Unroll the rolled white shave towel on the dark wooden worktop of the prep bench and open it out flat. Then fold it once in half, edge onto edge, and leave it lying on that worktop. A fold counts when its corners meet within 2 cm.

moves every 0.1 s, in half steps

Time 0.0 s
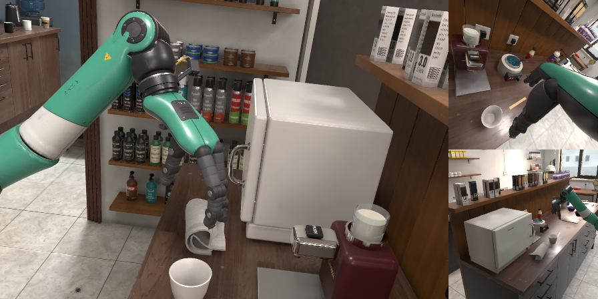C522 R493580390500600500566500425119t521486652i530630654m506630655

hold
Ri499500500m500498500
Ri497500500m500476498
Ri494500500m501446482
Ri493500499m502432454
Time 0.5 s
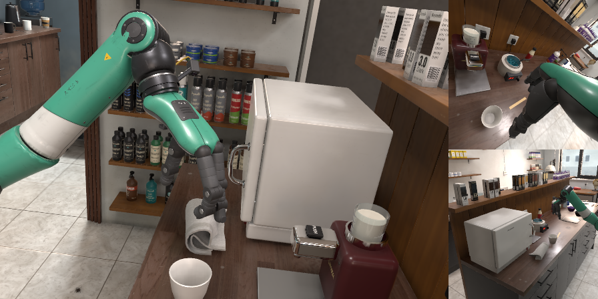C522 R493580390500600500566500425103t521486652i526629653m506591646

Rm502450448
Rm502477461
hold
Rm501498492
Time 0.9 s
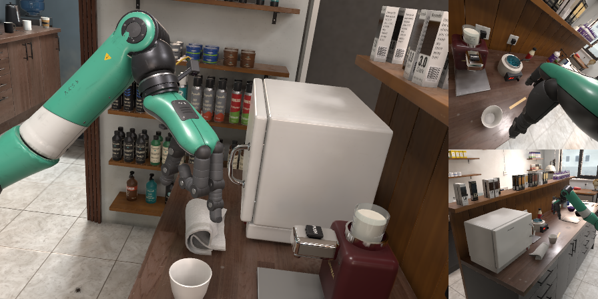C522 R493580390500600500566500425083t521486652i522625654m508555598

Ri499499500m500500494
R501502504499490498500t500506501i499494500
R499508511495476497500t500511501i499489500m500500498
R498510517492468496500t500513501i500491499
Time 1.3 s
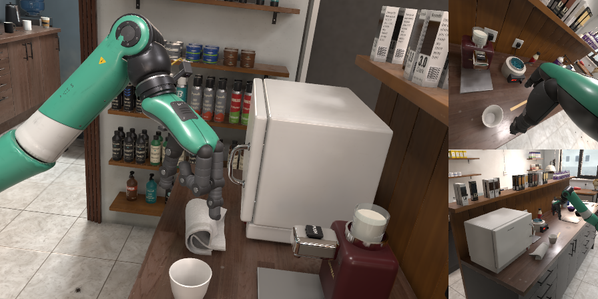C522 R493581392502600497574497433070t522494653i521615656m508555593

R500512516492464496500t500513500
R500512516493464495500t500512500i500495499
R500512516493466495500t500513500i500490500
R500510516493466495500t500513500i500487500
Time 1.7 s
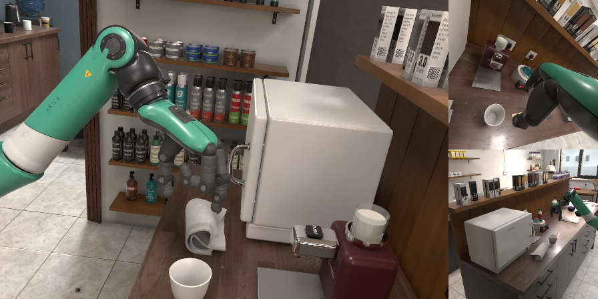C522 R494584395506599492590491456050t522509653i521605655m509554593

R499512514495464497500t500512500i500488500
R499512514495464497500t500510500i501488500
R500512516493466495500t500509500i501489500
R498512517493466495500t500509500i500495500
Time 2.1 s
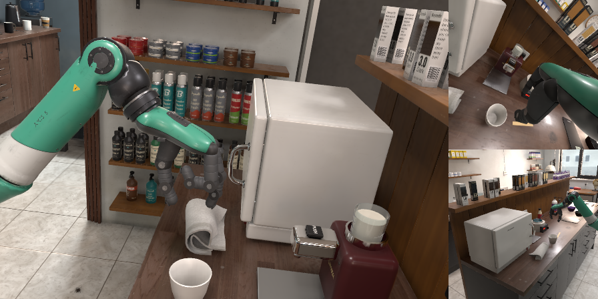C522 R494587398512599489598486483030t522522653i522591655m509554593

R498510517493466495500t500502500i500499500
R500512516493464495500t500504499i500493499m500500499
R500512516495464497500t499500500i500498500m499500500
R499512514495466497500t500503500i500497500m499500500
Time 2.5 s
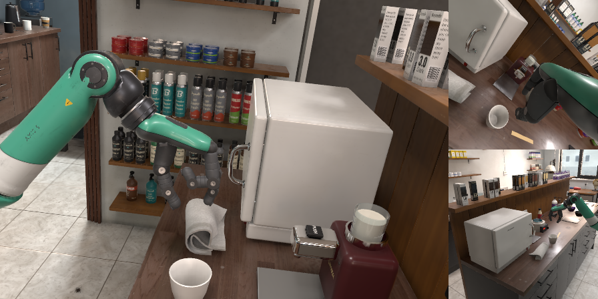C522 R494589402518598487598483511025t521526653i522587654m508554592

R499512514493466495500t501512498i502490498m500500497
R499512514493464495500t500502500i500501500m501500500
R499512514493464498500
R500512513493466498500m500500502
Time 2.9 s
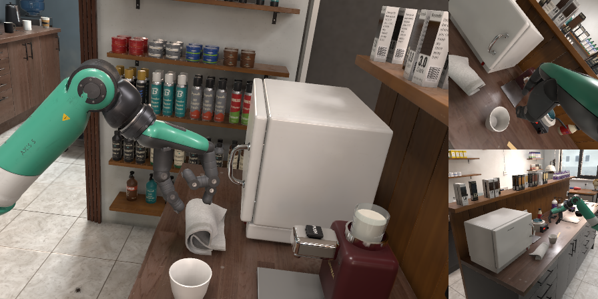C522 R494592405524596487591482538021t521529653i523587654m509554592

R500512516495466497500
R500512516495464497500
R500510513493464495500
R500510513493466495500
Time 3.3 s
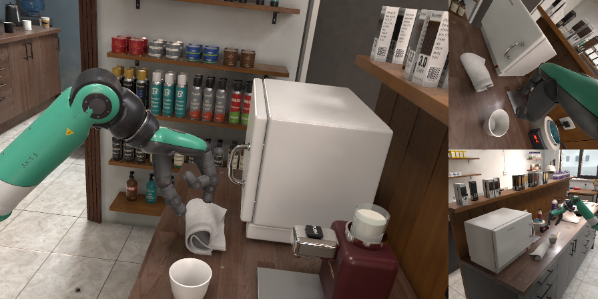C522 R494594409531594489576482562023t521528653i522588654m509554593

R499510514495466497500
R500510513495464497500
R500512513493464495500
R500512516492466496500
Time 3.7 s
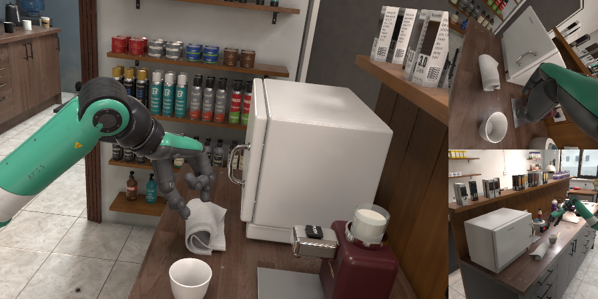C522 R495597412537593493556484581023t521528653i522588654m509554593

R500512516493466498500
R500512513495464497500
R499512511495466497500
R500510513493466498500
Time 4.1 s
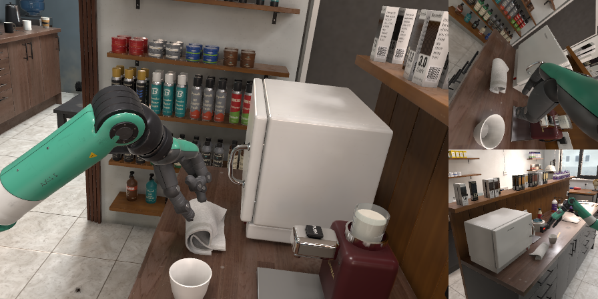C522 R495599416540591498532488594023t521528653i522588654m509554593

R502510514492464496500
R502510514492464496500
R499510514493466498500
R499512514495466497500
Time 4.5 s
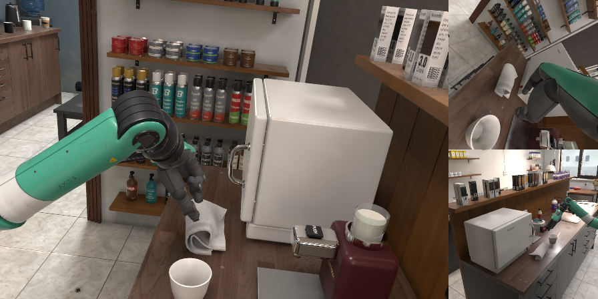C522 R495602419543590504504493600023t521528653i522588654m509554593

R500510513493466495500
R502508509495474497500
hold
hold
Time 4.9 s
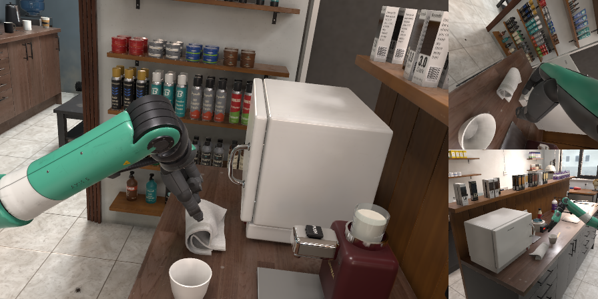C522 R495603421544590508489496599023t521528653i522588654m509554593

R498500501
hold
hold
R504518507515502496500
R507536515529504491500t500504500i500497500m500500499
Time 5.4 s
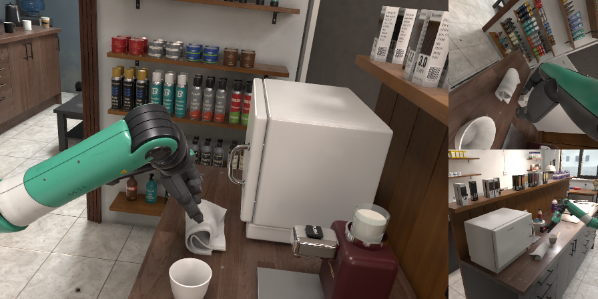C522 R496606422546588514490489599023t521528653i522588654m509554593

R506544516534504490500t500501500i500499500m500500501
R506544516535504489500t500504500i500497500m500500499
R507546518535506489500t500499500i500501500m500500501
R507546518535506489500
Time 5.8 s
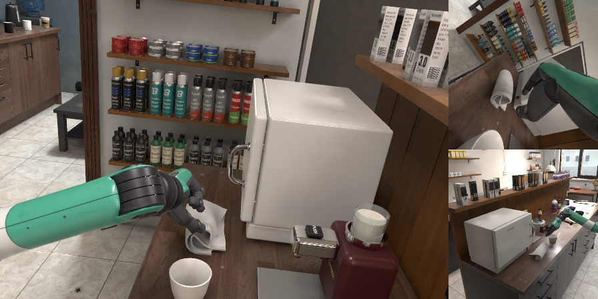C522 R498615427553578534492465593020t521530653i523587655m509554592

R507546518535506489500i500501500
R507544518535506489500
R507544520535504489500
R504542523531504490500
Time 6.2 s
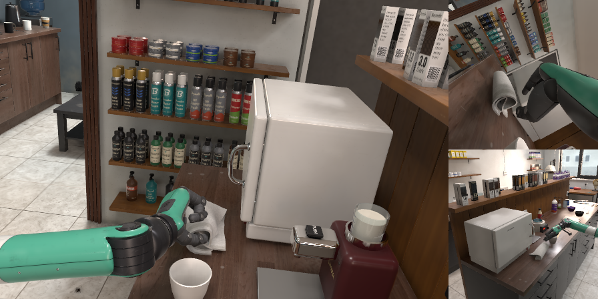C522 R500624433559563550492442581021t521529653i523587655m509554593

R503534529518504493500
R500528537
R497516537
R495508535
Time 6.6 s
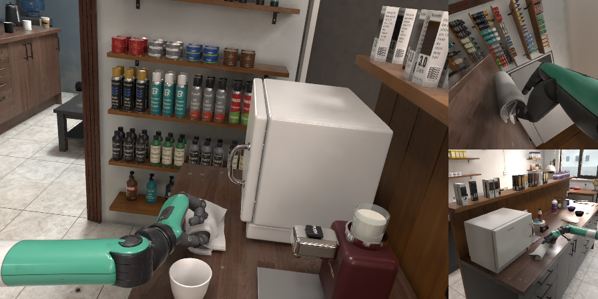C522 R500629440561559553492439578021t521529653i523587655m509554593

R494502534
R493500529
R484496518
R477494506
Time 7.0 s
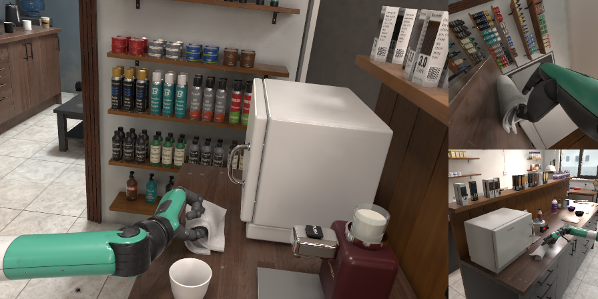C522 R497629446562559552492439579021t521529653i523587655m509554593

R483494501
hold
hold
Rt500502500i500498500
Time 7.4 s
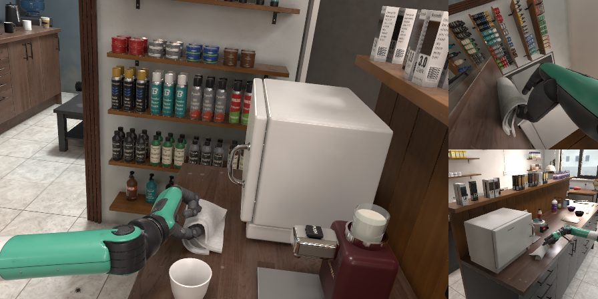C522 R495629446562559553492439579021t521529653i523587655m509554593

Rt500505500i500496500
hold
Rt500504500i500496500
Rt500503500i500496500
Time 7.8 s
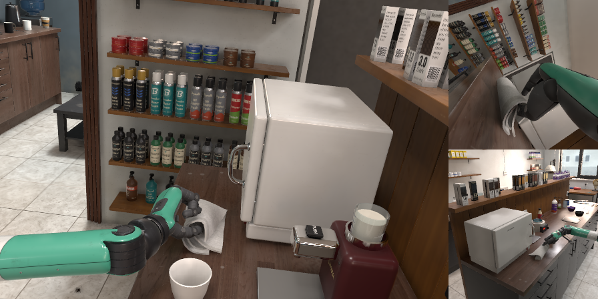C522 R496629446562559553491439578014t521534653i523583655m509554593

Rt500503500i500496500
Rt500503500i500496500
Rt500504500i501496500
Rt500504500i501496500
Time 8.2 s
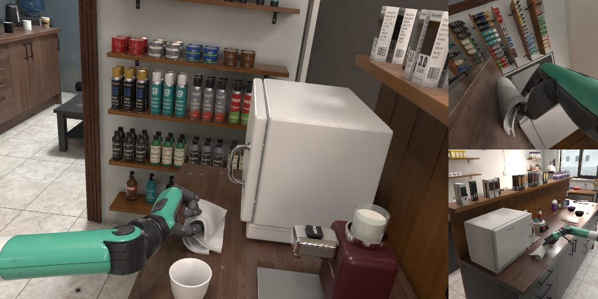C522 R496629446562559553491439578008t521537653i524578655m509554593

Rt500504500i501496500
Rt500504500i500496500
Rt500504500i500496500
Rt500504500i500496500
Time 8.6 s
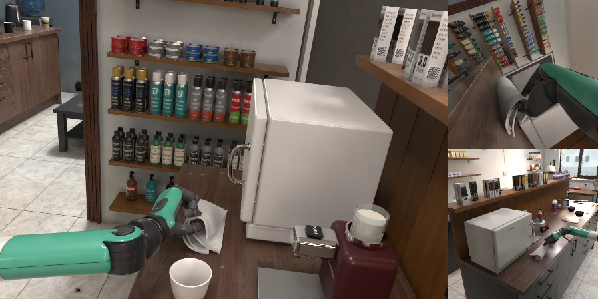C522 R496629446562559553491439578002t522542653i524574655m509554593

Rt500504500i501496500
Rt500504500i501495500
Rt500504500i501495500
Rt500505500i500495500
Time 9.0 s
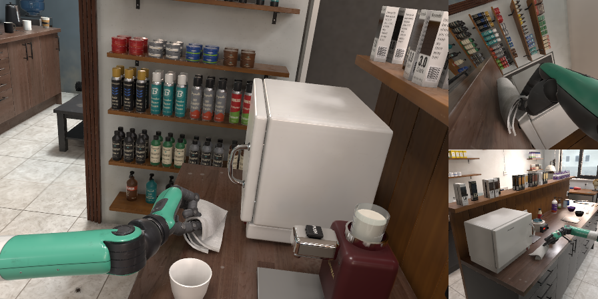C522 R496629446562559553491439578000t522545654i525570656m509554593

Rt500505500i501494500
Rt500506500i501493499
Rt500507499i501492498
Rt500508498i501491498
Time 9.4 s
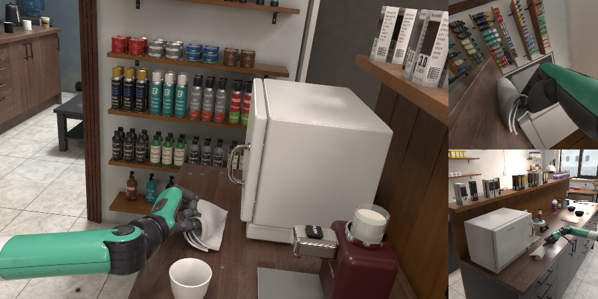C522 R496629446562559553491439578000t522546655i525569656m509554593

Rt501519493i503481493m500500497
Rt502528489i505471488m500499496
Rt503533487i506468486
Rt503532487m500500496
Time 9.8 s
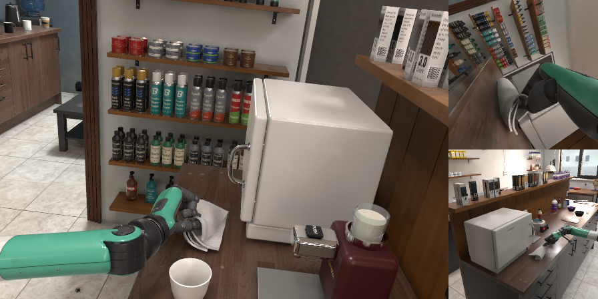C522 R496629446562559553491439578000t522547654i525568656m509553589

Rm500500496
Rm500500496
Rm500500496
Rm500500496
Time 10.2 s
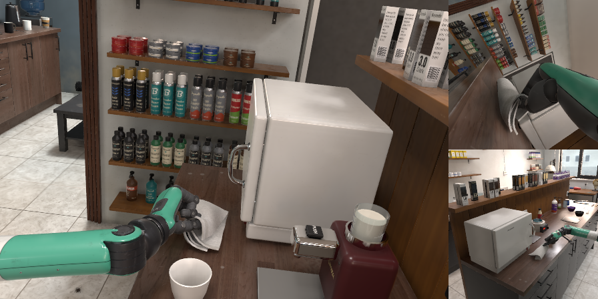C522 R496629446561559553491439578000t522547654i525567656m509554584

R498494501m500500496
R492466509493504504500m500500496
R486434517485508507500m500501497
R484418518482508507500
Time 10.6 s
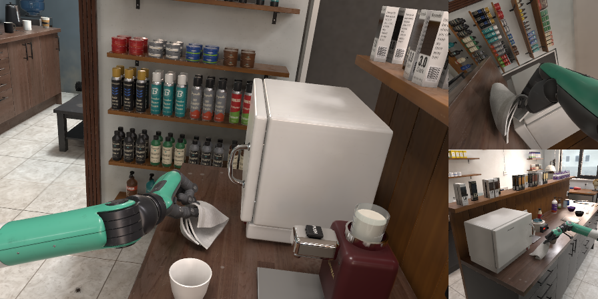C522 R493619448561564546496444583000t522547654i525567656m509554580

R486418517482508507500m500502499
R485418520482508507500
R484418518482508507500m500501499
R487414513484506506500
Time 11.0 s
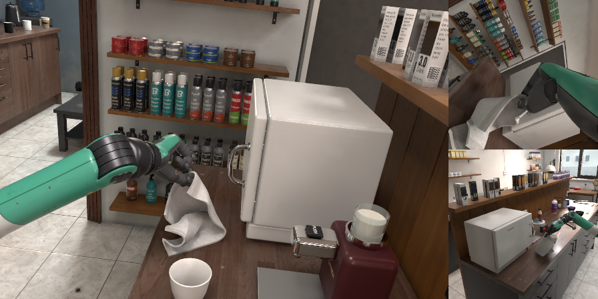C522 R490601451560573533504456590000t522547654i525567656m509556579

R489412509485504504500
R493408504484502503500
R493406498484500503500
R495406497486500502500
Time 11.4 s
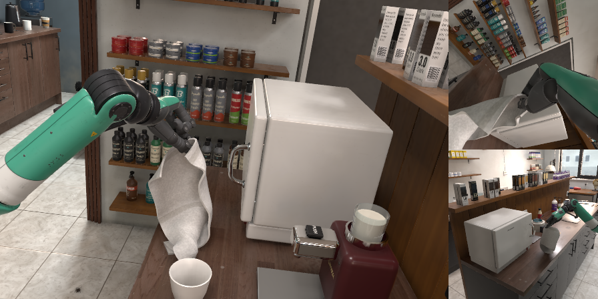C522 R488581451559577523506467594000t522547654i525567656m509556578

R494408492484500500500
R495414478483500501500
R494424461484500503500
R495444444487500503500
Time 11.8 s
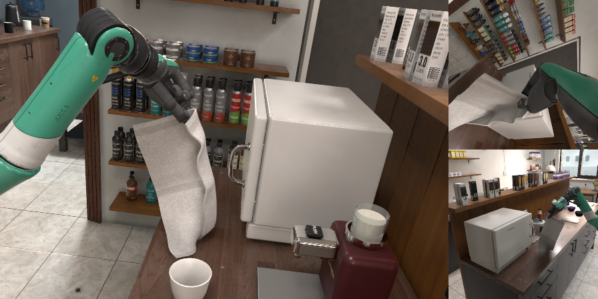C522 R487563444559580514507478597000t522547654i525567656m509556578

R496460433488500502500
R494468427487500500500
R494470427487500500500
R495470426488500502500
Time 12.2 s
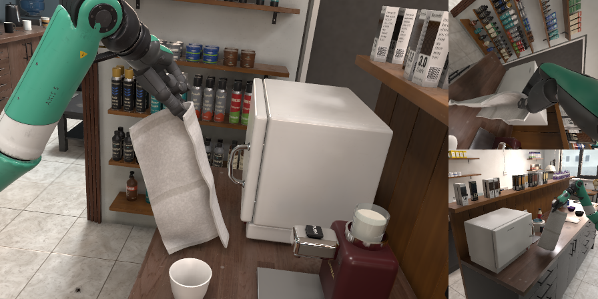C522 R485556428559581507507487599000t522547654i525567656m509556578

R496472430490500503500
R497482459491500502500
R500496487
hold
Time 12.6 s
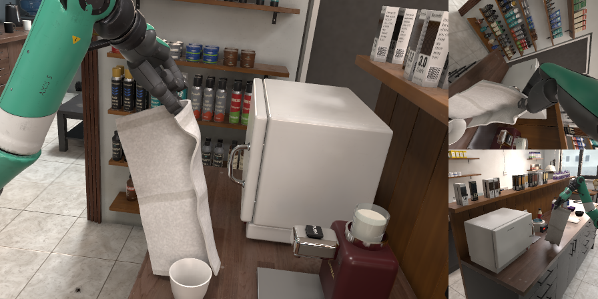C522 R485553420558582503507492599000t522547654i525567656m509556578

hold
hold
hold
hold
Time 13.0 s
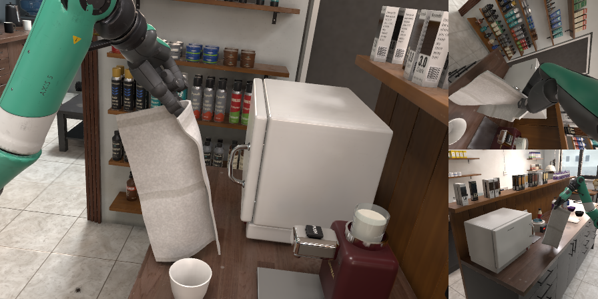C522 R485553420558582503507492599000t522547654i525567656m509556578

hold
hold
hold
hold
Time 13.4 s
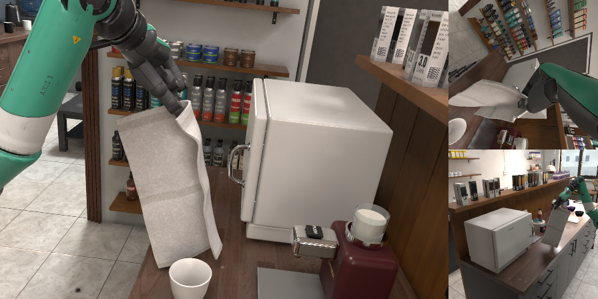C522 R485553420558582503507492599000t522547654i525567656m509556578

hold
hold
hold
hold
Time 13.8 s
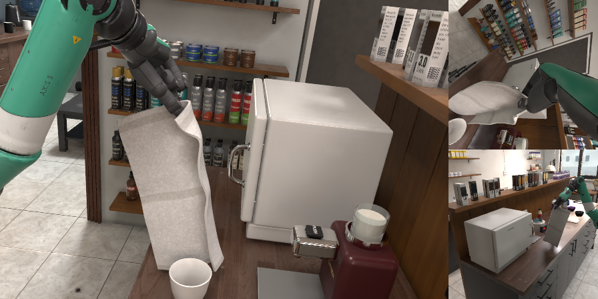C522 R485553420558582503507492599000t522547654i525567656m509556578

hold
hold
hold
hold
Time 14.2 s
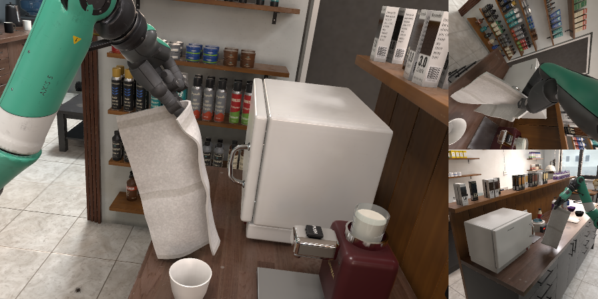C522 R485553420558582503507492599000t522547654i525567656m509556578

hold
hold
hold
hold
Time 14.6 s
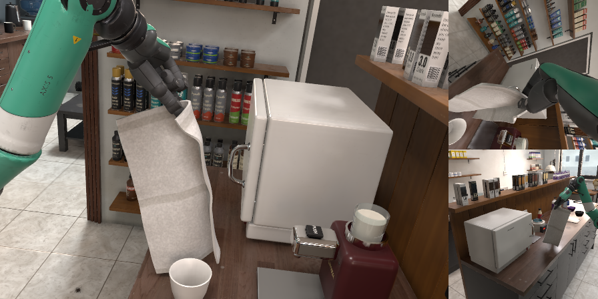C522 R485553420558582503507492599000t522547654i525567656m509556578

hold
hold
hold
hold
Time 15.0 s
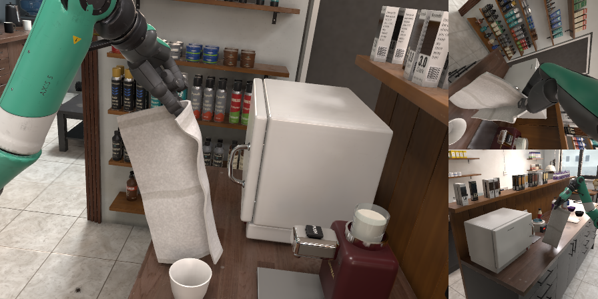C522 R485553420558582503507492599000t522547654i525567656m509556578

hold
hold
hold
hold
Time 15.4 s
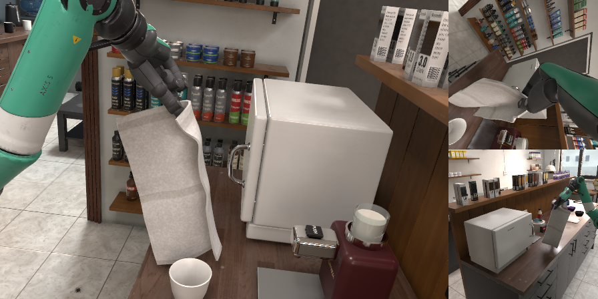C522 R485553420558582503507492599000t522547654i525567656m509556578

hold
R496508532499498506500
R493518563499498511500
R499528577489500509500
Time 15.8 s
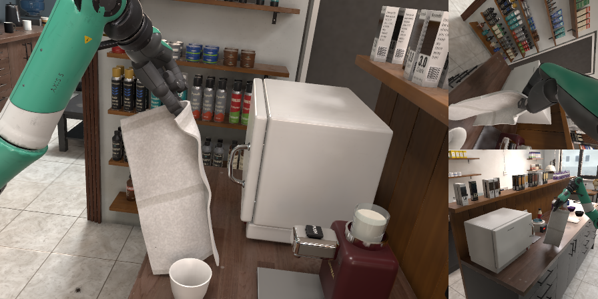C522 R484556429553585502507494600000t522547654i525567656m509556578

R505536574477502504500
R506538570470502502500
R506538563467502501500
R508536556467502501500
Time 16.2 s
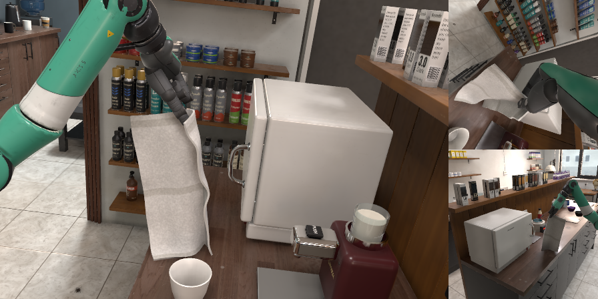C522 R486565443551584482508516598000t522547654i525567656m509556578

R506538555466502503500
R508542553469504500500
R511548556474504501500
R512556561486504499500
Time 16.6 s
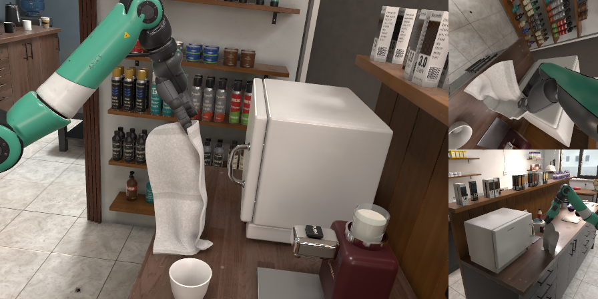C522 R488575455549579463510537592000t522547654i525567656m509556578

R511560563
R511566563499502496500
R513568562
R513568562503502495500
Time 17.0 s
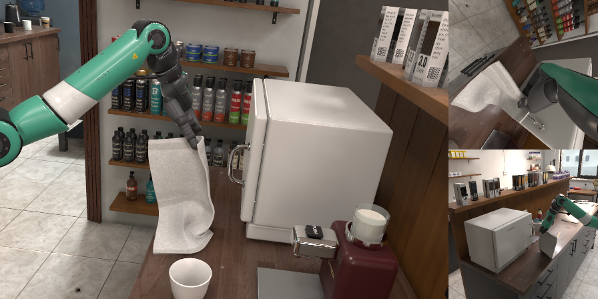C522 R491590469549578461513538592000t522547654i525567656m509556578

R513566559506502495500
R513568559508500494500
R512568561508500494500
R512568561506500492500
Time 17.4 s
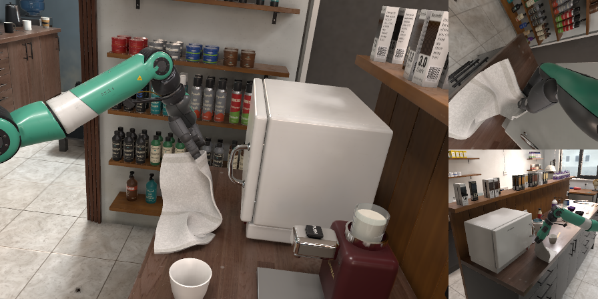C522 R494605482551577463516534593000t522547654i525567656m509556578

R512568558508500491500
R511564554511500491500
R511558548512500493500
R510556546512500493500
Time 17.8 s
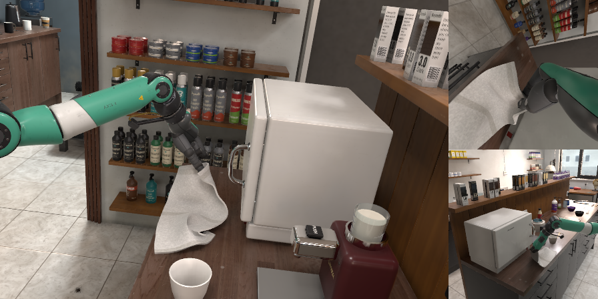C522 R496619495555577467518527594000t522547654i525567656m509556578

R509558545512500493500
R507558543512500490500
R507554543513500487500
R505548540512498483500
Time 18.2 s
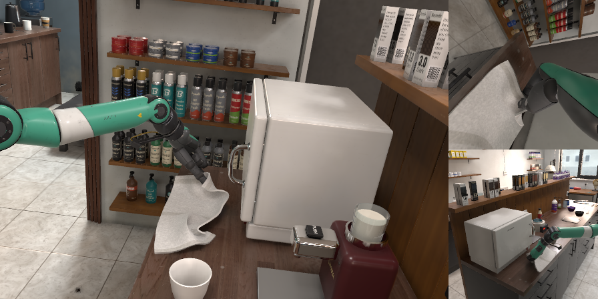C522 R498631505561574472521519596000t521547654i525567656m509556578

R504542533509496477500
R502542530508496472500
R502538530508496472500
R500524518506496482500
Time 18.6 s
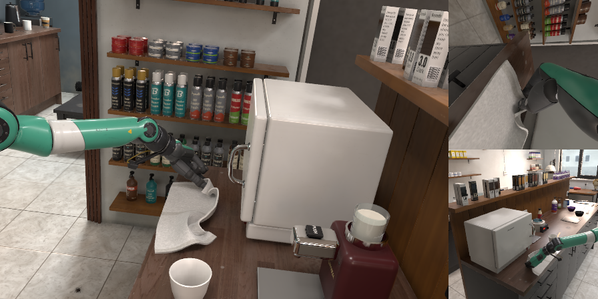C522 R499639511574563477521510597000t521547654i525567656m509556578

hold
hold
hold
R502500499
hold
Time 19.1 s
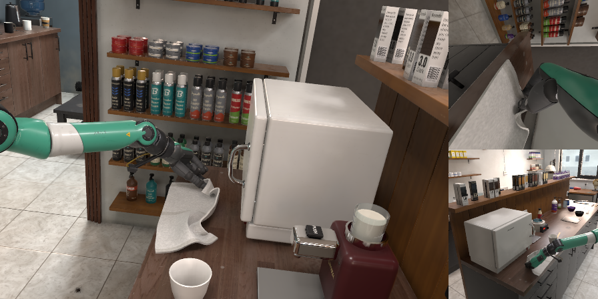C522 R499639512575562479520509597000t521547654i525567656m509556578

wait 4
Rt503521492i504480492m500499503
Rt501499497i500504499m500500507
Rt499481499i497518499m500499513
Rt499478500i495522500
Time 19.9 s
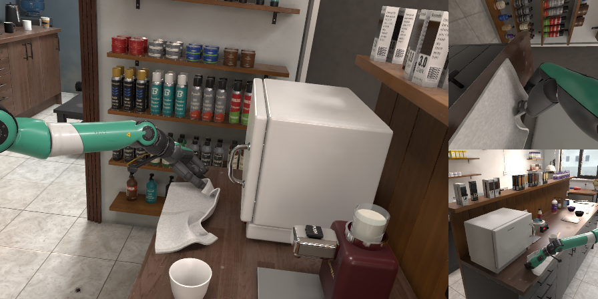C522 R499639512575562479520509597005t522539653i524576655m509555588

Rt499479500i496522499
Rt500492500i498510499m500500503
Ri500502499
Rt500501500
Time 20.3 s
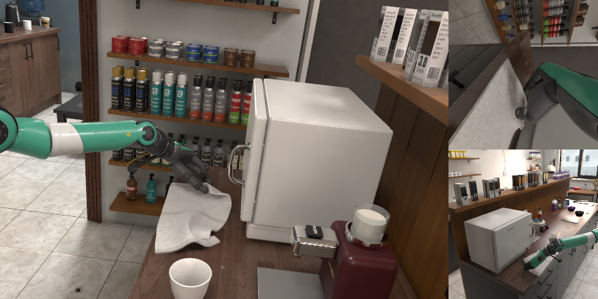C522 R499639512575562479520509597026t521526653i522590654m509554593

hold
R500496500
R501474494
R498450486t500498500i499501500
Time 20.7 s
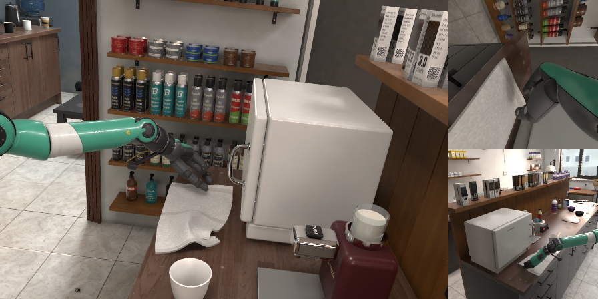C522 R499635511575562479520509598025t521526653i522590654m509554593

R498440473501500502500
R499442462501500504500
R500454438502498509500i500501500
R496464414504496515500
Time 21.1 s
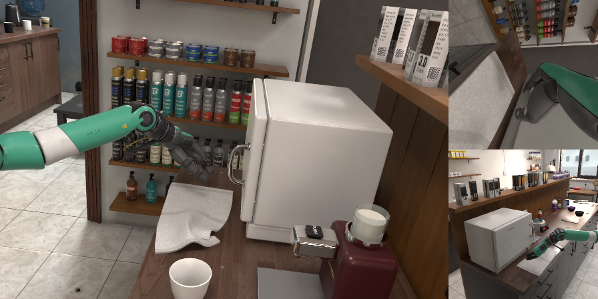C522 R498624500572567482518507598028t521525653i522591654m509554593

R495472403507496518500
R496474402507496518500
R498478400505496519500
R496476399505496519500
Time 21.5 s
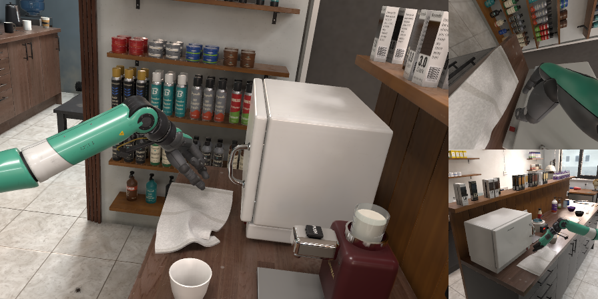C522 R496618479564576489513504599028t521525653i522591654m509554593

R496476399505496519500
R498476400507496520500
R498478400507496520500
R496478399505496519500
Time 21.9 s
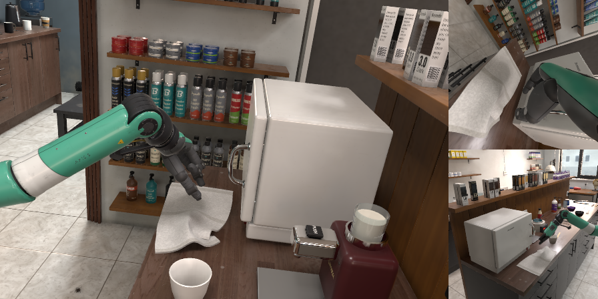C522 R494613457553584496509500600028t521525653i522591654m509554593

R496478399505496519500
R497478403505498519500
R500486438504498515500
R502494477
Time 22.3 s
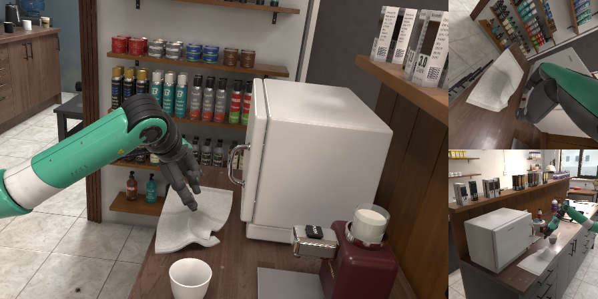C522 R493610441544590501506496600028t521524653i522591654m509554593

hold
hold
R520532493496508508500
R541564487494516515500
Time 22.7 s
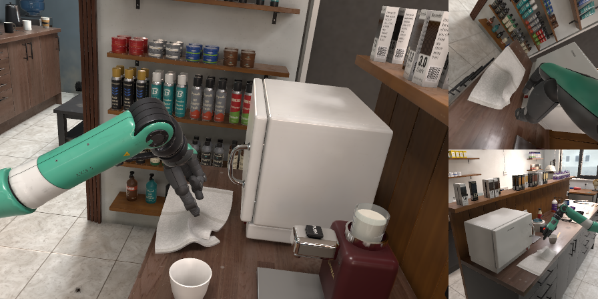C522 R496615440540592497510498599028t521524653i522591654m509554593

R548574483494518515500
R547570484494518515500
R540568492494516515500
R530562498496512511500
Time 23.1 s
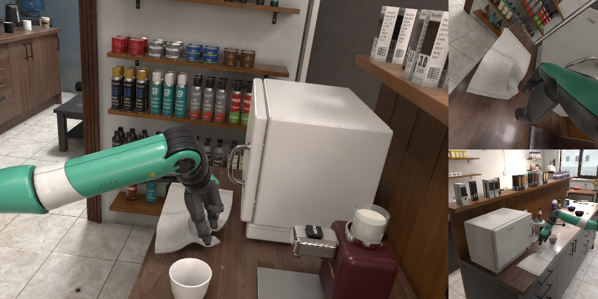C522 R505631437527596489522505597028t521524653i522591654m509554593

R516552510499506508500
R506544516501502504500
R502534514
R498528504500502500500
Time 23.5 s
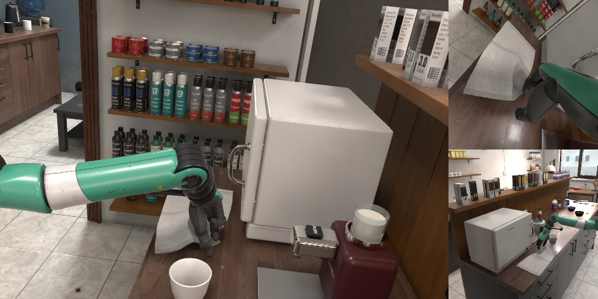C522 R506640440524596489524506597028t521524653i522591654m509554593

R504514489500512500500
R507504474502522499500
R507504468500526500500
R507504468500528500500i500499500
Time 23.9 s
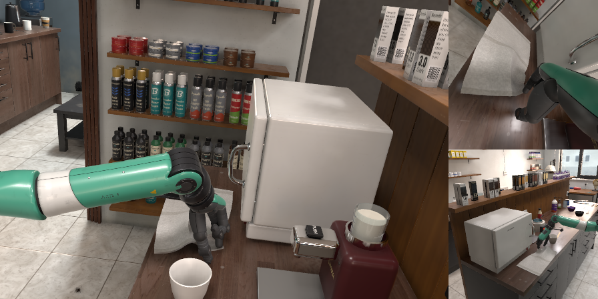C522 R508641435522597486539505592028t521524653i522592654m509554593

R506504466500528500500
R506502464497528500500
R507502465497528500500
R504502468500526500500
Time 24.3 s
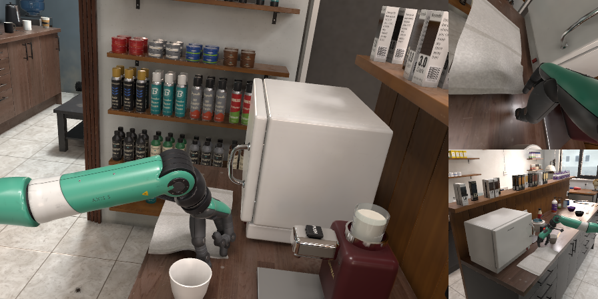C522 R509640427518597482558505582028t521524653i522592654m509554593

R503504479500516500500
hold
R500502497
Ri500499501
Rt500502500i500498500
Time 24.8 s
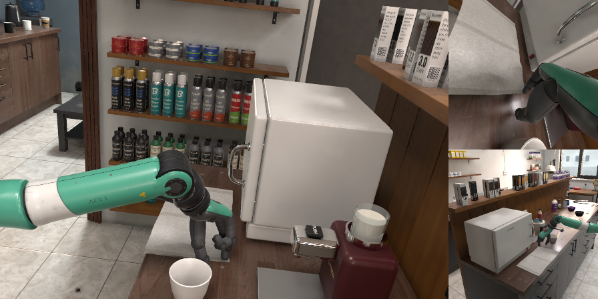C522 R509641426518597481561504579028t521524653i522591655m509554593

R502504496498502501500t500503500i500497500
R505504493498506501500t501511499i501490498m500500497
R505504491498506501500t500504500i500496500m499500500
R507504489498506501500t500503500i500496500m499500500
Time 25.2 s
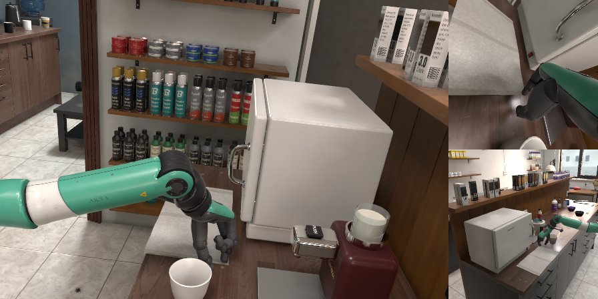C522 R510641425517597480564505577018t522531653i523585654m508554592

R507502489498506501500t500509498i501490498m500500498
R506500492500506500500t500502501i500498501m500500501
R502478496t500506499i501494499m501500500
R497456503t501507498i501493498m500500499
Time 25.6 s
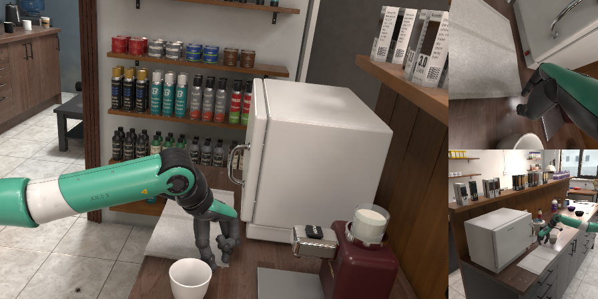C522 R511637423516597480566505575010t522536652i523580654m509554592

R486456512500488497500t501504499i501496499m500500499
R474474516501474494500t500493501i499507501m500500501
R469484518501468494500t499485502i498515502
R467488520502468496500t499486502i498514502m500500502
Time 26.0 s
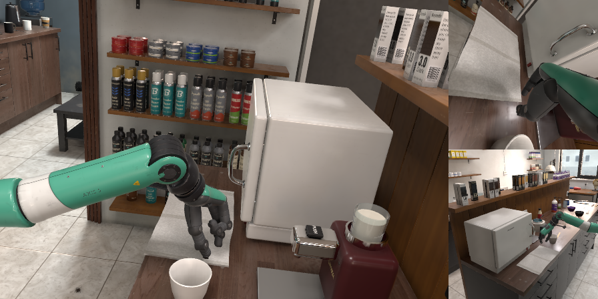C522 R506631427524596484551502586019t522530653i523586654m509554592

R465488521502468496500i499508501
R465488521503466495500
R467488523503466495500t500499500
R467490520502466496500
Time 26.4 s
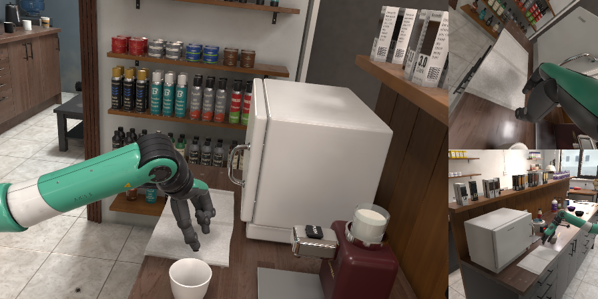C522 R498629432532595492528499596027t521525653i522591655m509554593

R468488521502466496500
R470490520505470496500
R481494511503482497500
hold
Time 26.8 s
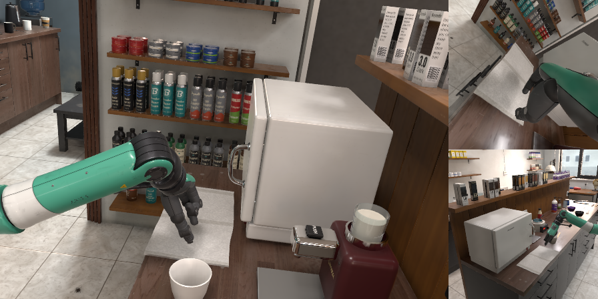C522 R493627436535594500511496599027t521525653i522591655m509554593

hold
hold
R496528508499498496500
R494554515499498490500
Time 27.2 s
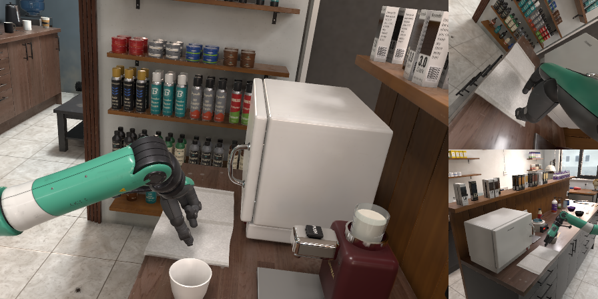C522 R493631437537593500510497599027t521525653i522591655m509554593

R493560514500498487500
R495550509499498490500
R497538505
R498526501t500504500i500496500
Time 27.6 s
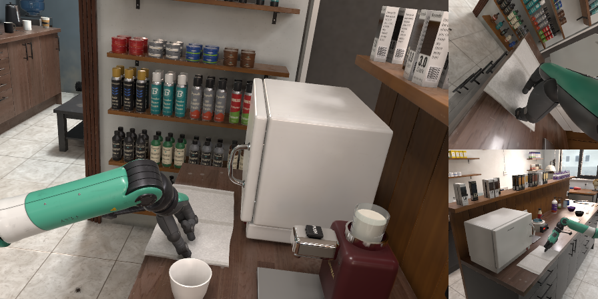C522 R492641439542591500508496600027t521525653i522591655m509554593

R500512500t500506500i500494500
Ri500494500
Rt502505500i501493500
R499508498503500500500t503505500i501493500
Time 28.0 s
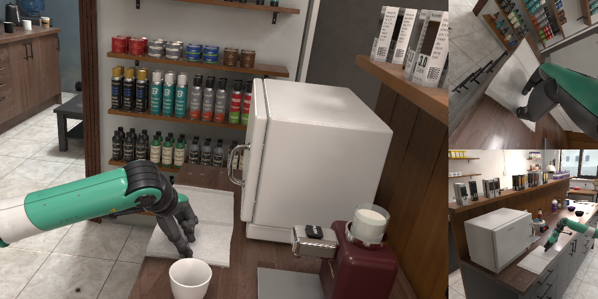C522 R492641439543590500508496600020t519529653i522585655m509554593

Rt503505500i501492500
Rt503506500i501492500
Ri501491499
R499510498503500500500t503506500i501495499
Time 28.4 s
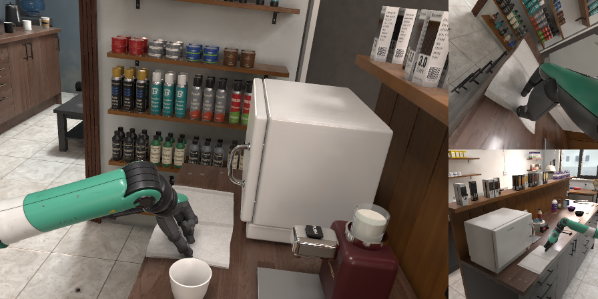C522 R492641439543590501508495600016t519531654i523580656m509554593

Rt503508498i502489497
Rt504518495i503481494m500500497
Rt505527492i505473490m500499496
R500508500503500503500t505525492i504476491
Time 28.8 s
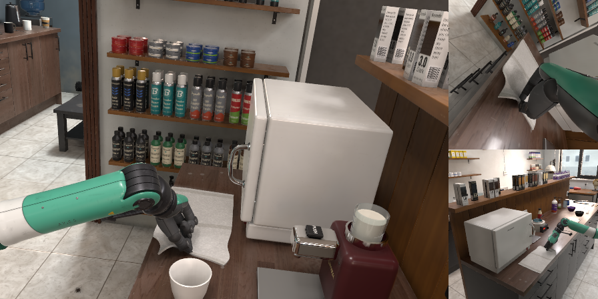C522 R492642439543590501509494599000t521548649i526562650m509554590

R499506498t503516495i503485494m500500496
R499506498503498500500m500500496
Rt503513496i503487495m500500496
R499506498500500500500t503514495i502486494m500500496
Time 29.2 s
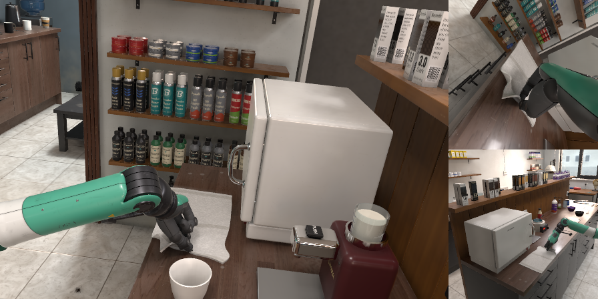C522 R493641439543590503508493599000t521549650i529561651m509553585

Rt503515495i501485494m500500496
Rt503517494i500484493m500500496
Rm500500497
Rt504518494i502483493m500501498
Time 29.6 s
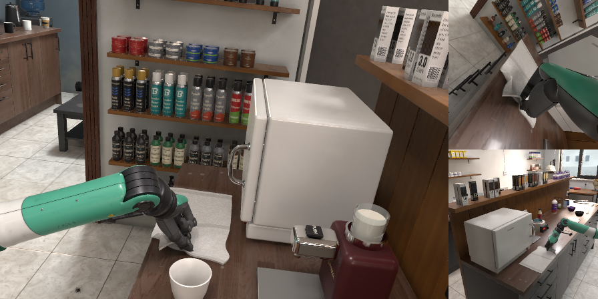C522 R492641439543590503508493599000t519548650i526561652m509554580

Ri503483492m500501498
Rt505519493m500502498
R501504492t505520493i504482492
R499498474
R499490462i502481491
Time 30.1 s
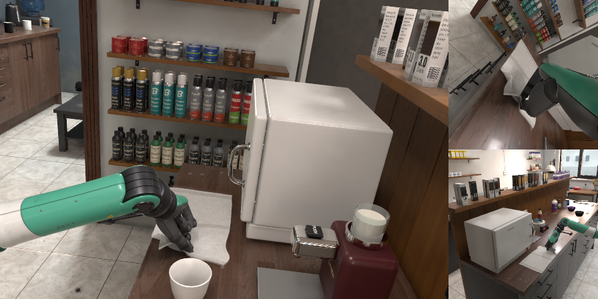C522 R492641437543590503508493599000t519548651i526561653m509556578

R502476465t505521493i504480491
R502464477t505521492
R502454496
R502448514498500501500t502500502i499503502m500498515
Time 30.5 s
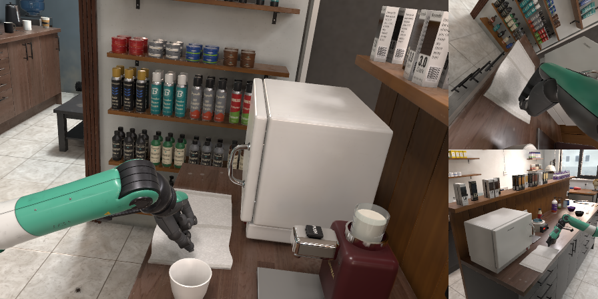C522 R493634432543590503508493599000t519548651i526561653m509556578

R503442529493500501500t503501502i499504502
R504440539488500502500t503502502
R503442547487500503500t503504499i500498499m500501503
R505450543488500502500t502504499i500498499m500501498
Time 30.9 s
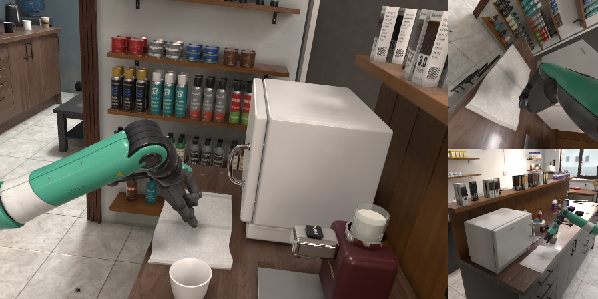C522 R493621440542591497508500600000t520548654i525564655m509554593

R502474522t502503499i500501500
Rt502505499i500501500m500500499
R499502498500500500500i500502501
R498500501t502504499
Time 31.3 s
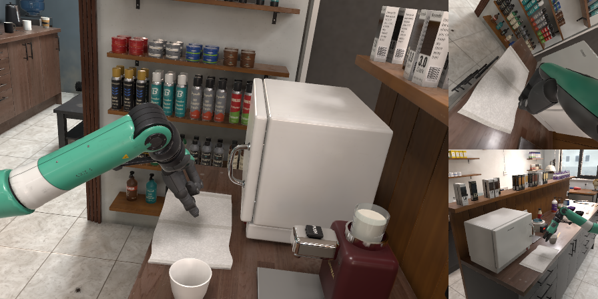C522 R494618442542591494508503600000t520547654i526562654m509554591

R500500500i500502501m500500501
Rt501504499
Rt501505499i500498499m500500499
Rm500500498
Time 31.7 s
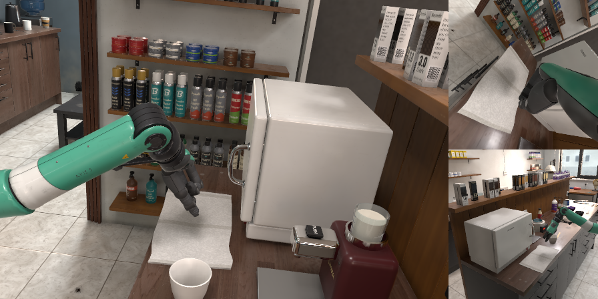C522 R494618442542591494508503600000t520549653i525565655m509554592

R499508496501500502500t501499500i499503501
R501518492501498504500t501485500i498517502m500500501
R502524490502498506500t501477500i497524500m500500503
R502524490502498506500t501477500i498522500
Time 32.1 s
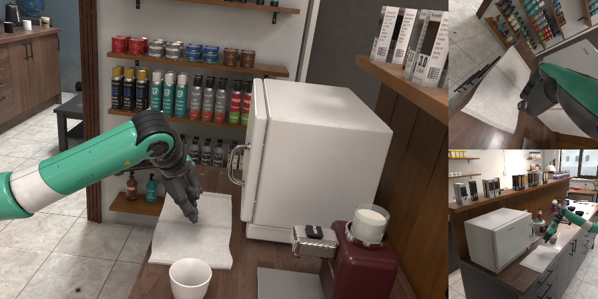C522 R494621441539592495507502600008t521538653i523578657m509554592

R499524490502498506500t500486500i498514498
R501522489502498506500
R501522489502496506500
R501522492502496506500
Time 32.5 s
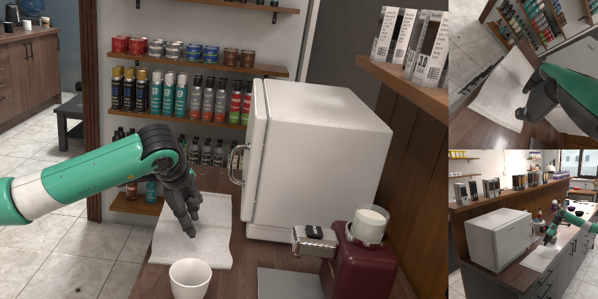C522 R494626439535594498505500600028t521524653i522592655m509554593

R501524492502498506500
R502522490504498505500
R501522489504498505500t500501500
R499522490502498506500
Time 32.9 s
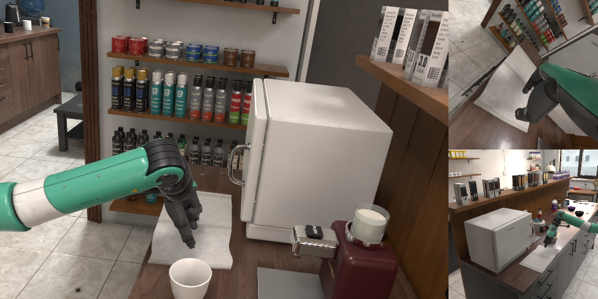C522 R494632437531595501503498600029t521524653i522592655m509554593

R501524492502498506500
R502524490502498506500
R501522492502498506500
R501522494
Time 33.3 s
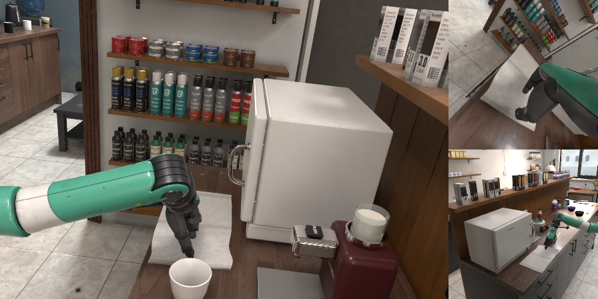C522 R494637435527596503502497600028t521525653i522592655m509554593

R500526497501498502500
R499526498t500503500i500498500
R499514498t500506500i500496500
R500510500t501505500i501495500
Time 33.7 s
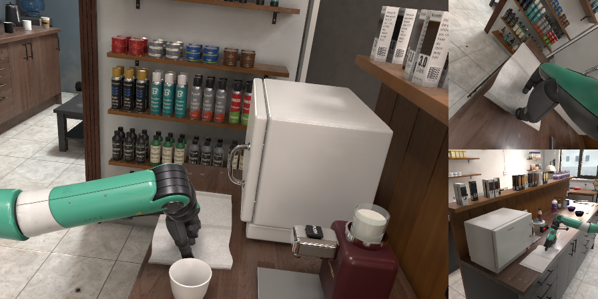C522 R494641434526596503501496600026t520526653i522591655m509554593

Rt501505500i500495500
Rt502505500i501495500
R497510500503500500500i501495500
Rt502505500i501495500
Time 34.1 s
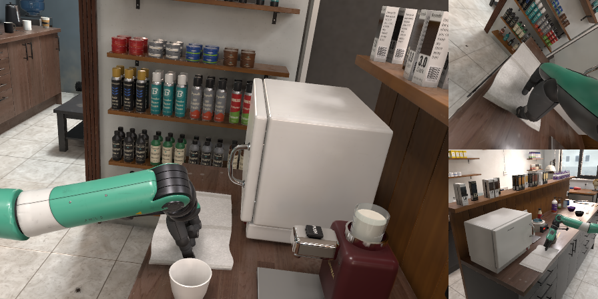C522 R494641434527596503501496600020t519530653i523586655m509554593

R497510500504500502500t502506500i500495500
Ri500494500
Rt502501500i500494500
R498510501i501494500
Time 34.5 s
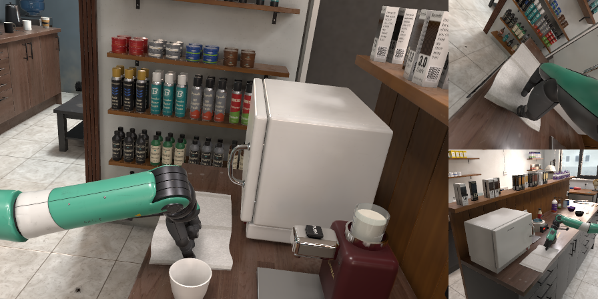C522 R494641434526596504501495600015t519532654i523581655m509554593

Ri501493500
R500510500504500502500i501493500
R499510498i501492500
Rt503501500i501492499
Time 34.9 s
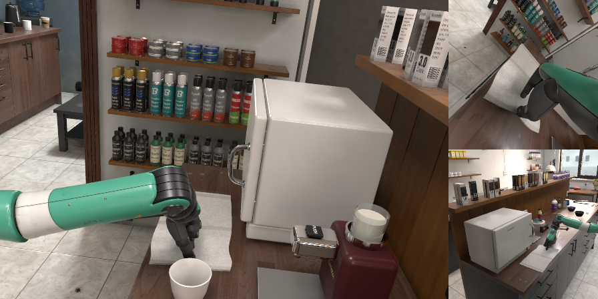C522 R494641434526596506501494600013t519531653i524575656m509554593

Ri501491499
Ri501492499
Ri501493499
Ri501493499
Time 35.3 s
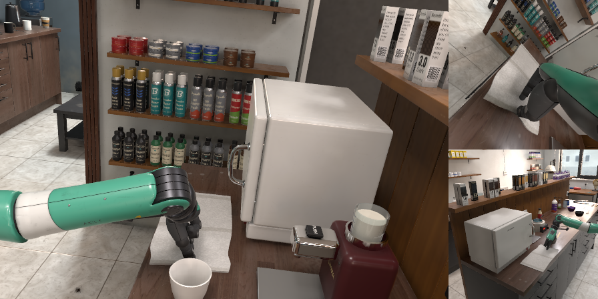C522 R494641434526596506501494600009t519531653i525568656m509554593

Ri501494499
Rt503507499i501494498m500500499
Rt504519496i503485494m500500497
R497508500t505528492i504478490m500499496
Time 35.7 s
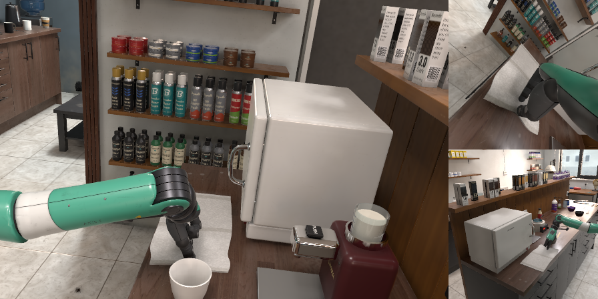C522 R494641434526596506501494600002t519535653i526560653m509554592

R498504501t505528492i504478490m500500496
Rt503519494m500500496
Rm500500496
Rt505522493i504480490m500500496
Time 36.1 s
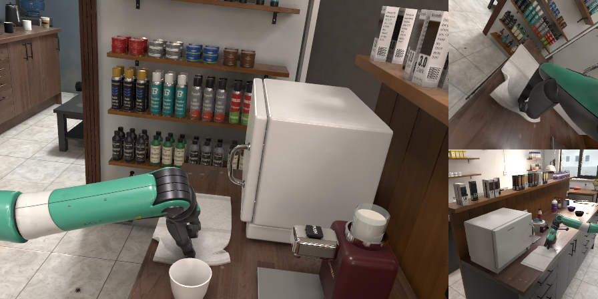C522 R494641435526596506501493600000t519544651i527555652m509554587

Rm500500496
Rt506523492m500500496
Rm500500496
Rt506524492m500500496
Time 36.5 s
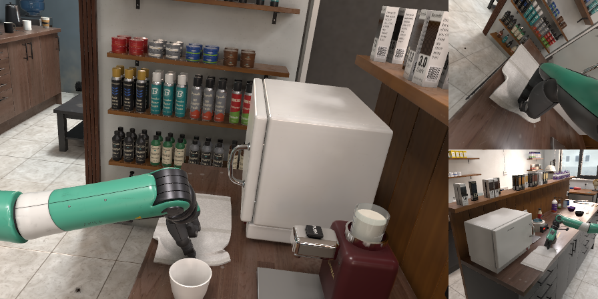C522 R494641435526596506501493600000t518544651i527554652m509554582

Rm500501497
hold
Rm500501499
R499500498
R499494496
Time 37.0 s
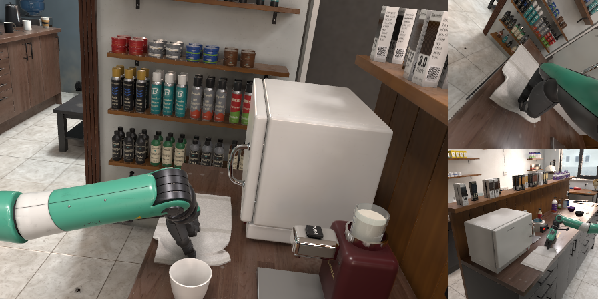C522 R494641434526596506501493600000t517544652i527555652m509555579

R499484490
R499480483
R498480476
R495484473
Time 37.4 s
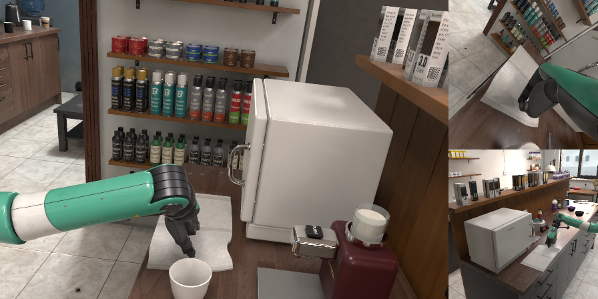C522 R493638431526596506501493600000t517544652i527555652m509555579

R497484474
R499492483500500500500i503483492
hold
Rt506521493i503486493m500501499
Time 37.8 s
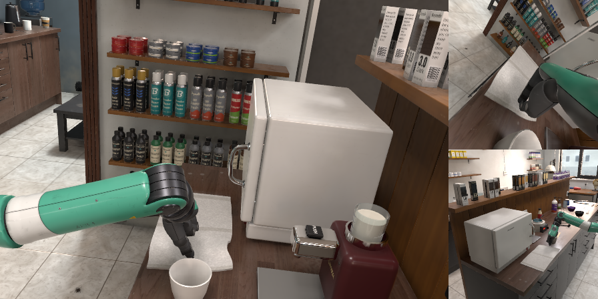C522 R493636427526596507501493600000t517545652i527555652m509555579

Rt505513496i502492496m500501497
R498498501t504508497i501497498
R502494514496498493500t503501499i500504500m500499501
R505490527494496487500t502500500i498508501m500497509
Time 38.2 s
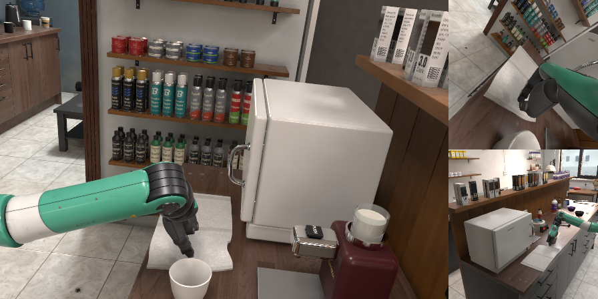C522 R493635428528596506500494600000t518546651i528559653m509556576

R502490522497496490500t502491502i498520503m500497512
R501496507499498496500t502485502i498519502m500497511
Rt501481501i497524501m500501508
Rt500482501i496520500m500502506
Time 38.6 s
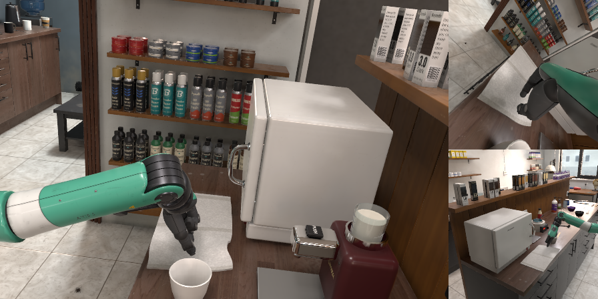C522 R494634431532594504498496600013t520533653i525580655m509553590

hold
Rt500494500
hold
Rt501500500
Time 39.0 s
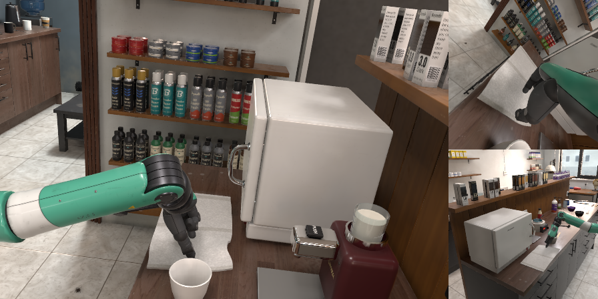C522 R494634431532594504498496600032t520522653i522594655m509555593

Ri500500499
Rt501501500i500499499
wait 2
R500514500
R500528500497500500500
R498532501
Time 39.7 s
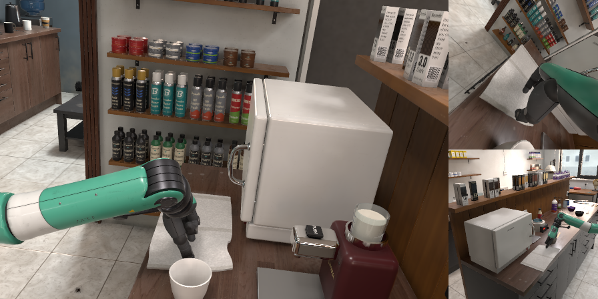C522 R494637431532595504498497600031t521523653i522593654m509555593

R500526503
R500520500
R500512500
R500510500
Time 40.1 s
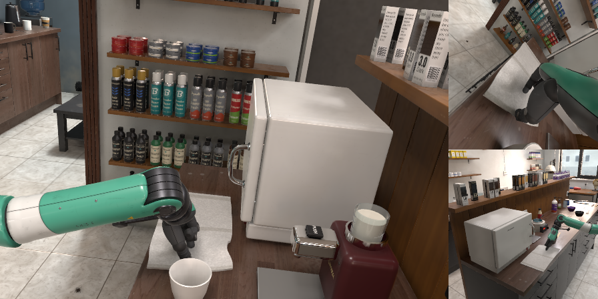C522 R494641431533594503498497600031t521523653i522593654m509555593

Rt501506500i500495500m500500498
Rt502515498i501486498m500499496
Rt503524496i503477496
Rt504526494i504476494m500500496
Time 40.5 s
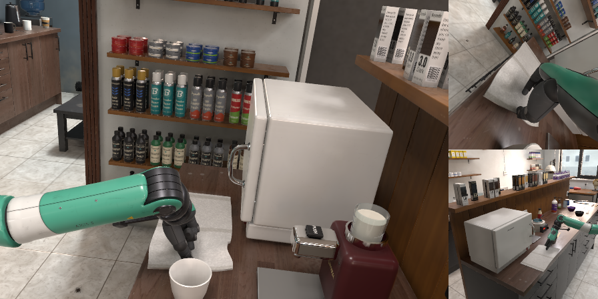C522 R494641431533594503498498600014t520534651i523582653m509554590

Rt503521495i503480495m500500496
R499504498503500500500t502516496i502487496m500500496
Rt501511497i501490497m500500496
R500502497503500500500t501508498i501491498m500500496
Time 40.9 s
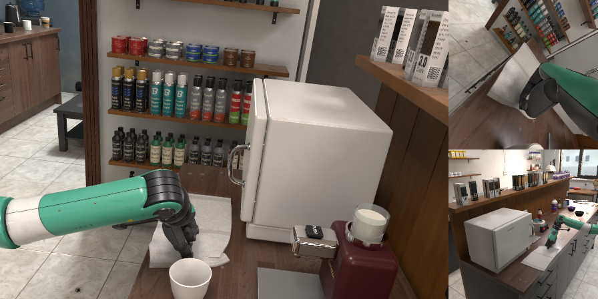C522 R494642431533594504498496600000t523552648i526567649m509554585

Rt501509497i501490497m500500496
Rt502510497i502489497m500500496
R500502500501500502500t502513496i502487496
Rm500501497
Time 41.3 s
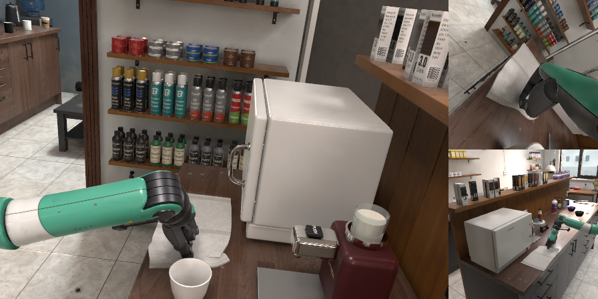C522 R494642431532594505498495600000t522551649i525566651m509554580

Rt502514496i502486495
R500504497502500499500t502516495i503485494m500501499
hold
R500504500501500502500t502516494i503483493
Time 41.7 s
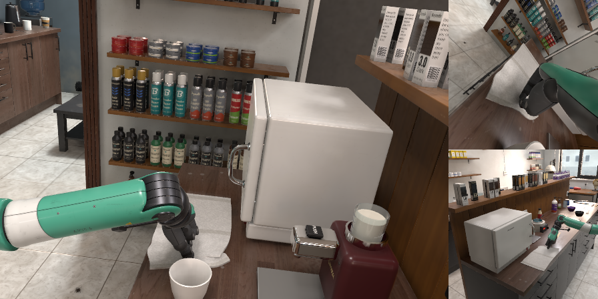C522 R494641431533594506498494600000t522552650i526566652m509555579

R500504500501500502500t502516494
hold
Rt503517493
Ri503482492
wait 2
R500500500
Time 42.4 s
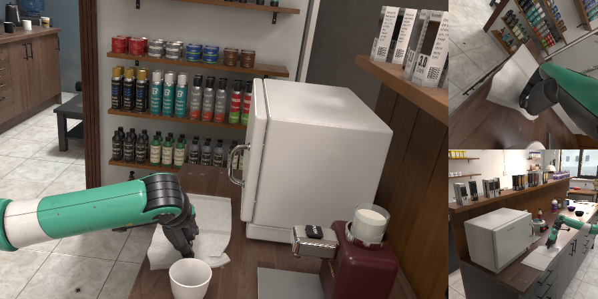C522 R494641431533594507498493600000t521552650i525566652m509555579

R500496500
R500492500
R500488500
R500482503
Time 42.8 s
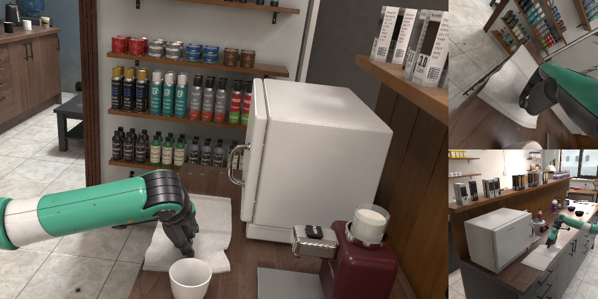C522 R494639431532594507498493600000t521552650i525566652m509555579

R500480503
R500480503t500497503i499504503m499499514
R501482502
R500488500t500498502i499502502
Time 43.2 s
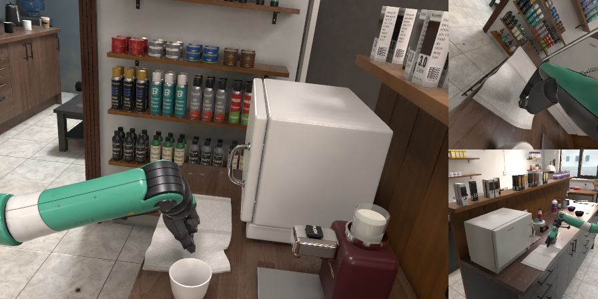C522 R494635432533594507498493600000t521550653i524569655m508554591

Rt500502501i500496501
Rt501505498i501494498
Rt502516495i503484494m501500497
Rt503525490i504476490m501499496
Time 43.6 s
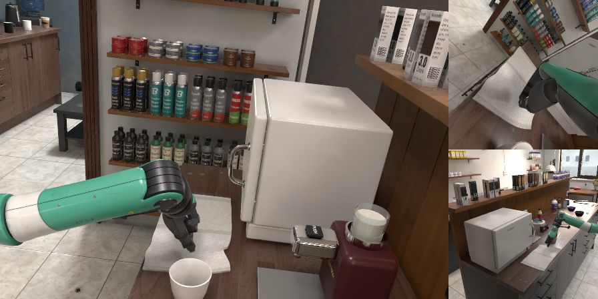C522 R494635432532594507498493600000t521552653i525566654m508554591

Rt502518494i503483494
R499504496497502500500t501510496i501489496m500500499
R497510490494504499500t500501498i499497498m500500502
R495510491496504501500t500491500i499507500m500501504
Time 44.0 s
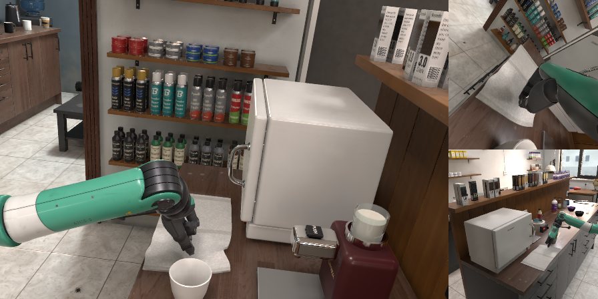C522 R493637430532595504500496600000t521551652i526566655m509554590

Rt500484500i498516501
Rt500479501i498519501
Rt500479500i497520500
Rt500483500i497515499
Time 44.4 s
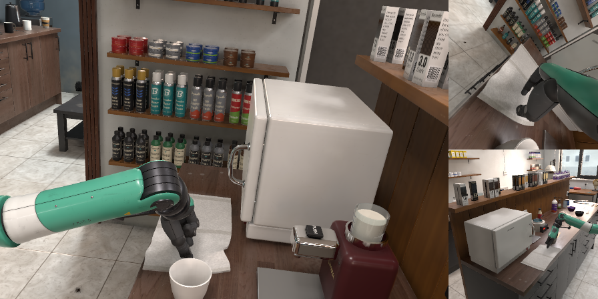C522 R493637430532595504501496600022t521529653i523588655m509555593

Rt500490500
Ri499504500
Rt500499500
hold
Ri500499500
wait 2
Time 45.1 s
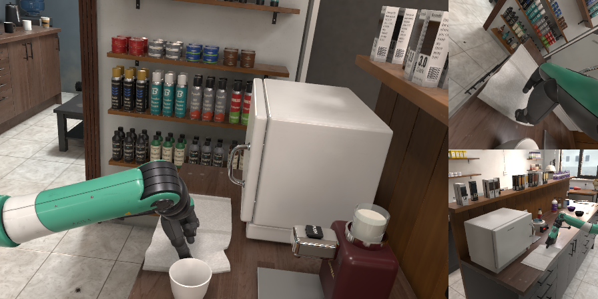C522 R493637430532595504501496600032t521522653i522594655m509555593

R499514498
R499526498
R499526498
R499516498
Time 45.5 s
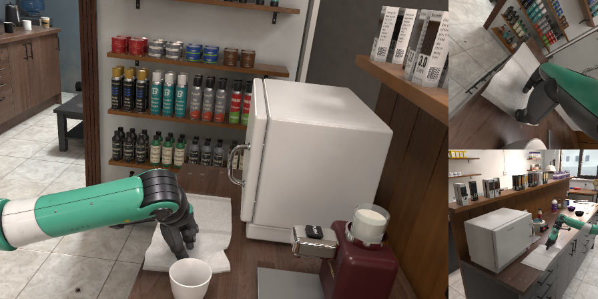C522 R493641430532595503501496600031t520522653i522593655m509555593

R499510498t501501501
R500508500502500499500t501502501i500497500
R500508503t501503500i500495499
R501510507503500500500t502512498i502486498m500500497
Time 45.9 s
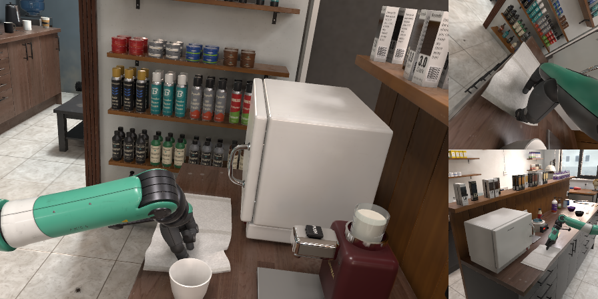C522 R493641430533594503501496600028t520524653i522590654m509555593

R499510508504500502500t503523495i503478495m500499496
R498508510506500501500t504527494i504475494
R498506510506500501500t504522495i503481495m500500496
R499504508504500502500t503514497i502488497m500500496
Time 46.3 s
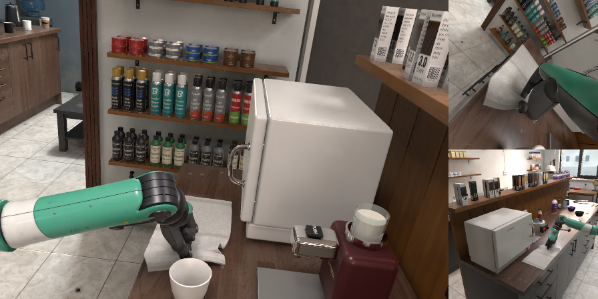C522 R493642432533594506501493600000t521545649i525570651m509554588

R499504508504500502500m500500496
R499504508506500501500t503511498i502489497m500500496
R499504508506500501500t502510498m500500496
R499506508506500501500t502512497i502488496m500500496
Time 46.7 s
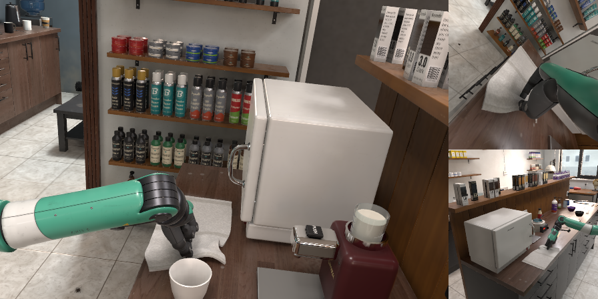C522 R493641434533594509501490599000t521547650i525569652m509554583

R499506508506498501500i501488496m500500496
R498506507507498499500t502514496i502486495m500501497
R499506508508500501500t503516495i503483494
R499506508508500501500t503517494i503482493m500502499
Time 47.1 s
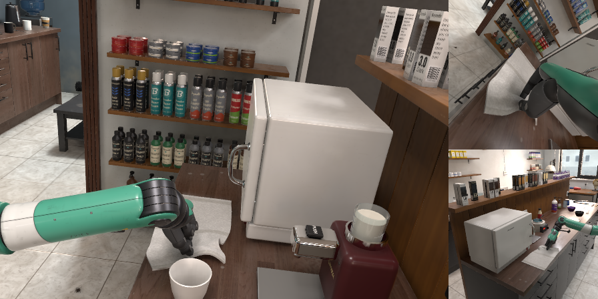C522 R493641436533593514501484599000t521547650i525569653m509555579

R499508508508500501500t503518494i503481493
R498508510508500501500
R499508511506500501500t503519493i503480492
R499508511t504520493i504480492
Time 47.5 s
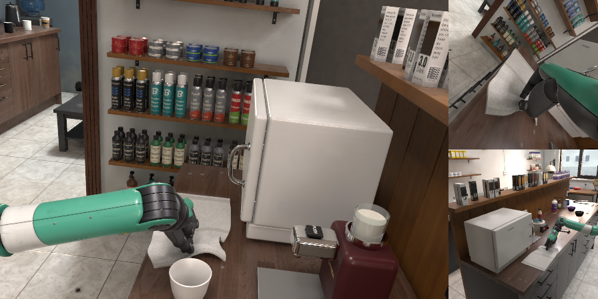C522 R493641438533592519501480598000t521547651i525569653m509556579

R499510511
R499510511501500502500i504479492
R496510511
R496510508t502521492
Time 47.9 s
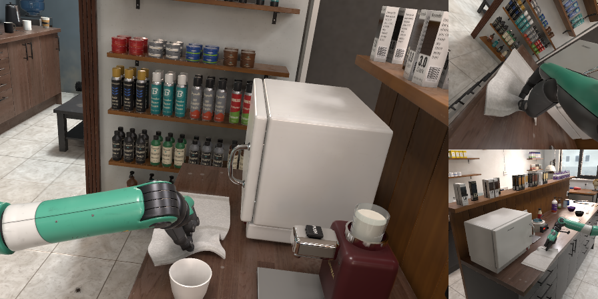C522 R493641440533592519501480598000t522546651i527568654m509556579

Rt502522492i501479491
R497512503
hold
R498510501i504478491
Rt504523492
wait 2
Ri504477490
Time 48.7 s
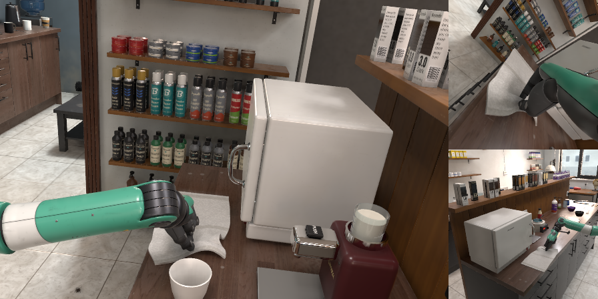C522 R493641440533592519501480598000t520547652i525569654m509556579

Rt504523491
R497506500
R496500498t503523491
R499496496
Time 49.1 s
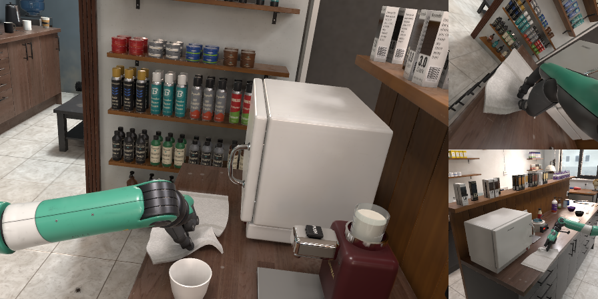C522 R493640440533592519501479598000t522548652i533567654m509556579

R499492493
R499488483497500500500
R499488474494500499500
R500488472494498499500
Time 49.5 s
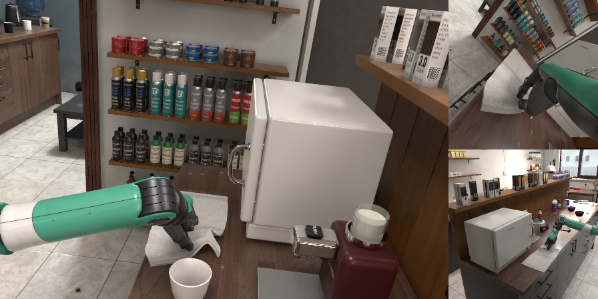C522 R493638437533593517501481598000t522548652i534567654m509556579

R498490473494500499500
R497490471494500499500
R498492473494500502500
R500494482
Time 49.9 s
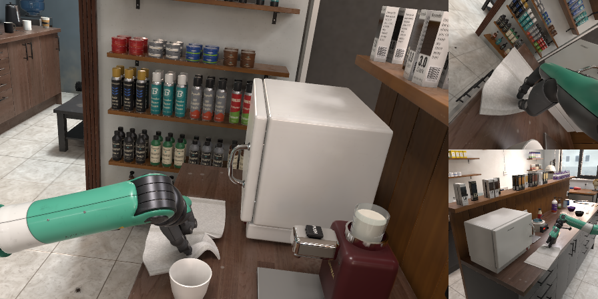C522 R492636430533593514501485599000t522548652i534567654m509556579

hold
R500500500
hold
hold
R499484506
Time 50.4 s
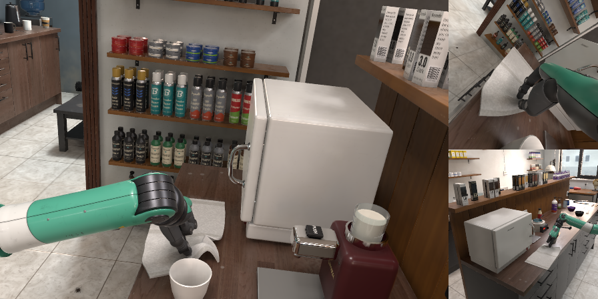C522 R492636430532594513501486599000t522548652i534567654m509556579

R499468511
R500462516497500500500
R500462521494504499500
R499460530493508501500
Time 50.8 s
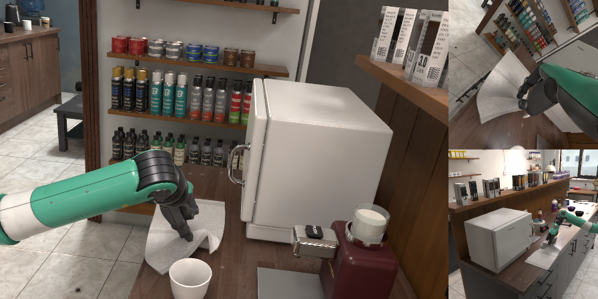C522 R492627434533594510503489599000t522548652i534567654m509556579

R498460535488510502500
R500460537486512502500
R499458540487514500500
R499460540487514500500
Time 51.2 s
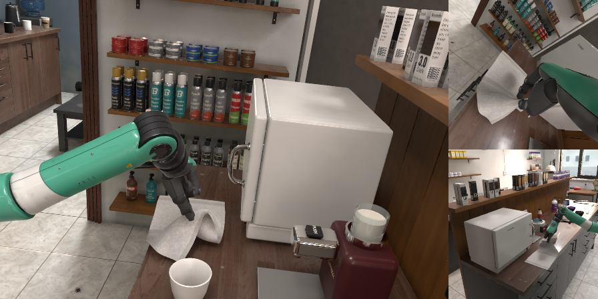C522 R492619442532595497513498599000t521548652i534566654m509556579

R500464537487512500500
R501476523492506499500
hold
R500500500500500500500
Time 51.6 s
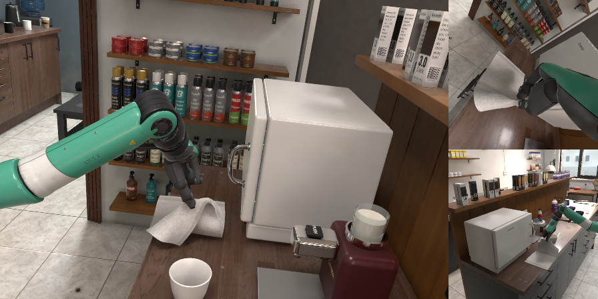C522 R492615445532594491517504598000t521548652i534566654m509556579

R500500500
hold
R499498508497500500500
R498494535488502502500
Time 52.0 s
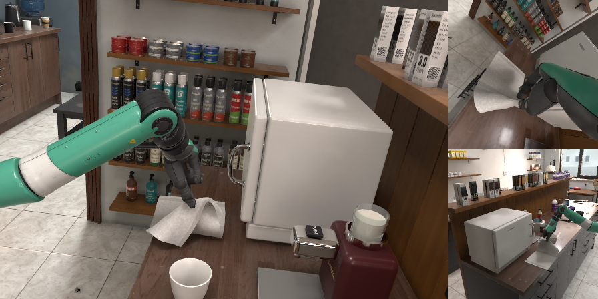C522 R492614447532594489518506598000t521547652i534566654m509556579

R497494559480502504500
R497502568477502504500
R497510568477502504500
R497520565480500504500
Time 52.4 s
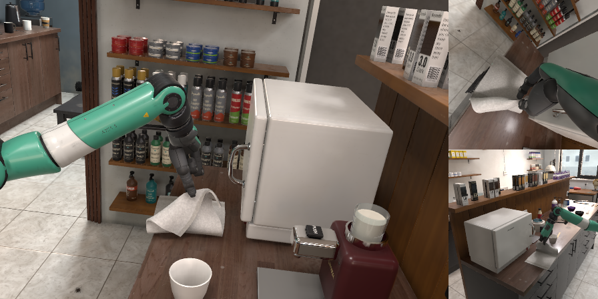C522 R492616461528592473518523596000t521547652i533566654m509556579

R499528561481500503500
R500534552483500501500
R499534545487498500500
R500536537492498499500
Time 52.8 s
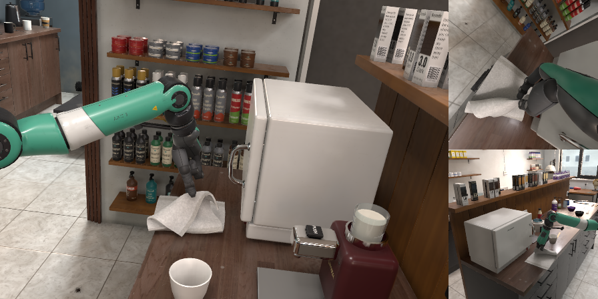C522 R491623472526589462518535592000t521547652i533566654m509556579

R500536531493498498500
R499536527493498498500
R499536527493498498500
R500538528493498498500
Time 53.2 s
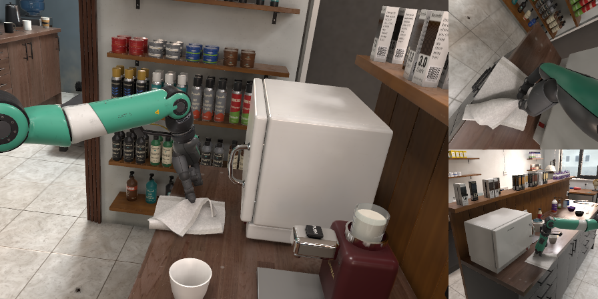C522 R491631478527586456517541590000t521547652i533566654m509556579

R501532523494500499500
R499516514497500500500
R500504503
hold
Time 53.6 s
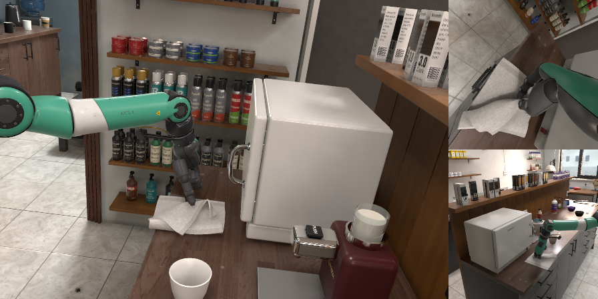C522 R491635480527585454517543589000t521547652i533566654m509556579

hold
hold
hold
Rt503520492i495481491m500499501
Rt502506497i493497497m500499506
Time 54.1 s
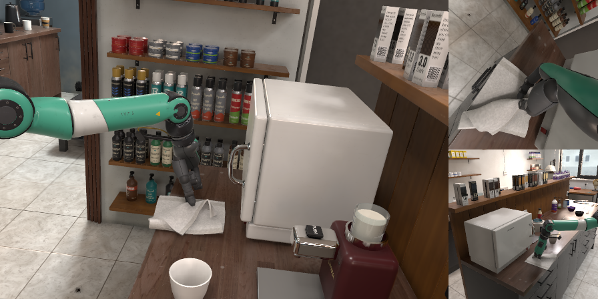C522 R491635480527585454517542589000t520547652i531566654m509556579

Rt502489501i493513501m500497510
Rt505483502i497519501m499499509
Rt505481502i496521501m499501508
Rt501489501i498512501m499501505
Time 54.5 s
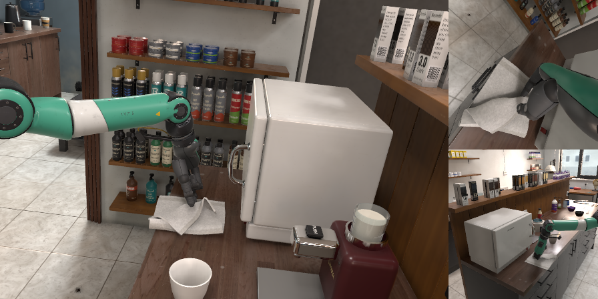C522 R491635480527585454517542589016t521533653i523584654m508554589

Rt500496500i499503500
Rt499500500
R500486503m500500501
R501464504t500501500i500499500
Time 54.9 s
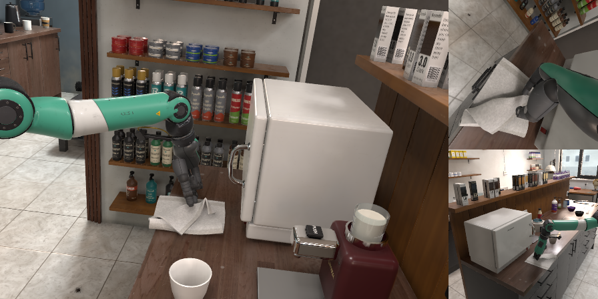C522 R491634480527585454517542589021t521529653i522587655m508554592

R501448504
R500446503
R499444496500500500500
R500440484
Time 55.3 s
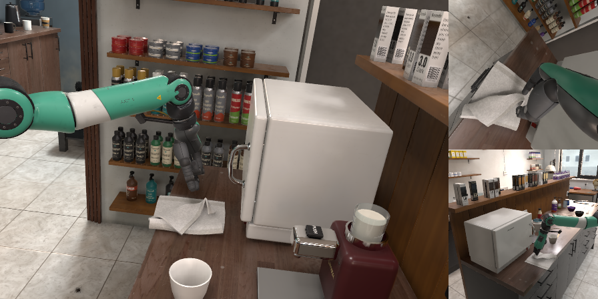C522 R491622480528585455517542589021t521530653i522587655m508554593

R498440470
R498444460
R497456453507498499500
R495470450523496499500
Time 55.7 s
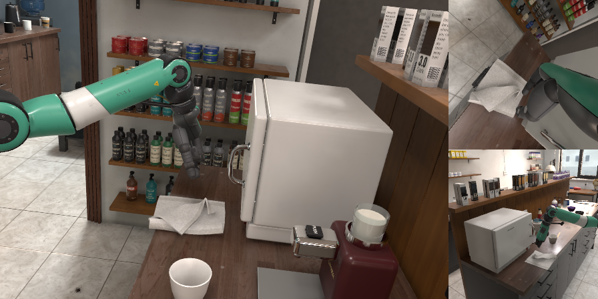C522 R491609473529586458516539591021t521530653i522587655m508554593

R491482445531494500500
R491488442533494499500
R491492442533494499500
R490494441533492499500
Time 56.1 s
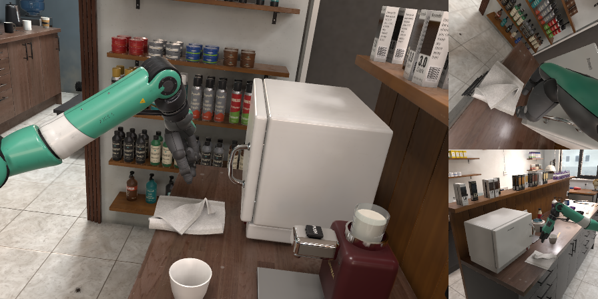C522 R489606461533593482512515598021t521530653i522587655m508554593

R490494441534492497500
R490494441534494497500
R493494454526496499500
R498498478514498501500
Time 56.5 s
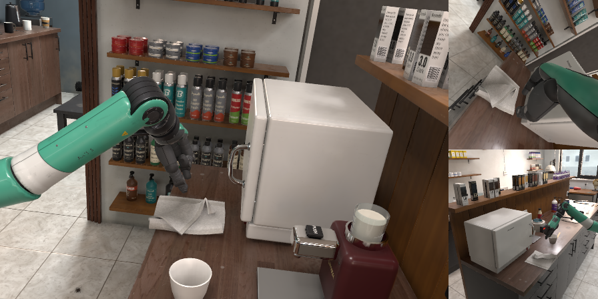C522 R487604451536593506507491599021t521530653i522587655m508554593

R500502497504498502500
hold
hold
R501518504500486497500t500498500i500501500
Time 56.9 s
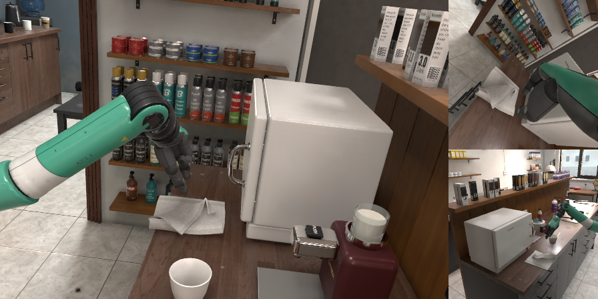C522 R487605450535593508506489599021t521530653i522587655m508554593

R502536512501472494500
R502544514501468494500
R502542514501468494500
R503542513503468495500
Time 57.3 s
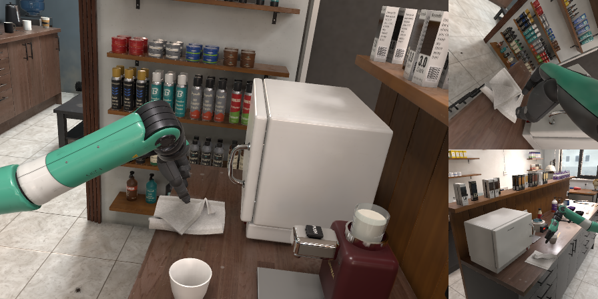C522 R487614454536592516483489598023t521528653i523588655m508555593

R503542513503466495500
R503542513501466494500
R504542515501468494500
R504542515502468493500
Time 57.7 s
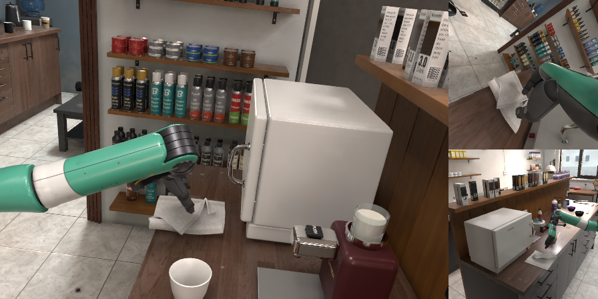C522 R488623457534590527458489590023t521528653i523588655m508555593

R503542513501468494500
R503542513501468494500
R503536513501470494500
R501522507500482497500
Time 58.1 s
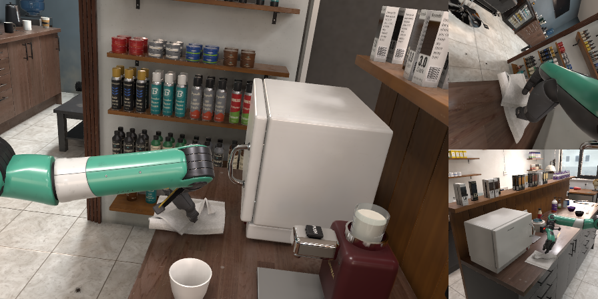C522 R488633461531588536436491577023t521528653i523588655m508555593

hold
hold
hold
R500508500502500499500
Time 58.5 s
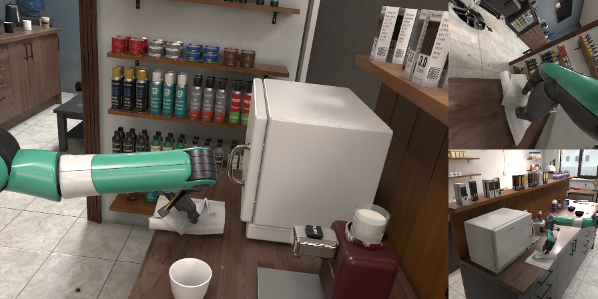C522 R488633461530588537435491575023t521528653i523588655m508555593

R500516500503500495500
R500518500503500495500
R499518498505500496500
R499518498505500496500
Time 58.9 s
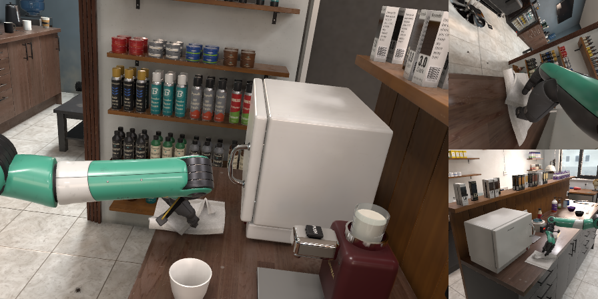C522 R488637461533586539434491575023t521528653i523588655m508555593

R499516498503502495500
R500510500
Rt500503500i500498500
R498500504501500502500t500505499i500496499m500500499
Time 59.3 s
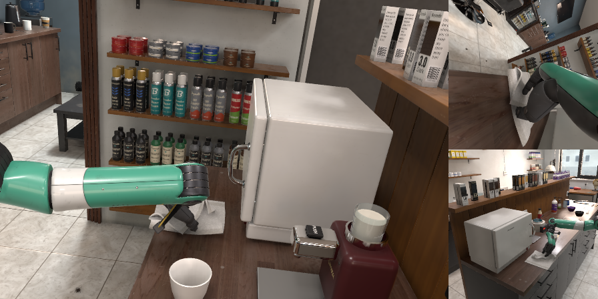C522 R488639461535585540435492575023t521528653i522588655m508555593

R495500507503500503500t500503500i500498500m501500500
R495500507503500503500t500504500i500497500
R495500507504500502500t501513498i502488498m500500497
R495500507505500503500t502523494i503478494m500499496
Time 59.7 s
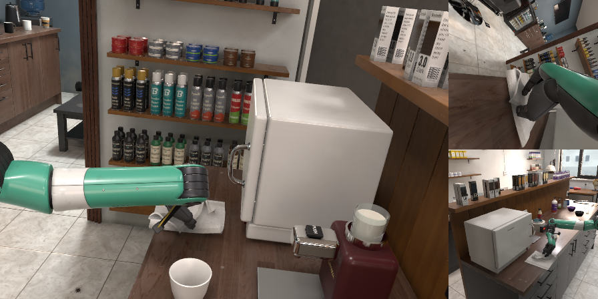C522 R487639463534584542435488575014t521534653i523583654m509555592

R495500504504500505500t502526492i504475492
R495500504504500505500t502521493m500500496
R497500505507500505500i502487496m500500496
R497502505507500505500t502514495m500500496
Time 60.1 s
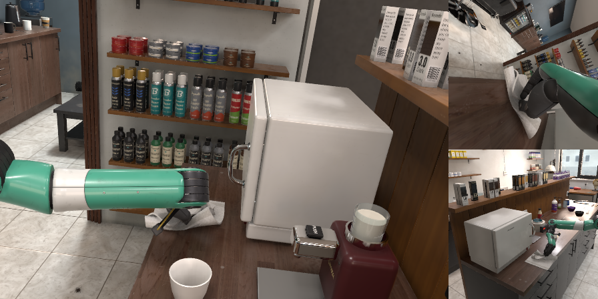C522 R486639464531584546435483574000t522548650i525570651m509554587

R495502504508500506500t502515495i502485495m500500496
R495502504508500506500t503517494i503484494m500500496
R497500505508500506500t503518494i503483494m500500496
R497498505505500506500m500500496
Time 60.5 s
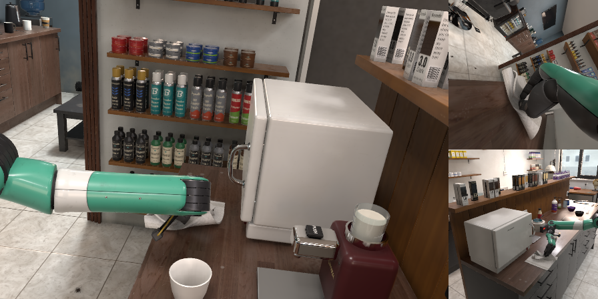C522 R485639465527582550436476573000t522548650i525569652m509554582

R497498505505500506500i503482493m500501497
R495500504t502520493i503481493
R497500505m500502499
Rt503520493
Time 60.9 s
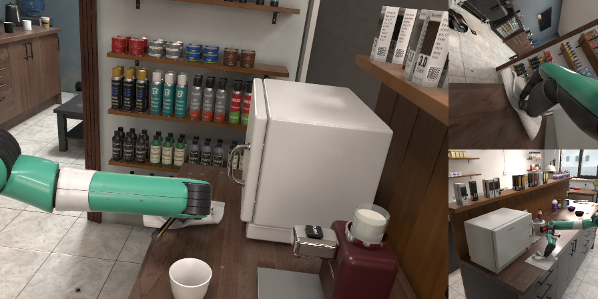C522 R485639466525582552437472573000t521547651i525569653m509555579

Rt503521492i504480492
Rt503522492
hold
Ri502479491
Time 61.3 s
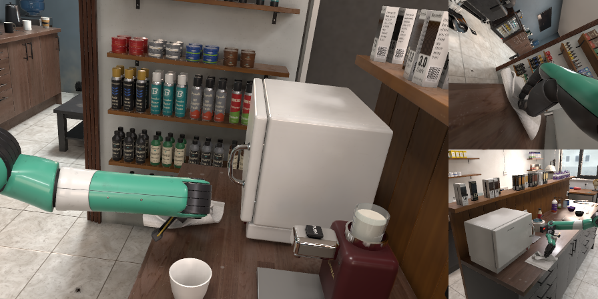C522 R485639466525582552437472573000t523548652i528569654m509556579

hold
Rt501522491
hold
hold
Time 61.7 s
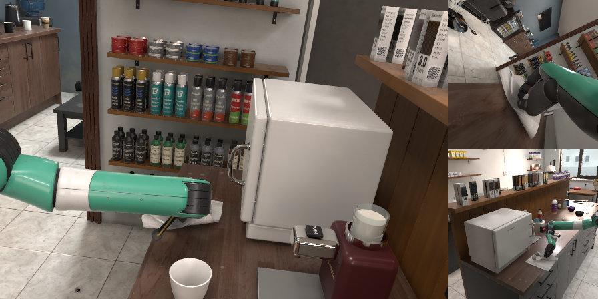C522 R485639467525582552437472573000t524548652i532568654m509556579

R497494500
R497488500
R497484503
R497482503
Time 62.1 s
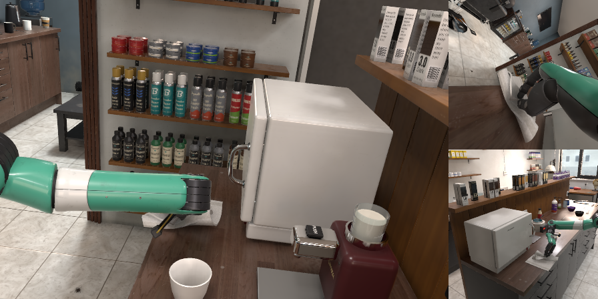C522 R484636467525582552437472573000t524548652i532568654m509556579

R497478505496498495500
R494474508492498491500
R491474511491500492500
R492476509491500492500
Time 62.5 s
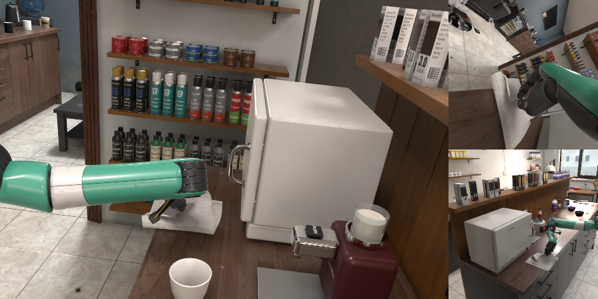C522 R483631468528583548436479574000t523548652i532568654m509556579

R495486507
R498496501499500498500
hold
hold
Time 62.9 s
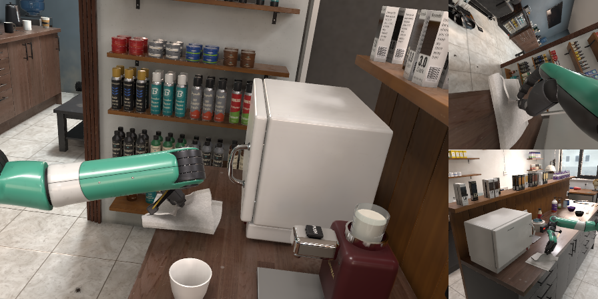C522 R482629469530583546435483574000t523548652i532568654m509556579

R500498500
hold
hold
hold
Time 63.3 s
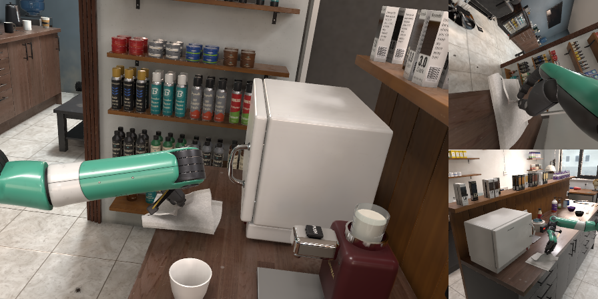C522 R482629469530583546435482574000t523549651i533568654m509556579

hold
hold
hold
hold
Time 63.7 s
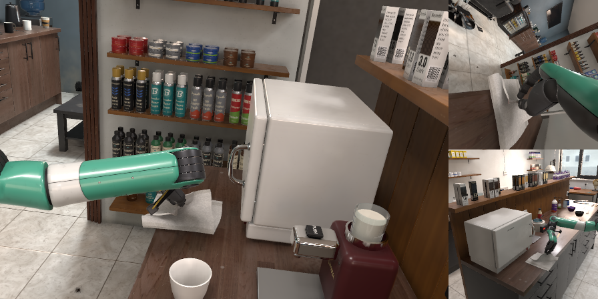C522 R482629469530583546435482574000t522549651i533568654m509556579

hold
hold
hold
hold
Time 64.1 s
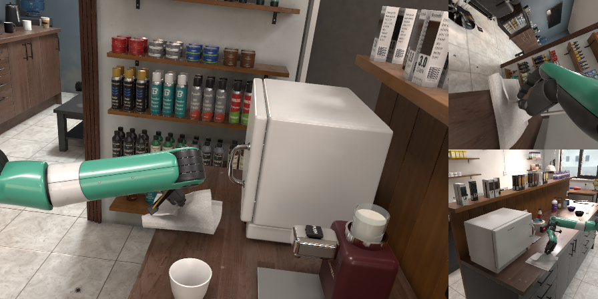C522 R482629469530583546435482574000t522549651i533568654m509556579

Rt502521492
hold
hold
Rt502521492
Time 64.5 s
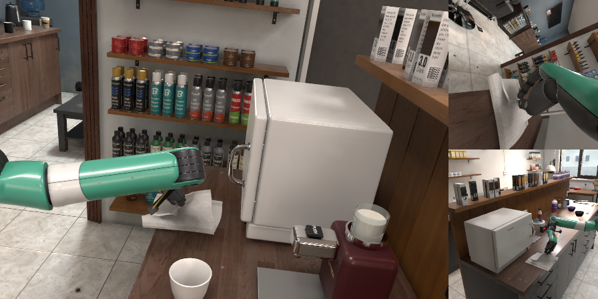C522 R482629469530583546435482574000t522549651i533568654m509556579

hold
hold
Ri496479490
hold
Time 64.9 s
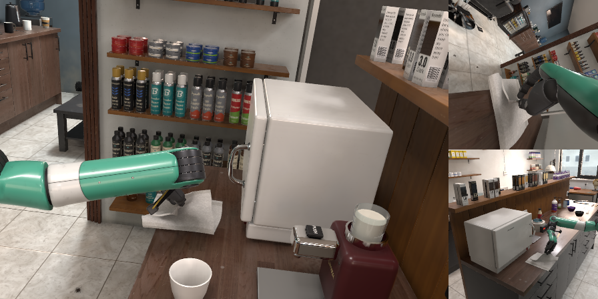C522 R482629469530583546435482574000t521550651i531568654m509556579

Ri498478490
Rt507521492
Rt507521492i504477490
hold
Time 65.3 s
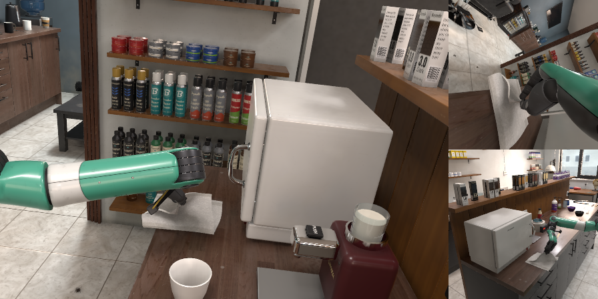C522 R482629469530583546435482574000t518550651i526569654m509556579

hold
Ri501477490
hold
hold
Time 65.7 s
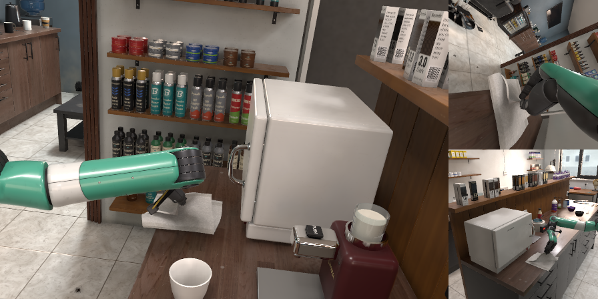C522 R482629469530583546435482574000t517550651i525569654m509556579

Rt507522492
hold
Ri504476490
Rt507522491
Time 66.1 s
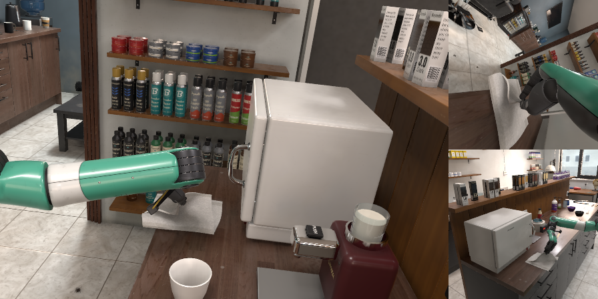C522 R482629469530583546435482574000t517550652i525569654m509556579

hold
R496494508497508500500t506523491
R490484522489520499500i502476489
R484478531485528497500
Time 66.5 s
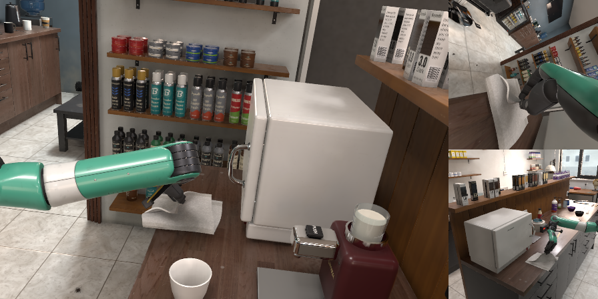C522 R482628471533585541441486579000t518549652i527568654m509556579

R486474533485530497500
R486476533487532497500t506524491
R485480536487532497500
R485488536486530499500
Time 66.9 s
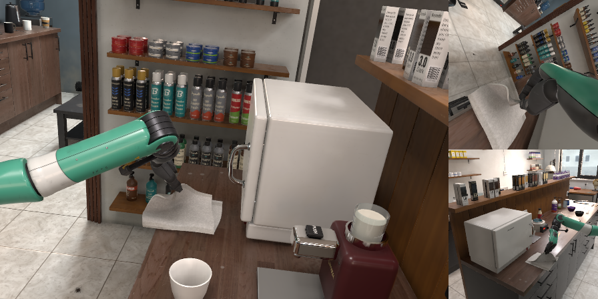C522 R479623477542588522461496592000t518549652i526568654m509556579

R488494536484530500500
R487502537484530500500i503475489
R488508539486530502500
R490512537484530503500
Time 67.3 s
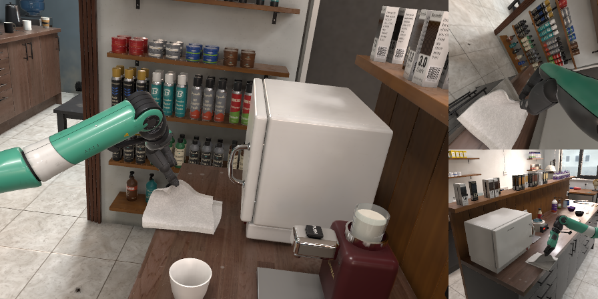C522 R476623485544590501484507598000t517549652i526568654m509556579

R491516536484530503500t507525490
R490522535486528502500
R490526532487524503500
R493530529488522505500
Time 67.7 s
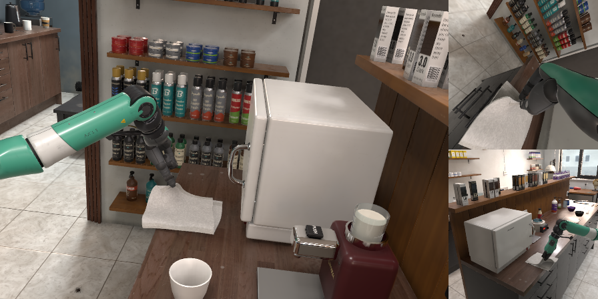C522 R474628492539590481505518598000t517549652i526567654m509556579

R498532525488522505500
R495536522488520505500
R497536521490520503500
R496528517493514501500
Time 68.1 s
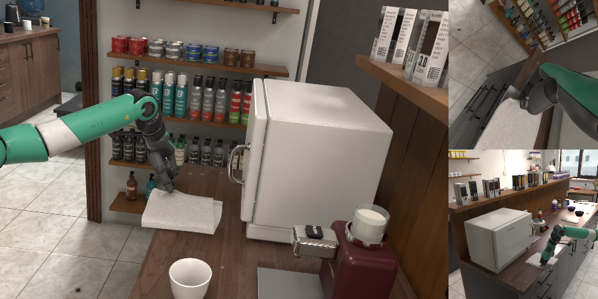C522 R473636496531589467520528594000t517549652i526567654m509556579

R498512507497506500500
hold
hold
hold
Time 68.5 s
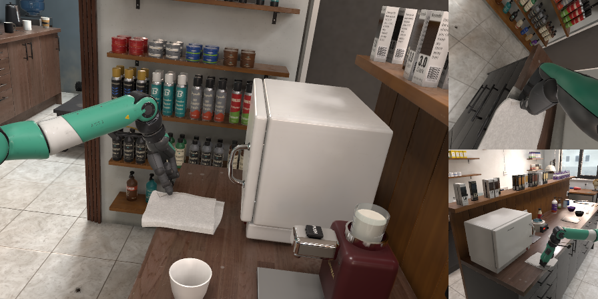C522 R473638497530589465523529593000t517549652i526567654m509556579

hold
hold
hold
hold
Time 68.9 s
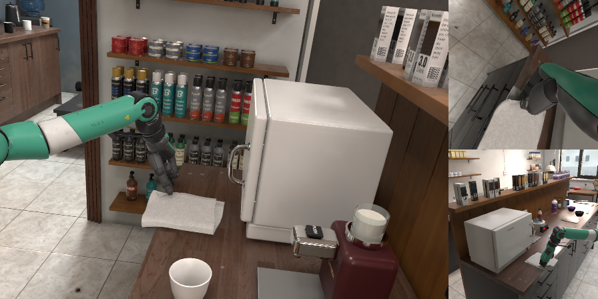C522 R473638497530589465523529593000t517550652i526567654m509556579

hold
hold
hold
hold
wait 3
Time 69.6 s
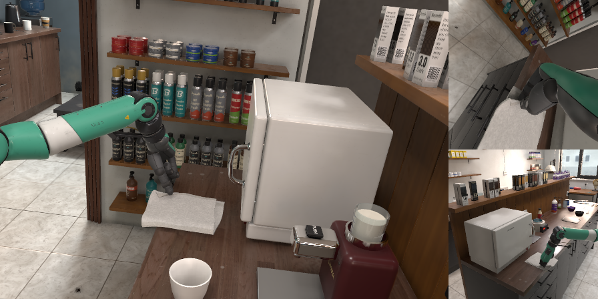C522 R473638497530589465523529593000t516550652i527566654m509556579

hold
hold
hold
hold
hold
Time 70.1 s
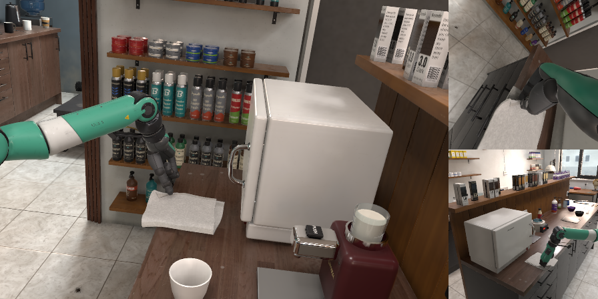C522 R473638497530589465523529593000t516550652i527566654m509556579

hold
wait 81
R501500504t507518493i502481492m500499501
R504500507t506501498i499498497m500499506
R504500507t505482501i496516500m500500509
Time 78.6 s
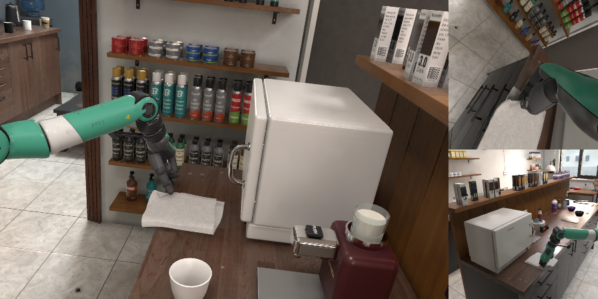C522 R473638498530589465523529593000t516550652i526567654m509555580

Rt505478502i496522501m499499513
Rt503477502i496524502
R500498500t501489501i499511501m500499505
R501496507i499502500
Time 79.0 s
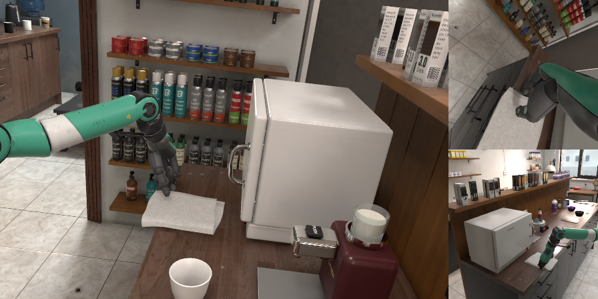C522 R473638498530589465523529593024t521527653i522590655m508554593

R503496516i500499500
Rt500501500
R501494504
R504472505
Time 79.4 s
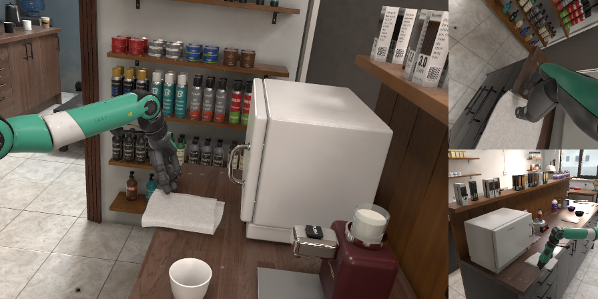C522 R474637501530589465523529593024t522527653i522589655m509554593

R506450510501502502500
R511450507504508502500
R517464499508516504500
R520478493515524506500
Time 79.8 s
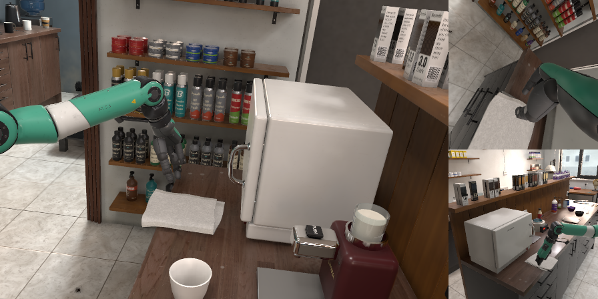C522 R476627502527590466528526592023t522528653i522589655m509554593

R518486493518528506500
R516494492518530506500
R519496489519532505500
R521496488519532505500
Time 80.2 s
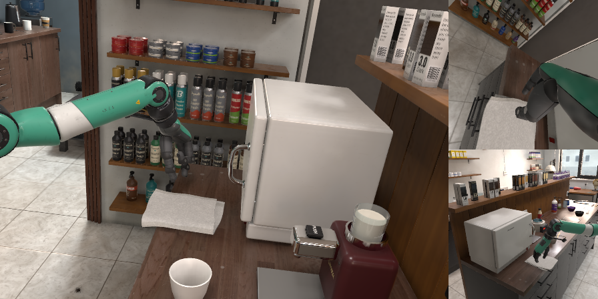C522 R480626500516595475549515586023t522528653i522589655m509554593

R519496489519530505500
R520498486518530506500
R520498486518530506500
R519496489519530505500
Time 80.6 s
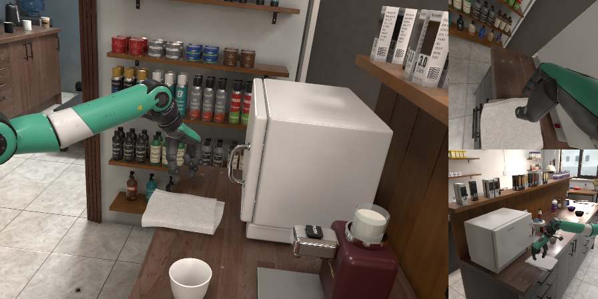C522 R484625498506599486567506574023t522528653i522589655m509554593

R518496487519530505500
R520496486518530506500
R520498486518530506500
R518498487519530505500
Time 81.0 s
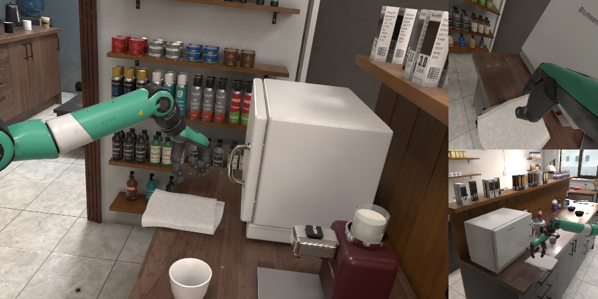C522 R488624496500600500583500556023t522528653i522589655m509554593

R518498487519532505500
R520496486518532506500
R520498486518530506500
R518498487517530504500
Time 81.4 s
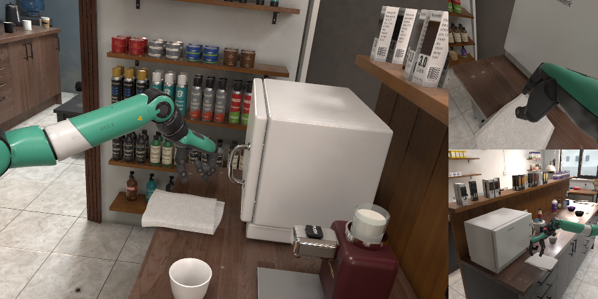C522 R492624493498599515594497534023t522528653i522589655m509554593

R515498487517530504500
R515496487519530505500
R517498486519530505500
R518500487518530506500
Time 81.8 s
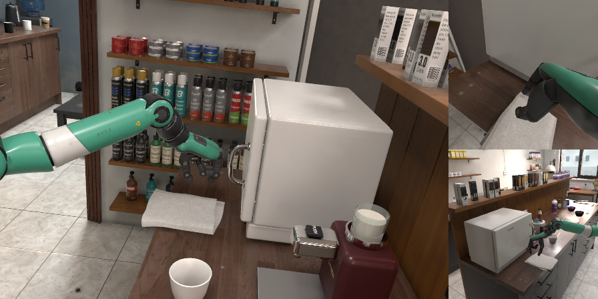C522 R496623491499595530599498511023t522528653i522589655m509554593

R517498489517528504500
R509498492510518502500
hold
hold
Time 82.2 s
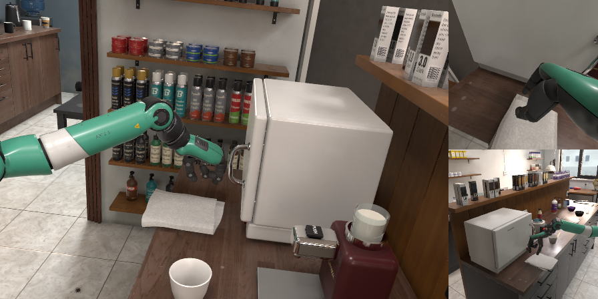C522 R498623490501593538600500497023t522528653i522589655m509554593

R498500501500500500500
hold
R505514503501500502500t500495500i500504500
R513538510502502506500t499489500i499510500
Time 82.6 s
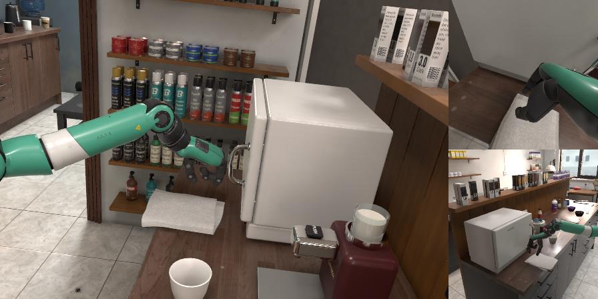C522 R499625490500592538600501497026t522526653i522591655m509554593

R519552513504502507500t500488500i499512500
R519554513505502506500t500491500
R513546510504502505500
R505534503
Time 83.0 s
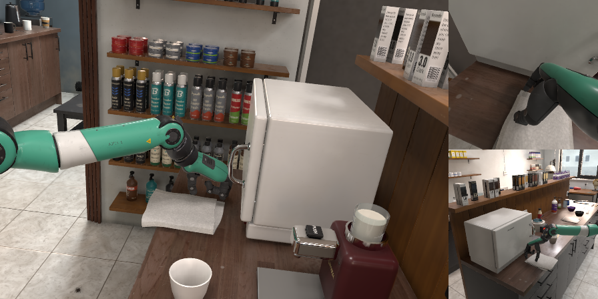C522 R502636493496591540600506495042t521515653i521601655m509554593

R500526500
R500524500
R500516500
hold
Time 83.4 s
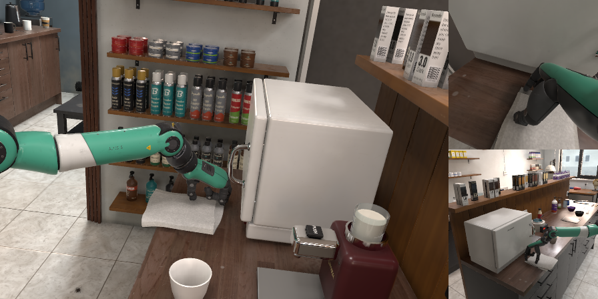C522 R502640493496591541600506495042t522515653i521601655m509554593

R500502500t500503500i500499500
R503502500t500508499i501494499m500500498
R504502499t501516498i502486498m500500496
R504502499501500502500t501525496i503477496
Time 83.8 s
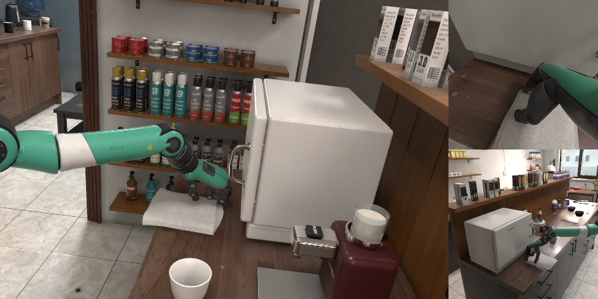C522 R503641493496591541600506495029t523523652i523592654m509554590

R504500499t501527495i503476496m500500496
R506500498t500518497i501485498m500500496
R504502499t500506499i500495499m500500498
R504500499498500501500t499493502i499506502m500500502
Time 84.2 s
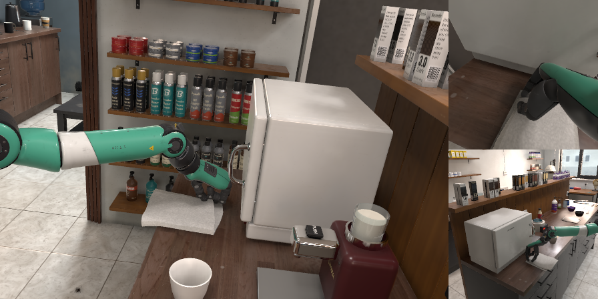C522 R504641493495591541600507495004t523542650i524577652m509554586

R506500498t498486503i498512503m500499504
R506500498t498484503i498514503m500499505
R504500499501500502500i499508501m500500503
R503502500t499491502m500501503
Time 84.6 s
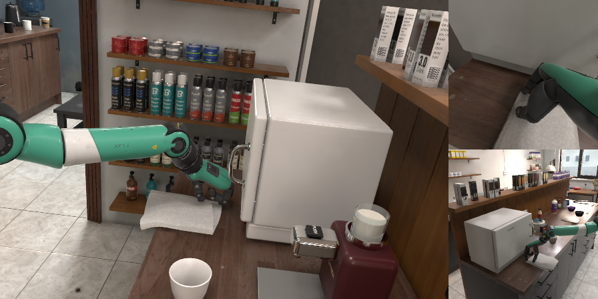C522 R505641492494591541600508495022t522528653i522588654m509554591

R504500499t499494501
Rt499495501i499503501
hold
R498502501
Rt499499500i500499500
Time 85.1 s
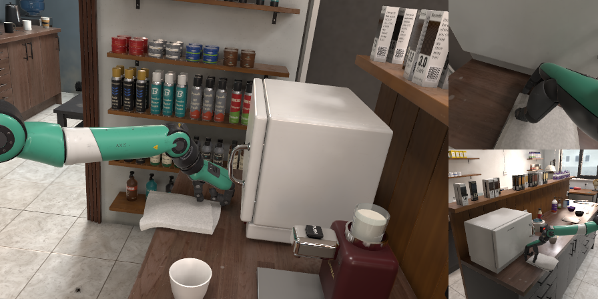C522 R505640492494591541600508495028t521524654i522590655m509554593

Rt499500500
Rt499501500
R500502500500502500500t500504499i500496499
R502502499503504497500t501512498i502489498m500500498
R503502500503504497500t502521496i503481496m500499496
R504502499502504499500t502527493i504476493
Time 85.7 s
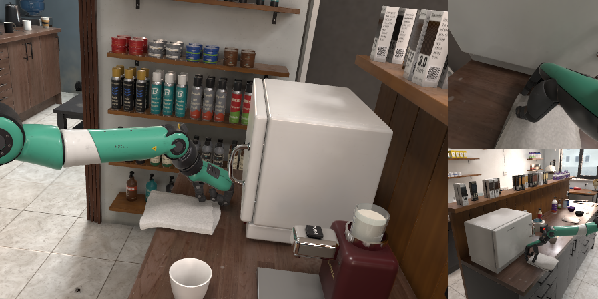C522 R506641492496590543599508493016t522532652i523581653m509554591

R506500501500504500500t501524494i503479494m500500496
R506500501501506502500i502486496m500500496
Rt500504500i500497500m500500496
Rt500498502i500502502m500500496
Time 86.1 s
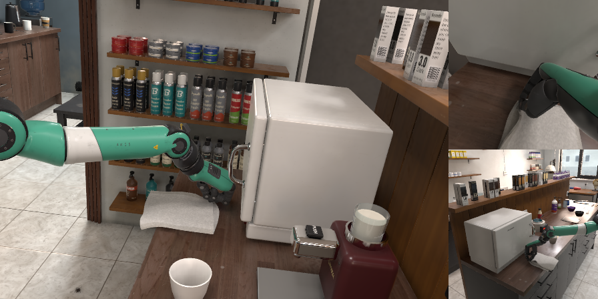C522 R507641493497590543599509490000t523550649i526566650m509554586

Rt499496502i499503502m500500496
Rt498480504i497517504m499500507
Rt498478504
Rt499478504
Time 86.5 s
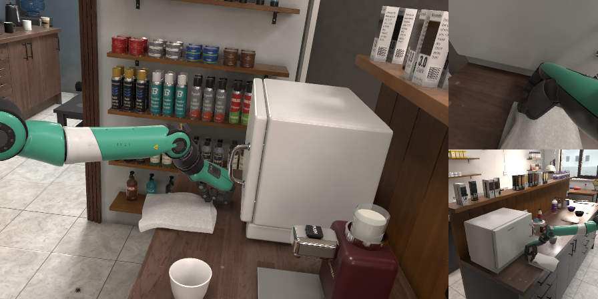C522 R507641493497590543599508490010t521536652i523579654m508553589

Rt499486502
Rm500501502
Rt500497500
Rt500500499
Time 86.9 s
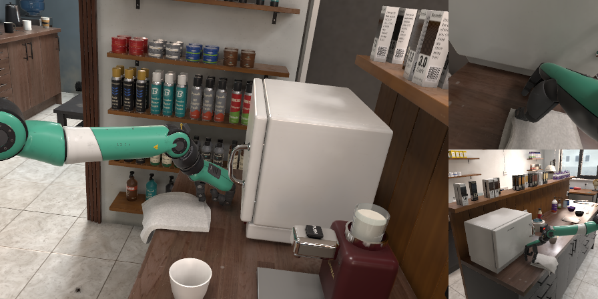C522 R507641493497590543599509490025t521524654i523583655m508554593

Rt500503499
Rt499504499
Rt499506500
Rt499506500
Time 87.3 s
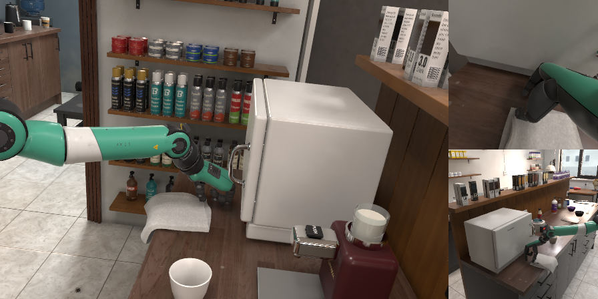C522 R507641493496590543599509490022t521526653i523584655m508555593

Rt499506500
Rt500506499
Rt500505499
Rt500505499
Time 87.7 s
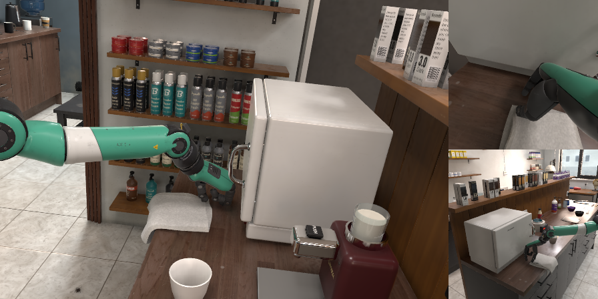C522 R507641493496590543599509490017t522532653i523584655m508555593

Rt499503500
hold
hold
hold
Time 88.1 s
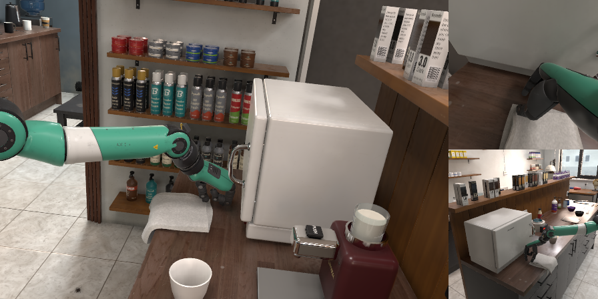C522 R507641493496590543599509490015t522534653i523584655m508555593

hold
hold
Rt499500500
hold
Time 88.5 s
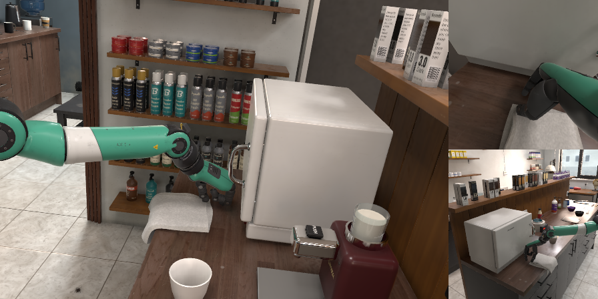C522 R507641493496590543599509490015t522534653i523584655m508555593

hold
hold
R500488500t499499499
R497474500t499496499i500502500
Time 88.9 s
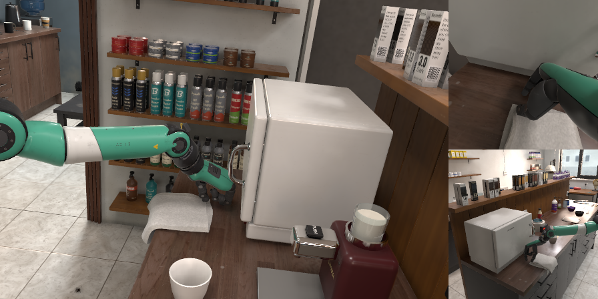C522 R507640492496590543599509490015t521534653i523584655m508555593

R496468501496494498500i500503500
R493466504493488498500t500497500
R488464505491480495500
R484464503486472493500
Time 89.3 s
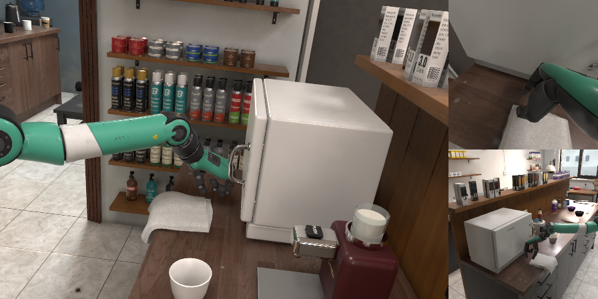C522 R505632493495592539600506498020t521530653i523586655m508555593

R484468503485468494500
R484472503486468493500
R486480502487468490500
R488488502487468490500
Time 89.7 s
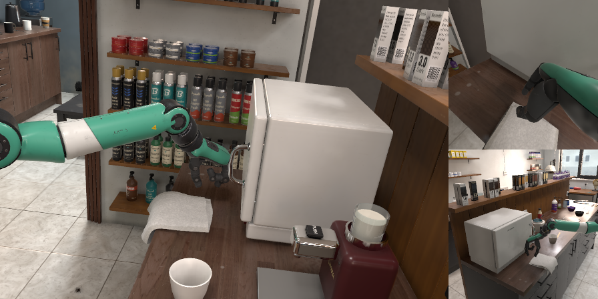C522 R501627493494596526597500522020t521530653i523586655m508555593

R491492502487470490500
R490492503488470489500
R490492503488468489500
R488492502487468487500
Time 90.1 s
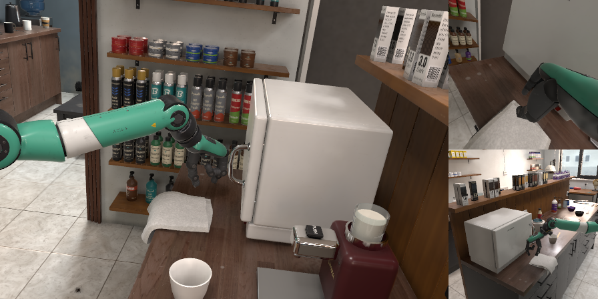C522 R499625493497599515589496545020t521530653i523586655m508555593

R488492502487470487500
R486494502487470490500
R488494502487468490500
R488494502488468489500
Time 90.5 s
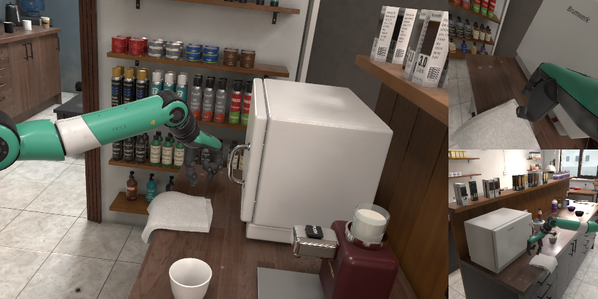C522 R497624493504600504575494566020t521530653i523586655m508555593

R486494502488470489500
R486494502487470490500
R487492503487468490500
R487492500488468489500
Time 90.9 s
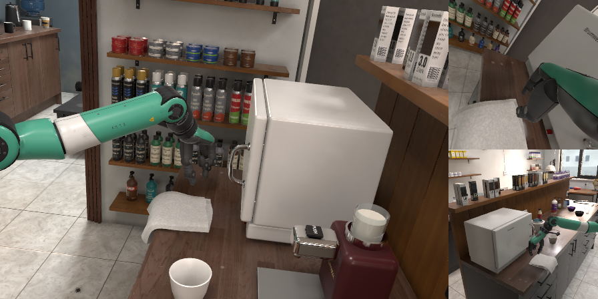C522 R494622493513599496556496583020t521530653i523586655m508555593

R487494500488470489500
R487494500485470489500
R486494502485468489500
R486494502488468489500
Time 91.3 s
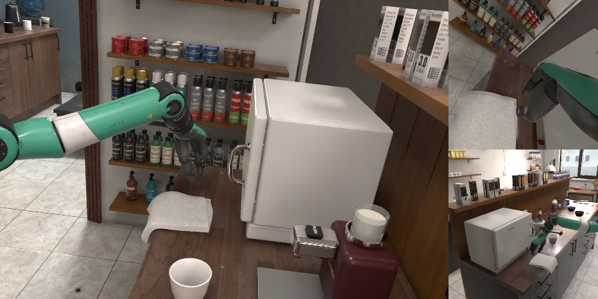C522 R492621493524597491534501594020t521530653i523586655m508555593

R487494500488470489500
R489494499487472490500
R492496499492482494500
hold
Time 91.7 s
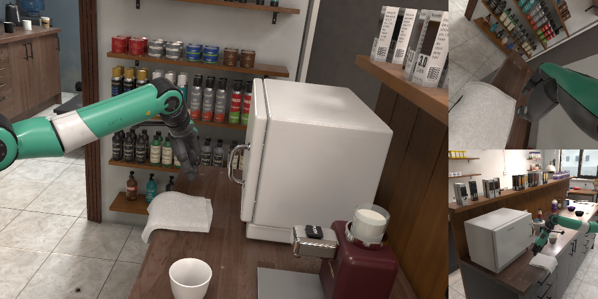C522 R489620493533594489515507599020t521530653i523586655m508555593

hold
hold
R505506491502496499500t501493500i499506500
R510512481502490496500t501488501i499512500
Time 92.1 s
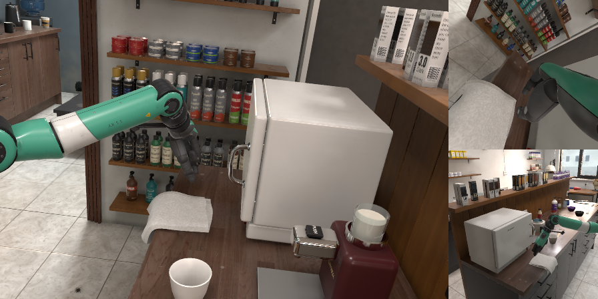C522 R490620492535593490513506599024t521527653i522589655m508555593

R511516475503488495500t501483501i499516500
R512514477503488495500t500485500i499515500
R514514476503488495500
R512514477503488495500i500504500
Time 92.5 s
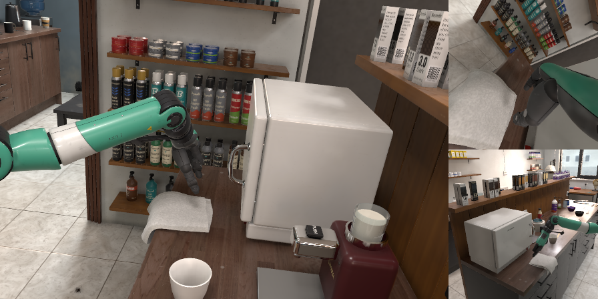C522 R493624487539592496503503600049t521511653i521606655m508555593

R510516478503488495500t500498500
R512516477503488495500
R510514478503488495500
R510514478503488495500
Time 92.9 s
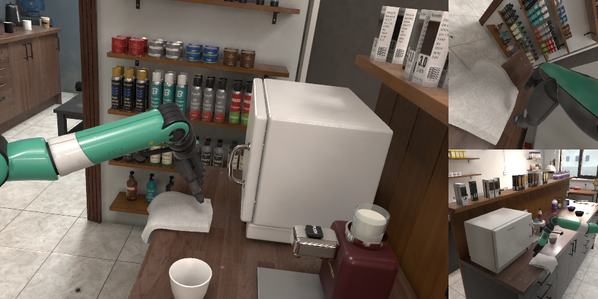C522 R496627482543590502494501600050t521509653i522606655m508555593

R509522482503492495500
R507530489502494496500
R503534495
R500534497
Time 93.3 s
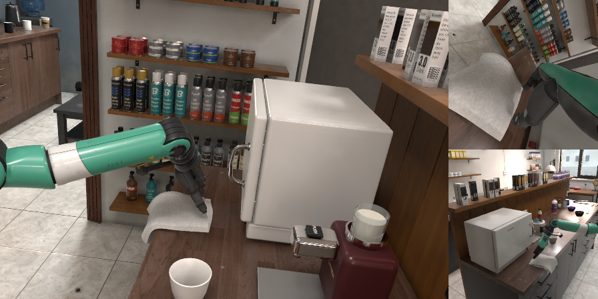C522 R497633480545589505490500599050t521509653i522606655m508555593

R497532500
R500528500
R500524500
R500518500
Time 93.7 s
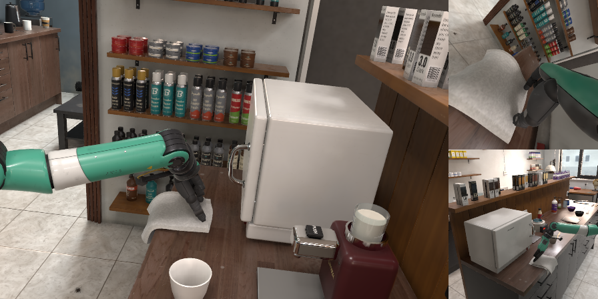C522 R497640480545589505490500600050t521509653i522606655m508555593

R500510500
hold
R507502499500502500500
R516502500500504500500
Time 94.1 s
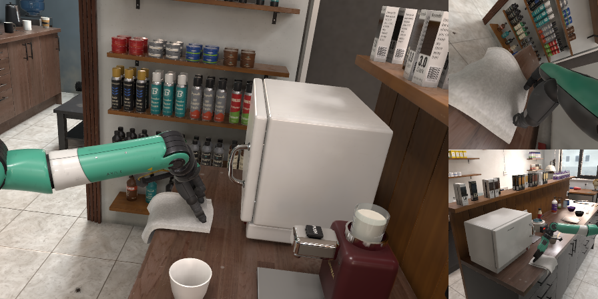C522 R498640480546589504491500600050t521509653i521606655m508555593

R520502499500504500500
R520502496500504500500
R522502498500504500500
R518502500500504500500
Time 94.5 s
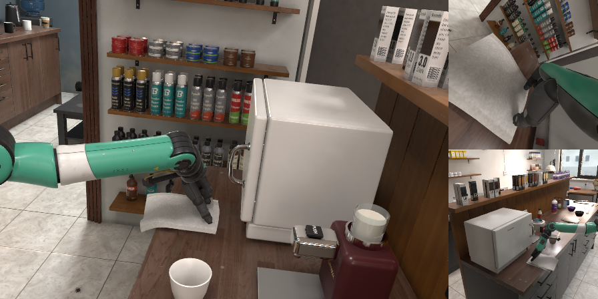C522 R503640480545589503494500600051t521509653i521606655m508555593

R510502499
hold
hold
R513504500499504496500
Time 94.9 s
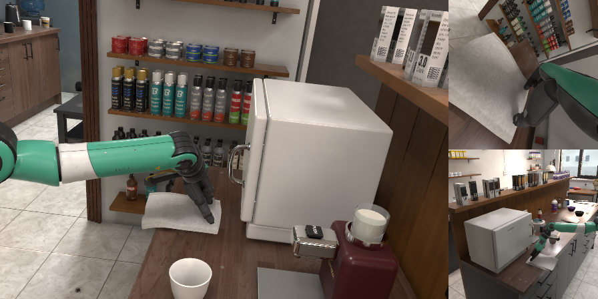C522 R504640479546589502495500600051t521510653i521606655m508555593

R523504499499506493500
R527502498501506492500t500501500
R527504498499506490500i499499500
R527504498499506490500
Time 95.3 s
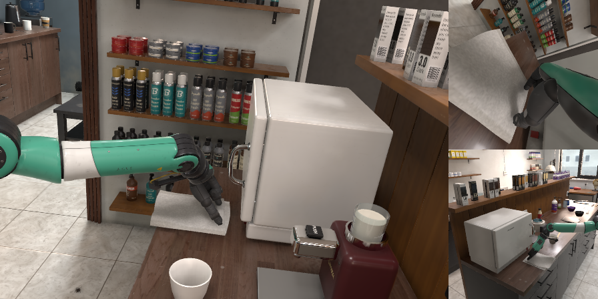C522 R510640479552586500500500600050t521510653i521606655m508555593

R526504499499506490500t501500500
R527502498499506490500
R524502501501506492500i501500500
R516504500
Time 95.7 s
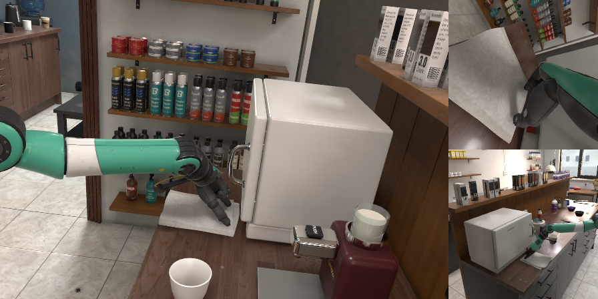C522 R515640479557582498505500600050t521510653i521606654m508555593

R506500501
R500488500t501500501i501500500
R496476501t501504500i501497500
R492466506t500509500i500491500
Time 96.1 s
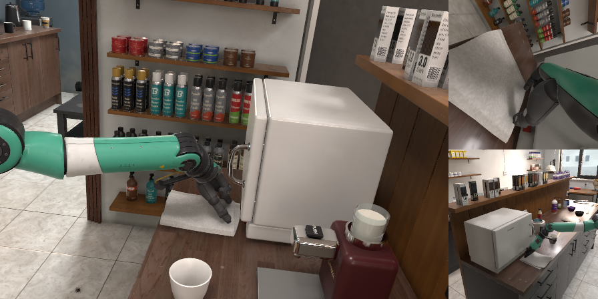C522 R515637479557582498505500600048t522511653i522605654m508555593

R487460513498502501500t500511500i500488500
R481458524496506508500t500511500i500488500
R475456536495508512500t500503500i500496500
R473452543495510512500t500513498i501487498m500500497
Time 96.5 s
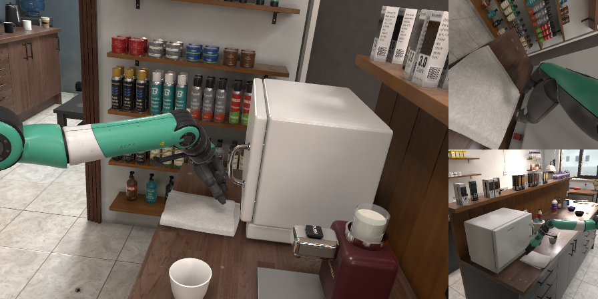C522 R510628485552585493509503600032t522522653i522593655m508555593

R471454543496510514500t500501500i500497500m500499500
R471452543496510514500t500503500
R472456539496508511500t500504500i500496500m500500501
R484474524498504507500t499500500i500501500m500501501
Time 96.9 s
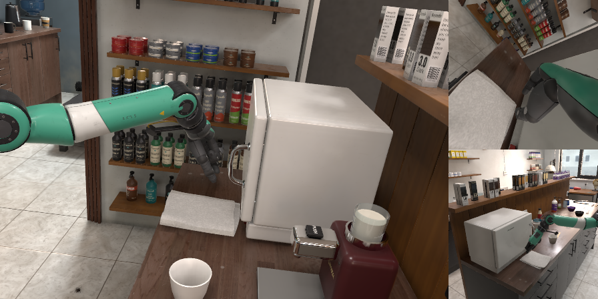C522 R504618494543589487515507599022t522528653i522587654m508554592

R497492505t500499500
hold
Rt500499500
R493502501t500502500i500499500
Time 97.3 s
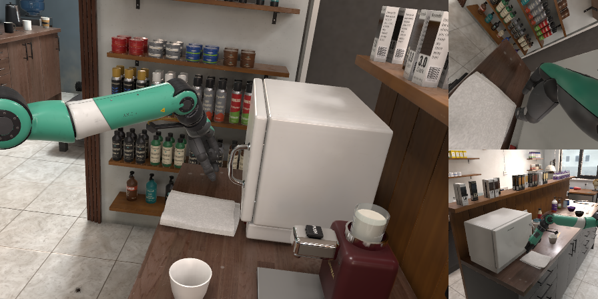C522 R504618494543590487515507599026t521526653i522590654m508555593

R464508501502498499500t500508500i501493500
R433514501503496497500t500511500i501490500
R418520498503496497500t500511500i501490500
R417520497503498497500t500502500i500498500m500500499
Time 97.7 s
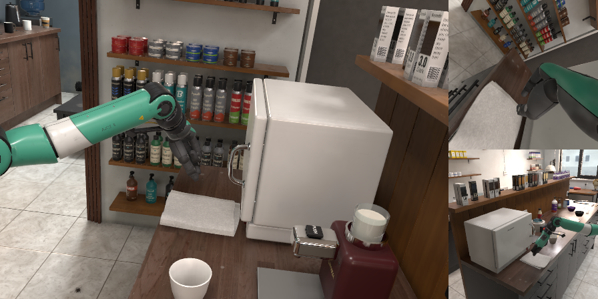C522 R489621494545589491513504599010t522537653i523580654m508555593

R418520495504496499500t501510498i501491498m500500497
R419518497504496499500t500501500i500498500m500499500
R421522499503496497500t500505499i500495499m500499499
R423530499503496497500t501512497i502488497m500500497
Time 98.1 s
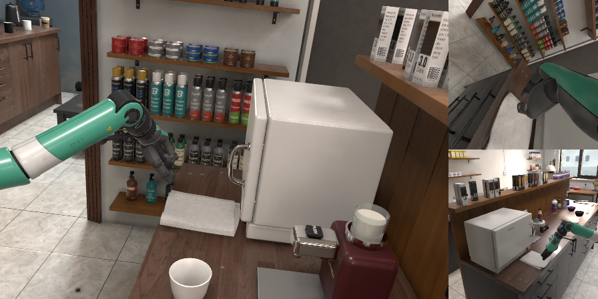C522 R471625494547588495510500600003t522541652i524576654m508554592

R446540498t500498501i500502501m500500501
R469546497t500505499i500496499m500500499
R483550498t499492502i499508502m500500503
R490552498i499504501
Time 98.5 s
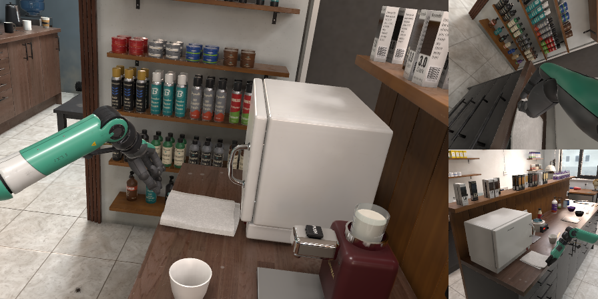C522 R465636493547588496509500600000t522543652i524574653m508554592

R499546498
R504534499
R504516499
hold
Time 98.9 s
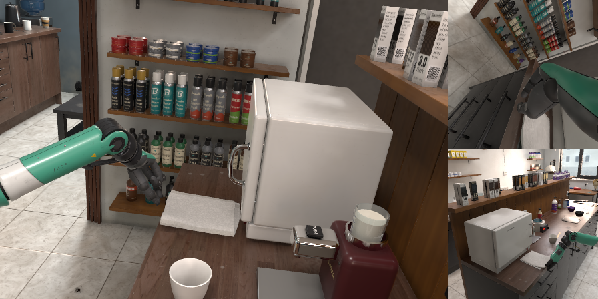C522 R465642493547588496509500600006t521539653i524577655m508554593

hold
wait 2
R506500498504500499500
R513500497510500499500
R514502498513502500500
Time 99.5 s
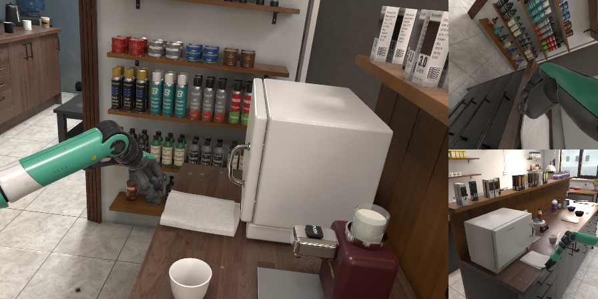C522 R467642493547588499509496599006t521539653i524577655m508554593

R514502498512502498500
R514498498507500499500
R516496500
R514496501
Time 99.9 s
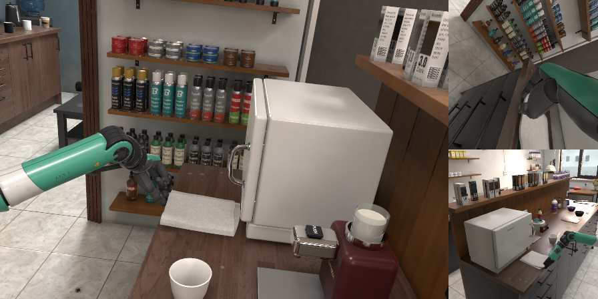C522 R470642493547588503510491599006t522539653i524577655m508554593

R513496503
R515498503
R517502502
R517504502
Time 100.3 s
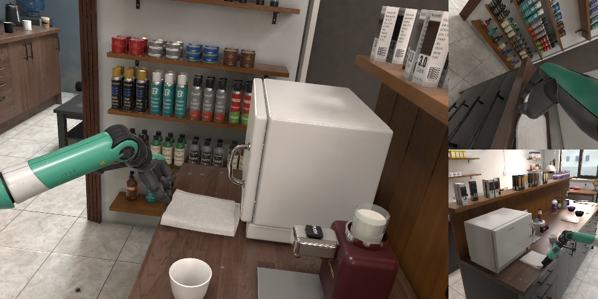C522 R473641494547588503510491599006t522539653i524577655m508554593

R514502501
R508502501t500499501
hold
hold
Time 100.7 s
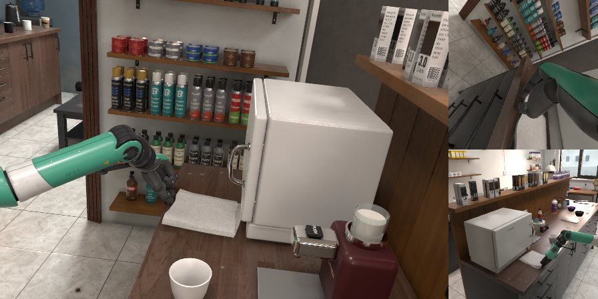C522 R475641494547588503510491599006t521539653i524577655m508554593

R489498499
R477492501t500496500i500503500
R478470502t500490500i499509500
R488450502t500498499i500503500
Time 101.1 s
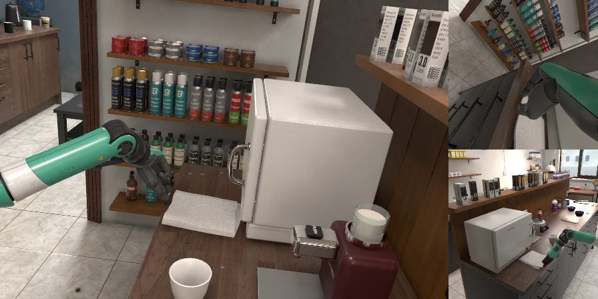C522 R471637494548588504510490599014t521533654i523582655m509554593

R514440504497502503500t500495499i499506500
R540438508491504505500t500492500i499508500
R565442509486506509500t500486500i498514500
R577450508485508510500t500487500i498513500
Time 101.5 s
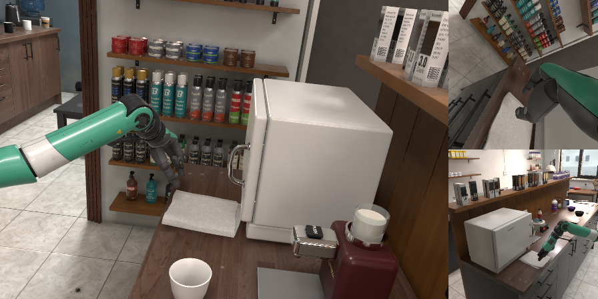C522 R482624495543590495514499599029t521524653i522592655m509554593

R583452509485508510500i499508500
R580456509486508509500t500496500
R563464507490506506500
R544474505493504504500
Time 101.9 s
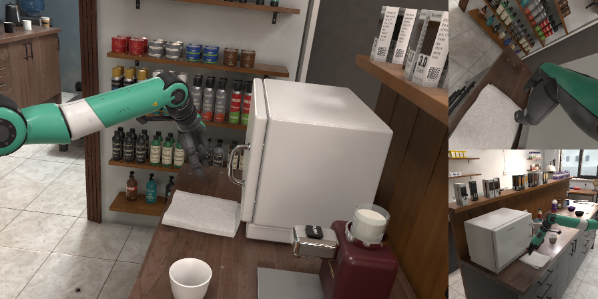C522 R497616496537592484519509598038t521518653i521598655m509554593

R535478505494502502500
R535480505495502504500
R529482504495502504500
hold
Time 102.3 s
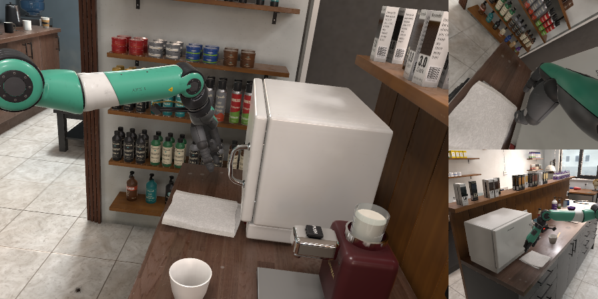C522 R503612497534592480520514597038t521518653i521598655m509554593

hold
hold
R501498502
hold
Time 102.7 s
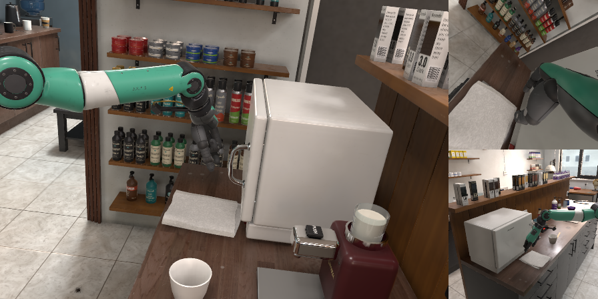C522 R503612497534592480520514597038t521518653i521598655m509554593

hold
R495520504501494492500t500506500i500495500
R490540506500488482500t500511500i501490500
R484552506500484479500t500513500i501488500
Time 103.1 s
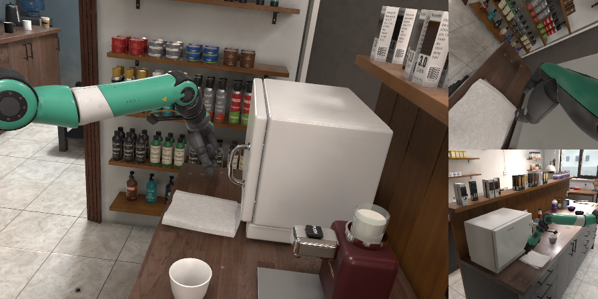C522 R502618498543589482515512598028t521525653i522591655m509554593

R485548507502484477500t500502500i500497500
R487550506502484477500t501509498i501490498m500500497
R487548506500486479500t500501500i500496500m500500501
R491544505500488484500t500502500m500500501
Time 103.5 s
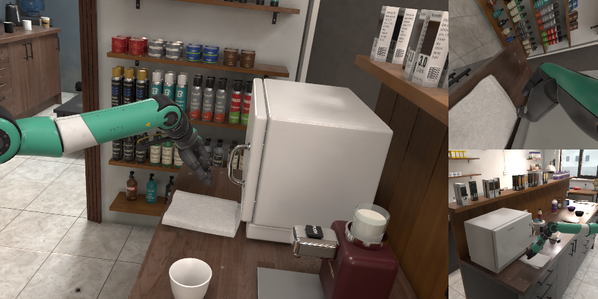C522 R500628500558581489506510599017t521532652i523583654m509554592

R494542502501492489500t500497501i500503501
R497538500t501509498i501491498m500500498
R498534501t500501500i500499500m500500499
R498532501t500504499i500495499
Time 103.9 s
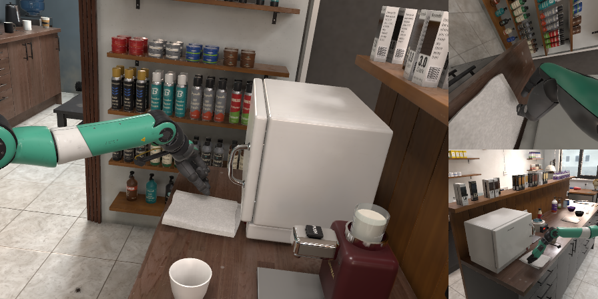C522 R500636500561579491504509600012t522534652i523580654m509554592

R500530500t499497501i499505501m500500501
R500524500
R500518500
hold
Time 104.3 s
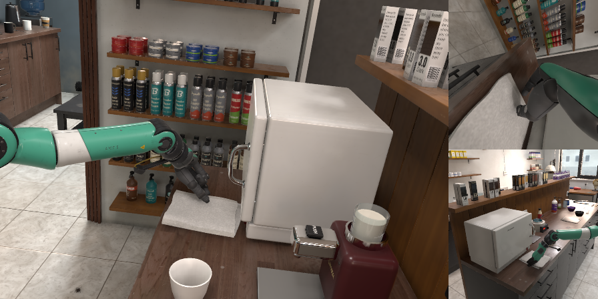C522 R500641500561579491504509600016t521533653i523584655m509554593

R499502498t500502500i500498500
R500500497t501505499i501496499
R501500494t501502500i500498500
R501500494502500499500t501502500i500498500
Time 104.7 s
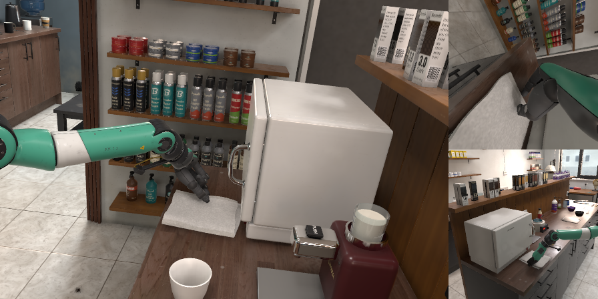C522 R500641500561579491504509600012t521535652i523581654m509554593

R499500493507500499500t501510498i501490498m500500498
R501498492513500500500t502520495i503480494m500499496
R499496490518498500500t503525492i504476491
R499498490523500499500i503481493m500500496
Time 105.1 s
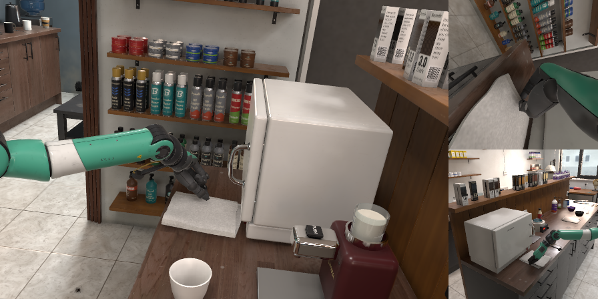C522 R500640498561579500503498600000t521549649i525569651m509553589

R499500490524500498500t503515495m500500496
R499502490526500499500m500500496
R501500489526500499500t504514495i503484494m500500496
R501500492517500499500t504514495i503485494m500500496
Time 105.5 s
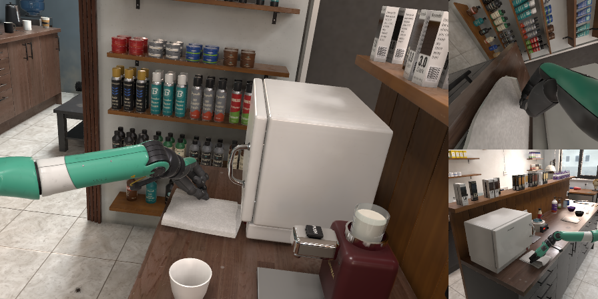C522 R500640497562577514504480598000t521552649i526566651m509554584

Ri502486495m500500496
Rt503514495m500500496
Rt500495504i498507504m500501511
Ri499506504
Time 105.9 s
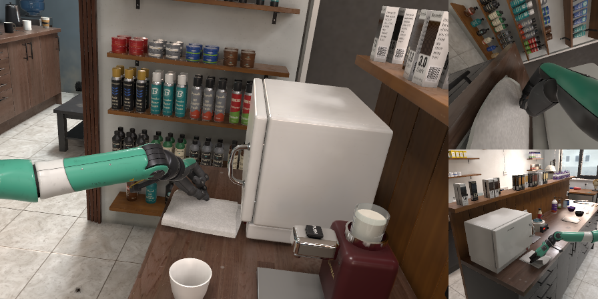C522 R500640497562577515503479598000t520550651i525568653m509553586

R500498500t501497503i499504503
R500494500t501502502i500497501
R499488498t501503501i501494500
R499488498t500504500i501493499
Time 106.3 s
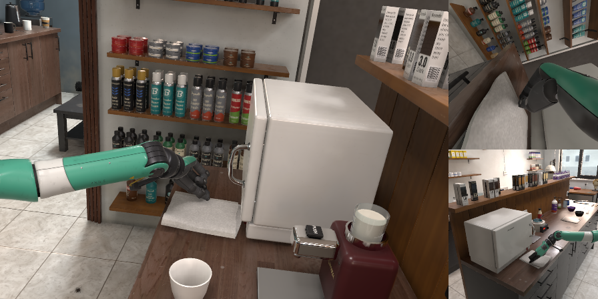C522 R499638497562577515503478598000t521550654i525568656m509555593

Rt500506499i501493498
Rt501509497i502491497m500500499
Rt502519493i503482493m500499496
Rt502516494i503484494
Rt501510496i502490496m500500496
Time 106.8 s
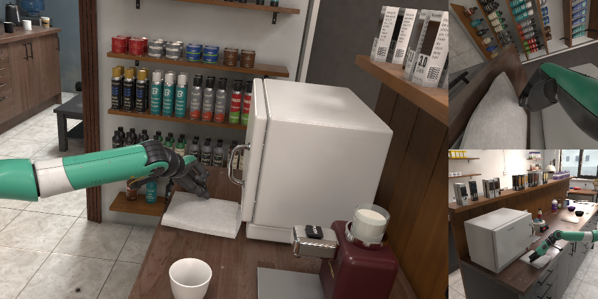C522 R499638496562577515503479598000t521552653i525566655m509554590

Rt501503499i501496499m500500496
Rt500502499i500498500m500500496
R500492500t500500499i500499500
R500476500t500490500i499508501m500500501
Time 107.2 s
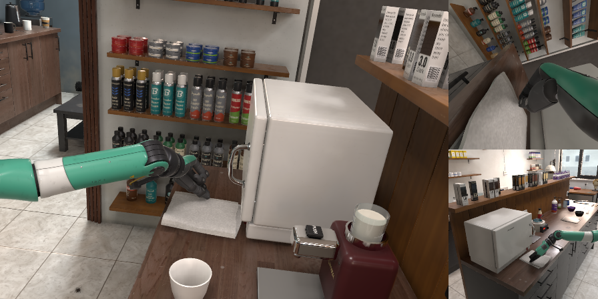C522 R500637496562577515503479598000t521550653i525566656m509554586

R500460500497502503500t501481500i497521501m500500506
R503454503491504511500t501477500i496527501m500500507
R507452505484506516500t500478500i497522500
R509452505480510519500t500487500i498515499
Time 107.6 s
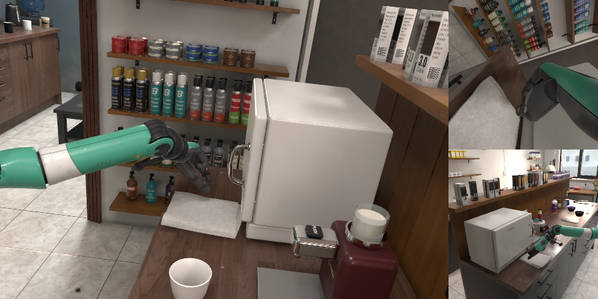C522 R500628497558581508507485599024t521528653i522590657m509554592

R509452505480512522500i500505498
R511448507478512524500i500501498
R509450505478512524500
R509452505478510521500t500501500
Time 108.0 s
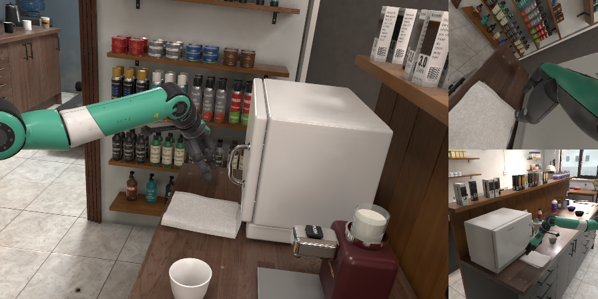C522 R502618497543590489517503598032t521522653i522594655m509554592

R508460504481508518500
R503474503489506512500
Ri500499500
hold
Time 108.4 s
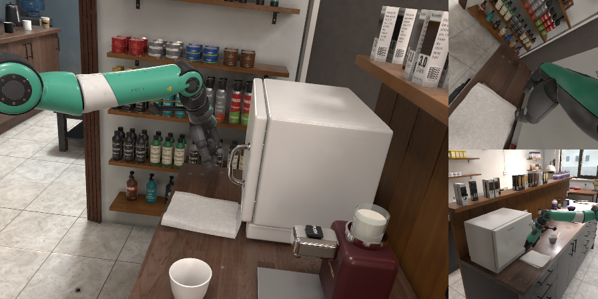C522 R502612497534592479521514597031t521522653i522594655m509554592

hold
R500514484503498497500t500497500i500503500
R497528469506494495500t500491500i500509500
R494536461508494494500t500488500i500511500
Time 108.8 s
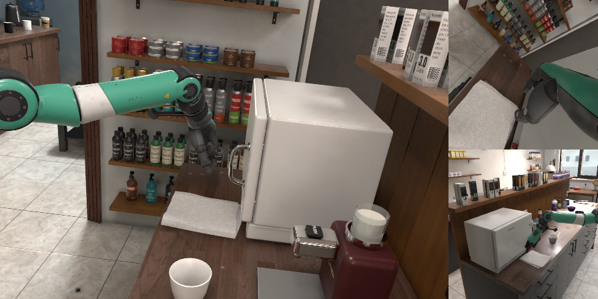C522 R502615494536592482519512598035t521520653i522596655m509554592

R494532461508494494500t500491500
R492532462506494495500
R495532463506496495500
R496534464506496495500
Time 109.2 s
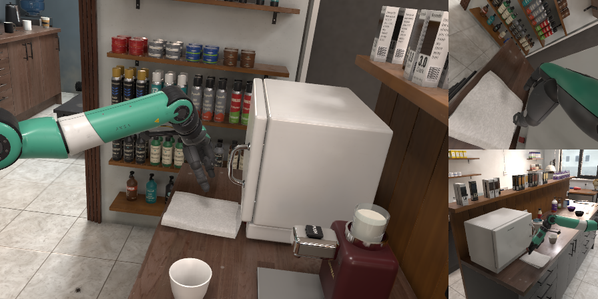C522 R501622486541591489515505599048t521511653i522604655m509554592

R496534464506494495500
R495534465506494495500
R495536473505496496500
R499538483503498497500
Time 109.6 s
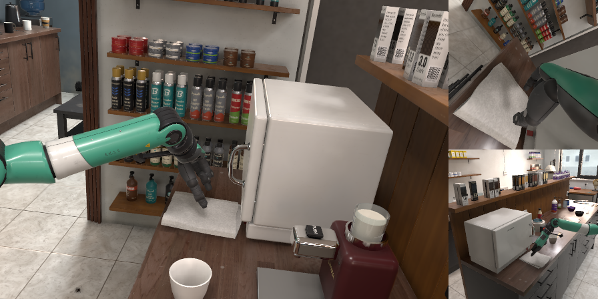C522 R500630479544589495511500599048t521511653i522605655m509554592

R501538492
R499534498
R500530500
R498528501
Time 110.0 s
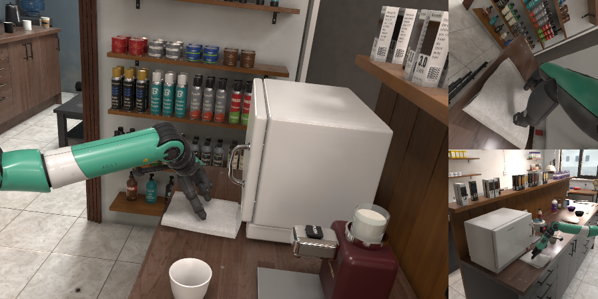C522 R500638478545589495511500599048t521511653i522605655m509554592

R500522500
R499512498
R497504497
R493504482
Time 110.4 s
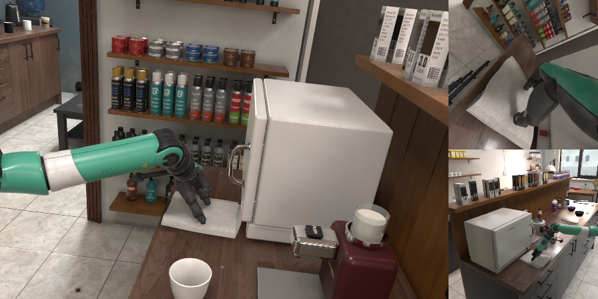C522 R500640478545589495511500599048t521511653i521605655m509554592

R486502465500498500500t501499500
R483502457
R483504457498498501500
R483504457498498501500
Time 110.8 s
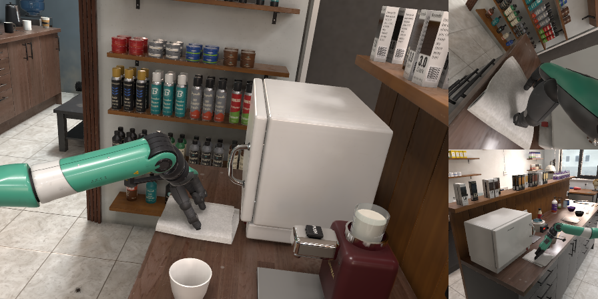C522 R496640470545589496510499600048t521511653i521606655m509554592

R484504456498498501500i500499500
R484502456498498501500
R483504457500498500500
R484504459500498500500
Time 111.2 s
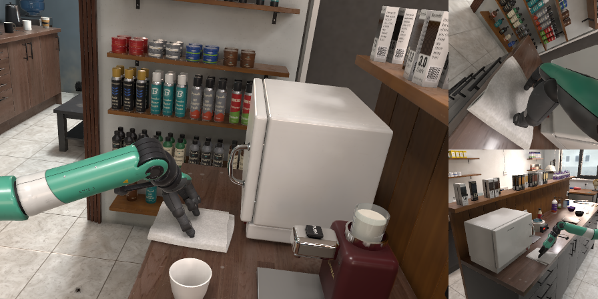C522 R492640461546589497508499600048t521511653i521606655m509554592

R485502460498498501500t502499500
R489504475
R497500490
R500488497
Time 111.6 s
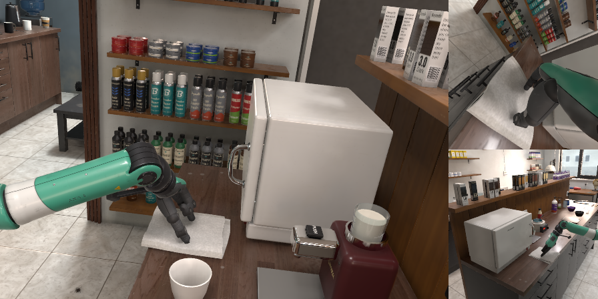C522 R490640456546589497507500600049t521511653i521606655m509554592

R502474499t501503500i500497500
R505462506498502501500t499509500i500492500
R510454518497504503500t499512500i500488500
R519448536493508504500t499512500i501488500
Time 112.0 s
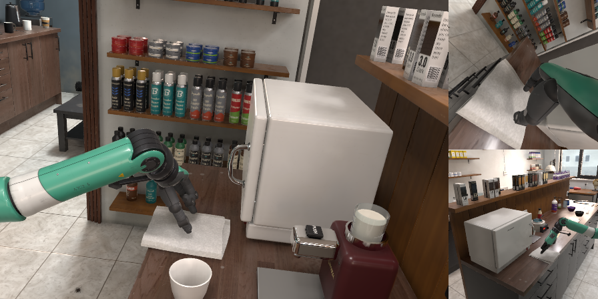C522 R491633458545589495508501600038t522517653i521598655m509554592

R525444549491510505500t500510500i501488500
R528440555490510506500t500509500i501489500
R529438554490510506500t500509500i500495500
R529438554491510505500t500498500i500499500
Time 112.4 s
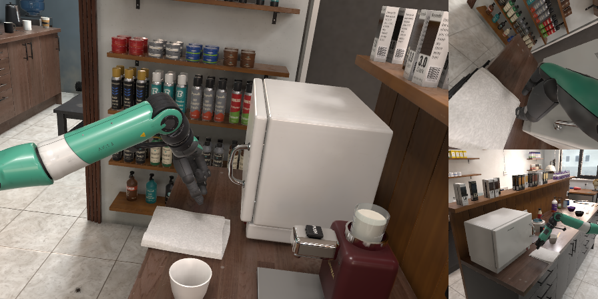C522 R498620469540591485516509598020t521529653i522585655m509554592

R525444549491510505500t501508498i502489498m500500499
R516464531494506502500t500501500i500498500m500500501
R505488509499502498500t500505499i500495499m499500500
Rt501513497i502489497m500500497
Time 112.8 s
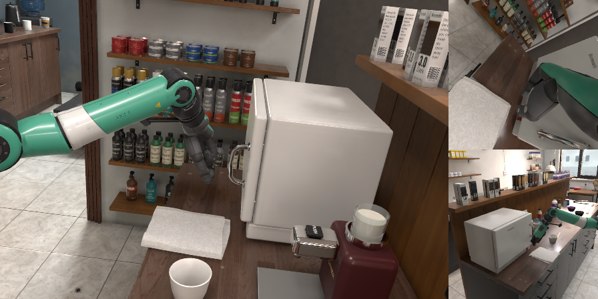C522 R501612475537591479520514597015t522532653i523581654m509554593

Rt500499500i500501500m500501500
R502502499502498499500t500504500i500496500m500500498
R512522490507494489500t499497502i499504502m500500502
R523542481515488480500
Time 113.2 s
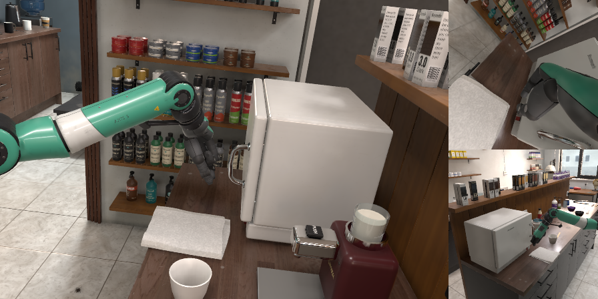C522 R502614475541589482519511598008t522537652i524577654m509554591

R528552474518486475500i500503501m500500502
R528550474518486475500t501508498i501492498m500500499
R529552476518486475500t500502500i500499500m500500501
R530552477516486476500t500505499i500495499m500500499
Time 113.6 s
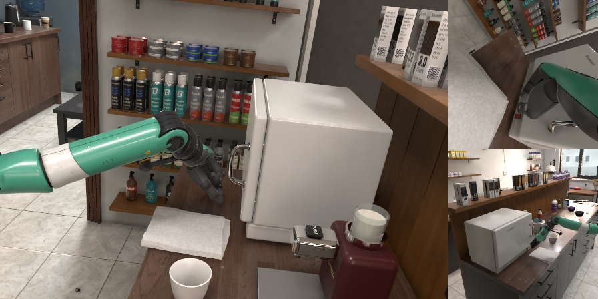C522 R510625470558582499509496600002t522541652i524573653m509554592

R529548481512490483500t500510497i501492497m500500497
R527540488505496491500t500499500i500501500m500500501
R528536493502498496500t500503499i500497499m500500499
R526534497t500495502i499506502m500500502
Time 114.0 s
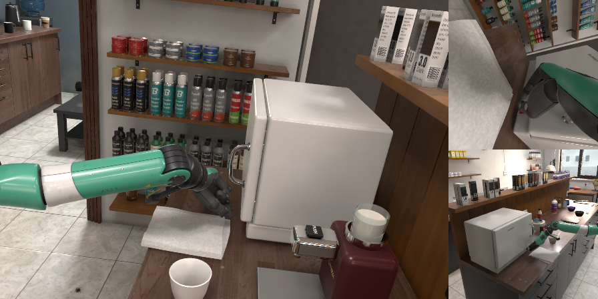C522 R516634467564576505503490599000t522543651i524572653m509554592

R522530498t500502500i500499500m500500498
R514526498t501506499i501495499m500500496
R509522498t499496501i499505501m500500501
R502520499t499494502
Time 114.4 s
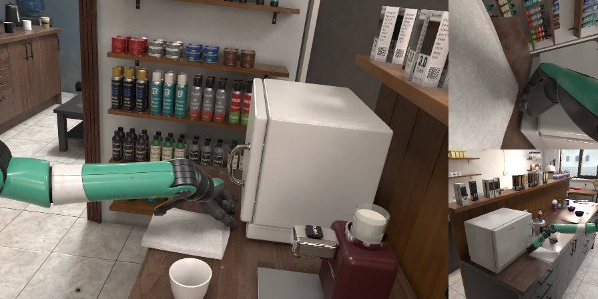C522 R520641467564576506503490599000t522546651i525570653m509554589

R494510499m500500503
R490502501t500497501m500500502
R487502500t501498500m500500501
R487502500
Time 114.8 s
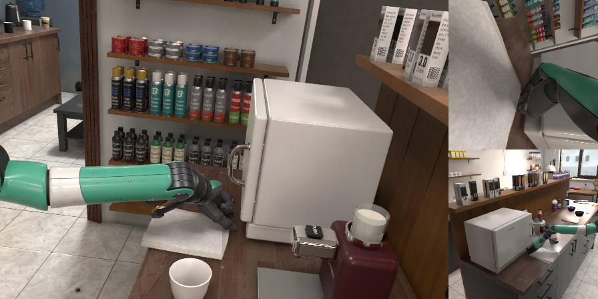C522 R518642467565576506503490599006t520539653i523578654m509554593

R486502502t502498500
R487502503
R487502500t502502500i500499500m500500499
R487502500t502507499i500495499m500500497
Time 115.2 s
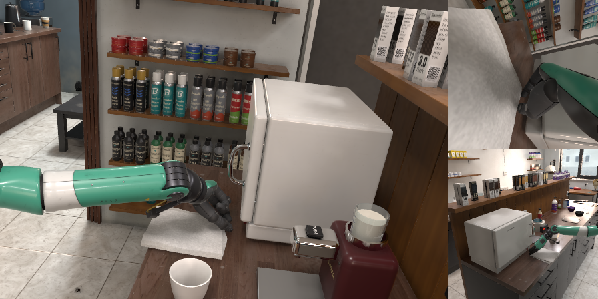C522 R515642467565576506503490599007t520538653i523578654m509554593

Rt502511498i501491498m500499496
R497500503t502510498i501491498m500500496
R501488502t502505499i501496499m500500496
R501476502t501499501i500502501m500500496
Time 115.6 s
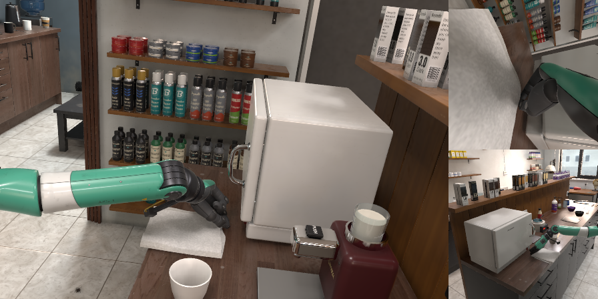C522 R515641467564576506503490599000t522549651i525569653m509554588

R494464502t500490502i499509502m500500503
R483458504m500500506
R471452509i499505501
R465450511
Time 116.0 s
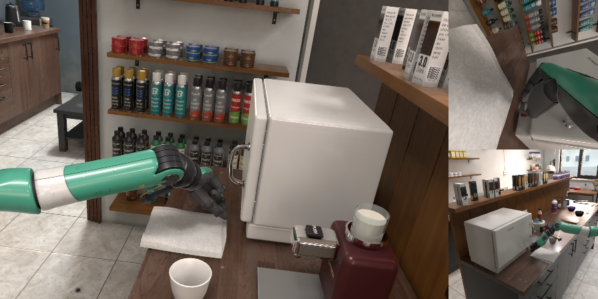C522 R511632469565576506503490599005t521540653i524577655m509554592

R463450512498502501500
R469452513497504505500
R477458516492508515500
R484462518485512523500
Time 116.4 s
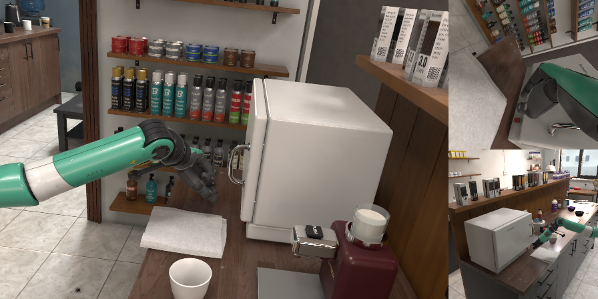C522 R504622471561580501507493600006t522539653i524577655m509554593

R487462519482514525500
R485464520482514525500
R488466520482514525500
R490468519485514523500
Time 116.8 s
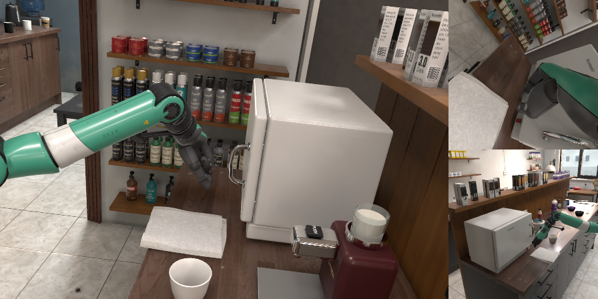C522 R500615475544589485517509598006t522539653i524577655m509554593

R493478511490508513500
R495492504497502505500
hold
hold
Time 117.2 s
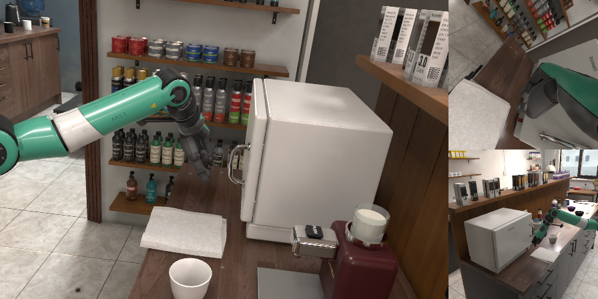C522 R499612476537590479520514597006t522539653i524577655m509554593

R469514494498502501500
R438530492494502502500
R425538492493502504500
R427538491493504504500
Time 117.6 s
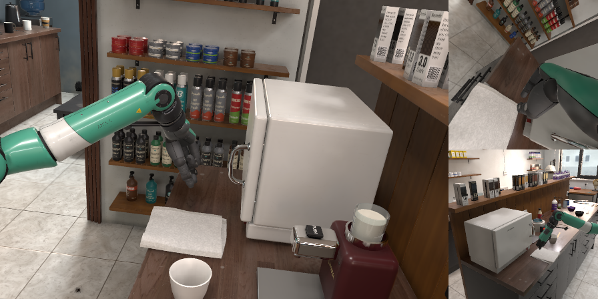C522 R488617475536590476521517596006t522539653i524577655m509554593

R425536492493504504500
R428536492494502505500
R431540492494502505500
R440542493494504505500
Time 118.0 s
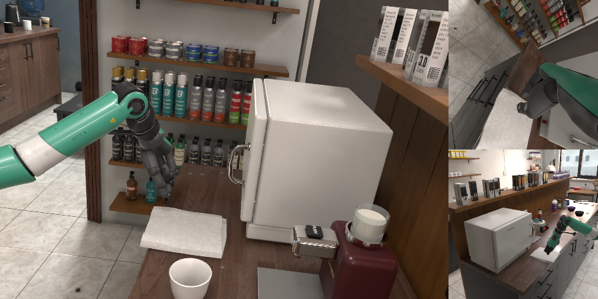C522 R472626473533590472523522595006t522539653i524577655m509554593

R461542496495502504500
R483540498
R493536501
R496532501
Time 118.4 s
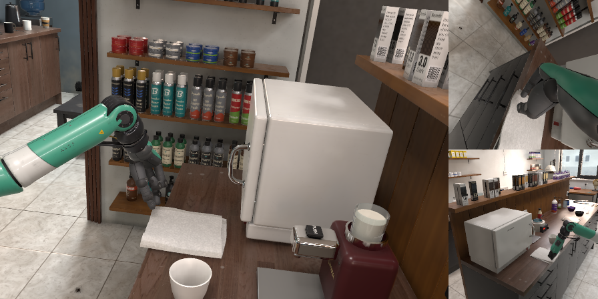C522 R466634472531590469523524594006t522539653i524577655m509554593

R498524501
R498520501
R498518504
R498518501
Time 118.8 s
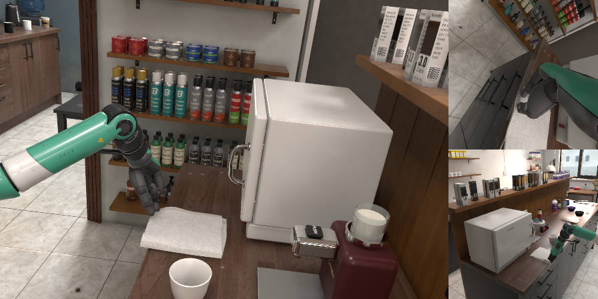C522 R466639473531590469523524594006t522539653i524577655m509554593

R498510501
hold
R500500500
hold
Ri500501500
R500498500
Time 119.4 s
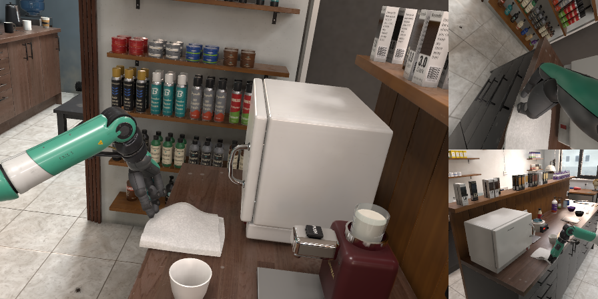C522 R466641473531590470523524594006t522539653i524577655m509554593

R499484498
R496470498
R490472498507496496500
R486482499516490492500
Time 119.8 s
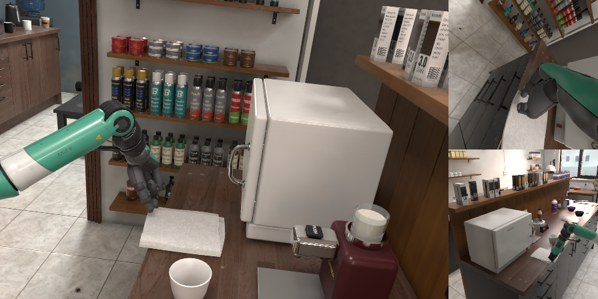C522 R465636473533590472522521595006t522539653i524577655m509554593

R482494497522488489500
R479502497527486488500
R479506494528484487500
R482508494528484487500
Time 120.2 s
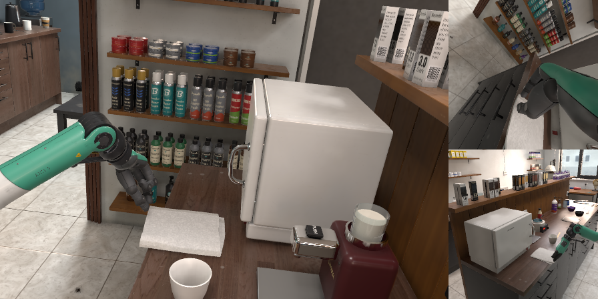C522 R461635473543590494513501599006t522539653i524577655m509554593

R487516490521488491500
R493524485512494495500
R499530483506498498500
R503530485
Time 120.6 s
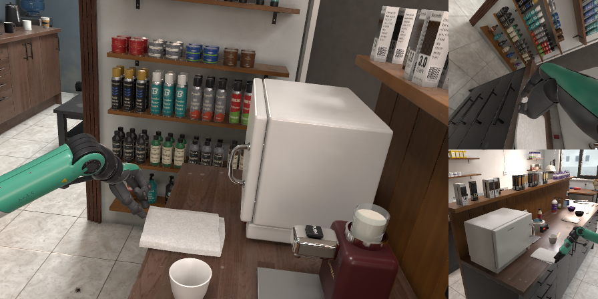C522 R459640471547588506507490599006t522539653i524577655m509554593

R502520490
hold
hold
hold
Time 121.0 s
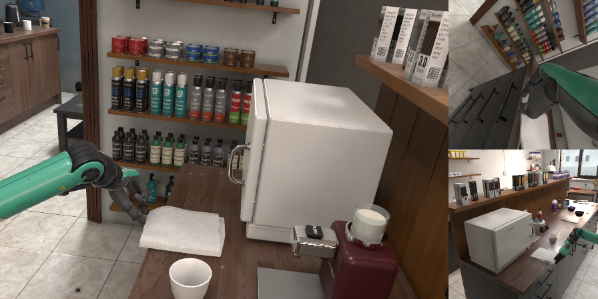C522 R459643470548588506507490599006t522539653i524577655m509554593

R491498502490500501500t500497500i500503500
R481500503482500500500t500491500i499508500
R486500499486500502500t500486500i498514500
R494502492t500483500i498517500
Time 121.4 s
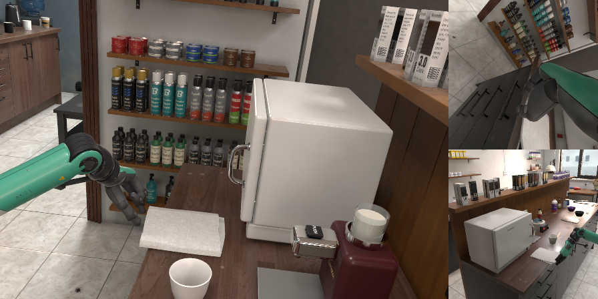C522 R457643469547588498507499600021t522529653i523588655m509554593

R499502490t500482500i499518500
R498504488t500485500i499514500
R497502490t500491500
R497502490
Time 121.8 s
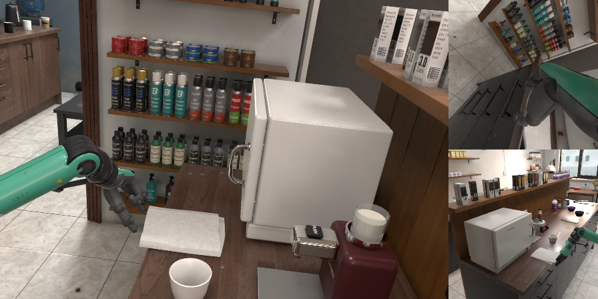C522 R456643467547588498507499600046t521513653i521604655m509554593

R499502490
R499502490
R497502490
R498504488
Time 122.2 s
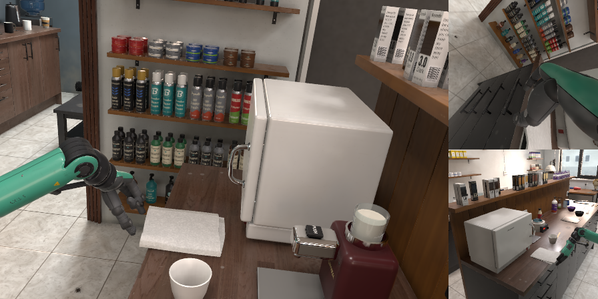C522 R456644465547588498507499600047t522512653i521604655m509554593

R499504490
R498502491
R498500494
R500500497
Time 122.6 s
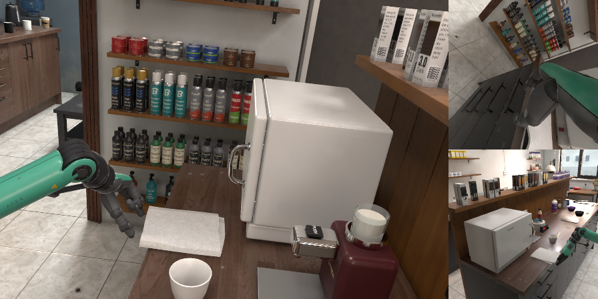C522 R455644463547588498507499600047t522512653i521604655m509554593

R509500498
R516498500
R518494500
R517490502
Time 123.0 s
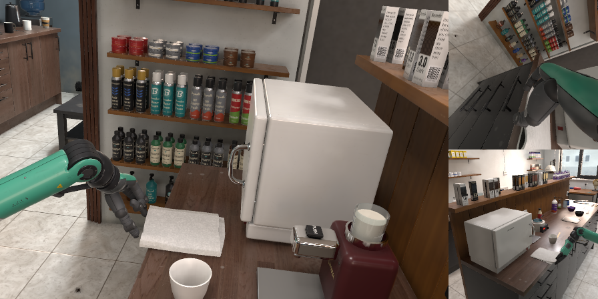C522 R459644463547588498507499600047t522512653i521604655m509554593

R517488502
R518490500
R521494500
R523496502
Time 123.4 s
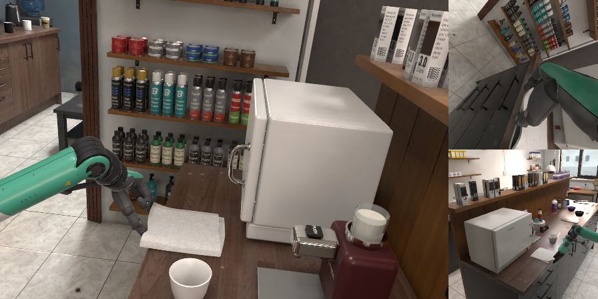C522 R463642463547588498507499600047t522512653i521604655m509554593

R524496501
R523498499
R524498501
R523500502
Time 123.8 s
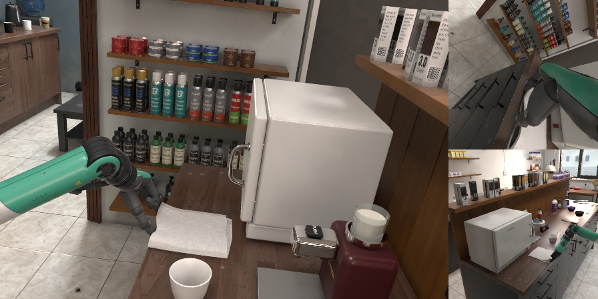C522 R469642463547588498507499600047t522512653i521604655m509554593

R513500500
hold
R490498501
R478492502t499504500i500498500
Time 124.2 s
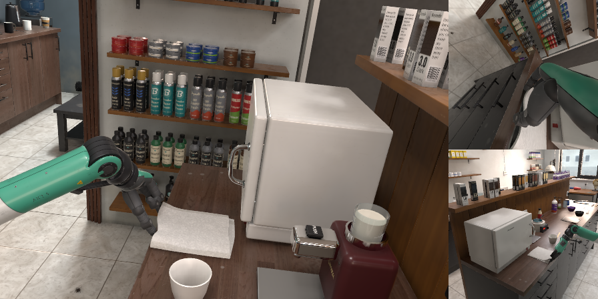C522 R468641463547588498507499600047t522512653i521604655m509554593

R478472502t499506500i500495500
R490454503t500508500i500493500
R509444508498502501500t500512500i500489500
R533440514497504503500t500511500i501488500
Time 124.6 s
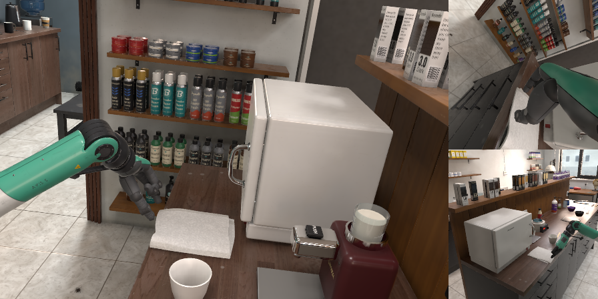C522 R468631465547588497508499600032t521522653i521595655m509554593

R556446521494506505500t500508499i501491499m500500499
R572458523491508505500t500498500i500498500m499500500
R577460524491508505500t500501500i500499500
R577460524493508504500t501506499i501492499m500500499
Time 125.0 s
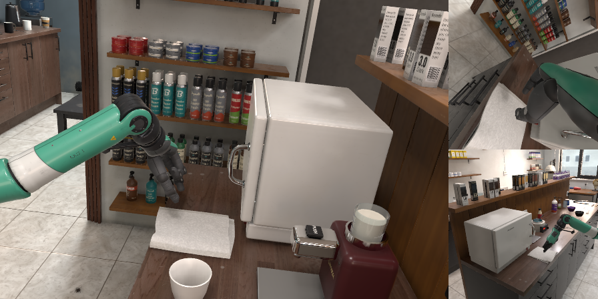C522 R484621469542590489513506599026t521525653i522590655m508554593

R579460526493508504500t500501500i500498500m500500501
R579460526494508505500t500503500i500496500m501500500
R579460526493508504500t499498501i499504501m500500501
R573464522494508502500
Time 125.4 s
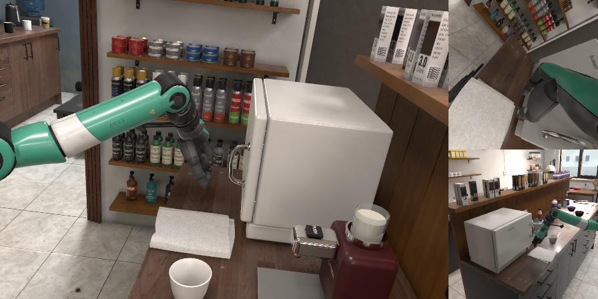C522 R501613475538591480519513597022t521528653i522587655m509554593

R544476515496504501500t500499500i500502500
hold
hold
R500502500502500499500
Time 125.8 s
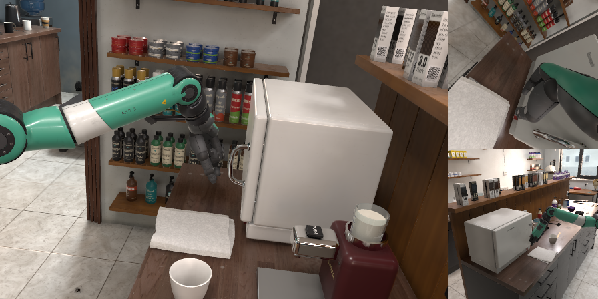C522 R504611476537590479520515597023t521528653i522588655m509554593

R500502497500500497500t500497500i499503500
R497512484499502490500t500492500i499509500
R493522470497504481500t500491500i499509500
R492528462496504477500
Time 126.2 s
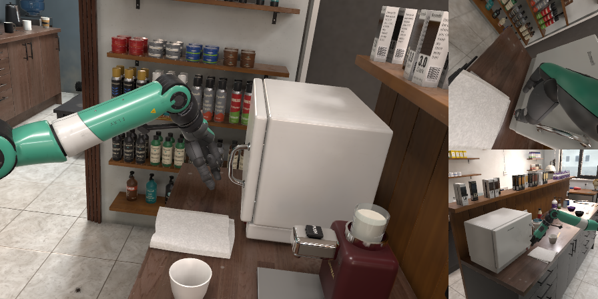C522 R504614471545586477523513596034t521520653i522596655m508554593

R492528462496504477500
R492528462496506477500i500501500
R493528464496506477500
R495530465495504475500
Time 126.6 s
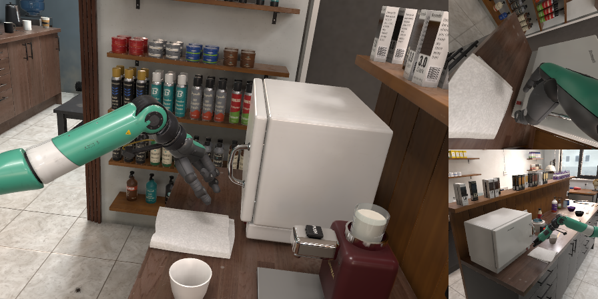C522 R503620463559577473529511595037t521518653i521597655m508554593

R500532466496504477500
R508532470497504484500
R517530473
R520530478
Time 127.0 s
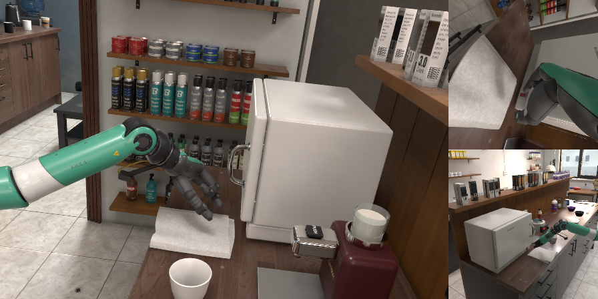C522 R506626456565570471532510594037t521518653i521597655m508554593

R523532481
R527532483
R527530483
R524528485
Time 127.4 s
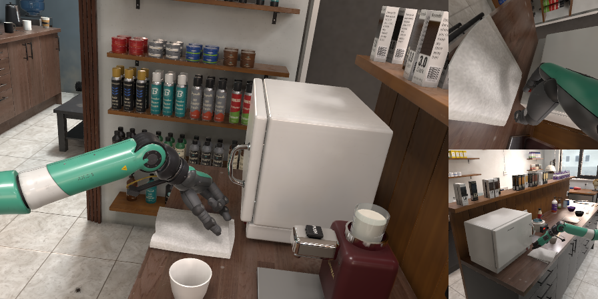C522 R511634452565570471532510594037t521518653i521597655m508554593

R521528491
R517524496
R513522497
R507520499
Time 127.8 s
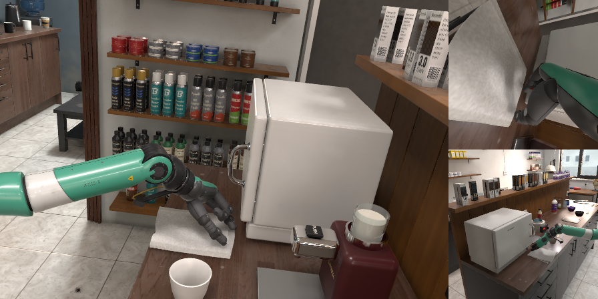C522 R515639451565570471532510594037t521518653i521597655m508554593

R503518500
R498510501
Rt500498500i500503500
R499502498500498500500
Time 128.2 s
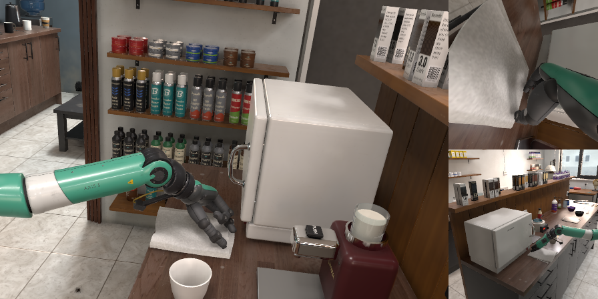C522 R515641451565570471532509594038t521518653i521598655m508554593

R501502494500496500500t500498500i500504500
R499502493503496500500t500496500i500506500
R499502493t500498500i500504500
R499500493500496500500t500495500i500507500
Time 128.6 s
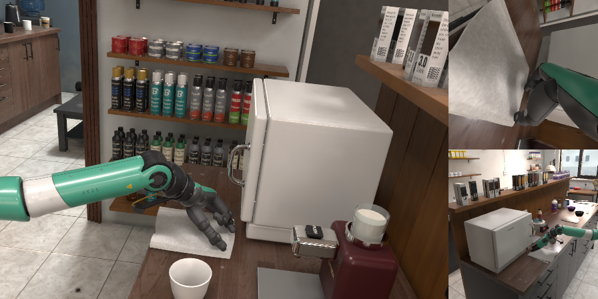C522 R515641450566570474529508595043t521515653i521603655m508554593

R501500494t500497500i501505500
R501500494500498500500t500495500i501507500
R501500494500498500500t500497500
R499502493500496500500t500495500i501507500
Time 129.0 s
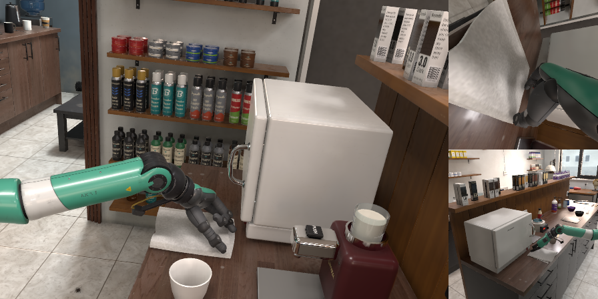C522 R515641449567570475527508596051t521510653i521609655m508554593

R498502494
Ri501504500
R500502500500500500500
hold
Ri501500500
hold
Ri501499500
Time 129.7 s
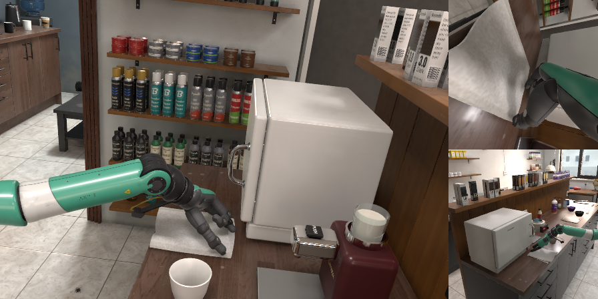C522 R515641448567570476526507596056t521507653i521613654m508554593

R498498501i501498500
R496488501
R490476501t500503500i500497500
R478468502t500509500i499492500
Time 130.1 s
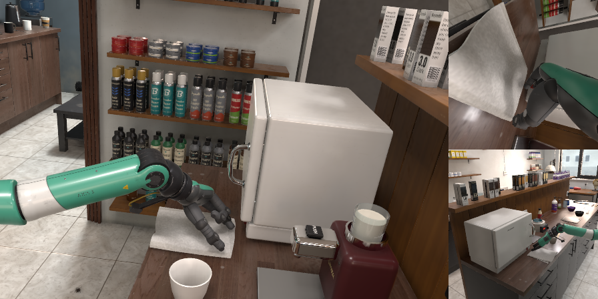C522 R513637448567570476526507596054t521508653i522610654m508554593

R467468507t500512500i499487500
R453470513t500512500i500487500
R440474519500500503500t500499500i500499500
R435480523504494507500t500506500i501494500m500500499
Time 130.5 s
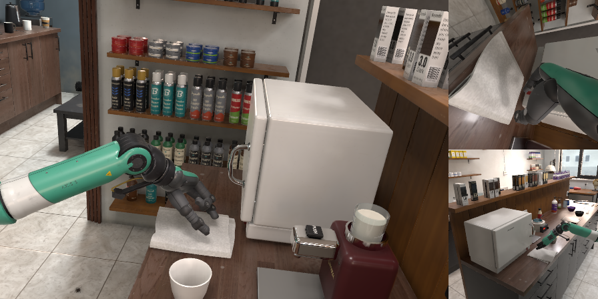C522 R501631452566571477525507597039t522517653i521599655m508554593

R435488525506490513500t500499500i500498500m500501500
R438496528507488520500t500504500i500495500
R439500533508484525500t500501500
R440504534509482526500t501511499i501489499m500500498
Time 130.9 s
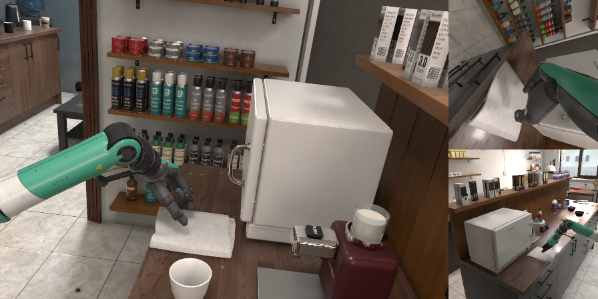C522 R487631459557582489514504599034t521520653i522595655m508555593

R443506532509484524500t500501500i500498500m500499500
R452512527508486519500t500505500i500495500
R464522519507490518500t499497500i499504500m500500501
R481528511
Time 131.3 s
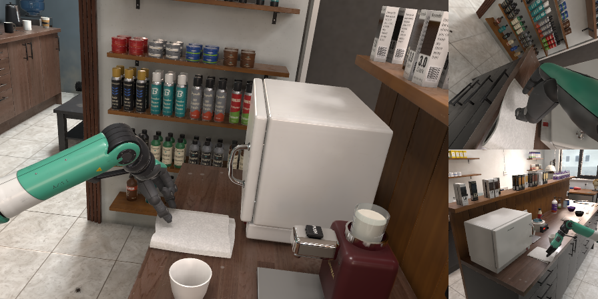C522 R477635464546589498505500600028t521524653i522591654m509554592

R495530504501498504500t500498500
R498528501
R500520500
R500510500
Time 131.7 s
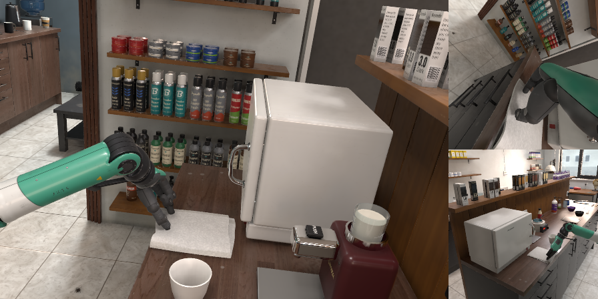C522 R477640465545589498504500600030t521523653i522593654m509554593

R499504498
R492502499500494500500
R487502500500488500500i500500501
R490502501
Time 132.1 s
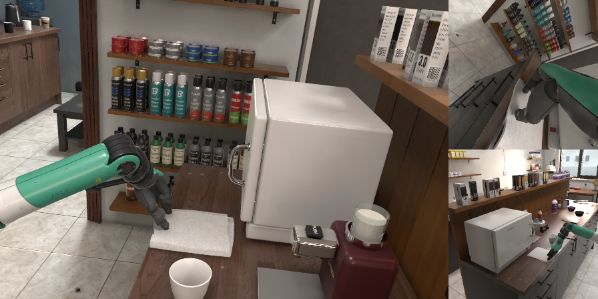C522 R475640465546589500499500600031t521523653i521593655m509554593

R496500498
R497488500
R498476501498498501500t501502501i501496500
R499470511493494501500t501505500i501494499
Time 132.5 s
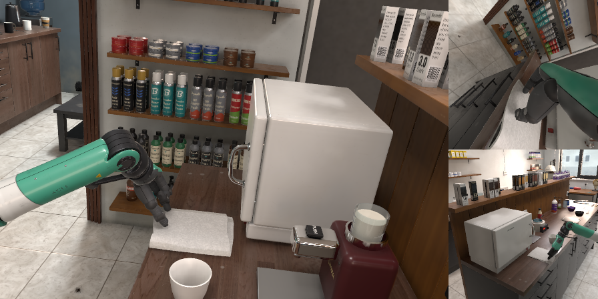C522 R475637465545589500497501600029t521524653i522592655m509554593

R499470524487492500500t500505500i500494500
R500474537480488501500t500505499i500494499
R499476545473484502500t501513497i502486497m500500497
R497476549471482503500t500501500i500498500m500500501
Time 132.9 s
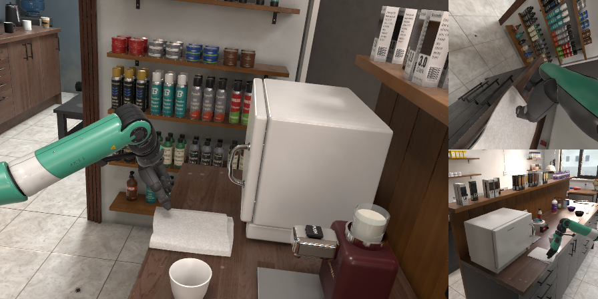C522 R474631473545589490487518597014t522533652i523580653m509554591

R496474548471482503500t500506499i501494499m500500499
R497476547471484503500t499494502i499508502m500500502
R496478545473484502500
R497486528484490500500
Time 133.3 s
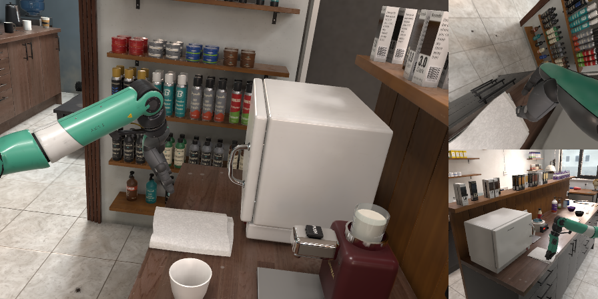C522 R474626483546586477475537589020t521530653i523586655m509554593

hold
hold
hold
R487512500484500500500
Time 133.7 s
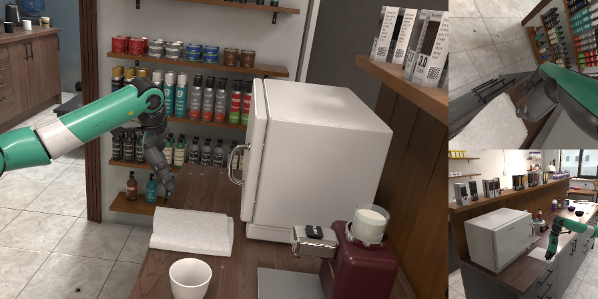C522 R473626482546585475475539589021t521529654i523587655m509554593

R476528502469500503500
R470532504463500502500
R470530502463502500500
R474532501464502501500
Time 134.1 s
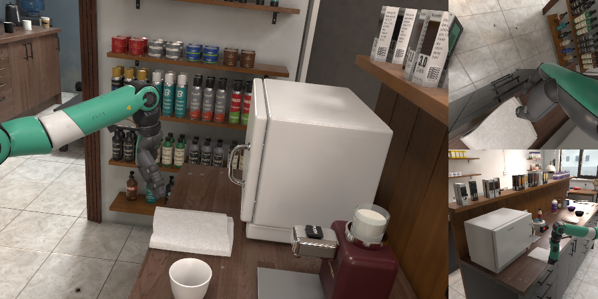C522 R467633482545576453474562575022t521529654i523587655m509554593

R481534495470500502500
R492532484483500501500
R501532473494500499500
R511526470
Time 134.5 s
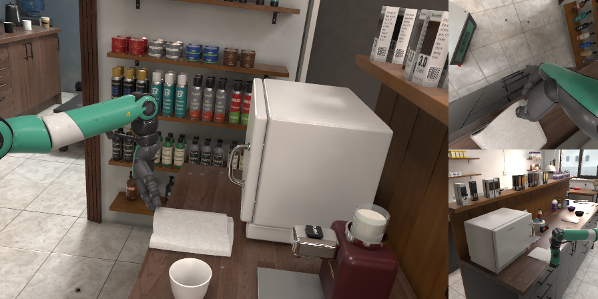C522 R466641477544570444474570567022t521529654i523587655m509554593

R514516470
R514504473
R512496477
R508488485
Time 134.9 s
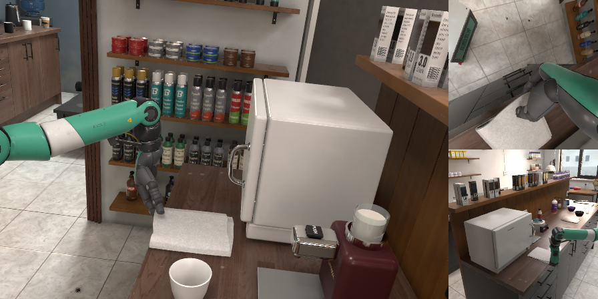C522 R469641472544570444474569567022t521529654i523587655m509554593

R504482492
R505478496
R507482496
R512484495
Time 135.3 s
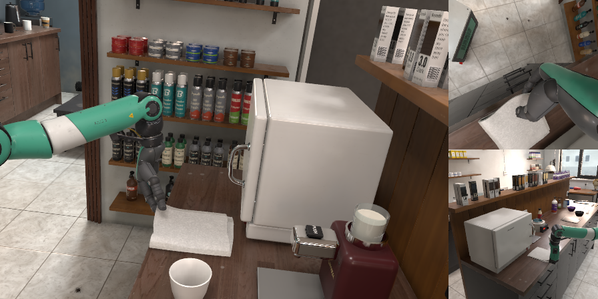C522 R470637471544570444474569567022t521529654i523587655m509554593

R513488497
R509492498
hold
hold
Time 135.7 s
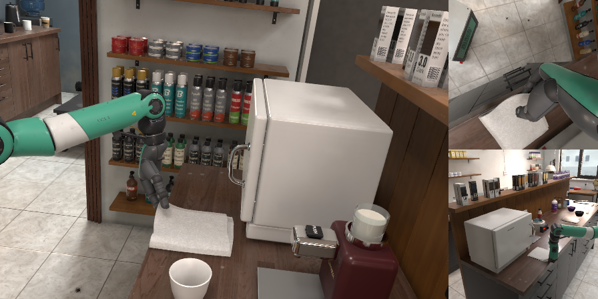C522 R472636470544570444474569567022t521529654i523587655m509554593

hold
R500500503t500505500i500496500
Rt500508500i500494500
R500500503
R498502504t500506500i501494500
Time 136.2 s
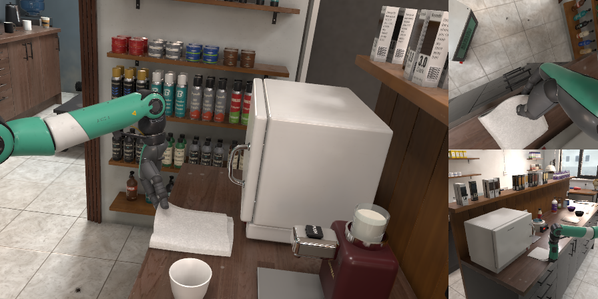C522 R472636471544570444474569567013t521535654i523582655m509554593

R498504504t500505500i501494500
R498504504t500505500i501494500
R498504504t500505500i501494500
Rt500506500i501494500
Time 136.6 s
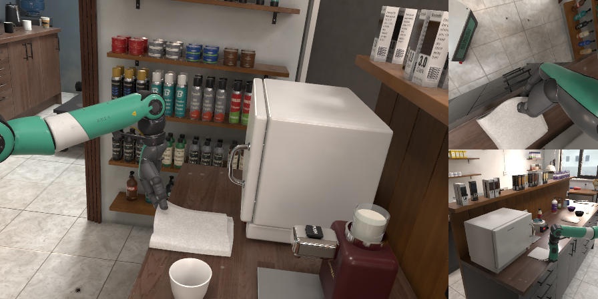C522 R471637472544570444474570567004t521541654i524576655m509554593

R500502503t500506500i501494500
R498502504t500506500i500494500
R498502504t500506500i500494500
R500502503t500506500i501494500
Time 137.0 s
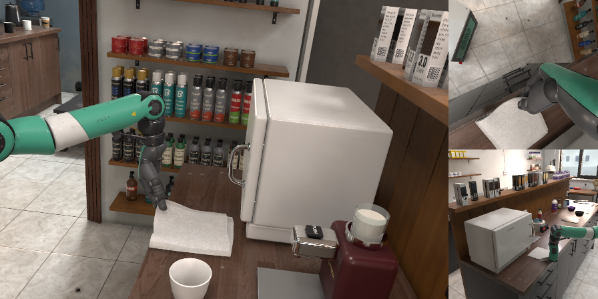C522 R471637473544570444474570567000t521546654i524570656m509554593

Rt500507499i501493499
Rt500508498
R500500500t501516495i502486496m500500498
R502498499t502526491i504476491m500499496
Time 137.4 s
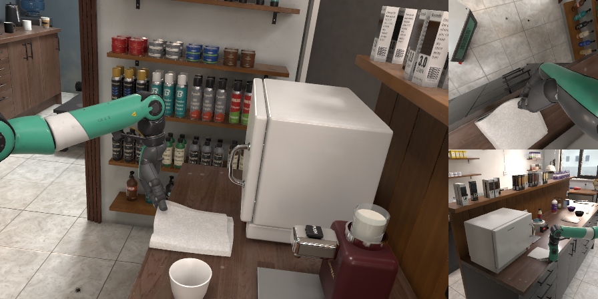C522 R471637473544570444474569567000t521547655i524569656m509554592

R505482496t503533486i506468486
R511464491m500500496
R514456486502498499500m500500496
R516454482505494496500m500500496
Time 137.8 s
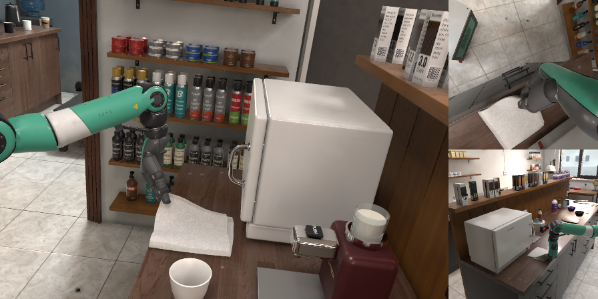C522 R473630471546571446474569568000t521547654i524568656m509554587

R519452476509488495500m500500496
R525452471510486494500m500500496
R528454468510486494500m500500496
R528458468510484494500m500500496
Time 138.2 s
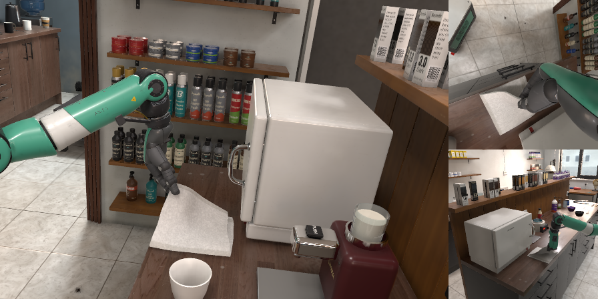C522 R479619465554573458469564570000t521547654i524568656m509554582

R528464471512488495500m500501497
R529468473512492498500
R532470473513492500500m500502499
R531472474513492500500m500501499
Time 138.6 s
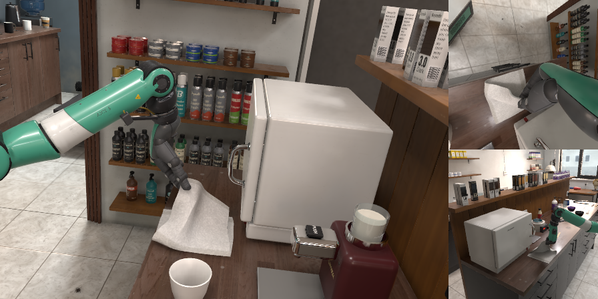C522 R486612459558575470465557574000t521547654i524568656m509555579

R518484485507494499500
R506494495
hold
hold
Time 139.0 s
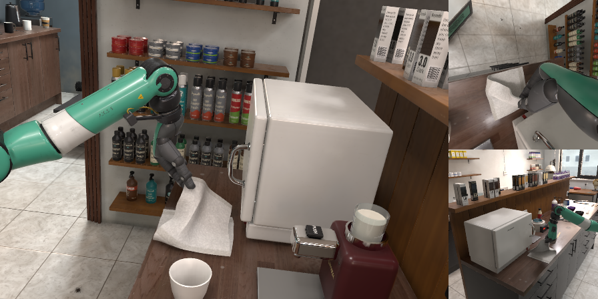C522 R488611458559576472463556574000t521547654i524568656m509556579

hold
hold
hold
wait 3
R493512519496506501500
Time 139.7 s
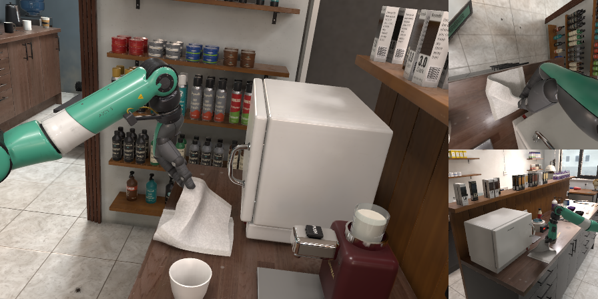C522 R488611458559576471464556574000t521547654i524568656m509556579

R485526538493510501500
R483530545490512501500
R483530543490512501500
R482532541490512501500
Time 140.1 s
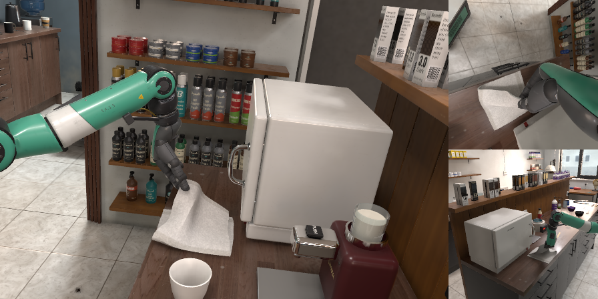C522 R484618468555573460470562573000t521547654i524568656m509556579

R482534538488512502500
R480536535487512500500
R481538534487512500500
R481538527488512502500
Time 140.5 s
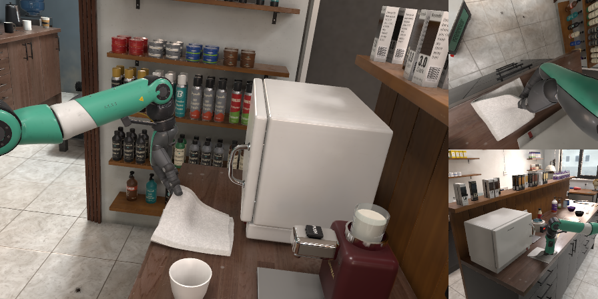C522 R480626474549569447477569569000t521547654i524568656m509556579

R484532521491512502500
R484532518493512501500
R486532514493510501500
R486530512494508502500
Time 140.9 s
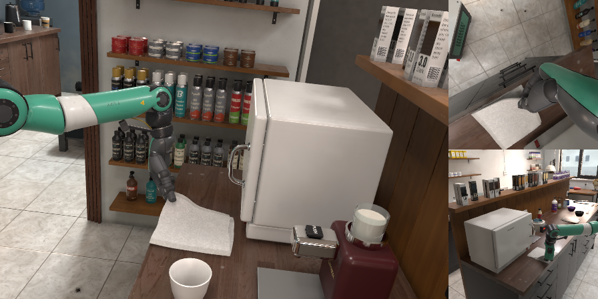C522 R476634478543565438482574565000t521547654i524568656m509556579

R486526512496508501500
R491524508
R494520502
hold
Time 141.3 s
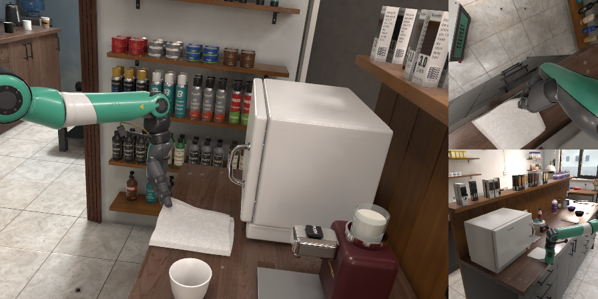C522 R474639479541565436484575565000t521547654i524568656m509556579

hold
hold
R500500500
hold
R507500499500496497500
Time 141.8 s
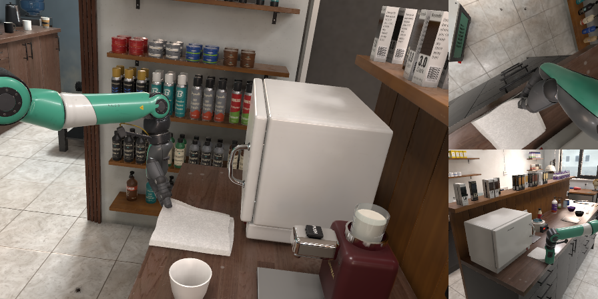C522 R474639479541565436484574565000t521547654i524568656m509556579

R513500497502494493500
R513502494502492493500
R513502494501492494500
R509500498502496496500
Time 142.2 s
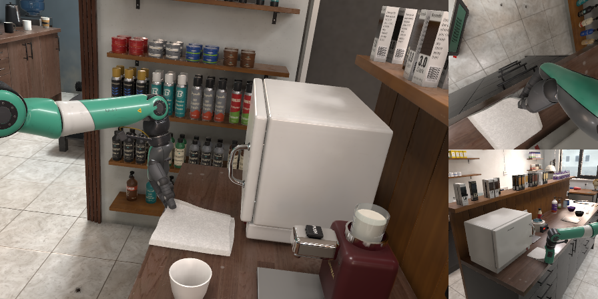C522 R477639478548564439483574565000t521547654i524568656m509556579

R503498500500498497500
hold
hold
R499496496t503532487i505470487
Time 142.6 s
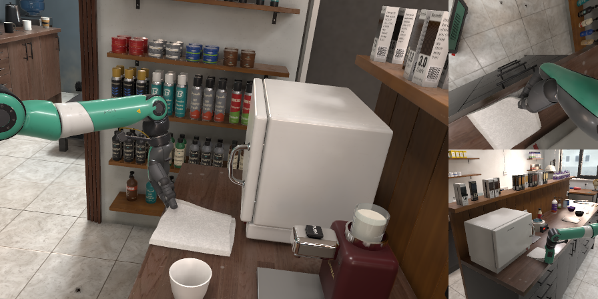C522 R478639478549563440484574565000t521547654i524568656m509556579

R498490494t502522492i504480492m500499503
R498492494t500503497i500499498m500500507
R500494497t499489499i497512499m500497511
R502496496t499486499i496514499m500499510
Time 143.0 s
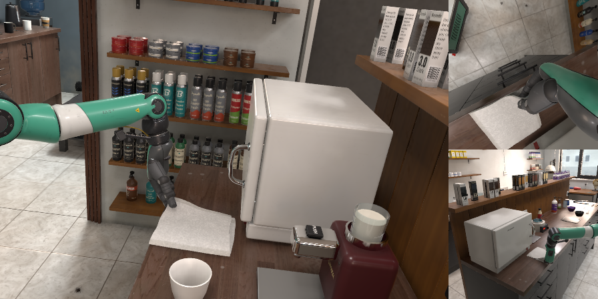C522 R477637477549563440484574565000t522547653i525570655m509555585

R502496496502498499500t499485500i497515499m500500507
R497498503509490495500t500493500i499506500m500500503
R491498508516482492500t500499500m500501502
R489498515516484492500i500498500
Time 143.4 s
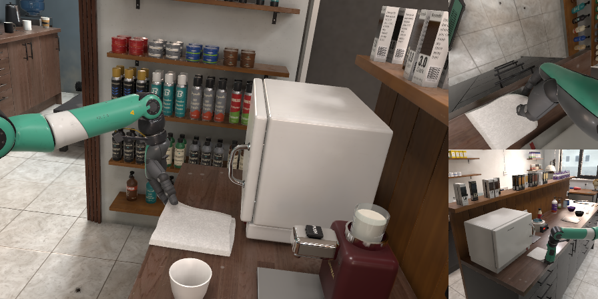C522 R477636478555565448481570569015t521533653i523583655m509554592

R489498525512488493500
R493490532510496497500
R499476530514504501500
R508462519521510503500
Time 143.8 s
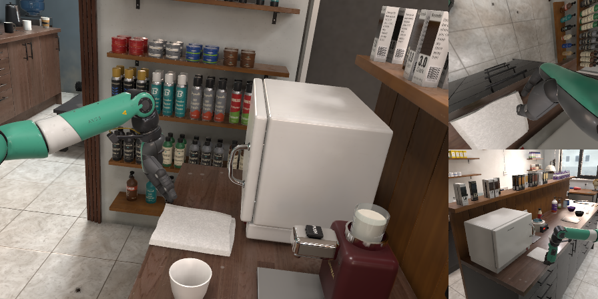C522 R476634484559568457481564575013t521534653i523582655m509555593

R516452507529516504500
R527450498531520506500
R539452491531520506500
R553456482529522504500
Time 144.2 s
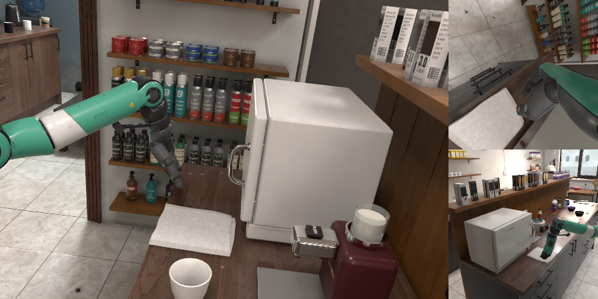C522 R481624485551579466490544589013t521534653i523582655m509555593

R562462474527526504500
R566464473525526505500
R568462472525526505500
R569464471525526502500
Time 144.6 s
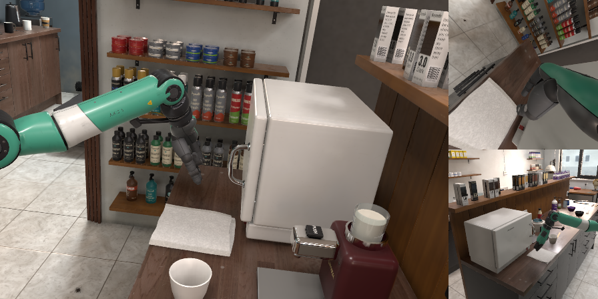C522 R495616479541587473508526596013t521534653i523582655m509555593

R565466472525526502500
R541478481517516502500
R516490492507506499500
hold
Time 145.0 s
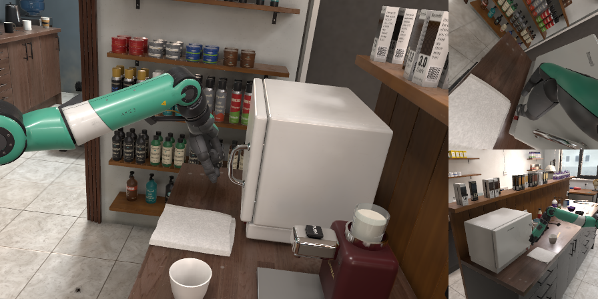C522 R504611476537591479521514597013t521534653i523582655m509555593

hold
R468484506t500498500i500502500
R438468510t500492500i499508500
R425464510t500487500i498513500
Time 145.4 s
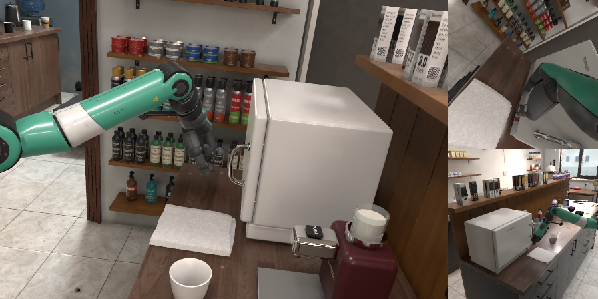C522 R498607477538590480521513597017t521532653i523584655m509555593

R424468512497498500500t500483500i498517500
R418474514493494498500t500482500i499517500
R412480513489490493500t500481500i500518500
R409488513488486492500t500481500i500518500
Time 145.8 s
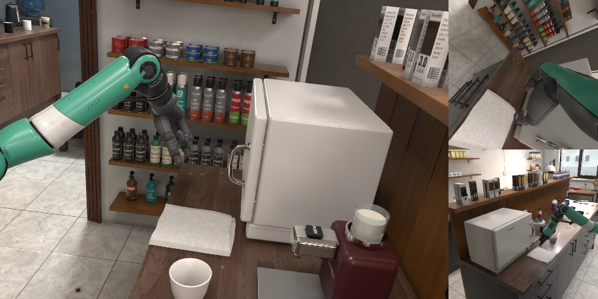C522 R480601479542588479517516597048t521511653i521605655m509555593

R408490514488486492500t500482500i500518500
R408490514487486490500t500484499i500516498
R414490512488488492500t501487499i501512498
R447494508493492495500
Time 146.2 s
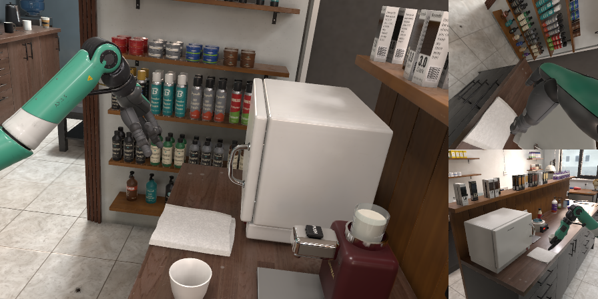C522 R461599482551583477508523597078t521491653i521624654m509555593

hold
Rt500498500
hold
R497500500
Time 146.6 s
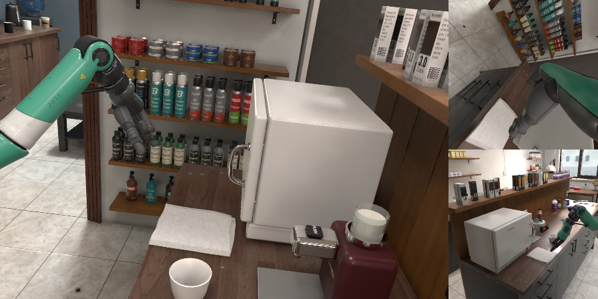C522 R459598483552582476507524597084t522486652i522628653m509555593

hold
R500500500
hold
hold
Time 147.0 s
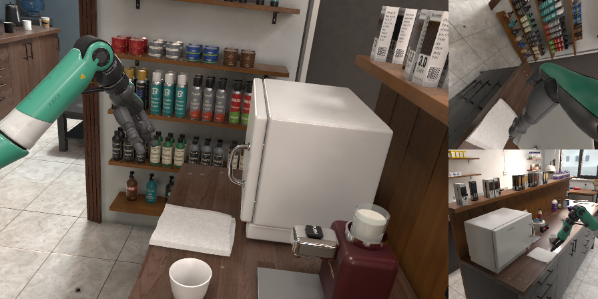C522 R459599483552582476507524597084t522486652i522628653m509555593

hold
hold
hold
hold
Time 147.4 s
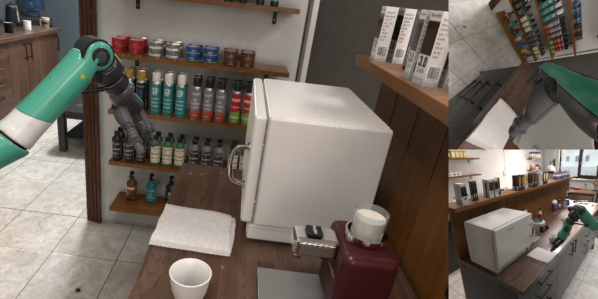C522 R459599483552582476507524597084t522486652i522628653m509555593

hold
hold
hold
hold
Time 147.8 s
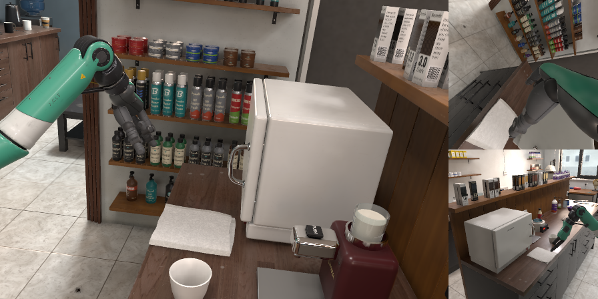C522 R459599483552582476507524597084t522486652i522628653m509555593

done
